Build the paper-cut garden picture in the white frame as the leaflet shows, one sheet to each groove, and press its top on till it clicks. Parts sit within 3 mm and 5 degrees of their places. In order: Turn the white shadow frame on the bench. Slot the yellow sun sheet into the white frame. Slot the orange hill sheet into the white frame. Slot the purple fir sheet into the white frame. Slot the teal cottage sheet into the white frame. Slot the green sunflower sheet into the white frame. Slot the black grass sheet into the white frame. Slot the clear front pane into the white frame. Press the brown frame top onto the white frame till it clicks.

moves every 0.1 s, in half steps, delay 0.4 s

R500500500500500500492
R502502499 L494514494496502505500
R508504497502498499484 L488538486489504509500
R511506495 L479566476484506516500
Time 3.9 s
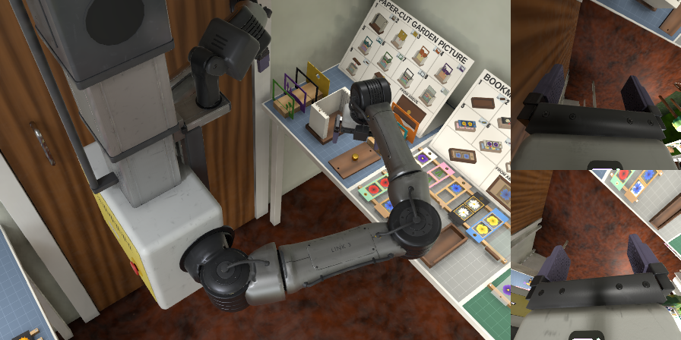C553 R559771473496599510599505484094e574739389 L492778555508600500571494430094e488694482

R511506495503498501485 L471588467479506523500
R509508496 L463600462476508528500
R511508495502498499492 L462604461473510528500
R514508496503498498500 L461600459475510527500
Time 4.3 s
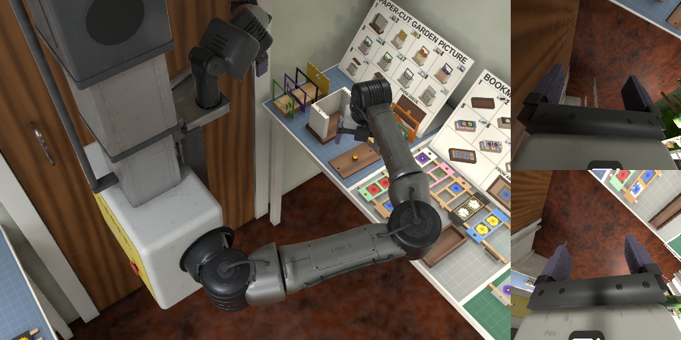C553 R560772473497599511599505484081e574739388 L490783553504600495570494429094e489696483

R519510492506498498492 L457596457475508527500
R522514490506498498500 L453592455473508528500
R523516492504496499492 L449586452473508528500
R523516492504496499500 L444580448473506528500
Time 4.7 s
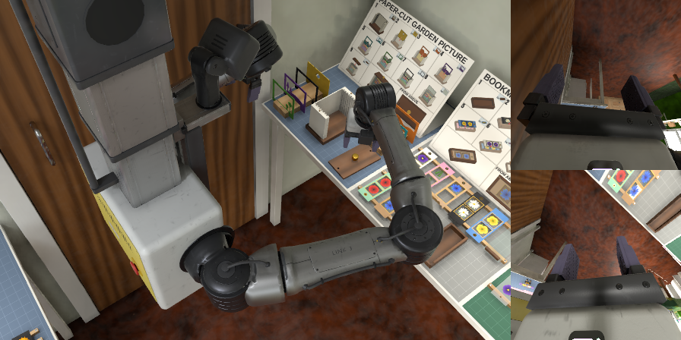C553 R562773472497599512599505486062e574740386 L483804546484596478566494425094e496709489

R525514491506496498492 L439572445473506528500e511572517
R525514491505496497500 L432566442472506526500
R525516491505496497500 L428560440472506526500
R525516491506496498500 L425556437472506526500
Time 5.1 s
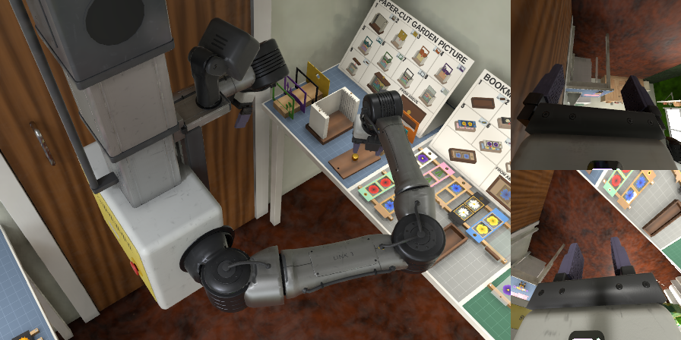C553 R567776470497599516599505488046e575743383 L473822536464585462563492423094e501725494

R525516491506496498500 L423552436472506526500
R527516489506496498500 L422550434473504528500
R525516491506496498500 L421548435473504528500
R527516489506496498500 L421546435472504526500
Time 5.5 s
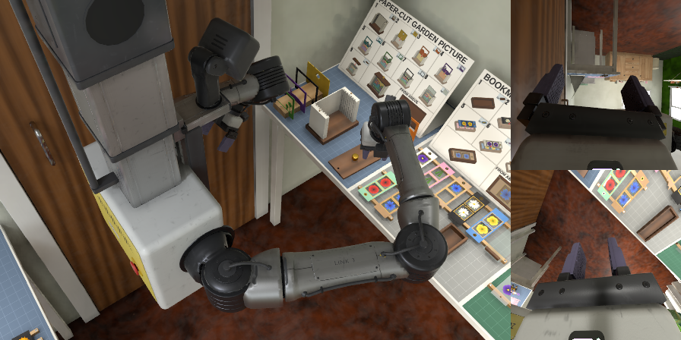C553 R572779468498598520600503491038e576745379 L459836523447567448562488422094e502741498

R527514489506496498500 L418544435472504526500
R525516491504496499500 L418540435473504525500
R525516491504496499500 L417536433473502525500
R525514491506496498500 L414534432473502525500
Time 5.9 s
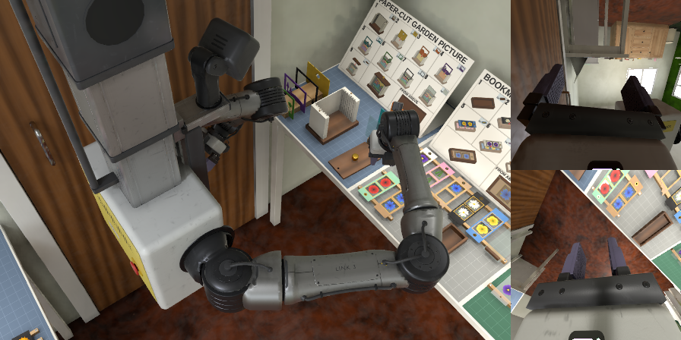C553 R578782466499597524600503494038e577748374 L442847509435543438562484423094e502759498

R523514492506496498500 L414532432473502525500
R522514490505498497500 L414530432473502525500
R522514490505498497500 L415528434475500524500e454598468
R519512492504498499500 L415526434475500524500e447598461
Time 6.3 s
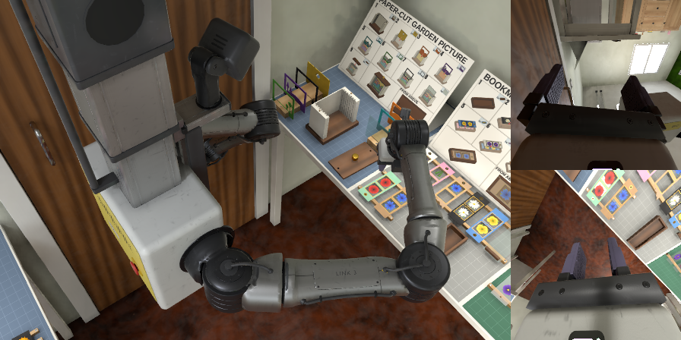C553 R583786464498596528600502498038e577751371 L425855495428517433564480426094e498779497

R514510496503498501500 L415526434475500524500e442596460
R512506497502498499500 L415528434475502524500e435592460
R511506495502498499500 L416528436475502524500e426588458
R511506495503498498500 L427522445477500520500e431572455
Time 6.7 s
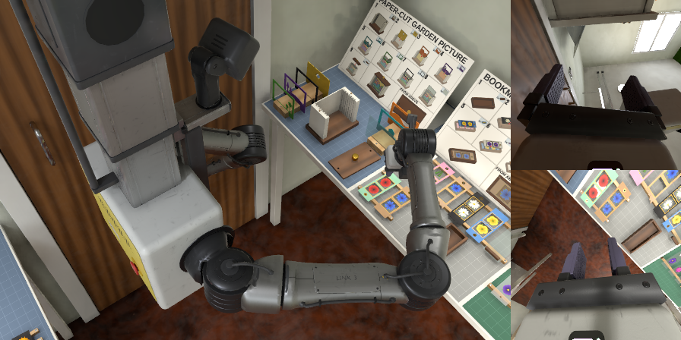C553 R588789462500595531600501500038e577753367 L407861481426491433567478429094e490799493

R511508495 L446518459484500516500e445556450
R508504497503498501500 L469510475491500508500e467532462
L489504491
hold
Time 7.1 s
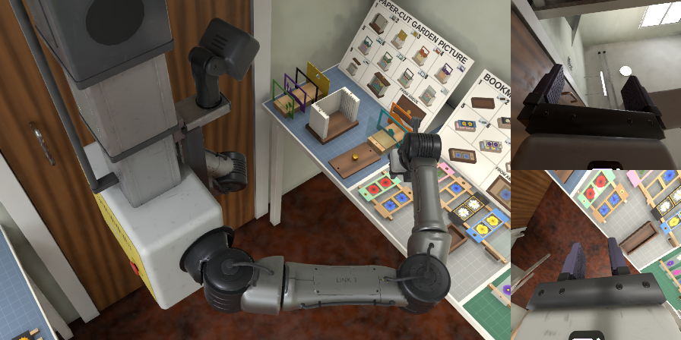C553 R591790461499594533600500501038e577754366 L389867467430466437571477433094e476819484

hold
hold
R500502500 L499500498 B502500504
B507500514
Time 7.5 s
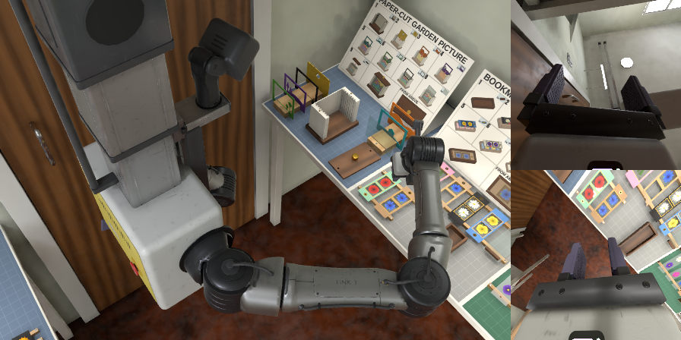C553 R592791460499594534600500502038e577755365 L383869463432459440572477434094e468827477

B514500527
B521500541
B528499553
B533497563
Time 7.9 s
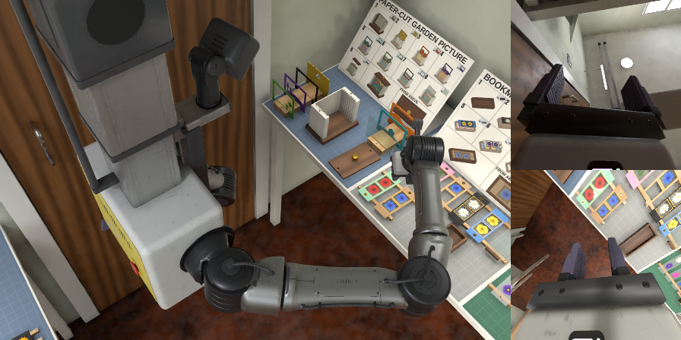C553 R592791462499594534600500503038e577755365 L383869462432459439572477435094e468827477

B537496570
B539494575
B539491577
B538489577
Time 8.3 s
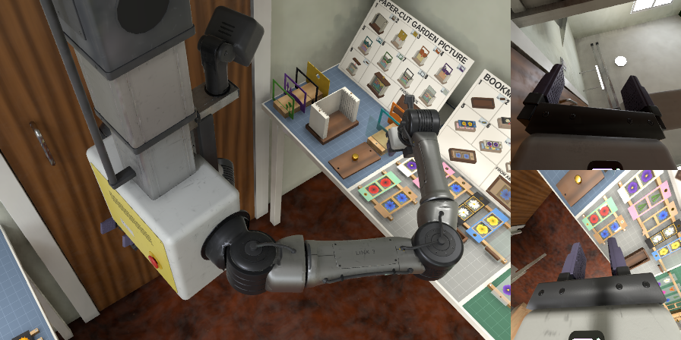C553 R591791486494594534599500516038e588755385 L385869460441459431580477445094e467827484

B536488573
B533487567
L498500501 B528487559
B522489549
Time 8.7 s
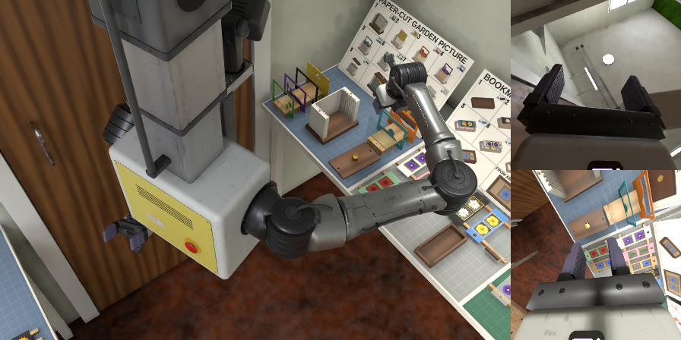C553 R586791525487594532593500537038e604755425 L390869455457459420590477463094e465827496

B515491536
B509494522
hold
hold
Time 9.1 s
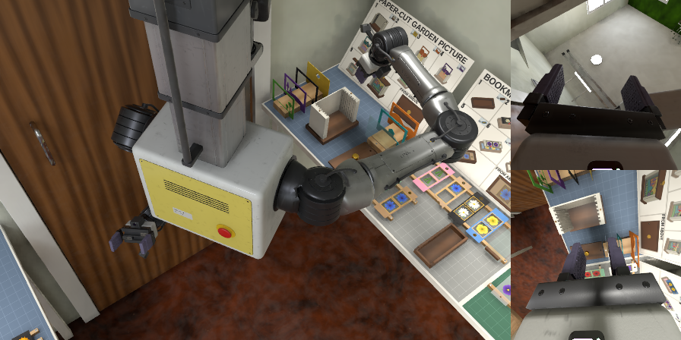C553 R577791555481594529584500554038e613755462 L398869449473459413595477481094e463827504

hold
hold
hold
R501502502
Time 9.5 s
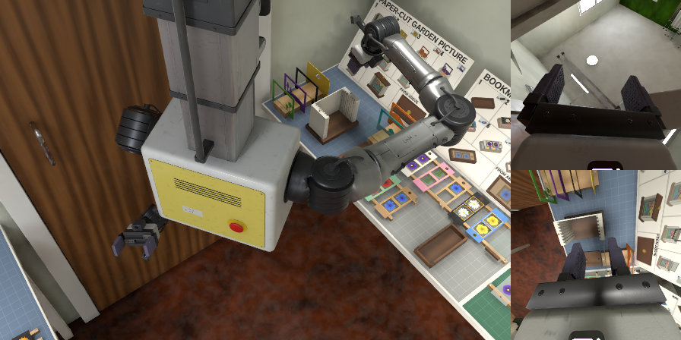C553 R573791563480594528581500558038e615755475 L400869447478459411596477486094e462827506

R498520504
R496542508499500498500
R493570512
R492588517497502499500
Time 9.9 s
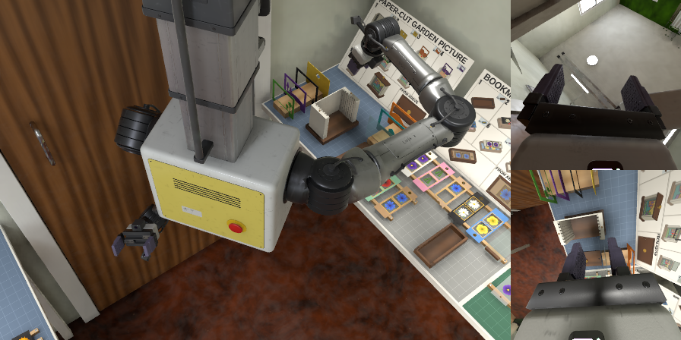C553 R573791562480594528581500558038e615755475 L400869447478459412596477486094e462827506

R493596514
R495586511499500498500
R499560503
R500534500
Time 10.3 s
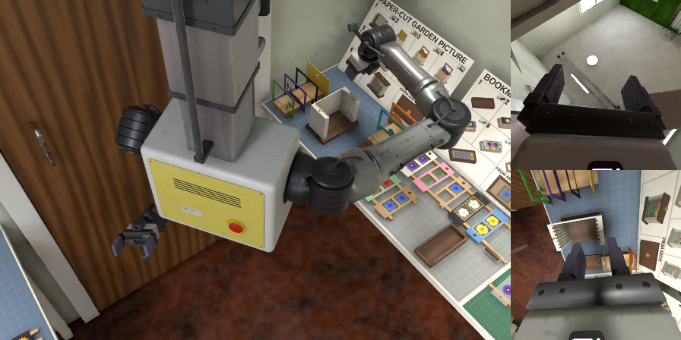C553 R572802564480594527581500558038e613759476 L400869447478459412596477486094e462827506

R500516500
hold
hold
hold
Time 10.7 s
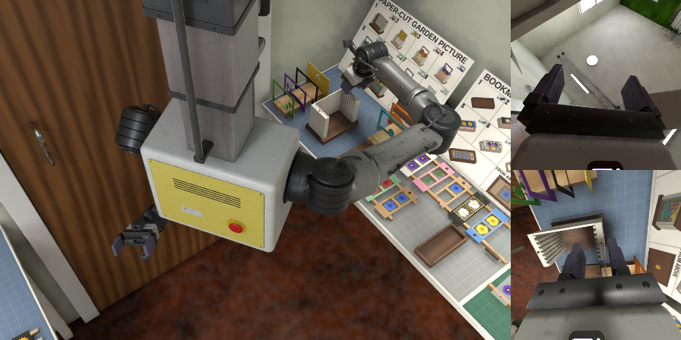C553 R571817566481595526582500558038e610767479 L400869447478459412596477486094e462827506

R503512508500502500492
R503530512
R501546509
R501554504
R500552500
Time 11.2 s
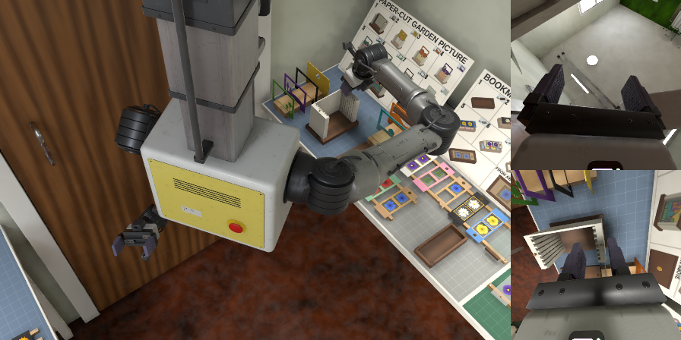C553 R571819566481595526582500558038e610768479 L400869447478459412596477486094e462827506

R500542500
R502524499
hold
hold
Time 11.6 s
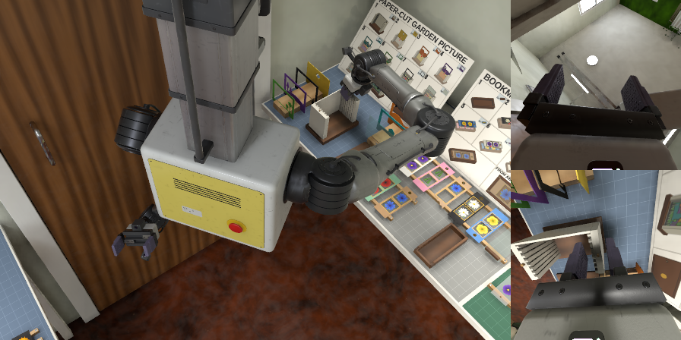C553 R572827568481595526582500557030e608772480 L400869447478459412596477486094e462827506

R500498500500500500470
hold
hold
hold
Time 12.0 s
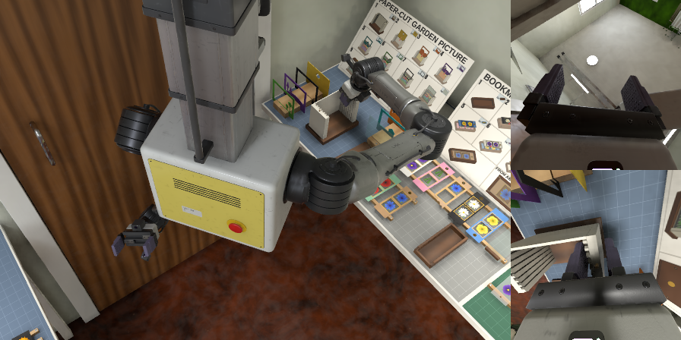C553 R572833568481595526582500557030e607775480 L400869447478459412596477486094e462827506

hold
hold
hold
hold
hold
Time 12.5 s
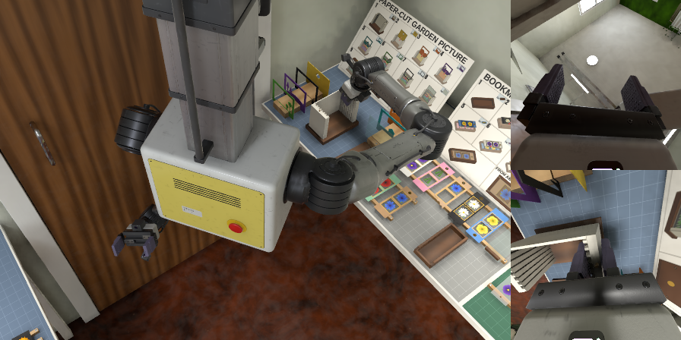C553 R572832568481595526582500557016e607774480 L400869447478459412596477486094e462827506

hold
R502496499500502500500
R502490496500506500500
R506488491500514500500
R509488484498522501500
R511492476498530501500
R511492473498534501500
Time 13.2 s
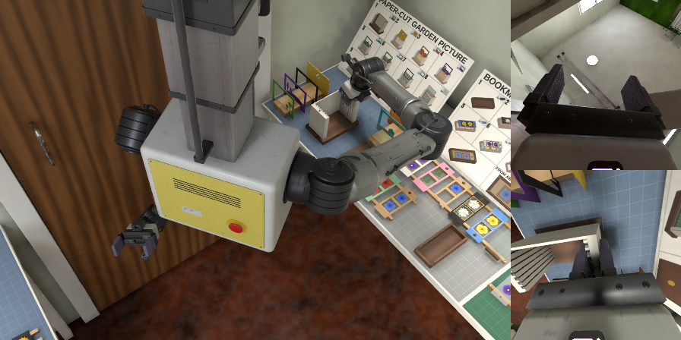C553 R572832568482595527583500556016e607774480 L400869447478459412596477486094e462827506

R511496473499536503500
R508498476499538503500e513492484
R506498477498538501500
R506496479498536501500
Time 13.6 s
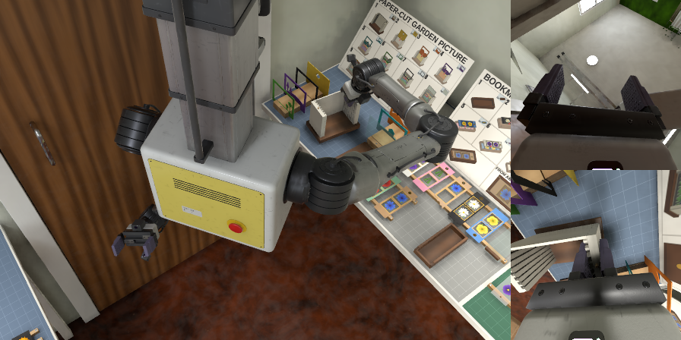C553 R574830564488595529591499541016e610773477 L400869447478459412596477486094e462827506

R506498479498536501500
R503498479500538500500
R500498478501538502500
R498498479499538503500
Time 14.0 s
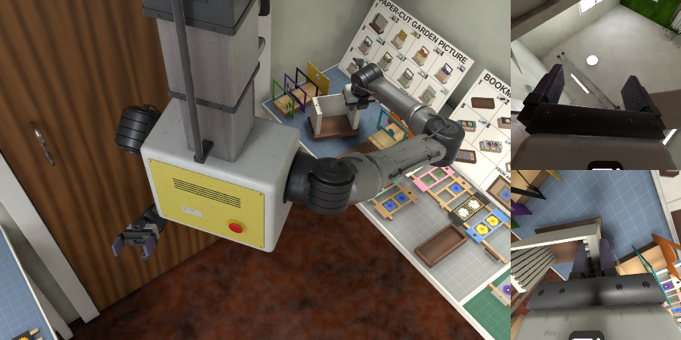C553 R575830559496595532599500514016e613772473 L400869447478459412596477486094e462827506

R498498479499538503500
R496498479499538503500
R496498479500538500500
R494498480500538500500
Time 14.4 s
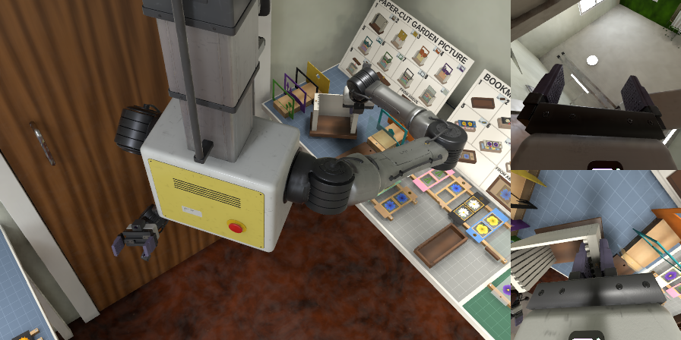C553 R576830554505595532599500487016e614773470 L400869447478459412596477486094e462827506

R491498479499536503500
R489500481499536503500
R489500483500534500500
R489502488500530500500
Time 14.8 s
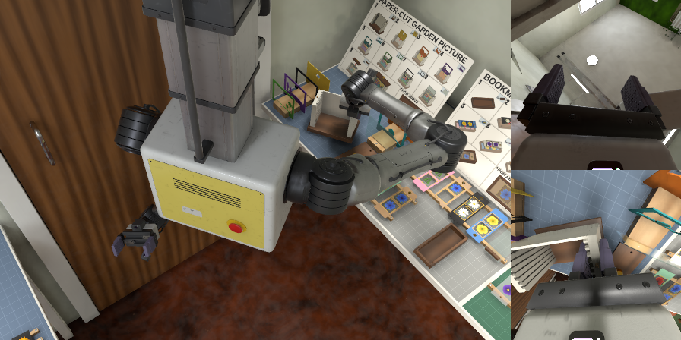C553 R575830550514595529591499459016e614774469 L400869447478459412596477486094e462827506

R492506491501524502500
R496508493501516502500
R497506495501508502500
R499506498500504500515
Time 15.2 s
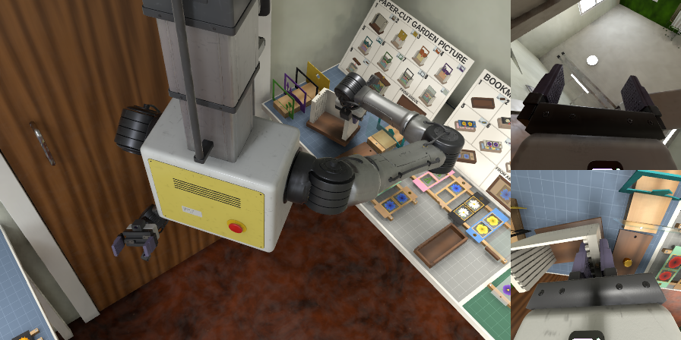C553 R573830546521595524578499437016e613776470 L400869447478459412596477486094e462827506

hold
hold
hold
hold
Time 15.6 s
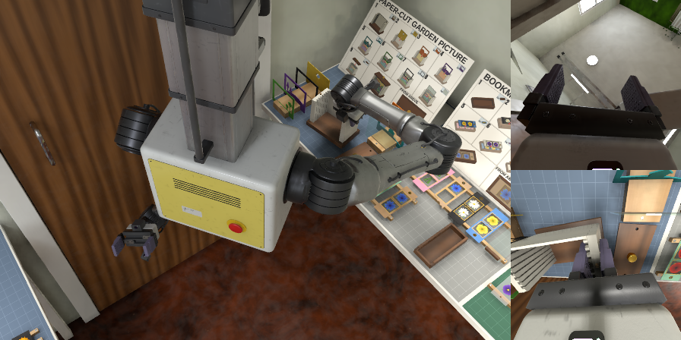C553 R572832544522595522571500430016e612778471 L400869447478459412596477486094e462827506

hold
hold
hold
R500480500
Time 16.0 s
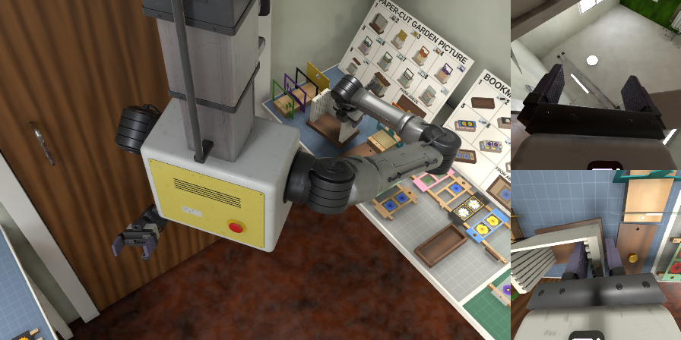C553 R572833545523595522571500429031e612779471 L400869447478459412596477486094e462827506

R500456500e508474502
R499426506502496499500e509462506
R496414512500492500494e504456514
R487434531500480500500
R480468545502468499500
R477492552503462501504
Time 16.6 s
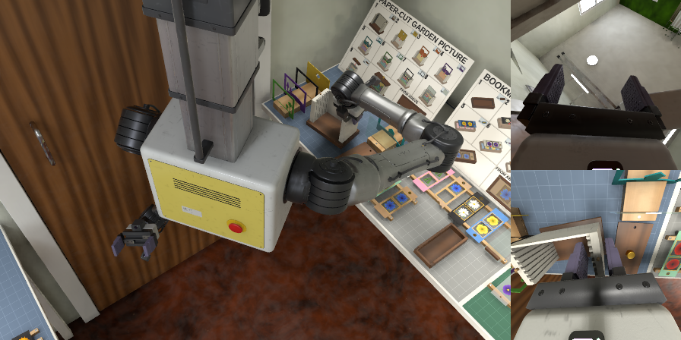C553 R572827545523595522571500429031e613776471 L400869447478459412596477486094e462827506

R478498553503462501500
R478500553503462501500
R478502553503462501500
R477502552503462501500
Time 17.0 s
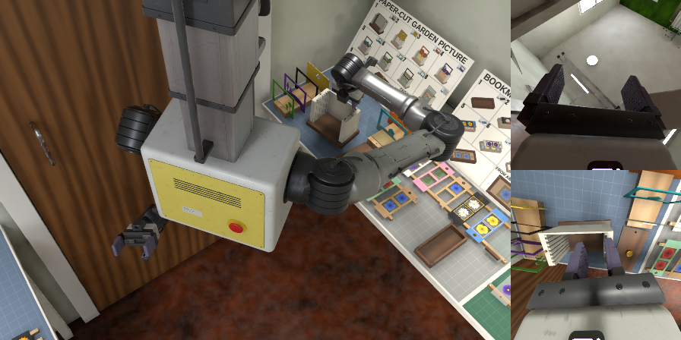C553 R569815552519594527582500443025e612770475 L400869447478459412596477486094e462827506

R477502552502462499500
R477502552502462499500
R477502552503462501500
R477502552503462501500
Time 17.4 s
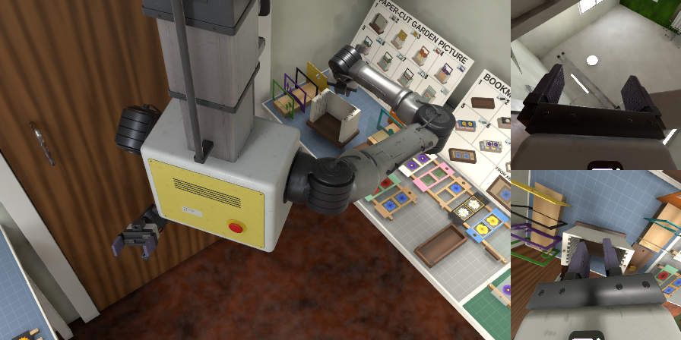C553 R565815563510594532594501467025e608769481 L400869447478459412596477486094e462827506

R477500552503462501500
R477500552503462501500
R478502550503462501500
R477502549502462499500
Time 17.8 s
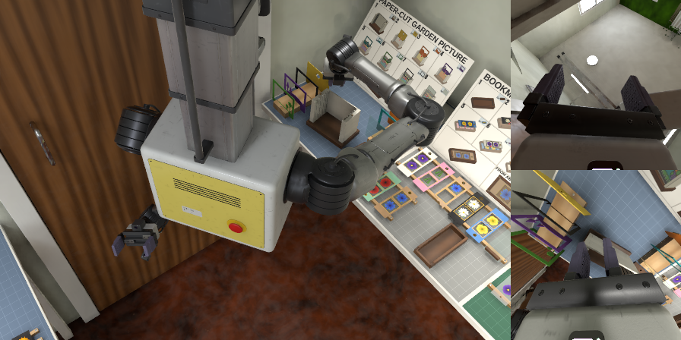C553 R560816574501594535600501495025e603769487 L400869447478459412596477486094e462827506

R477502549502462499500
R477500552503462501500
R478504550503464501500
R478514546503466501500
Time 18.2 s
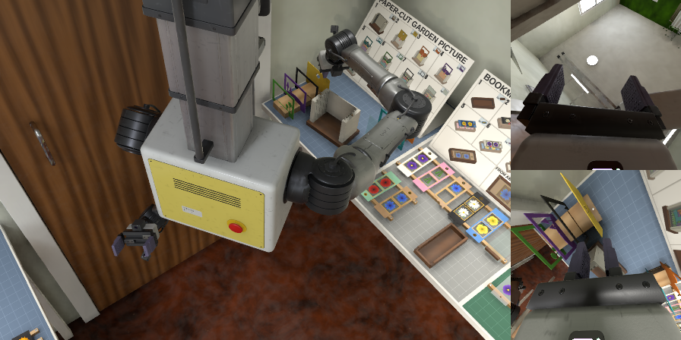C553 R555816584491593535597501522025e595770494 L400869447478459412596477486094e462827506

R481526539502470499500
R488530522502482499500
R496526508502492499500
hold
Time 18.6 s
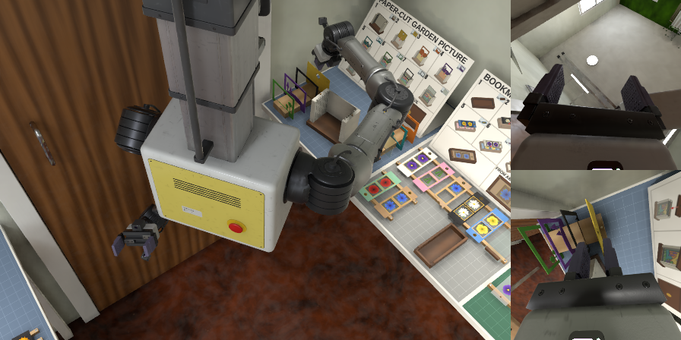C553 R550817595482593532588501548025e585770501 L400869447478459412596477486094e462827506

R500506500500500500500
hold
hold
R502510499500500500488
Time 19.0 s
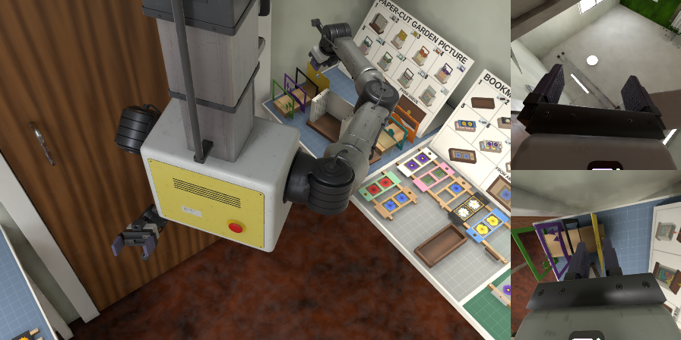C553 R548823599479593531582500558025e577772506 L400869447478459412596477486094e462827506

R502520499
R500526500
R497522499
R500514500
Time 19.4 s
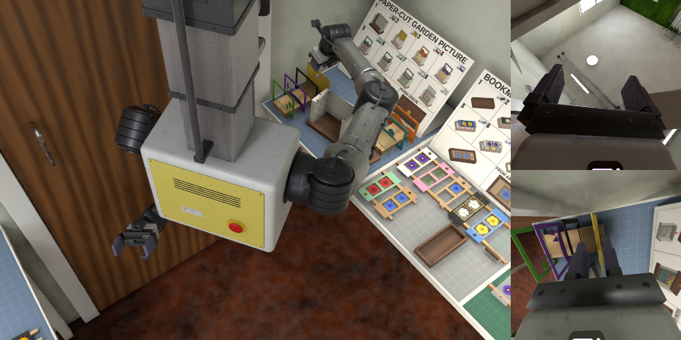C553 R548823599479593531582500558025e576772506 L400869447478459412596477486094e462827506

hold
hold
R500500500500500500488
hold
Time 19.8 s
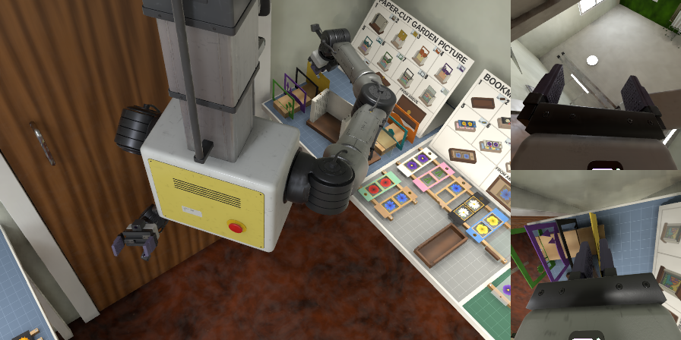C553 R548828599479593530582500558013e575774506 L400869447478459412596477486094e462827506

hold
hold
hold
hold
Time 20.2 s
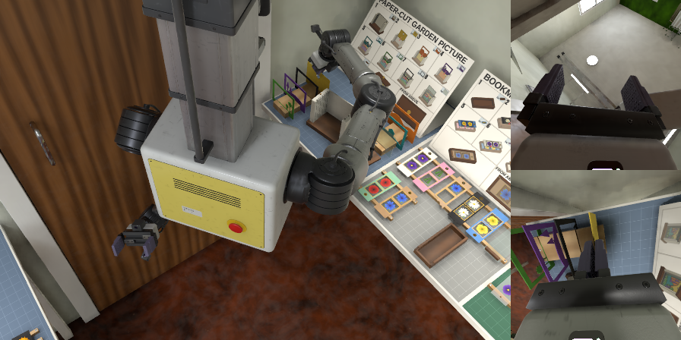C553 R548828599479593531582500558001e575775506 L400869447478459412596477486094e462827506

R500482500
R499460498
R500430500
R500410500
R498394501
R502392496
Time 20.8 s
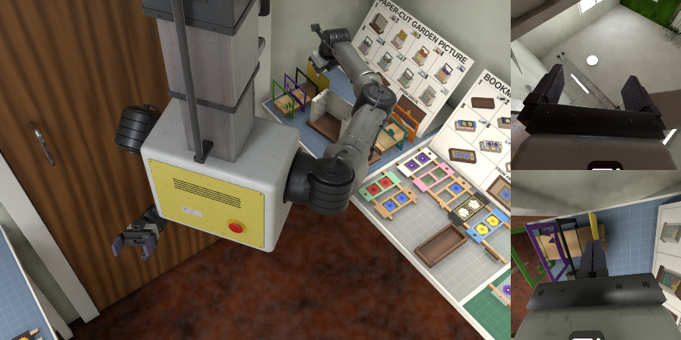C553 R548826599479593531582500558000e575774506 L400869447478459412596477486094e462827506

R511402473500496500500
R522420447500492500500
R533454420500490500500
R538484402498488501500
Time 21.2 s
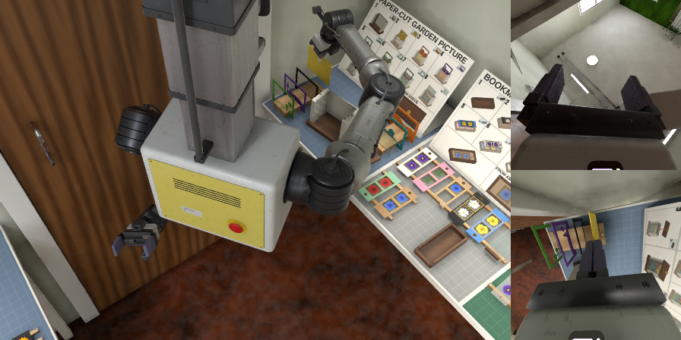C553 R548806599479593531582500558000e579765506 L400869447478459412596477486094e462827506

R542502393498486501500
R542504393498486501500
R538508405498486501500
R532510421498488501500
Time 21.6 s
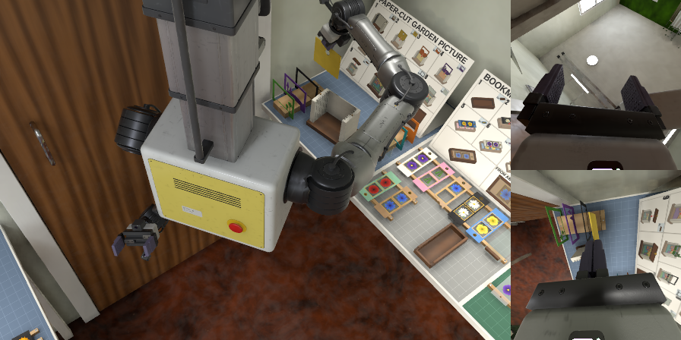C553 R553792586477593530579499562000e591758499 L400869447478459412596477486094e462827506

R520520448498492501500
R510528472
R502524489
R501512497
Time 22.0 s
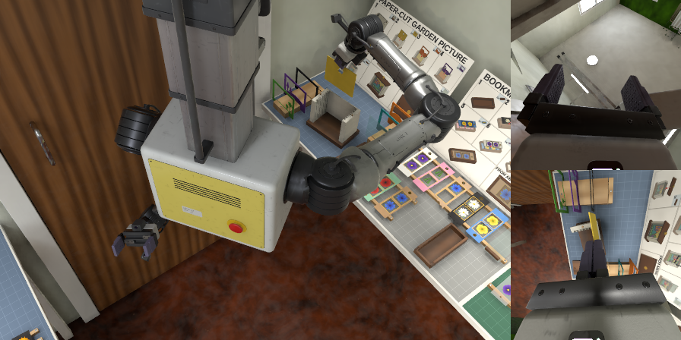C553 R561793566474593527572500569000e608760483 L400869446478459412596477486094e462827506

R500506500
R500504500
hold
R500502500
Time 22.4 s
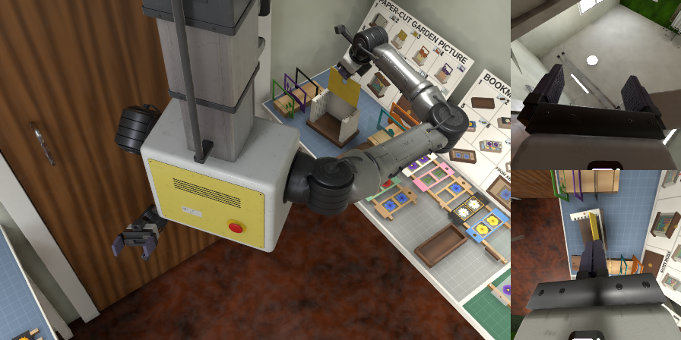C553 R563797560473593526571500571000e613763476 L400869447478459412596477486094e462827506

hold
hold
R501504502500498500500
R499508503
R499512503
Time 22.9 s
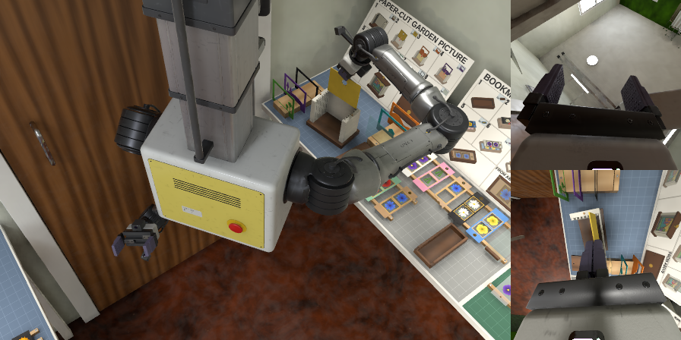C553 R563798560473593526571500571000e613763476 L400869447478459412596477486094e462827506

R498518501
R500536500
R500556500e499518496
R500578500
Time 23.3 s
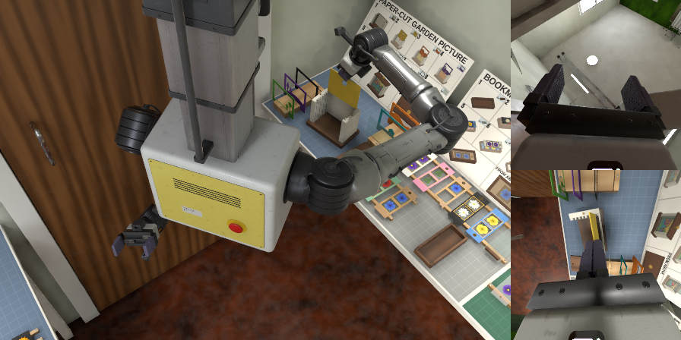C553 R563799561473593526570500571000e613764476 L400869447478459412596477486094e462827506

R500584500502500499500
R500574500
R500552500500500500514
R502526499500500500510
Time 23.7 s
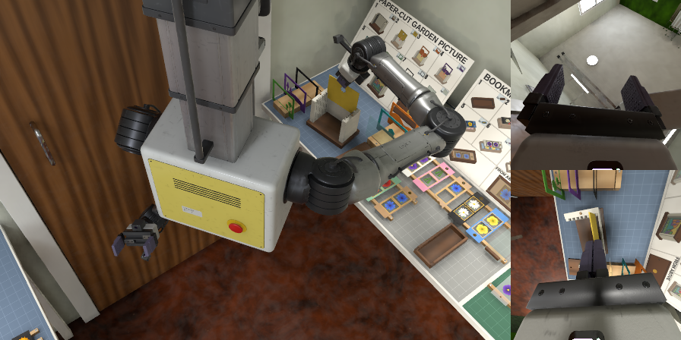C553 R563808561473593526570500571000e612766476 L400869447478459412596477486094e462827506

hold
hold
R500500500
hold
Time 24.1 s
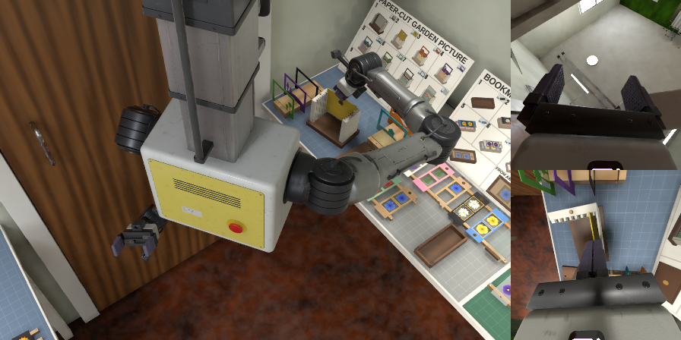C553 R563822561473593526570500571000e611773475 L400869447478459412596477486094e462827506

hold
hold
R507484500500500500514
R519470497500502500500
R551472490499506498500
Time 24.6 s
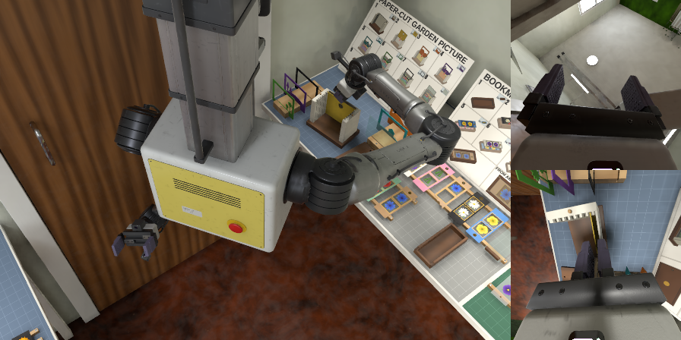C553 R563822561474593526570500571010e611774475 L400869447478459412596477486094e462827506

R582486482499508498500
R598494478497510499500
R603498477497510499500
R601500478499510498500
R603500477499510498500
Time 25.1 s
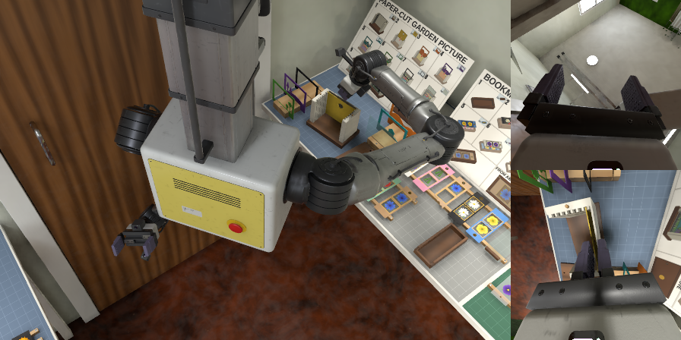C553 R568818560475593527571500570012e613771473 L400869447478459411596477486094e462827506

R603500477499510498500
R601502478499510498500
R586514481499510498500
R567526484499508498500
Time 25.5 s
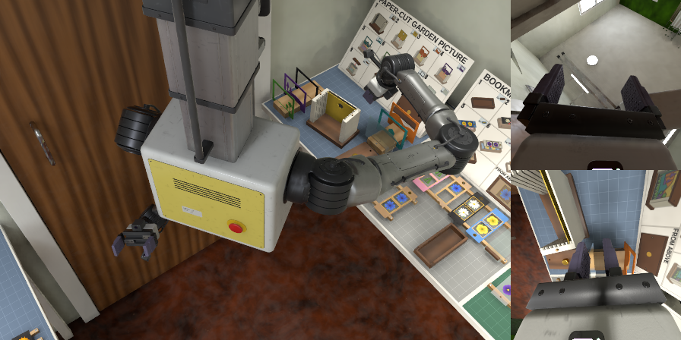C553 R589817555477594527576500565024e619770463 L400869447478459412596477486094e462827506

R538530492
R513524498
R500514500
hold
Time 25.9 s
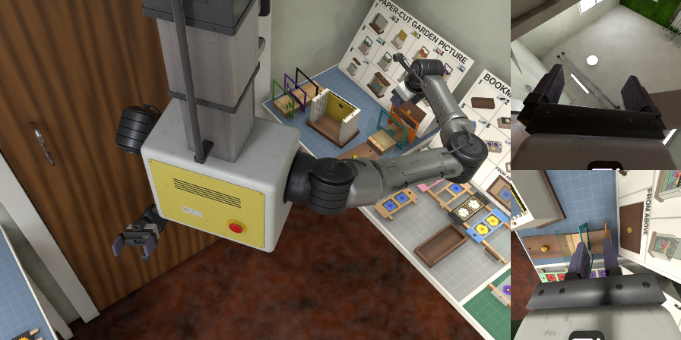C553 R610818551480594528581500559024e622769457 L400869447478459412596477486094e462827506

R500500500
hold
R500502500500500500489
R500510500
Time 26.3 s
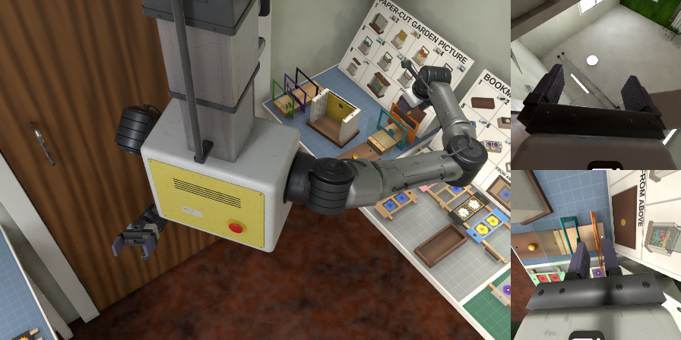C553 R614823550481594528582500558024e622771456 L400869447478459412596477486094e462827506

R500518500
R498524501499500503500
R498522501
R500514500500500500500
hold
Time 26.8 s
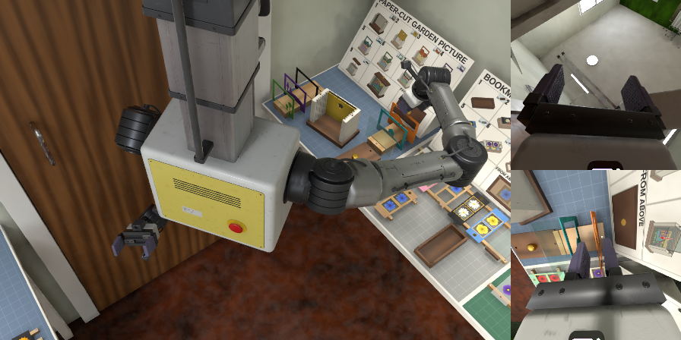C553 R615824550481594528582500558024e622771456 L400869447478459412596477486094e462827506

hold
R500500500500500500487
hold
hold
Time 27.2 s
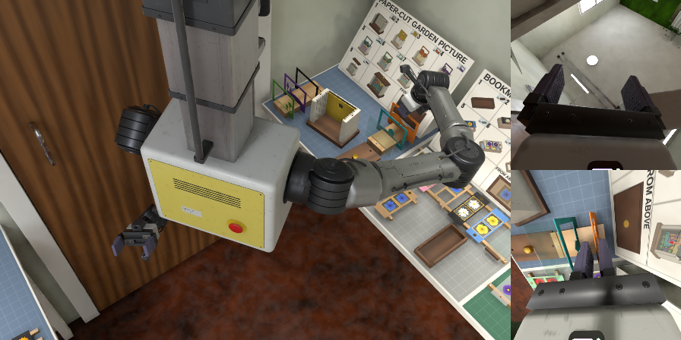C553 R614828550480594528582500558013e621773456 L400869447478459412596477486094e462827506

hold
hold
hold
hold
hold
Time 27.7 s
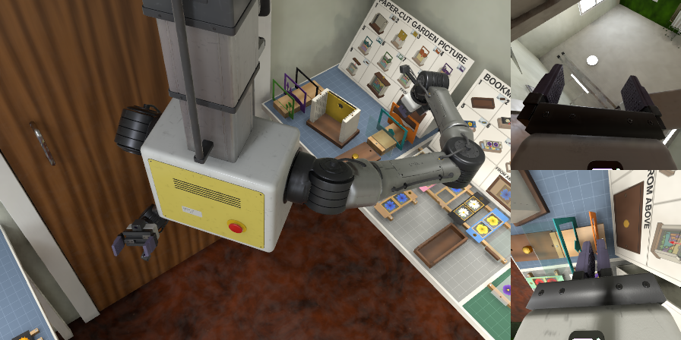C553 R614828550480594528582500558004e621773456 L400869447478459412596477486094e462827506

R500482500e503486498
R500460500e506476498
R502432499
R500412500
R500394500
R496390501
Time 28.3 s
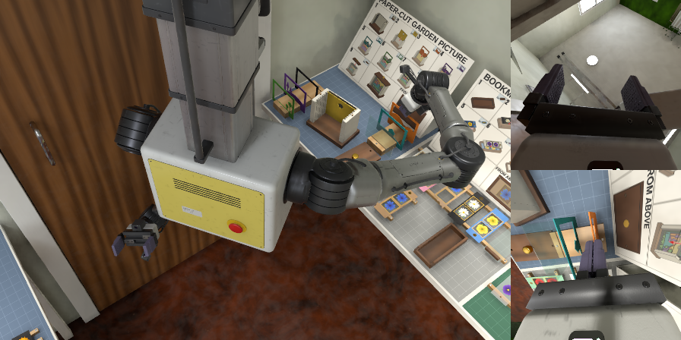C553 R614827550480594528582500558000e621772456 L400869447478459412596477486094e462827506

R472402504500496500500
R440422511500494500500
R411454518498492501500
R395482520498490501500
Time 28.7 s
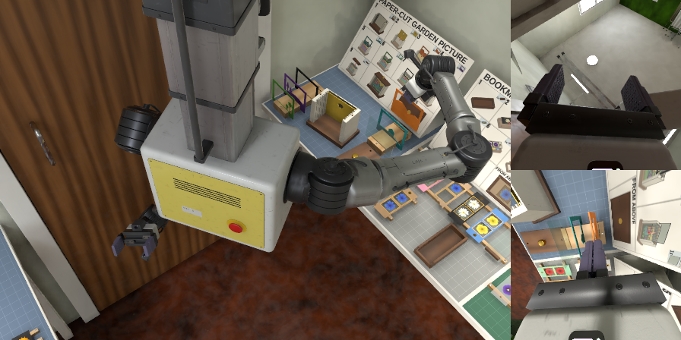C553 R614810550480594528582500558000e623765455 L400869447478459412596477486094e462827506

R388500520500488500500
R388502520500488500500e480500545
R388500520500490500500e476498550
R391500520501490502500e475498548
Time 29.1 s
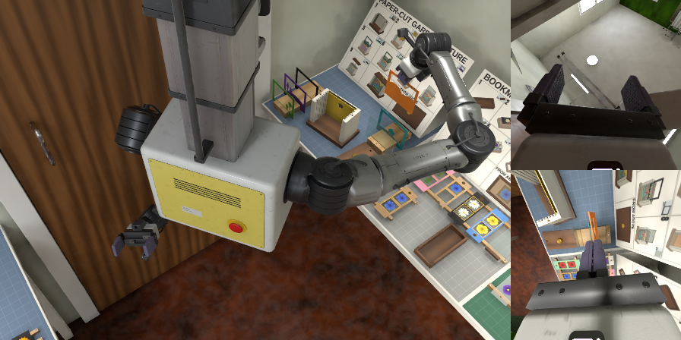C553 R604793552479594527580500561000e623759459 L400869447478459412596477486094e462827506

R401504518501490502500e472506548
R418510514500492500500e473510542
R446520509500494500500e482510527
R473528506
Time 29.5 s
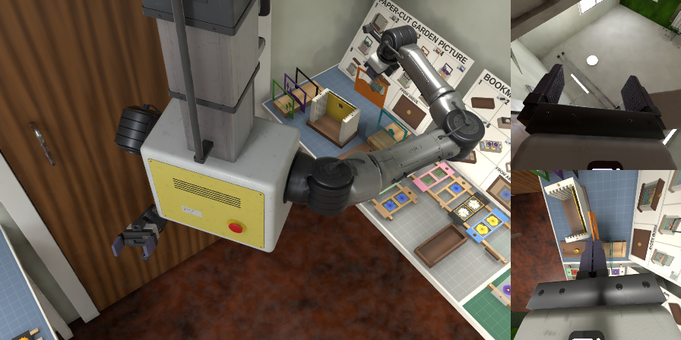C553 R580793556478594525574500567000e618759468 L400869447478459412596477486094e462827506

R491522501
R498512501
hold
hold
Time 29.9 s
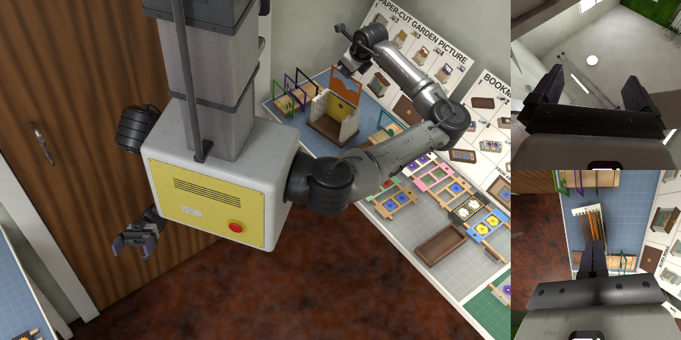C553 R563795559476594524570500571000e613760476 L400869447478459412596477486094e462827506

hold
R500502500
R500506500
R500514500
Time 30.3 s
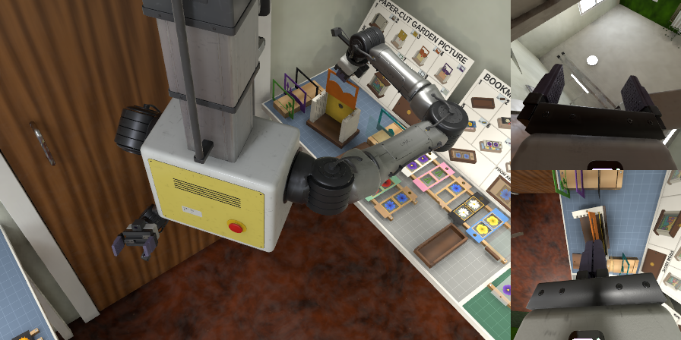C553 R562798559475594524570500571000e613762477 L400869447478459412596477486094e462827506

R502520499
R502538499
R500558500
R498578501
R500586500
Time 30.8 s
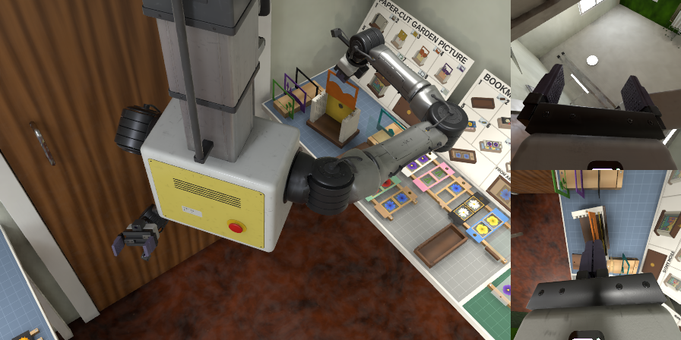C553 R562800559475594524570500571000e613762477 L400869447478459412596477486094e462827506

R500574500
R500552500500500500514
R500526500500500500510
hold
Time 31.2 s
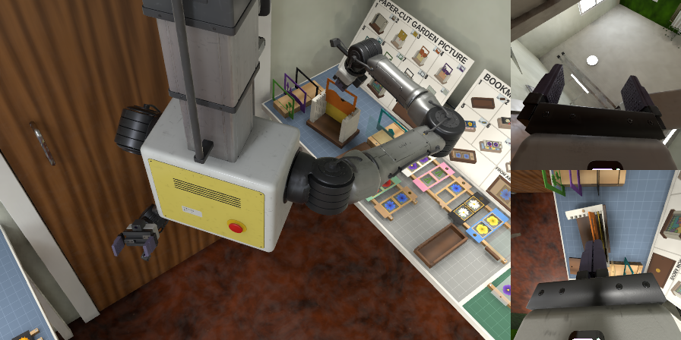C553 R562811559475594524570500571000e612768476 L400869447478459412596477486094e462827506

R500500500
hold
hold
hold
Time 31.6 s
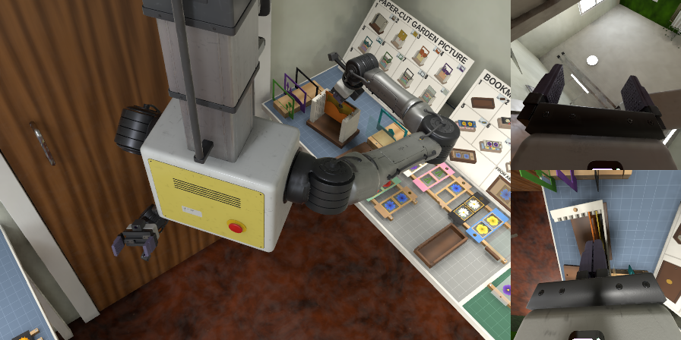C553 R562823559475594524570500571000e611773476 L400869447478459412596477486094e462827506

hold
R495482503500502500514
R485468510
R461470531500506500500
R433484552500510500500
R415492564502514499500
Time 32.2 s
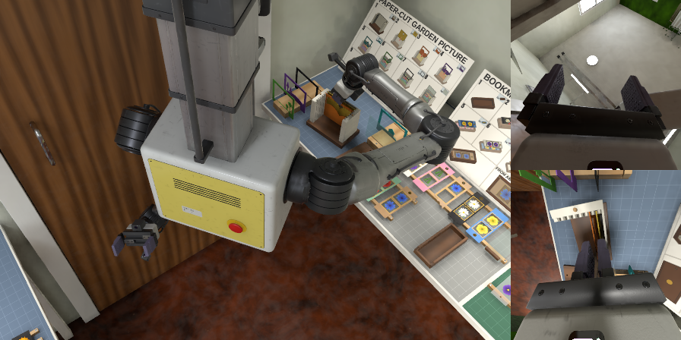C553 R562823559475594524570500571010e611773476 L400869447478459412596477486094e462827506

R411498564503514501500
R412500563501514502500
R417502563500512500500
R427510556502510499500
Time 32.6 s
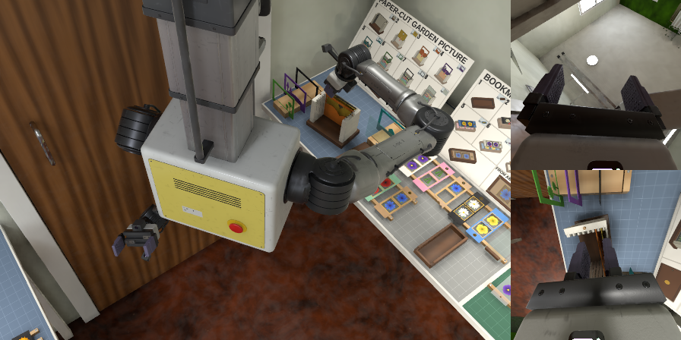C553 R554817565476594525573501568024e606772483 L400869447478459412596477486094e462827506

R441522544503510501500
R466530525
R488526511
R501514502
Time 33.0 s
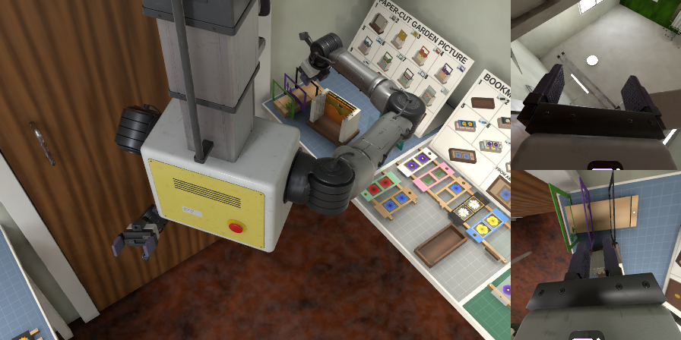C553 R536817578479594527579501561024e590772497 L400869447478459412596477486094e462827506

hold
hold
hold
R500512500500500500489
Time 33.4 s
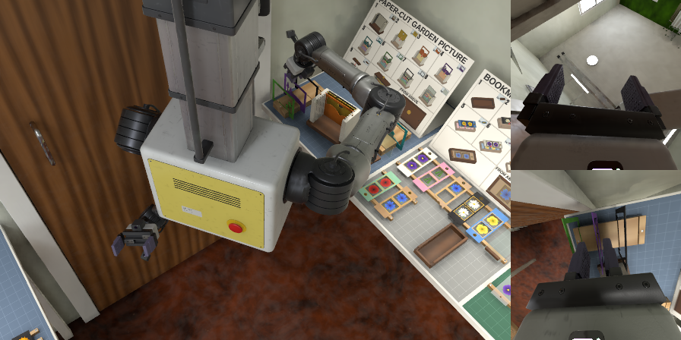C553 R527822584479593529582500557024e581775502 L400869447478459412596477486094e462827506

R502522499
R502526499
R502522499
R500514500
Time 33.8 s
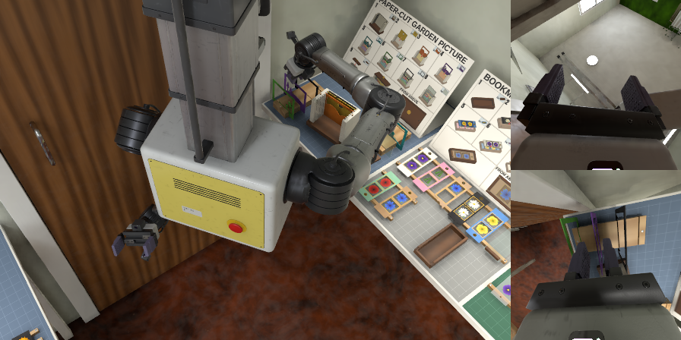C553 R527823584479593529582500557024e581775502 L400869447478459412596477486094e462827506

hold
hold
R500500500499500498487
hold
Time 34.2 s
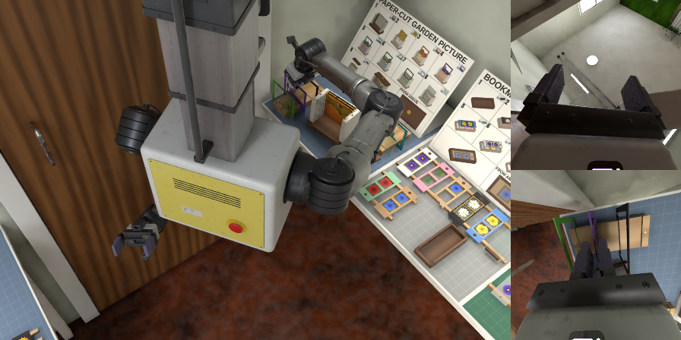C553 R528828584480593529582500557013e581777502 L400869447478459412596477486094e462827506

hold
hold
hold
hold
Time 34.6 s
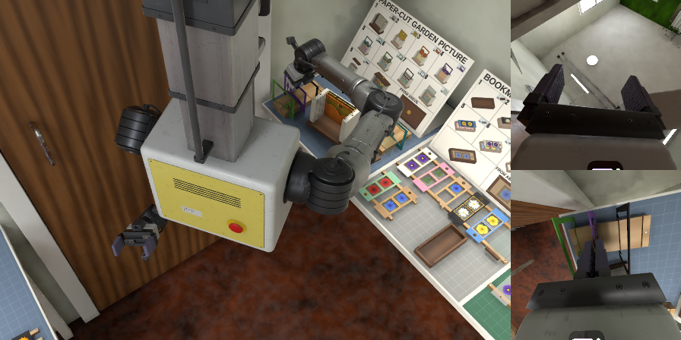C553 R528828584480594529582500557001e580778502 L400869447478459412596477486094e462827506

R500482500
R500460500
R501430502
R501408502
R502392499
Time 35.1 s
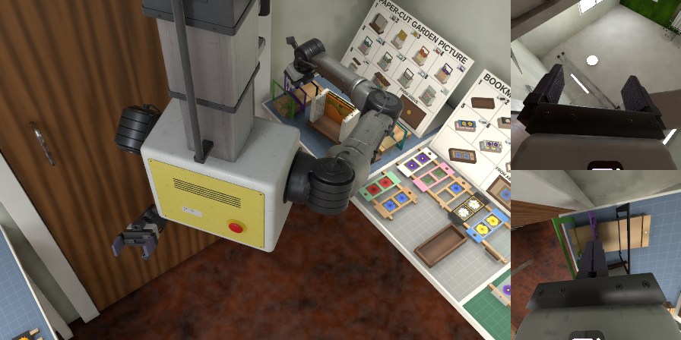C553 R528828584480594529582500557000e580777502 L400869447478459412596477486094e462827506

R504390495500498500500
R523404480500496500500
R547424462498492501500e553456472
R571458441498488501500
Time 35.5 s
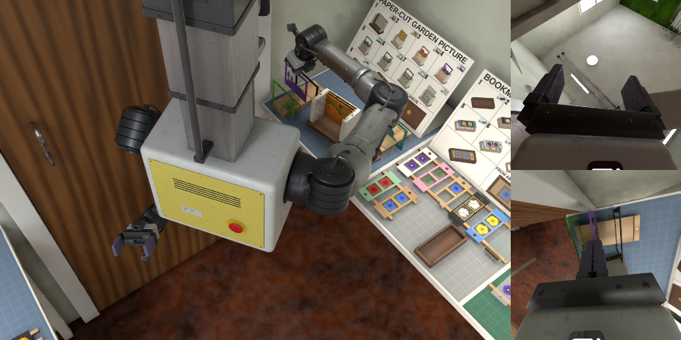C553 R528812584480594529582500557000e582771503 L400869447478459412596477486094e462827506

R583484430500486500500
R589502424500486500500
R587504425498486501500
R580508432497486499500
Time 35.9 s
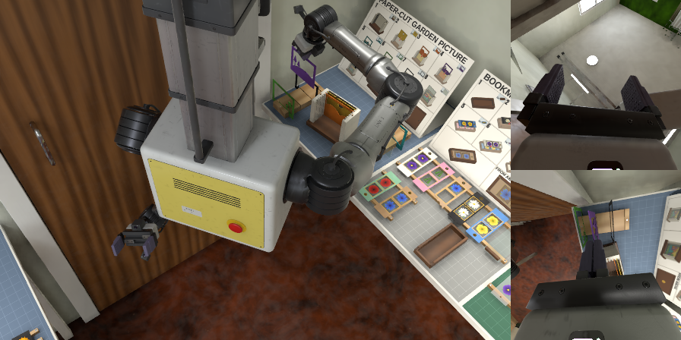C553 R534793579479594528580500561000e589760501 L400869447478459412596477486094e462827506

R566512444497488499500
R542522465
R522528483
R508524494500498500500
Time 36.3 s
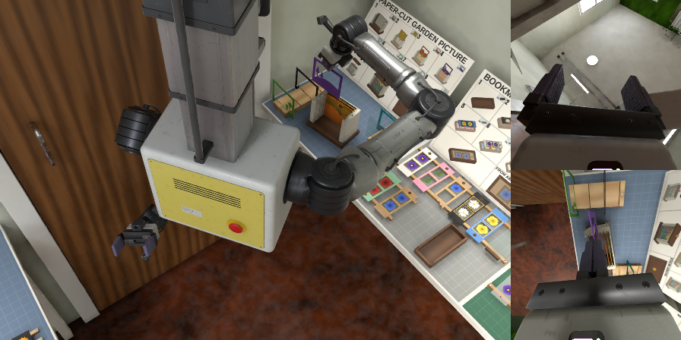C553 R552793564476594526573500568000e606760486 L400869447478459412596477486094e462827506

R502512499
hold
R500502500
hold
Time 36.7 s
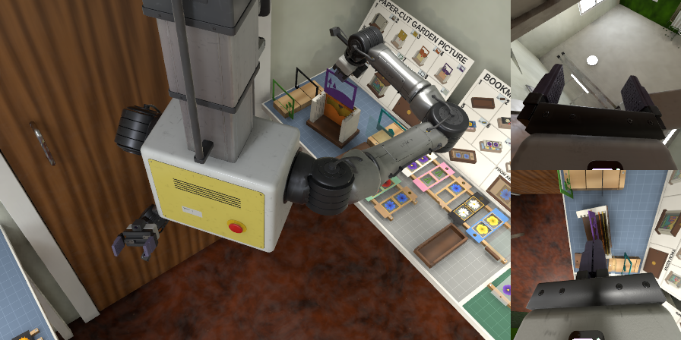C553 R560797557475594524570500571000e613762476 L400869447478459412596477486094e462827506

hold
R500504500
R498508501
R498512501
R500520500
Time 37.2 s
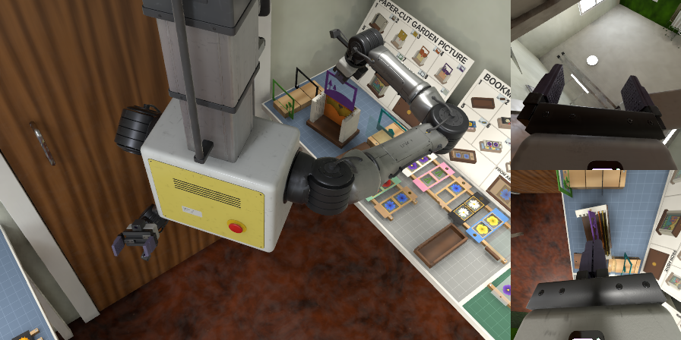C553 R560798557475594524570500572000e613763476 L400869447478459412596477486094e462827506

R500538500
R500556500
R500576500
R500584500
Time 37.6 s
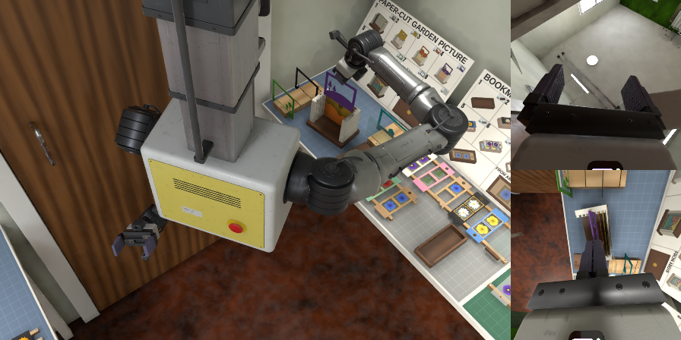C553 R560800557475594524570500572000e613764476 L400869447478459412596477486094e462827506

R500574500
R500552500500500500514
R500528500500500500510
hold
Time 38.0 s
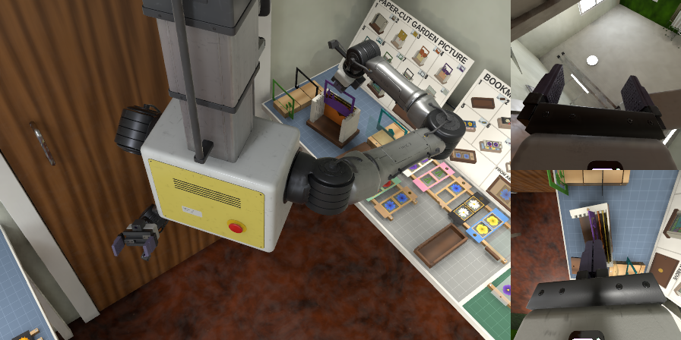C553 R560811557475594524570500572000e612769475 L400869447478459412596477486094e462827506

hold
hold
hold
hold
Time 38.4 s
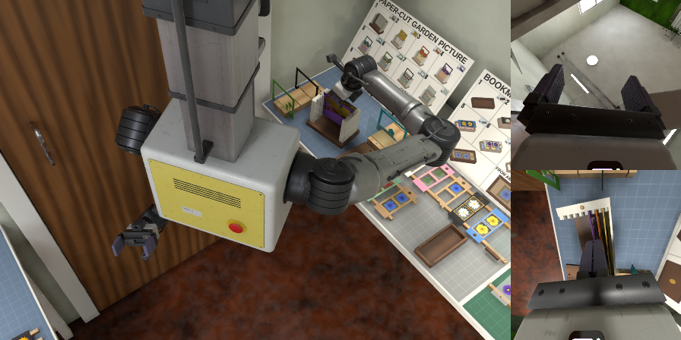C553 R560823557475594524570500572000e611775475 L400869447478459412596477486094e462827506

hold
R508482497500502500514
R522466493500504500500
R555468482500506500500
R588486470500510500500
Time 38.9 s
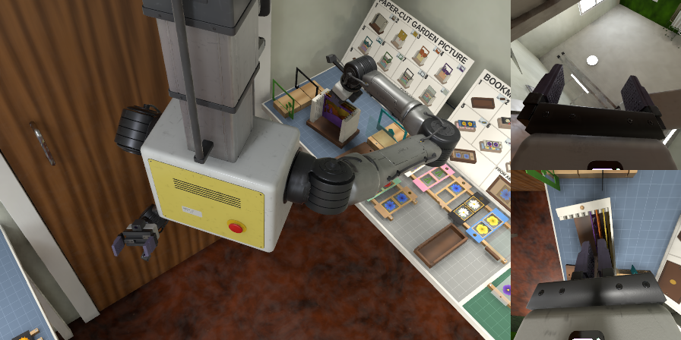C553 R560823557475594524570500572010e611775475 L400869447478459412596477486094e462827506

R604498462499512498500
R607500462499512498500e534482436
R608500464499512498500
R606502465497514499500
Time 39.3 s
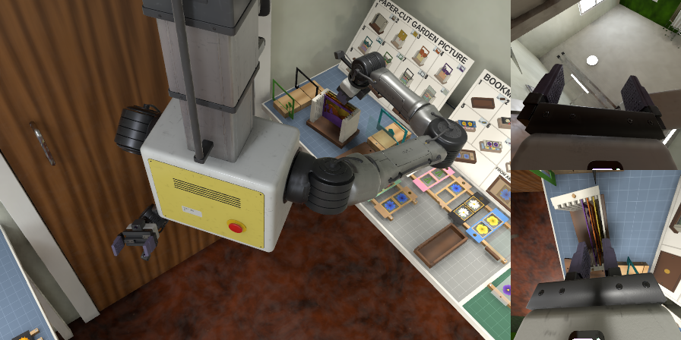C553 R568817555476594525572500569024e614772471 L400869447478459411596477486094e462827506

R595512466497512499500
R578522472499510498500
R547530483
R516528494
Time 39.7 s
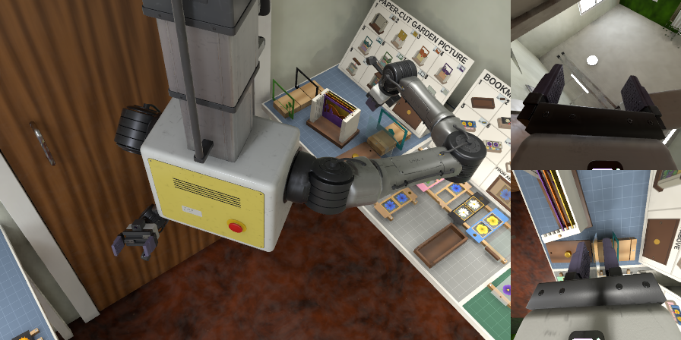C553 R591817547479594526578500562024e621769458 L400869447478459412596477486094e462827506

R503516501
hold
R500500500
hold
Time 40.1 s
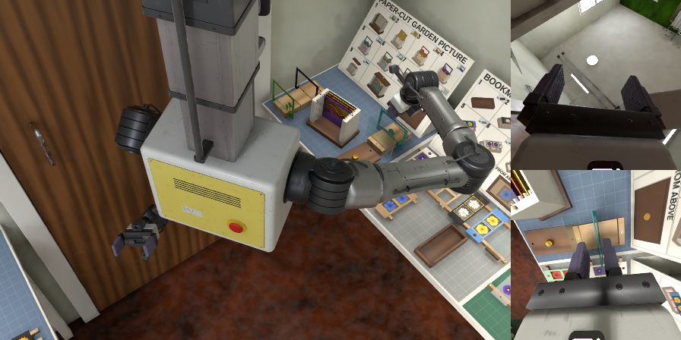C553 R604822542481595527582500558024e624769450 L400869446478459412596477486094e462827506

hold
hold
R498510501500500500489
R498520501
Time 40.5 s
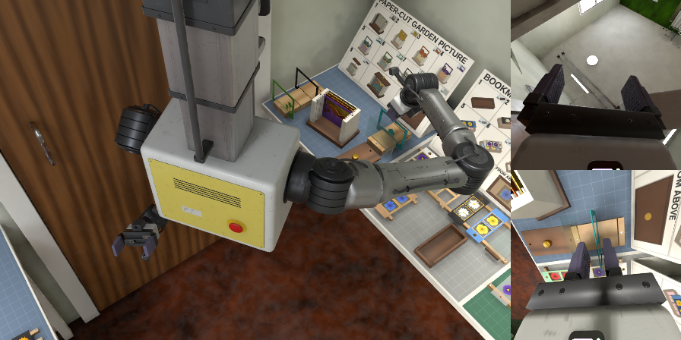C553 R604823542481595527582500558024e624770450 L400869447478459412596477486094e462827506

R498526501
R498522501
R500514500
hold
hold
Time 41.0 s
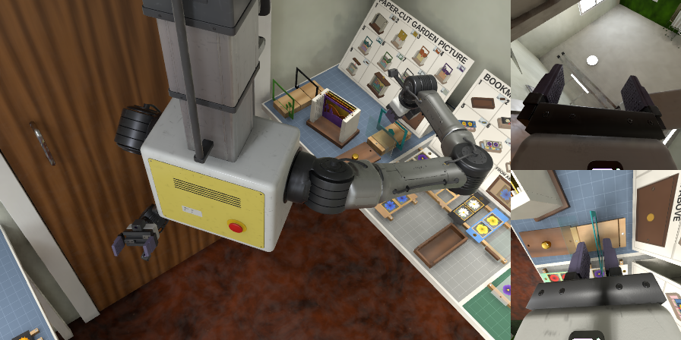C553 R604826542481595527582500558020e624771450 L400869447478459412596477486094e462827506

R500500500500500500487
hold
hold
hold
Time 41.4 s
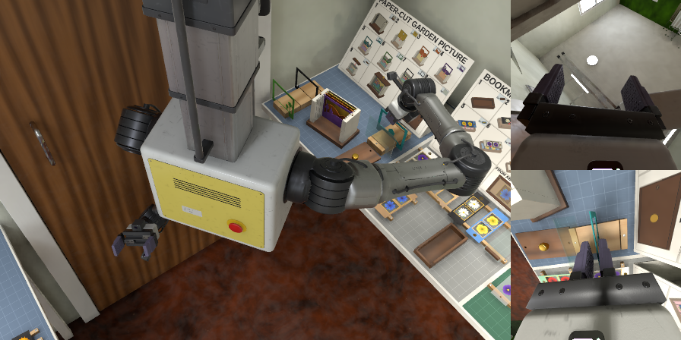C553 R604828542481595527582500558013e623772450 L400869447478459412596477486094e462827506

hold
hold
R500484500
R500464500
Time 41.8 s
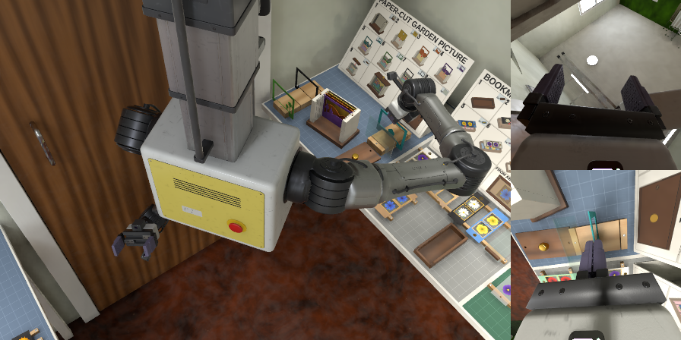C553 R604828543481595527582500558000e623772450 L400869447478459412596477486094e462827506

R500436500
R500418500
R500402500
R498396501
R482400505500498500500e503456512
R460414512498494501500
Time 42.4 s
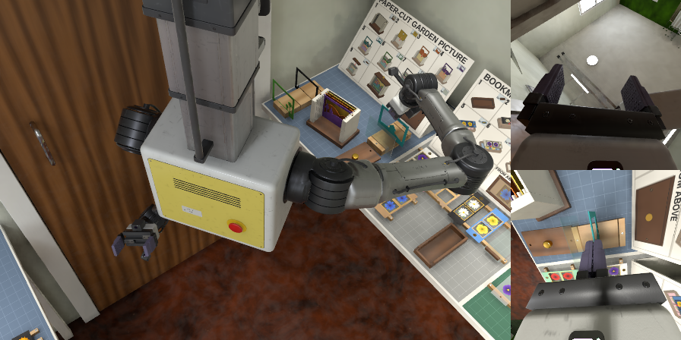C553 R604821542481595527582500558000e624770450 L400869447478459412596477486094e462827506

R432446521498492501500
R411476528500490500500
R397494530500488500500
R396498531500488500500
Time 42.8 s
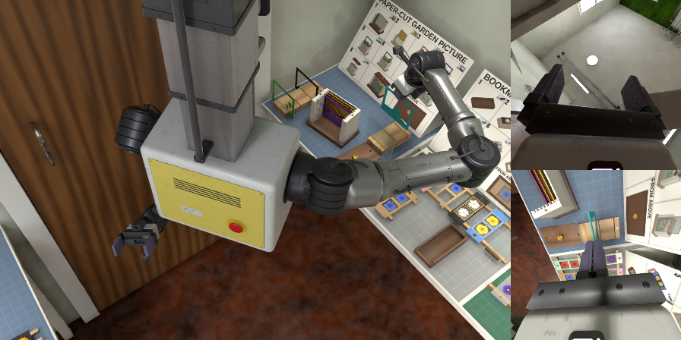C553 R603801543481595527581500558000e625761450 L400869447478459412596477486094e462827506

R396500531500488500500
R400502531501488502500
R411506526501490502500
R430512521500492500500
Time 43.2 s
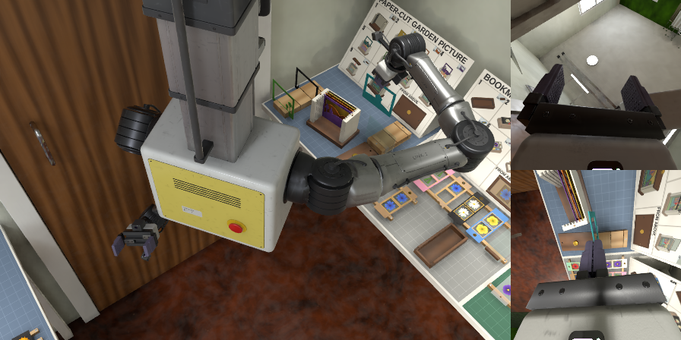C553 R586793548479595525577500564000e622759460 L400869447478459412596477486094e462827506

R456520513
R477526506500498500500
R493520500
R498510501
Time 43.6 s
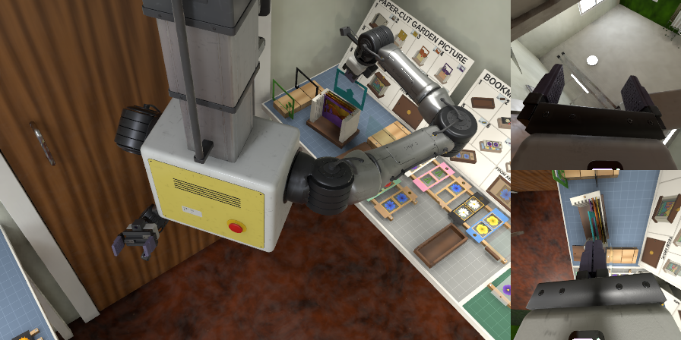C553 R565794554477594523572500570000e616761473 L400869447478459412596477486094e462827506

R501504502
hold
hold
hold
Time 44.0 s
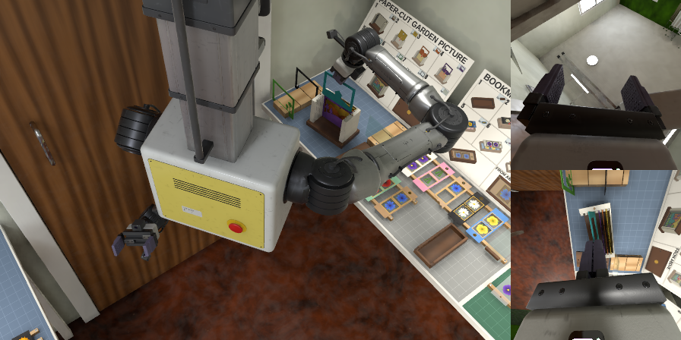C553 R559798555477595523570500571000e613763476 L400869447478459412596477486094e462827506

R500504500
R500508500
R500514500
R500520500
R500536500
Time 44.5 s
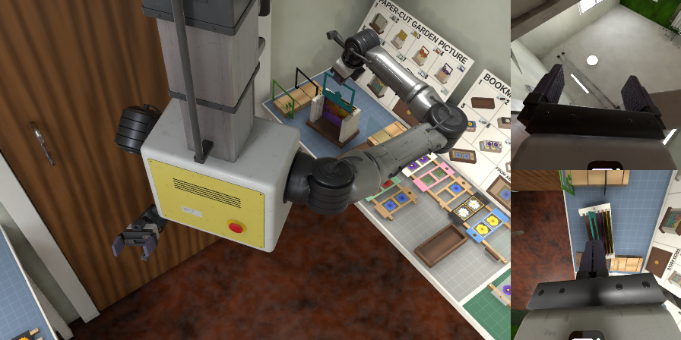C553 R559798556477595523570500571000e613763476 L400869447478459412596477486094e462827506

R500556500
R500576500e497530495
R500584500e495532496
R500574500
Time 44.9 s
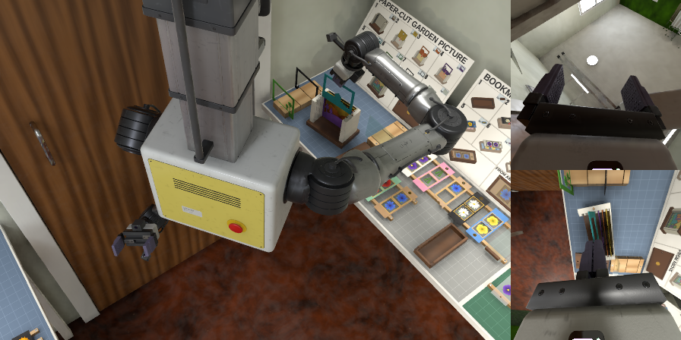C553 R559801556477595523570500571000e613765476 L400869447478459412596477486094e462827506

R499554498500500500514
R500526500500500500510
R500508500
hold
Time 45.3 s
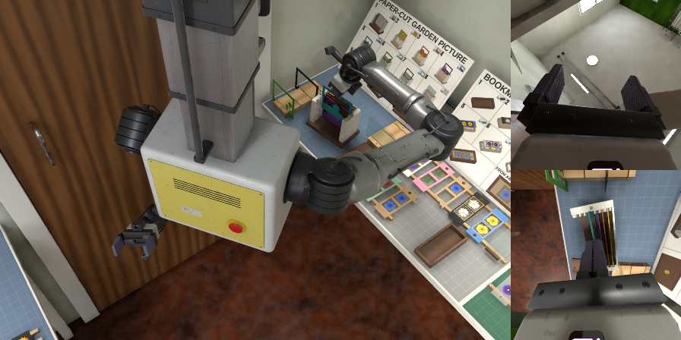C553 R559816556477595523570500571000e612771475 L400869447478459412596477486094e462827506

R500500500
hold
hold
hold
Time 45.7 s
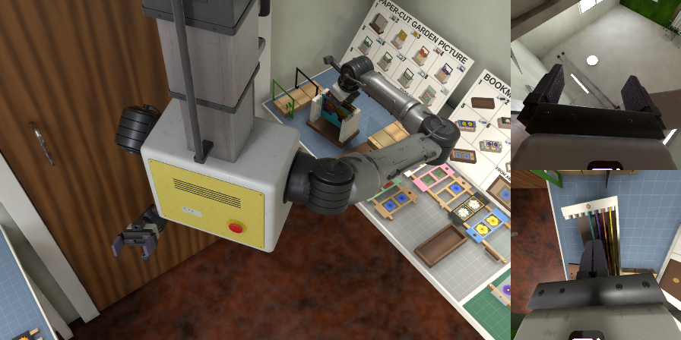C553 R559823556477595522570500571000e611774475 L400869447478459412596477486094e462827506

R493480504500500500514
R481464511500502500500
R448468527501506502500
R418486543501510502500
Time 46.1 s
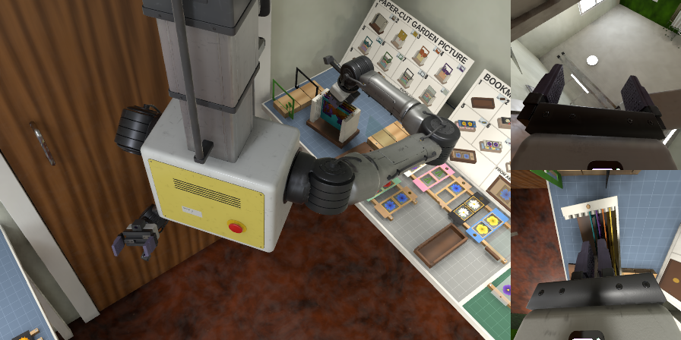C553 R559823556477595522570500571010e611774475 L400869447478459412596477486094e462827506

R400496552503512501500
R399498553503514501500
R400498552501514502500
R402500551500512500500
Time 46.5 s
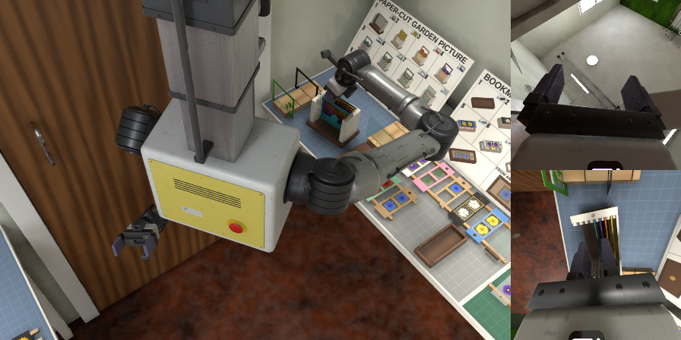C553 R554818558477594523571500570024e609772479 L400869447478459412596477486094e462827506

R409512547502512499500
R423522539503510501500
R455528523
R486528507
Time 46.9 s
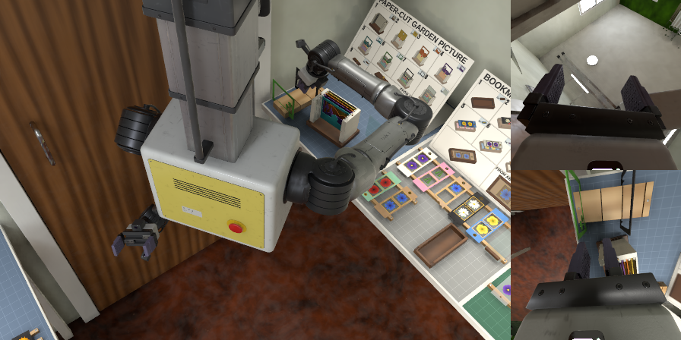C553 R533817569478594526578500563024e594774494 L400869447478459412596477486094e462827506

hold
R502506499
hold
hold
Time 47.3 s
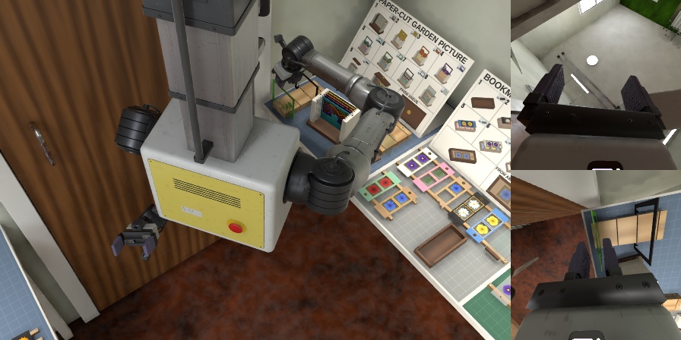C553 R517821577480594528582500558024e580776503 L399869447478459411596477486094e462827506

R503510501500500500489
R503520501
R500526500
R500524500
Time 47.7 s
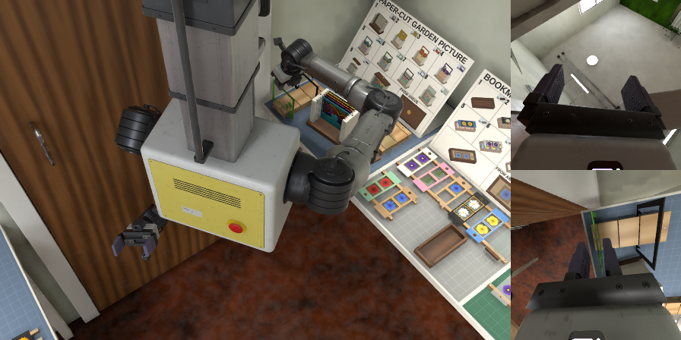C553 R517823577480594528582500558024e580777502 L400869447478459412596477486094e462827506

R500514500
R500504500
hold
R500500500500500500487
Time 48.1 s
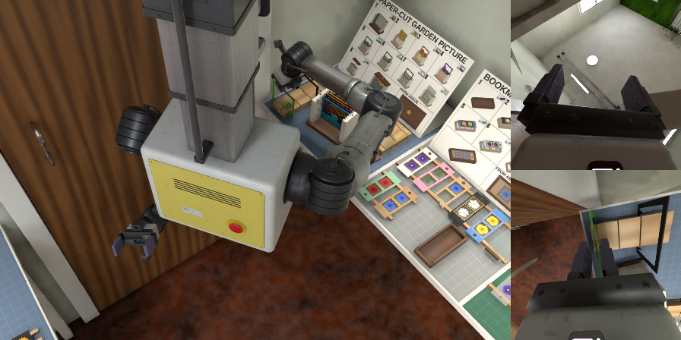C553 R517826577480594528582500558014e580779502 L400869447478459412596477486094e462827506

hold
hold
hold
hold
hold
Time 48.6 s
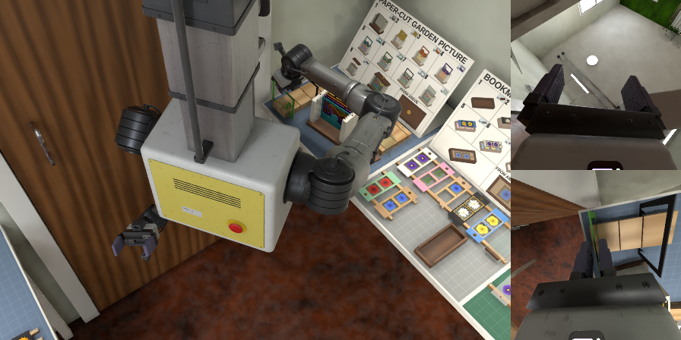C553 R517828577480594528582500558013e579780502 L400869447478459412596477486094e462827506

hold
hold
R500484500
R500464500
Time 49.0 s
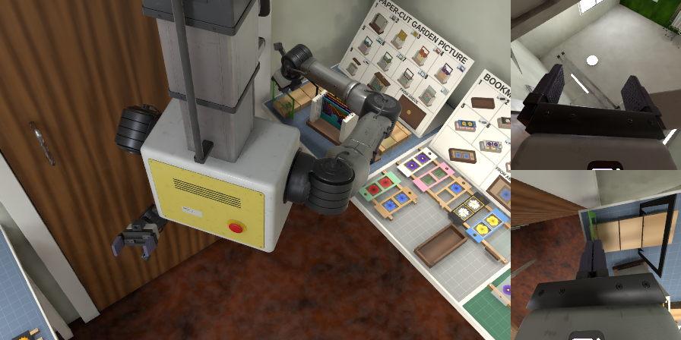C553 R517828577480594528582500558000e579780502 L400869447478459412596477486094e462827506

R501438502
R501420502
R500404500
R502398499
R513400491499498498500
R533412481499496498500
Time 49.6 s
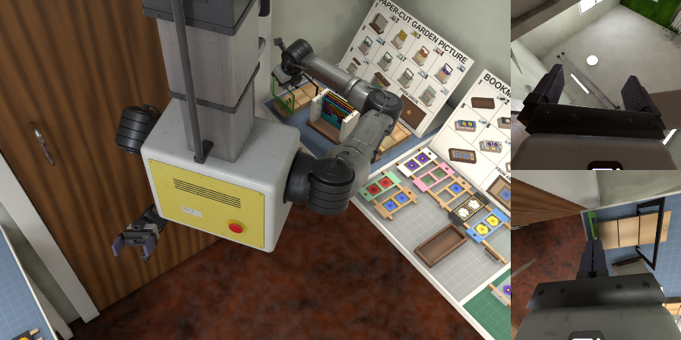C553 R517821577480594528582500558000e580776502 L400869447478459412596477486094e462827506

R559444466500492500500
R580476454500490500500
R589496446498488501500
R590500444498488501500
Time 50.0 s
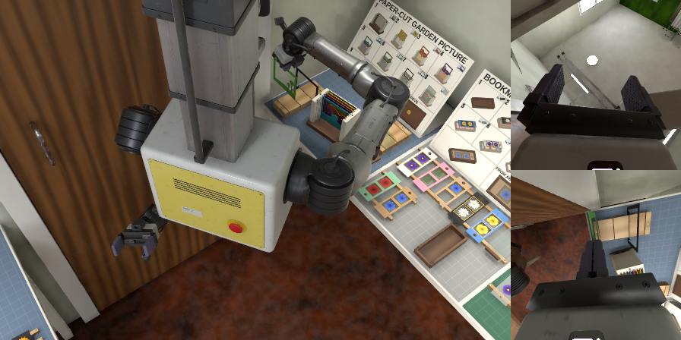C553 R518801577480594528581500558000e583765504 L400869447478459412596477486094e462827506

R590500447500488500500
R588502448500488500500e563496432
R577508453500490500500
R564512462498492501500
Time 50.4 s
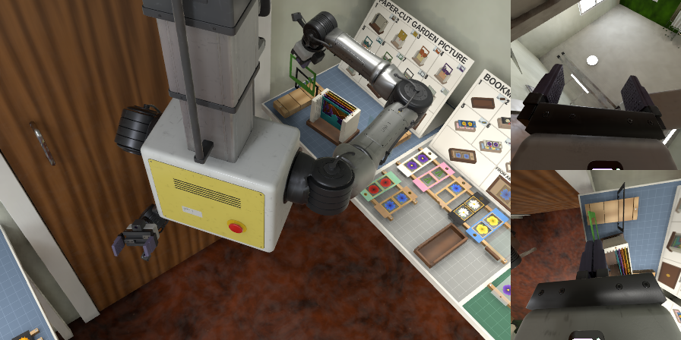C553 R533793568478594527577500563000e597762495 L400869447478459412596477486094e462827506

R539522476498494501500
R519526489
R505520497
R500510500
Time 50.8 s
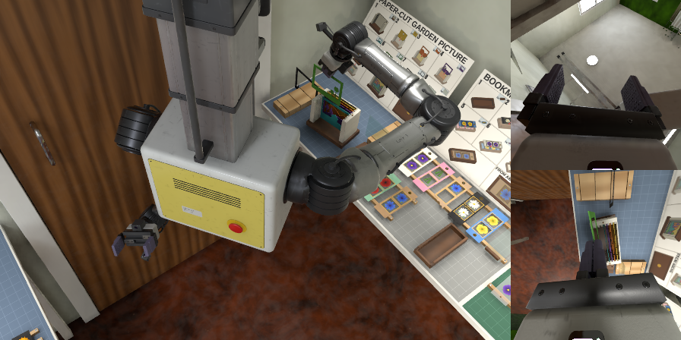C553 R551793557476594526572499569000e610762480 L400869447478459412596477486094e462827506

R500504500
hold
hold
R501506502
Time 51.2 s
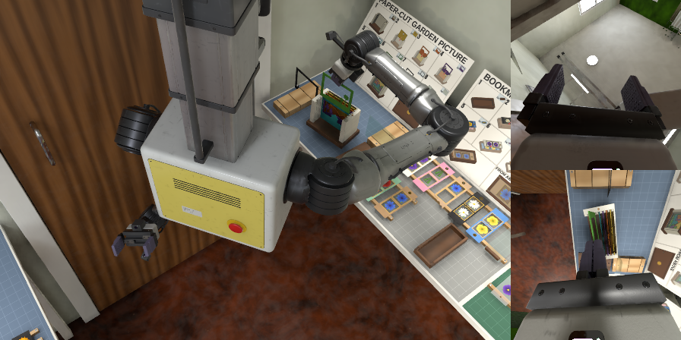C553 R557798554475594524570500571000e613765475 L400869447478459412596477486094e462827506

R501510502
R500516500
R500520500
R500538500
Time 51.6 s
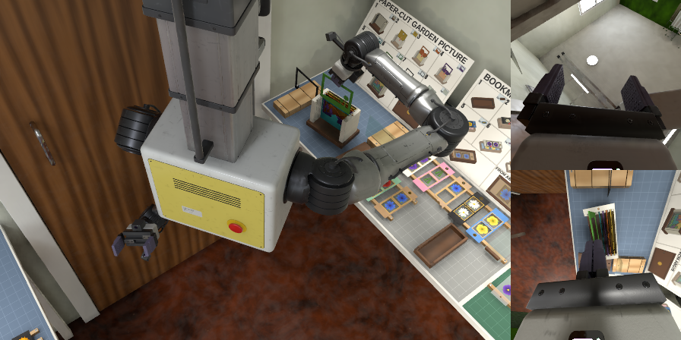C553 R557798554475594524570500571000e613765475 L400869447478459412596477486094e462827506

R500556500
R500576500
R500584500
R500574500
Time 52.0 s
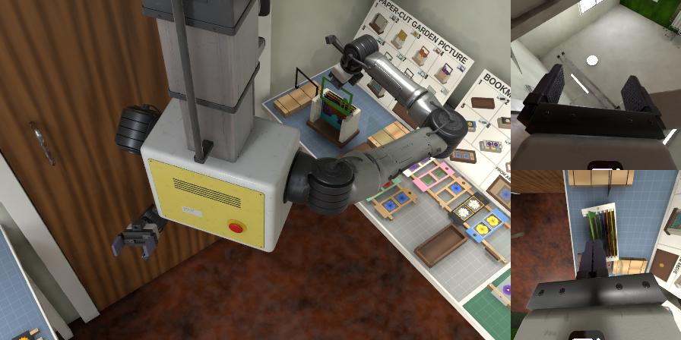C553 R557802554475594524570500571000e613766475 L400869447478459412596477486094e462827506

R500552500502500499514
R501526502502500499510
R500508500
R500500500
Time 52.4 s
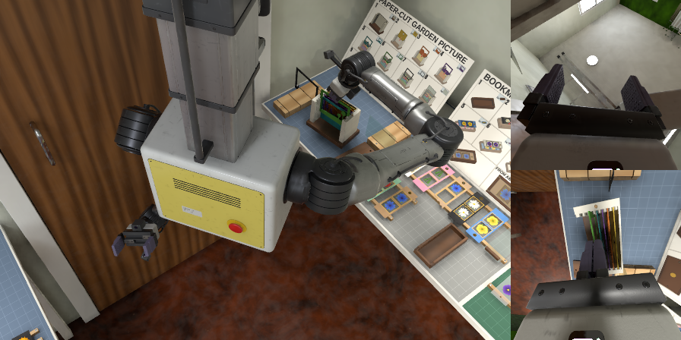C553 R557818554475594524570500571000e612773474 L400869447478459412596477486094e462827506

hold
hold
hold
hold
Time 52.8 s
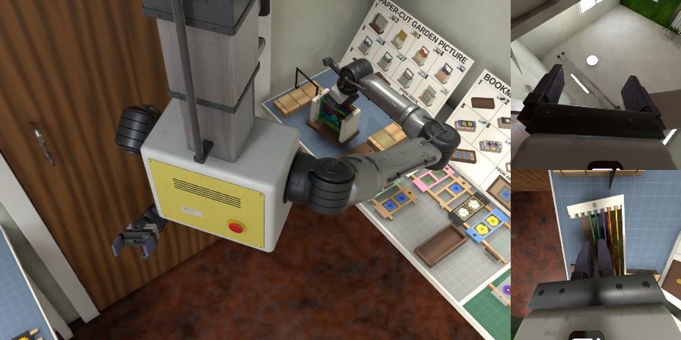C553 R557823554475594525570500571014e611777473 L400869447478459412596477486094e462827506

hold
hold
R496482505500500500514
R491466516500502500500
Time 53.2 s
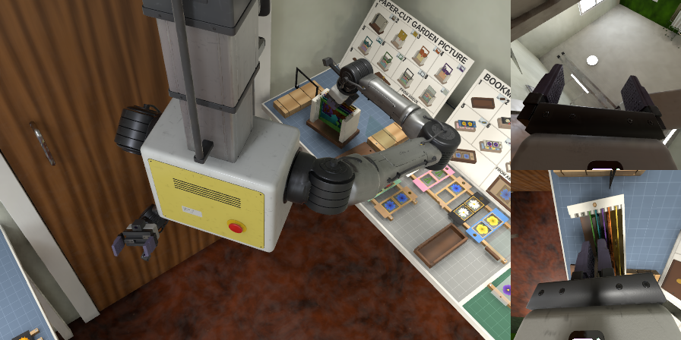C553 R557823554475594525570500571010e611777473 L400869447478459412596477486094e462827506

R478468546500506500500
R463482575500510500500
R450492591501512502500
R449496597501514502500
R451500595501514502500
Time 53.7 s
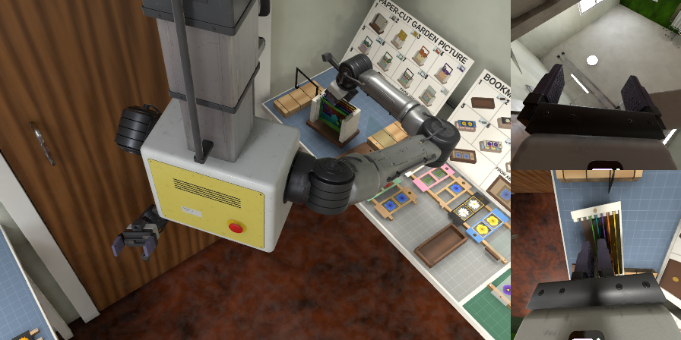C553 R556819556476594525571500571010e611775475 L400869447478459412596477486094e462827506

R452502594502514499500
R457512584502512499500
R465524567503510501500
R481530537
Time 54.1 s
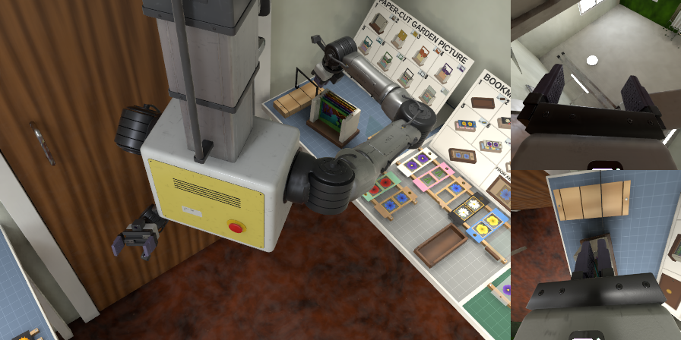C553 R546817575477594527577501564012e599775489 L400869447478459412596477486094e462827506

R494528513
R501518502
hold
hold
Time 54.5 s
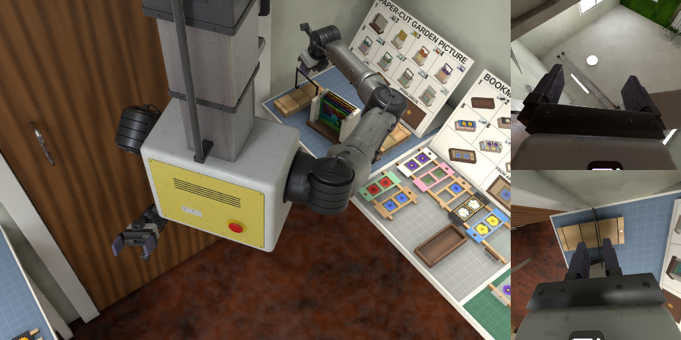C553 R538820591479593529582500558024e582774502 L400869447478459411596477486094e462827506

hold
R502510499500500500489
R502518499
R500524500
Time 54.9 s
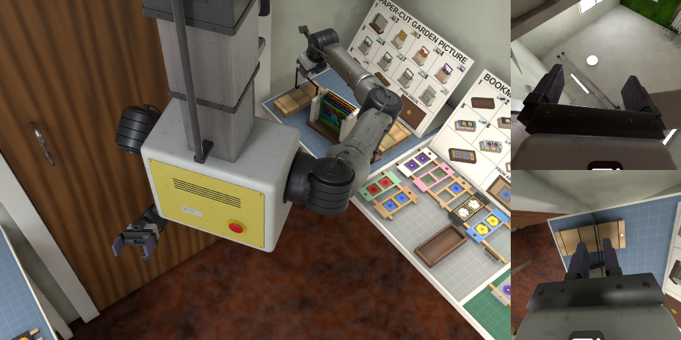C553 R537823592479593530582500558024e579776503 L400869447478459412596477486094e462827506

R498522501
R500516500
hold
hold
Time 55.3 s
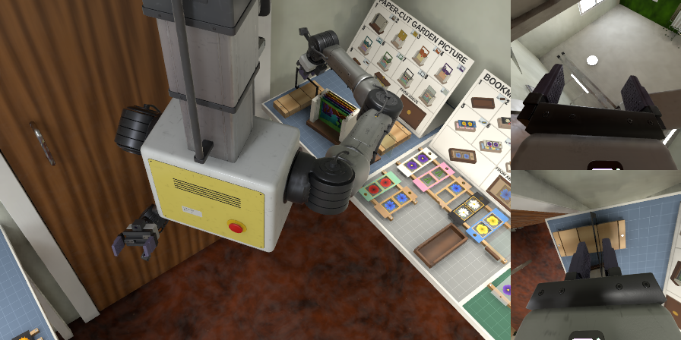C553 R538825592479593530582500558018e579777503 L400869447478459412596477486094e462827506

R500500500499500498487
hold
R500500500500500500500
hold
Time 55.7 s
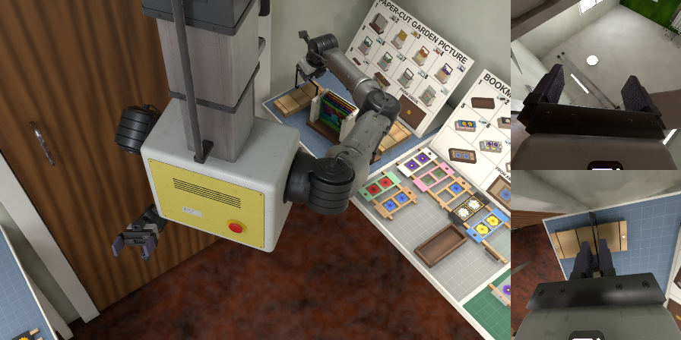C553 R538828592479593530582500558013e579778503 L400869447478459412596477486094e462827506

hold
hold
hold
hold
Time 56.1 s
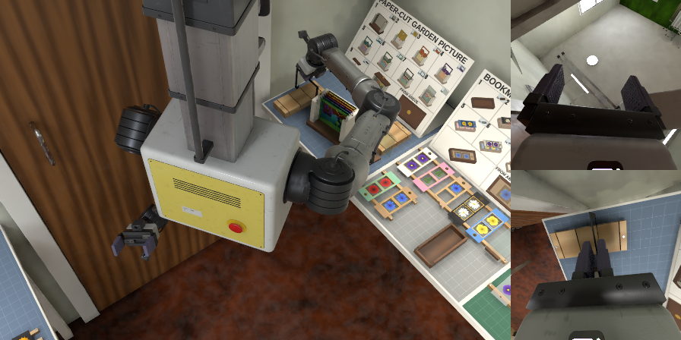C553 R538828592479593530582500558005e578778503 L400869447478459412596477486094e462827506

R500484500
R500466500
R500440500
R500424500
R498408501
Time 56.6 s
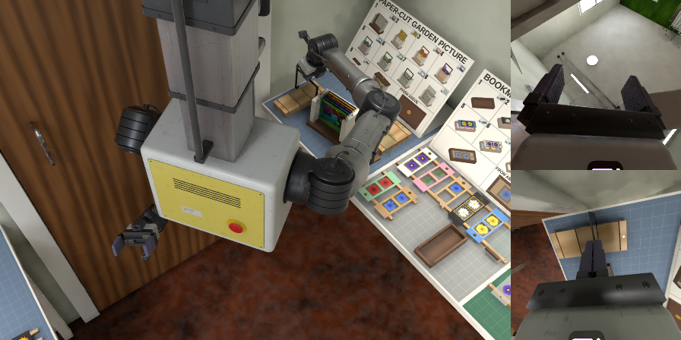C553 R538828592479593530582500558000e578778503 L400869447478459412596477486094e462827506

R502402499
R505400489
R512410475500496500500
R524440446500492500500
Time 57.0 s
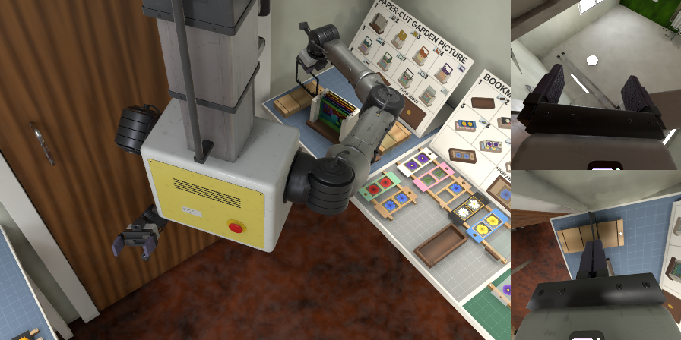C553 R538817591479593530582500558000e581773503 L400869447478459412596477486094e462827506

R536470421500490500500
R542492407498488501500
R543500406498486501500
R542502407498486501500
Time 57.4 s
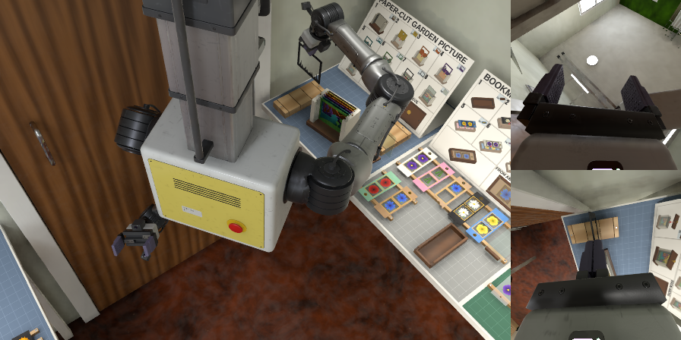C553 R539797589479593530581500558000e585763503 L400869447478459412596477486094e462827506

R540502408498488501500
R535508419497490499500
R529516435497490499500
R518524462
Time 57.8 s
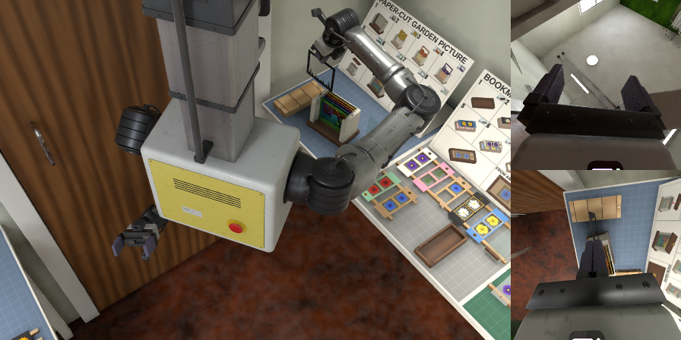C553 R547793572477593528576499565000e601763491 L400869447478459412596477486094e462827506

R507526481e513506479
R501520494
R502510499
hold
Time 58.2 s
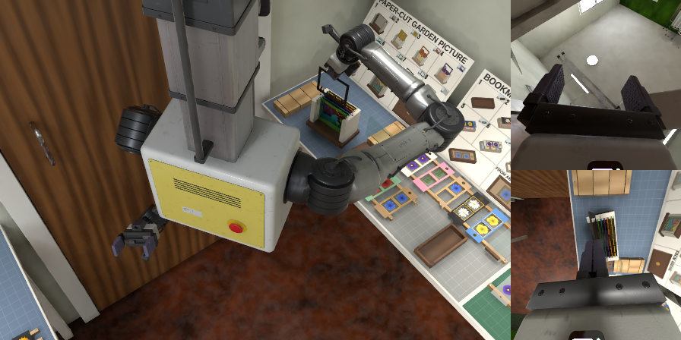C553 R554794555475593525571500571000e612765477 L400869446478459412596477486094e462827506

R500502500
hold
hold
R500504500503498501500
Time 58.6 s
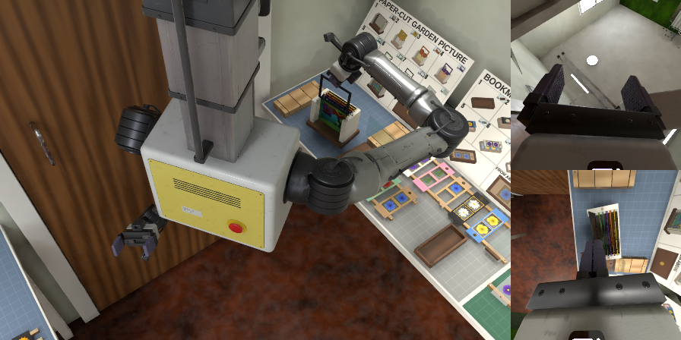C553 R555798552475593525570500571000e613766475 L400869447478459412596477486094e462827506

R500508500
R500514500
R500520500
R500538500
R500560500
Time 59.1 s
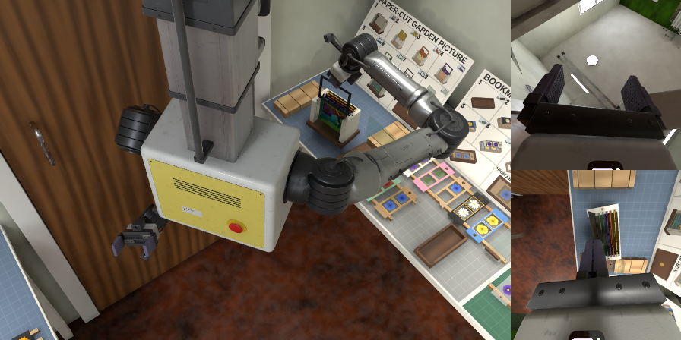C553 R555799552474593526570500572000e614766474 L400869447478459412596477486094e462827506

R497586499
R498586501
R500574500
R500552500500500500514
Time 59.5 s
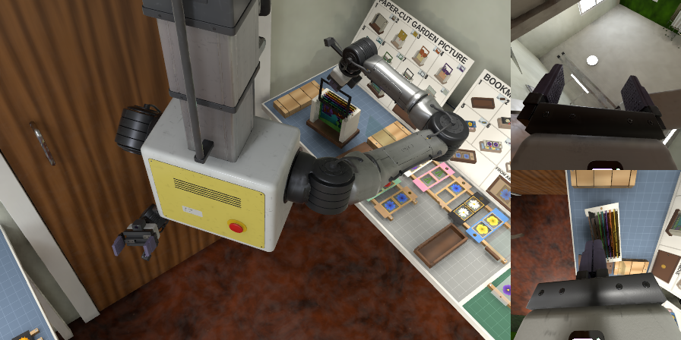C553 R556804552474593526570500572000e614768473 L400869447478459411596477486094e462827506

R500528500500500500510
hold
hold
hold
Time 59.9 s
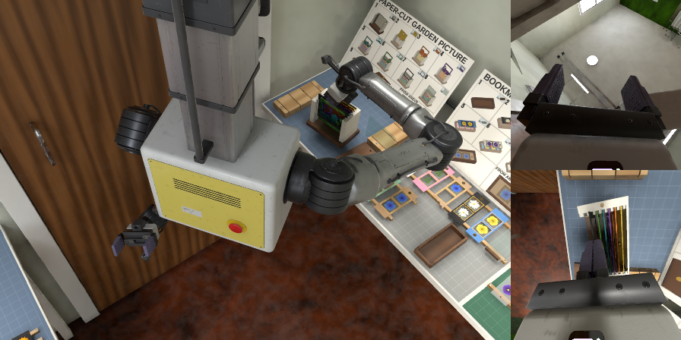C553 R555820553474593526570500572000e612776472 L400869447478459412596477486094e462827506

hold
hold
hold
R506482498500502500514
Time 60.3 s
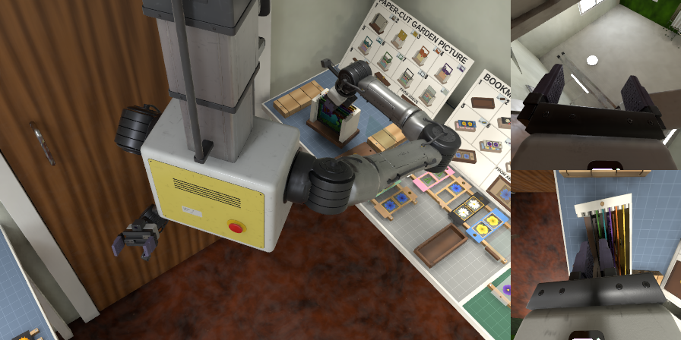C553 R555823553474593525570500572011e612778472 L400869447478459412596477486094e462827506

R516468492
R546470479499506498500
R578484465496510498500
R594494457496514498500
R597498454496514498500
R597502454496514498500
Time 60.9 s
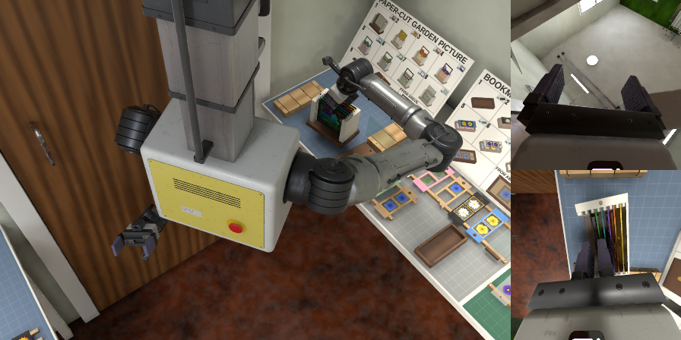C553 R557819552474593526570500571010e613776471 L400869447478459412596477486094e462827506

R595504456496512498500e528480433
R585514462498510497500e522484442
R567524470499510498500
R537530483
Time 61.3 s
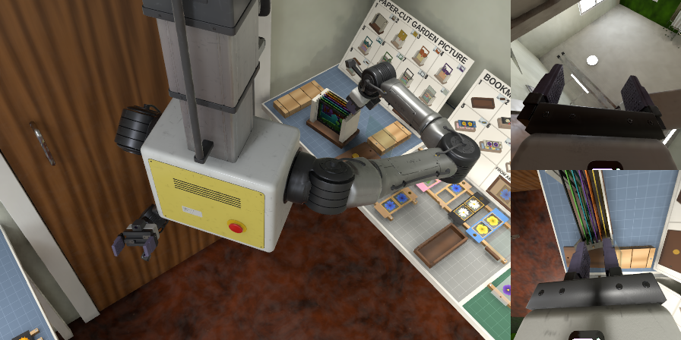C553 R575817544478594526576500565024e620773459 L400869447478459412596477486094e462827506

R513524494
R503514501499500498500
R500506500
hold
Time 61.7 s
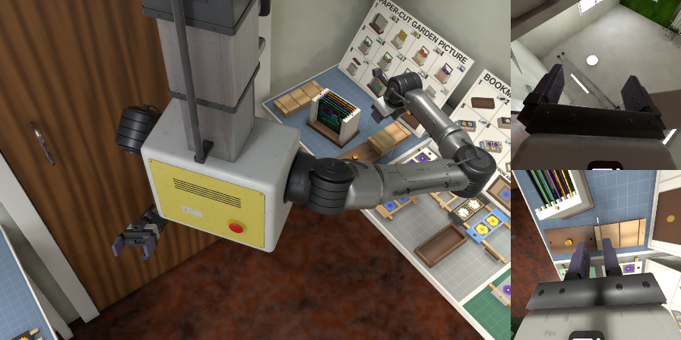C553 R592820536482595526581500558024e625770446 L400869447478459412596477486094e462827506

hold
R500510500500500500489
R498518501500498500500
R498524501
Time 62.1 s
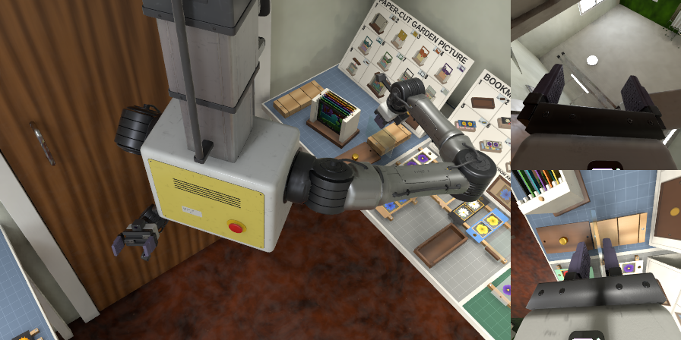C553 R594823535482595525582500558024e625771445 L400869447478459412596477486094e462827506

R498522501501498502500
R500516500
hold
hold
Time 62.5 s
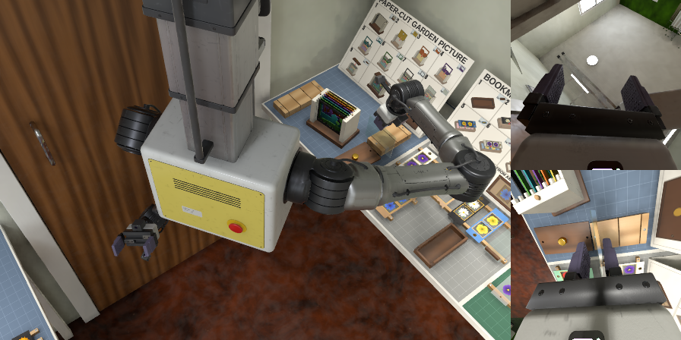C553 R594826535482595525581500558024e625772446 L400869447478459412596477486094e462827506

R500498500500500500487
hold
hold
hold
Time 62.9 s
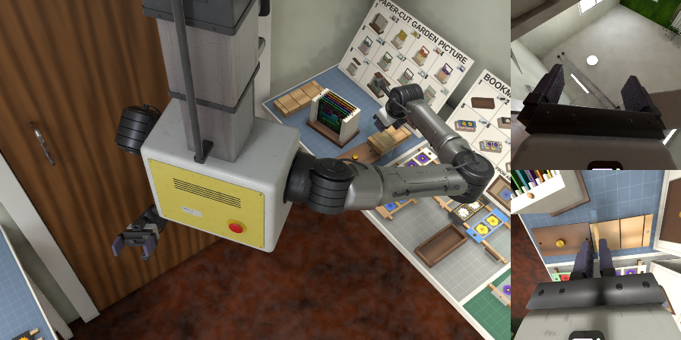C553 R594828535481595525581500559013e624773446 L400869447478459412596477486094e462827506

R500500500
hold
hold
R500484500
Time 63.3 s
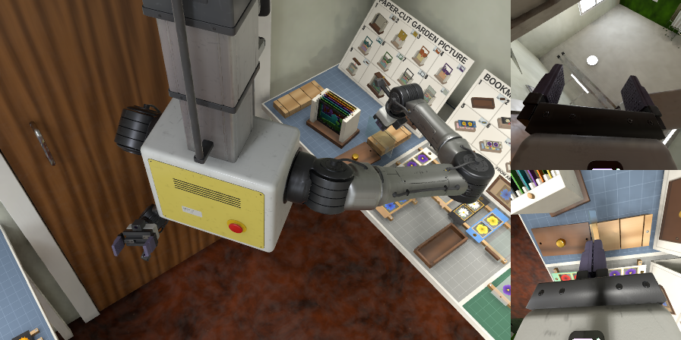C553 R594828535481595525581500559000e624773446 L400869447478459412596477486094e462827506

R500466500
R500442500
R500424500
R500408500
R498402501
R489402505500498500500
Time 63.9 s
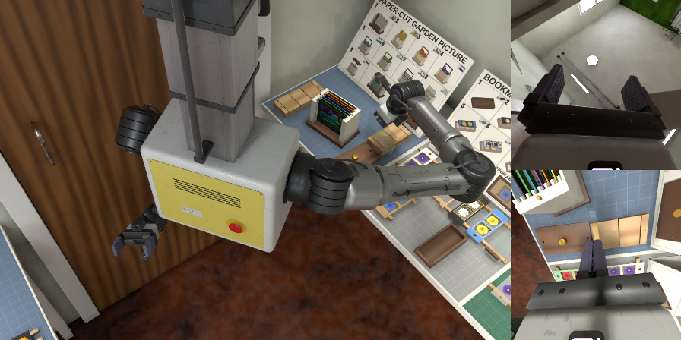C553 R594824535481595525581500559000e625772445 L400869447478459412596477486094e462827506

R473408511500496500500e499462524
R445438522498492501500
R420468532500490500500
R405490537500488500500
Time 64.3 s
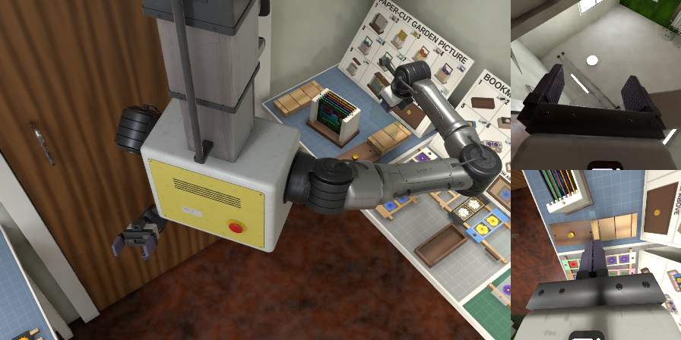C553 R594804535481595526581500559000e626766445 L400869447478459412596477486094e462827506

R403498538500488500500
R406500539500488500500
R411500536501490502500
R420506532501490502500
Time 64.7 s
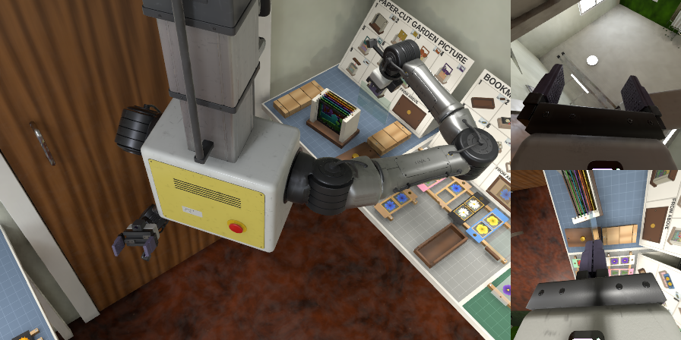C553 R581793540480595525577500563000e624761454 L400869447478459412596477486094e462827506

R436514526500492500500
R460522515
R480524506500498500500
R496518501
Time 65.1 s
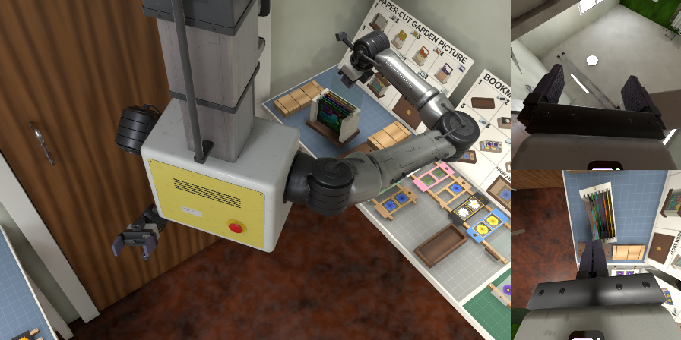C553 R561793548478595523572500569000e618763469 L400869447478459412596477486094e462827506

R500510500
R501504502
hold
R500500500
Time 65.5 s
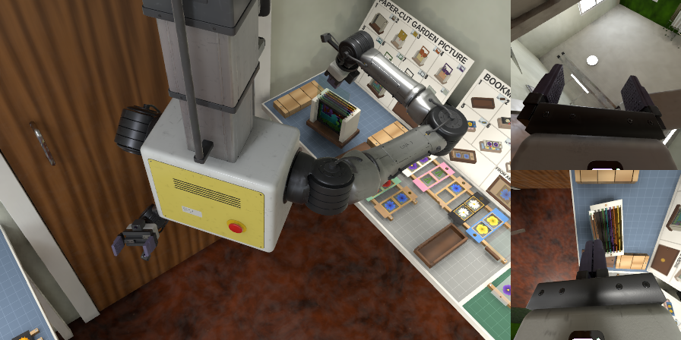C553 R554797551477595522570500572000e613765476 L400869447478459412596477486094e462827506

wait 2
R500504500
R500508500
R500514500
R500520500
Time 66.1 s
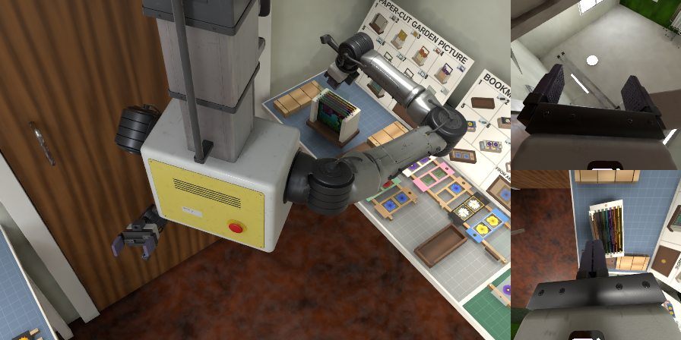C553 R554798551477595522570500572000e613766476 L400869447478459412596477486094e462827506

R500538500
R500556500
R500578500
R500586500503500501500
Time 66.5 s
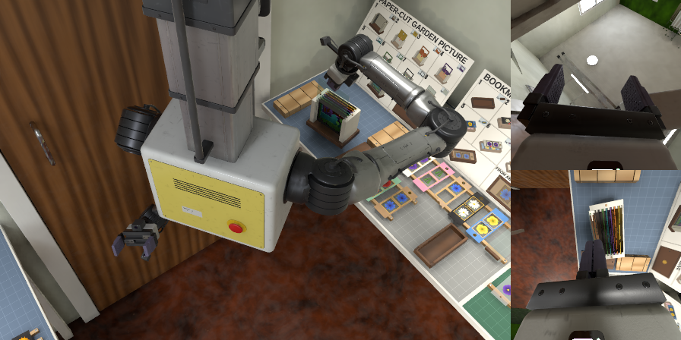C553 R554800551477595522570500572000e613766476 L400869447478459412596477486094e462827506

R500574500
R500552500500500500514e497518495
R500526500500500500510
R500508500
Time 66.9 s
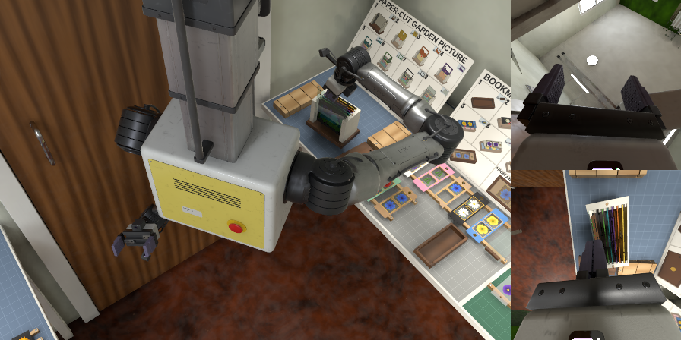C553 R554813551477595522570500572000e612772475 L400869447478459412596477486094e462827506

hold
hold
hold
hold
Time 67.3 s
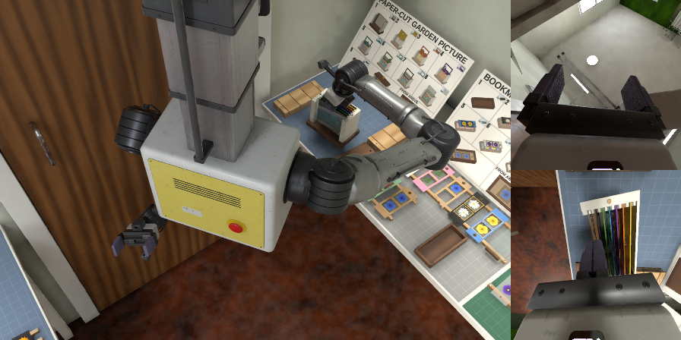C553 R554823551477595523570500572001e611777473 L400869447478459412596477486094e462827506

hold
R503482498500506500514
R506464494500514500530
R516464480499524498500
R524476467497532499500
R530490458498538501500
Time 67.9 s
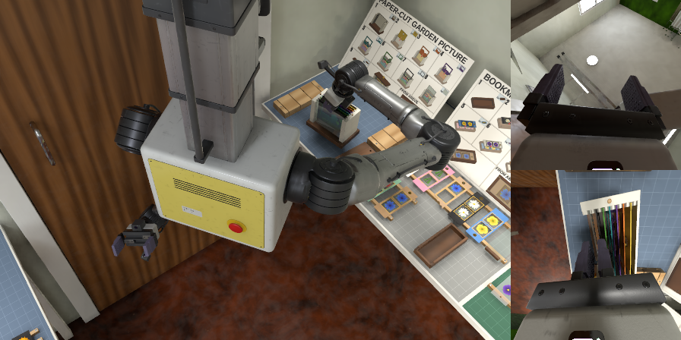C553 R554823551477595523570500572010e611777473 L400869447478459412596477486094e462827506

R530498456498538501500
R532502454499538498500
R533500456499538498500
R532500454498540501500
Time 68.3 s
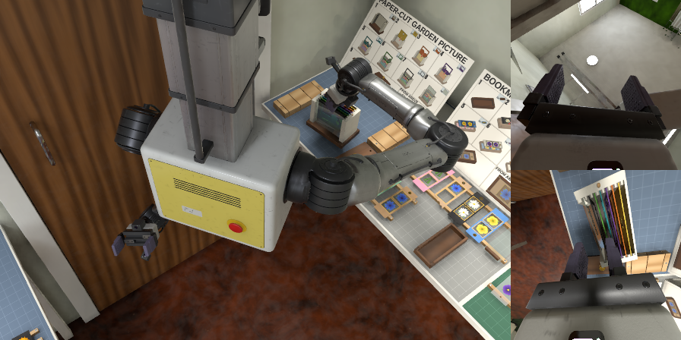C553 R558816546482595526582500557036e614774470 L400869447478459412596477486094e462827506

R532500454498540501500
R532502457499538498500
R532506457499538498500
R528516459497538499500
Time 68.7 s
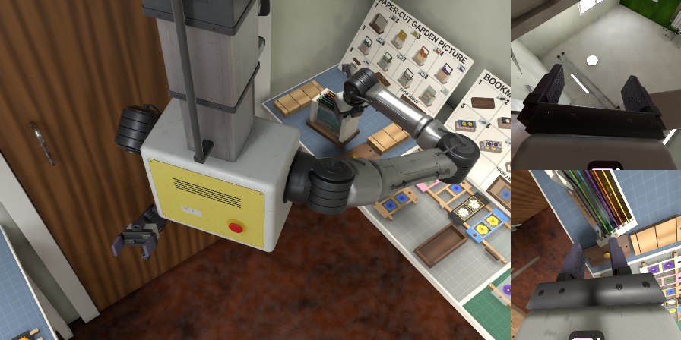C553 R565816537490595529595500532040e619774460 L400869447478459412596477486094e462827506

R524528464497538499500
R518550473497538499500e503514479
R512570482500536500500e497524488
R506586491500526500500e491534494
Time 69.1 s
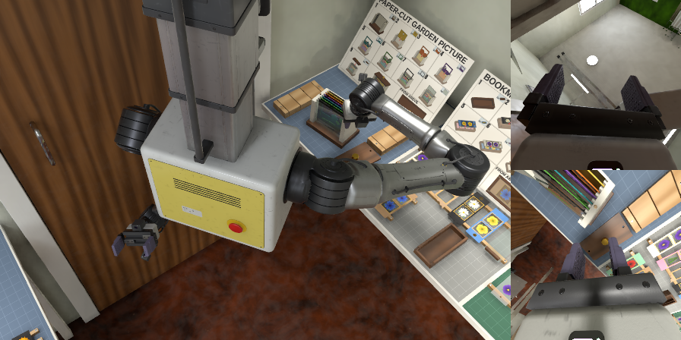C553 R571817527499595531600500504040e623773451 L400869447478459412596477486094e462827506

R502588496500512500500
R500566500
R500540500
R501514502
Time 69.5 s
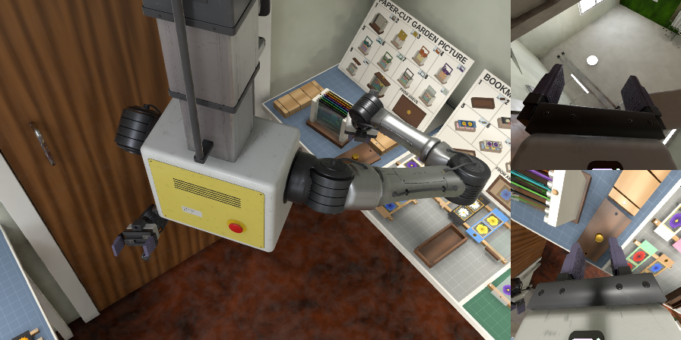C553 R575829522507596529597500477040e623776446 L400869447478459412596477486094e462827506

hold
R500500500
hold
R500504500500500500494
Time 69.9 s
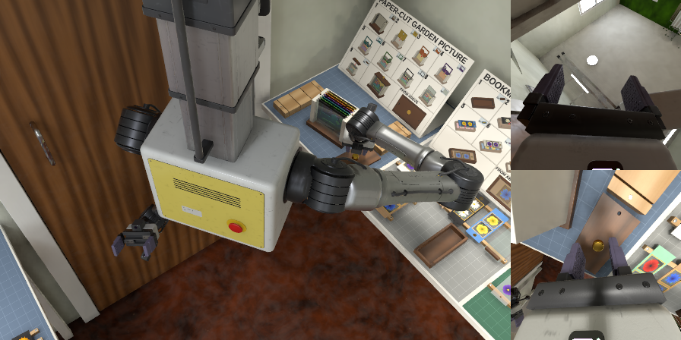C553 R575841522507596528597500474040e621783446 L400869447478459412596477486094e462827506

R500518500
R500536500
R500544500
R501542502
R503526501
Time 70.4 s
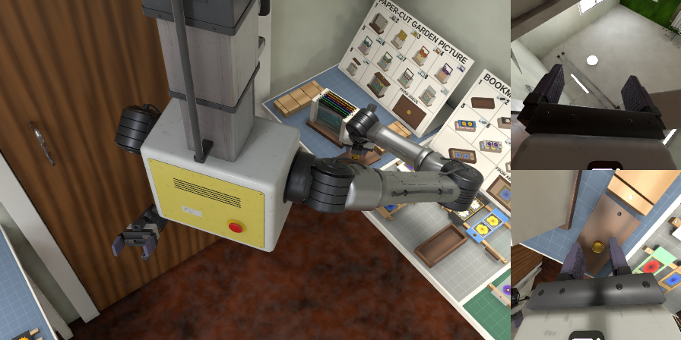C553 R575842522507596529597500475040e621783446 L400869447478459412596477486094e462827506

R500510500
hold
R500500500499500498466
hold
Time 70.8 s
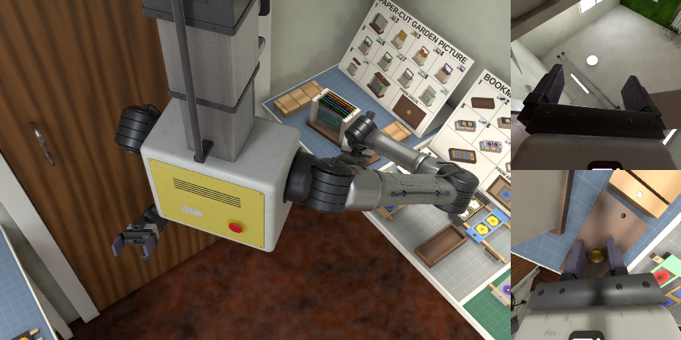C553 R575850522507596528597500475034e620787446 L400869447478459412596477486094e462827506

hold
hold
hold
hold
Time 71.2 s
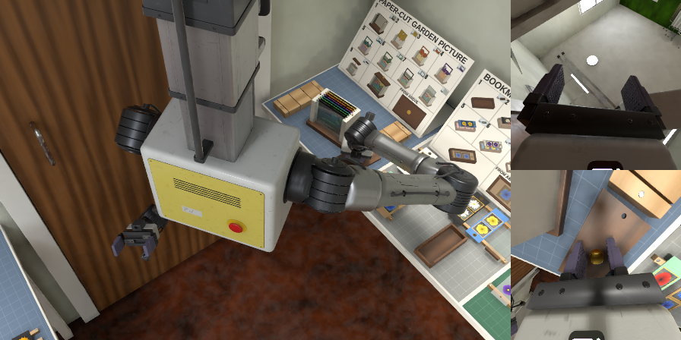C553 R575851522508596528597499475034e619787446 L400869447478459412596477486094e462827506

hold
hold
hold
hold
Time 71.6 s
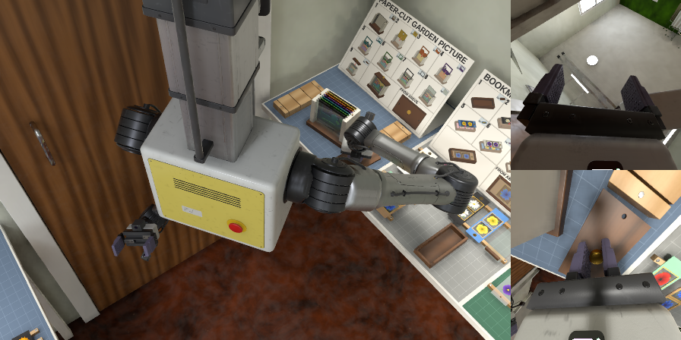C553 R575851522508596528597499475021e619787446 L400869447478459412596477486094e462827506

R500480500
R500458500
R501428502
R500406500e517456503
R500392500e518448505
R501392502498502501500
R497400507498510501500
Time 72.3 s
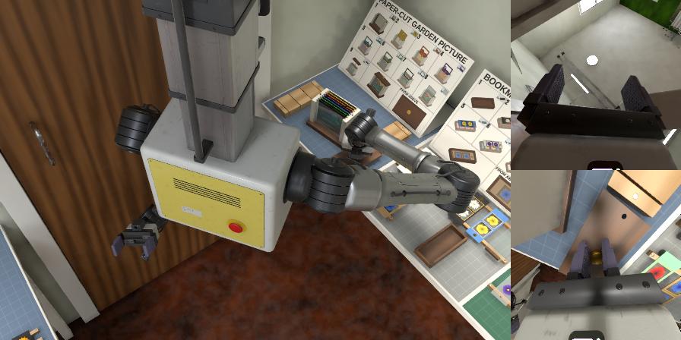C553 R575845522508596528597499475021e620786446 L400869447478459412596477486094e462827506

R496418512500520500500
R491448523500530500500
R488476529500536500500
R486492533500538500500
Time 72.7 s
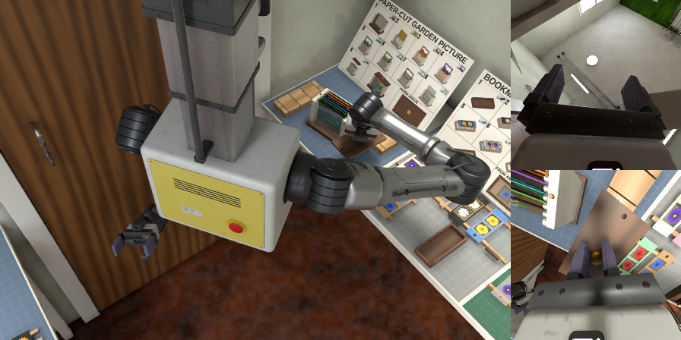C553 R575823523508596528596500473021e623776446 L400869447478459412596477486094e462827506

R486498533500538500500
R487500535500538500500
R487500535500538500500
R486500533500538500500
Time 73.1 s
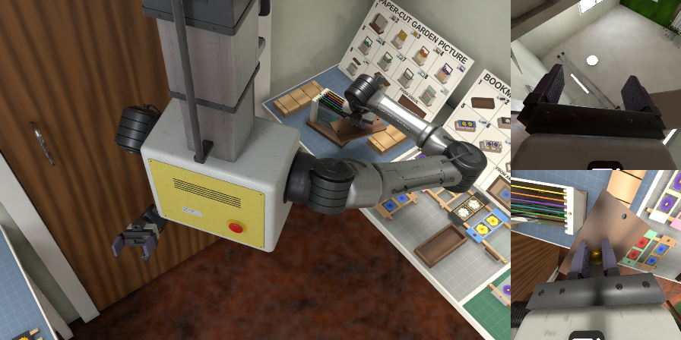C553 R574813527514596525588500452021e622774453 L400869447478459412596477486094e462827506

R486500533500538500500
R486500533499538498500e472502548
R486498533499538498500
R486498533502538499500e472494545
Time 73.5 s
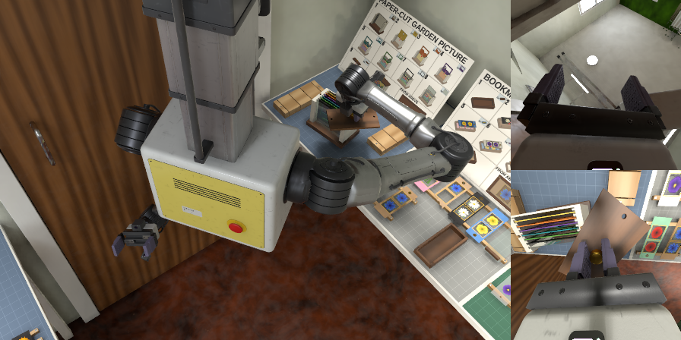C553 R571813534520596520571500430021e617776464 L400869447478459412596477486094e462827506

R483500533502538499500e477484542
R483500533500538500500e476466547
R486498533500538500500e476470543
R486498533500538500500e475476538
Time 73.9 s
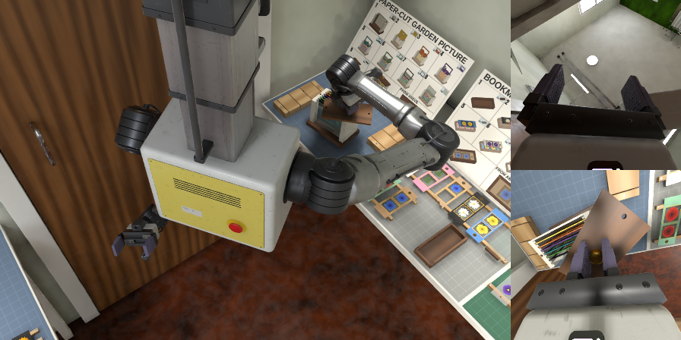C553 R568813541525596513549499413021e611778474 L400869447478459412596477486094e462827506

R485500532500536500500e472474541
R486502529500532500500e474474537
R489508524500528500500e478478529
R494518516500518500500e483494518
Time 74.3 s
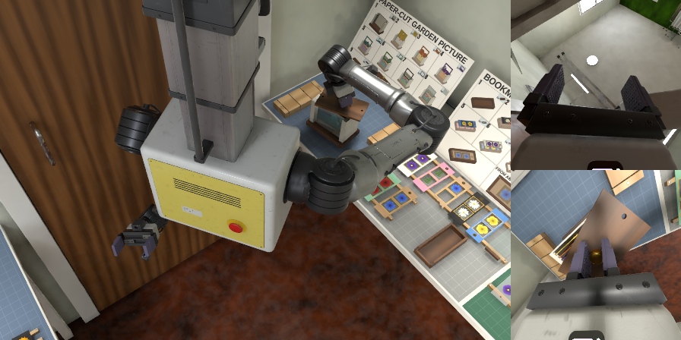C553 R565813548529596506523499403021e605773483 L400869447478459411596477486094e462827506

R496524508500510500500e490508507
R498522501e496510501
R500512500
hold
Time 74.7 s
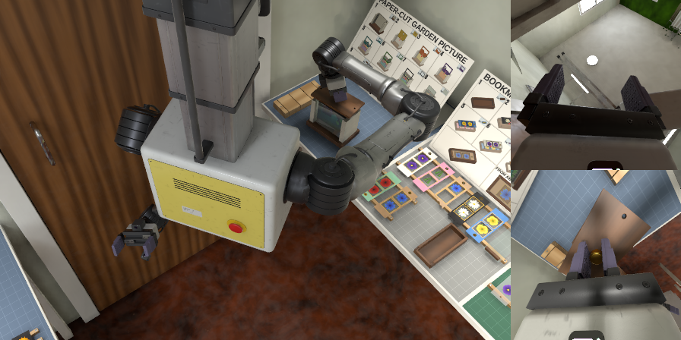C553 R562815554529596499501499400021e600768490 L400869447478459411596477486094e462827506

hold
R500500500
hold
hold
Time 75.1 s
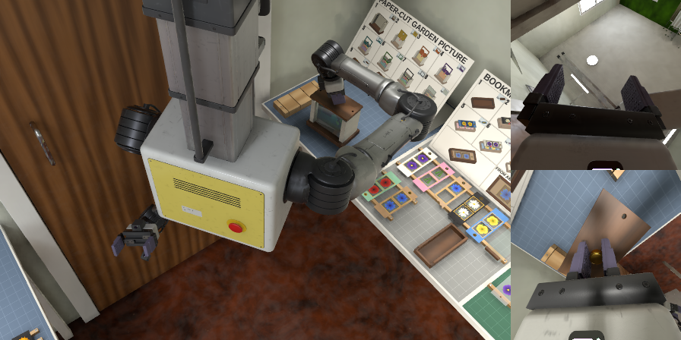C553 R562818555529596498498499400021e599769491 L400869447478459412596477486094e462827506

R500502500
R502506499503502501500
R502508499
R502510499
R500510500
R498510501
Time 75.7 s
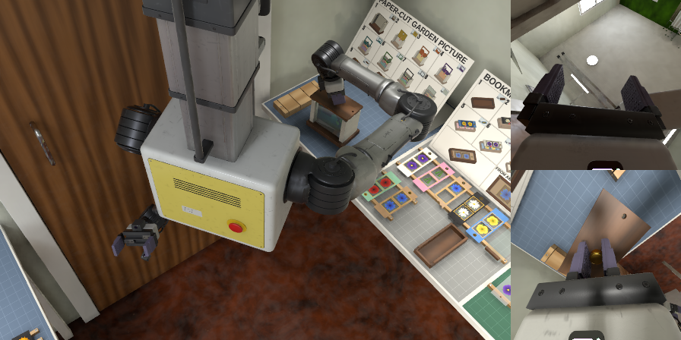C553 R562819555529596499498499400021e599769491 L400869447478459412596477486094e462827506

R500508500
R500510500
hold
hold
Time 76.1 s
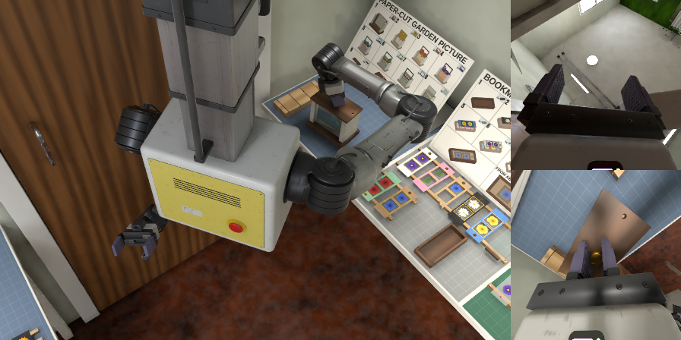C553 R562821554529596499497500400021e599770490 L400869447478459412596477486094e462827506

R499502498
R499496498
R500494500
R500494500
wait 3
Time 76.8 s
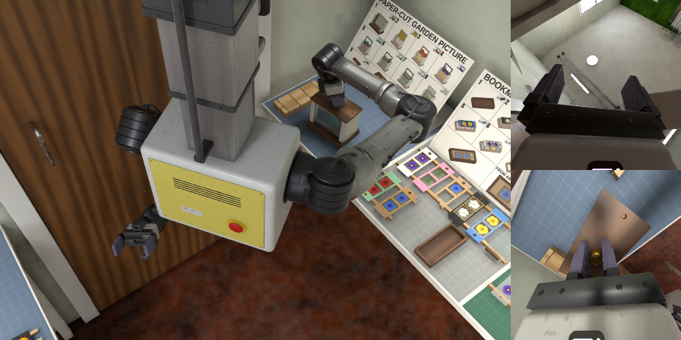C553 R562821554529596499497500400021e599771491 L400869447478459412596477486094e462827506

R500500500
R500502500500500500523
hold
hold
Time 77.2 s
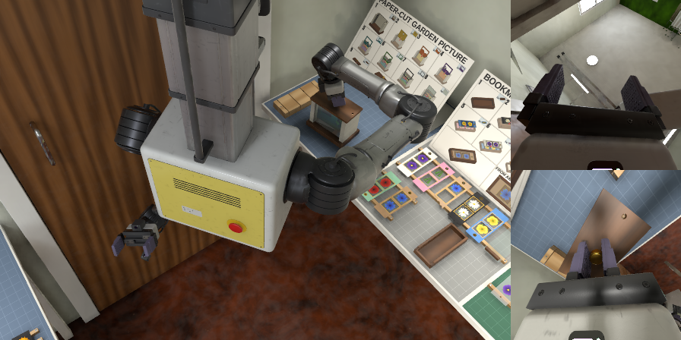C553 R562821554529596499497500400021e599770491 L400869447478459412596477486094e462827506

hold
hold
hold
hold
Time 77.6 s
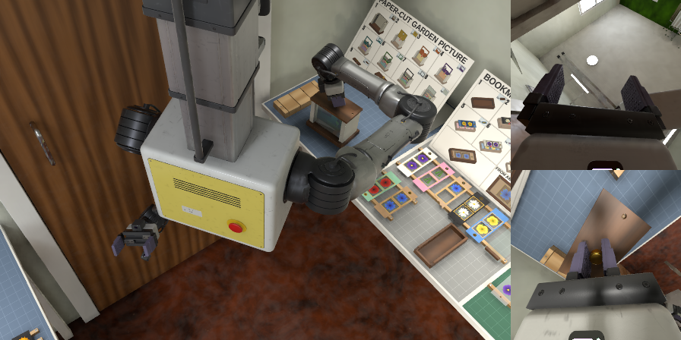C553 R562821554529596499497500400021e599771491 L400869447478459412596477486094e462827506

hold
R500498500500500500540
R500486500500500500540
R500470500500500500540
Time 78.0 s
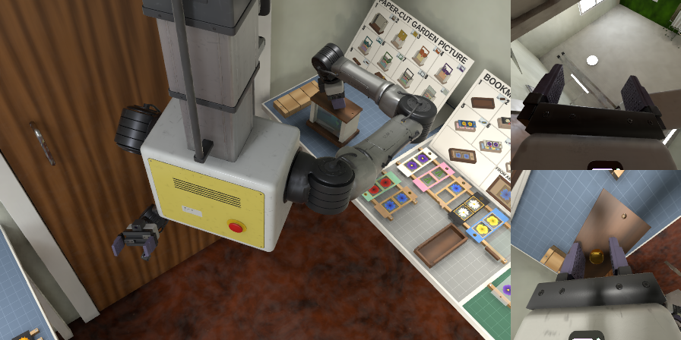C553 R562821554529596499497500400044e599770491 L400869447478459412596477486094e462827506

R502444499500500500533
R500424493e511448502
R495416474e519418497
R492422455e526416485
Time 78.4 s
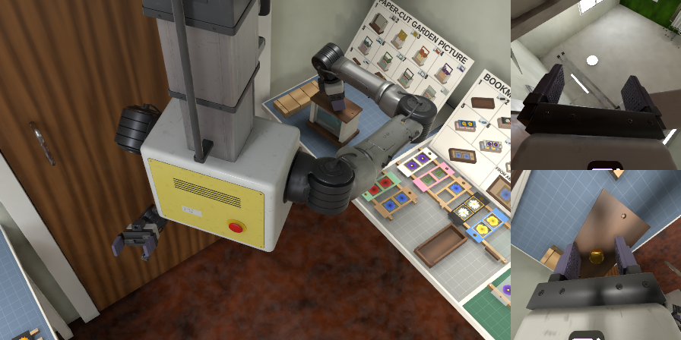C553 R562820554529596499497500400061e599770491 L400869447478459412596477486094e462827506

R489436440e526424478 Le500498500
R487452434e524440474
R488468443
R492478460e512478485
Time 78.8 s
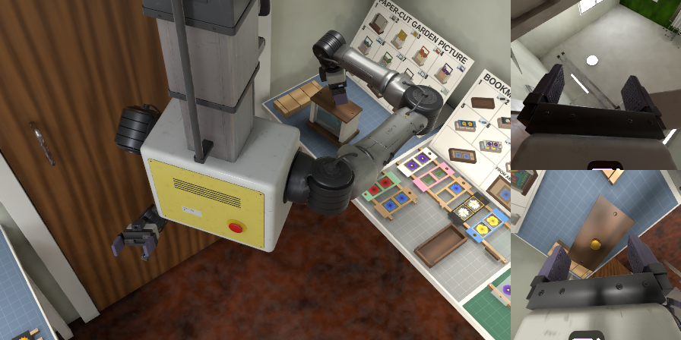C553 R561806552529596500498500400094e601760490 L400869447478459411596477486094e462827506

R497490481e506480491
Re502490496
hold
R498498501
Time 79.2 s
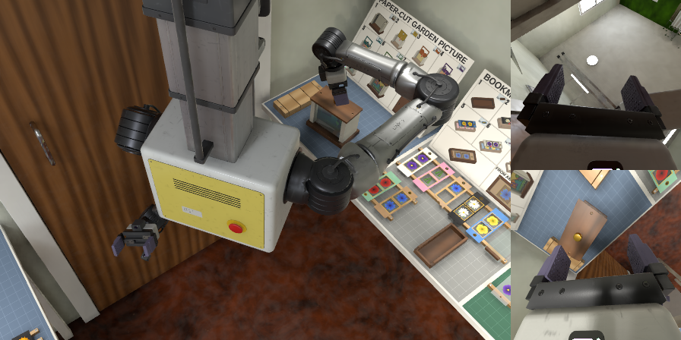C553 R559795540529596500497501400094e607747485 L400869447478459412596477486094e462827506

hold
hold
hold
hold
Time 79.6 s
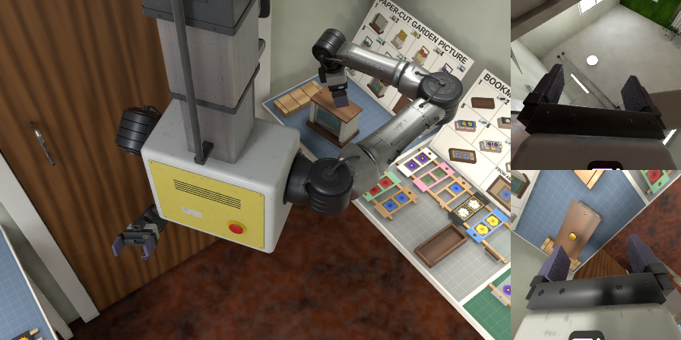C553 R559794537529596499497500400094e607745484 L400869447478459411596477486094e462828506

hold
hold
hold
hold
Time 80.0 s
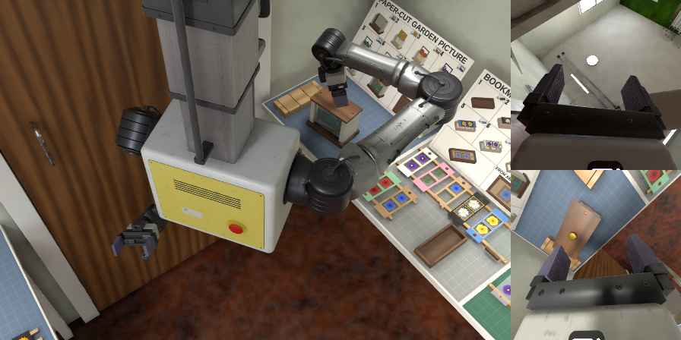C553 R559793537529596499497500400094e607745485 L400869447478459412596477486094e462828506

hold
hold
hold
hold
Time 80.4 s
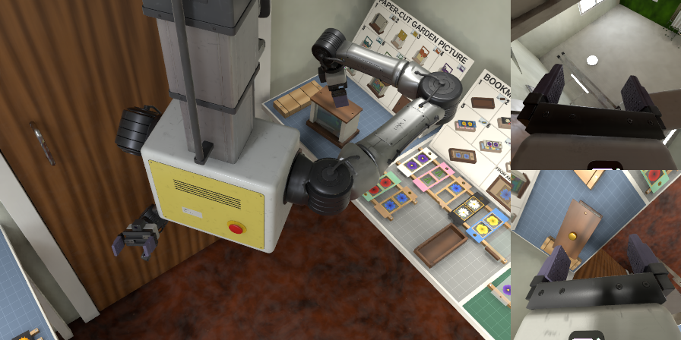C553 R559793537529596499497500400094e607745485 L400869447478459412596477486094e462828506

done
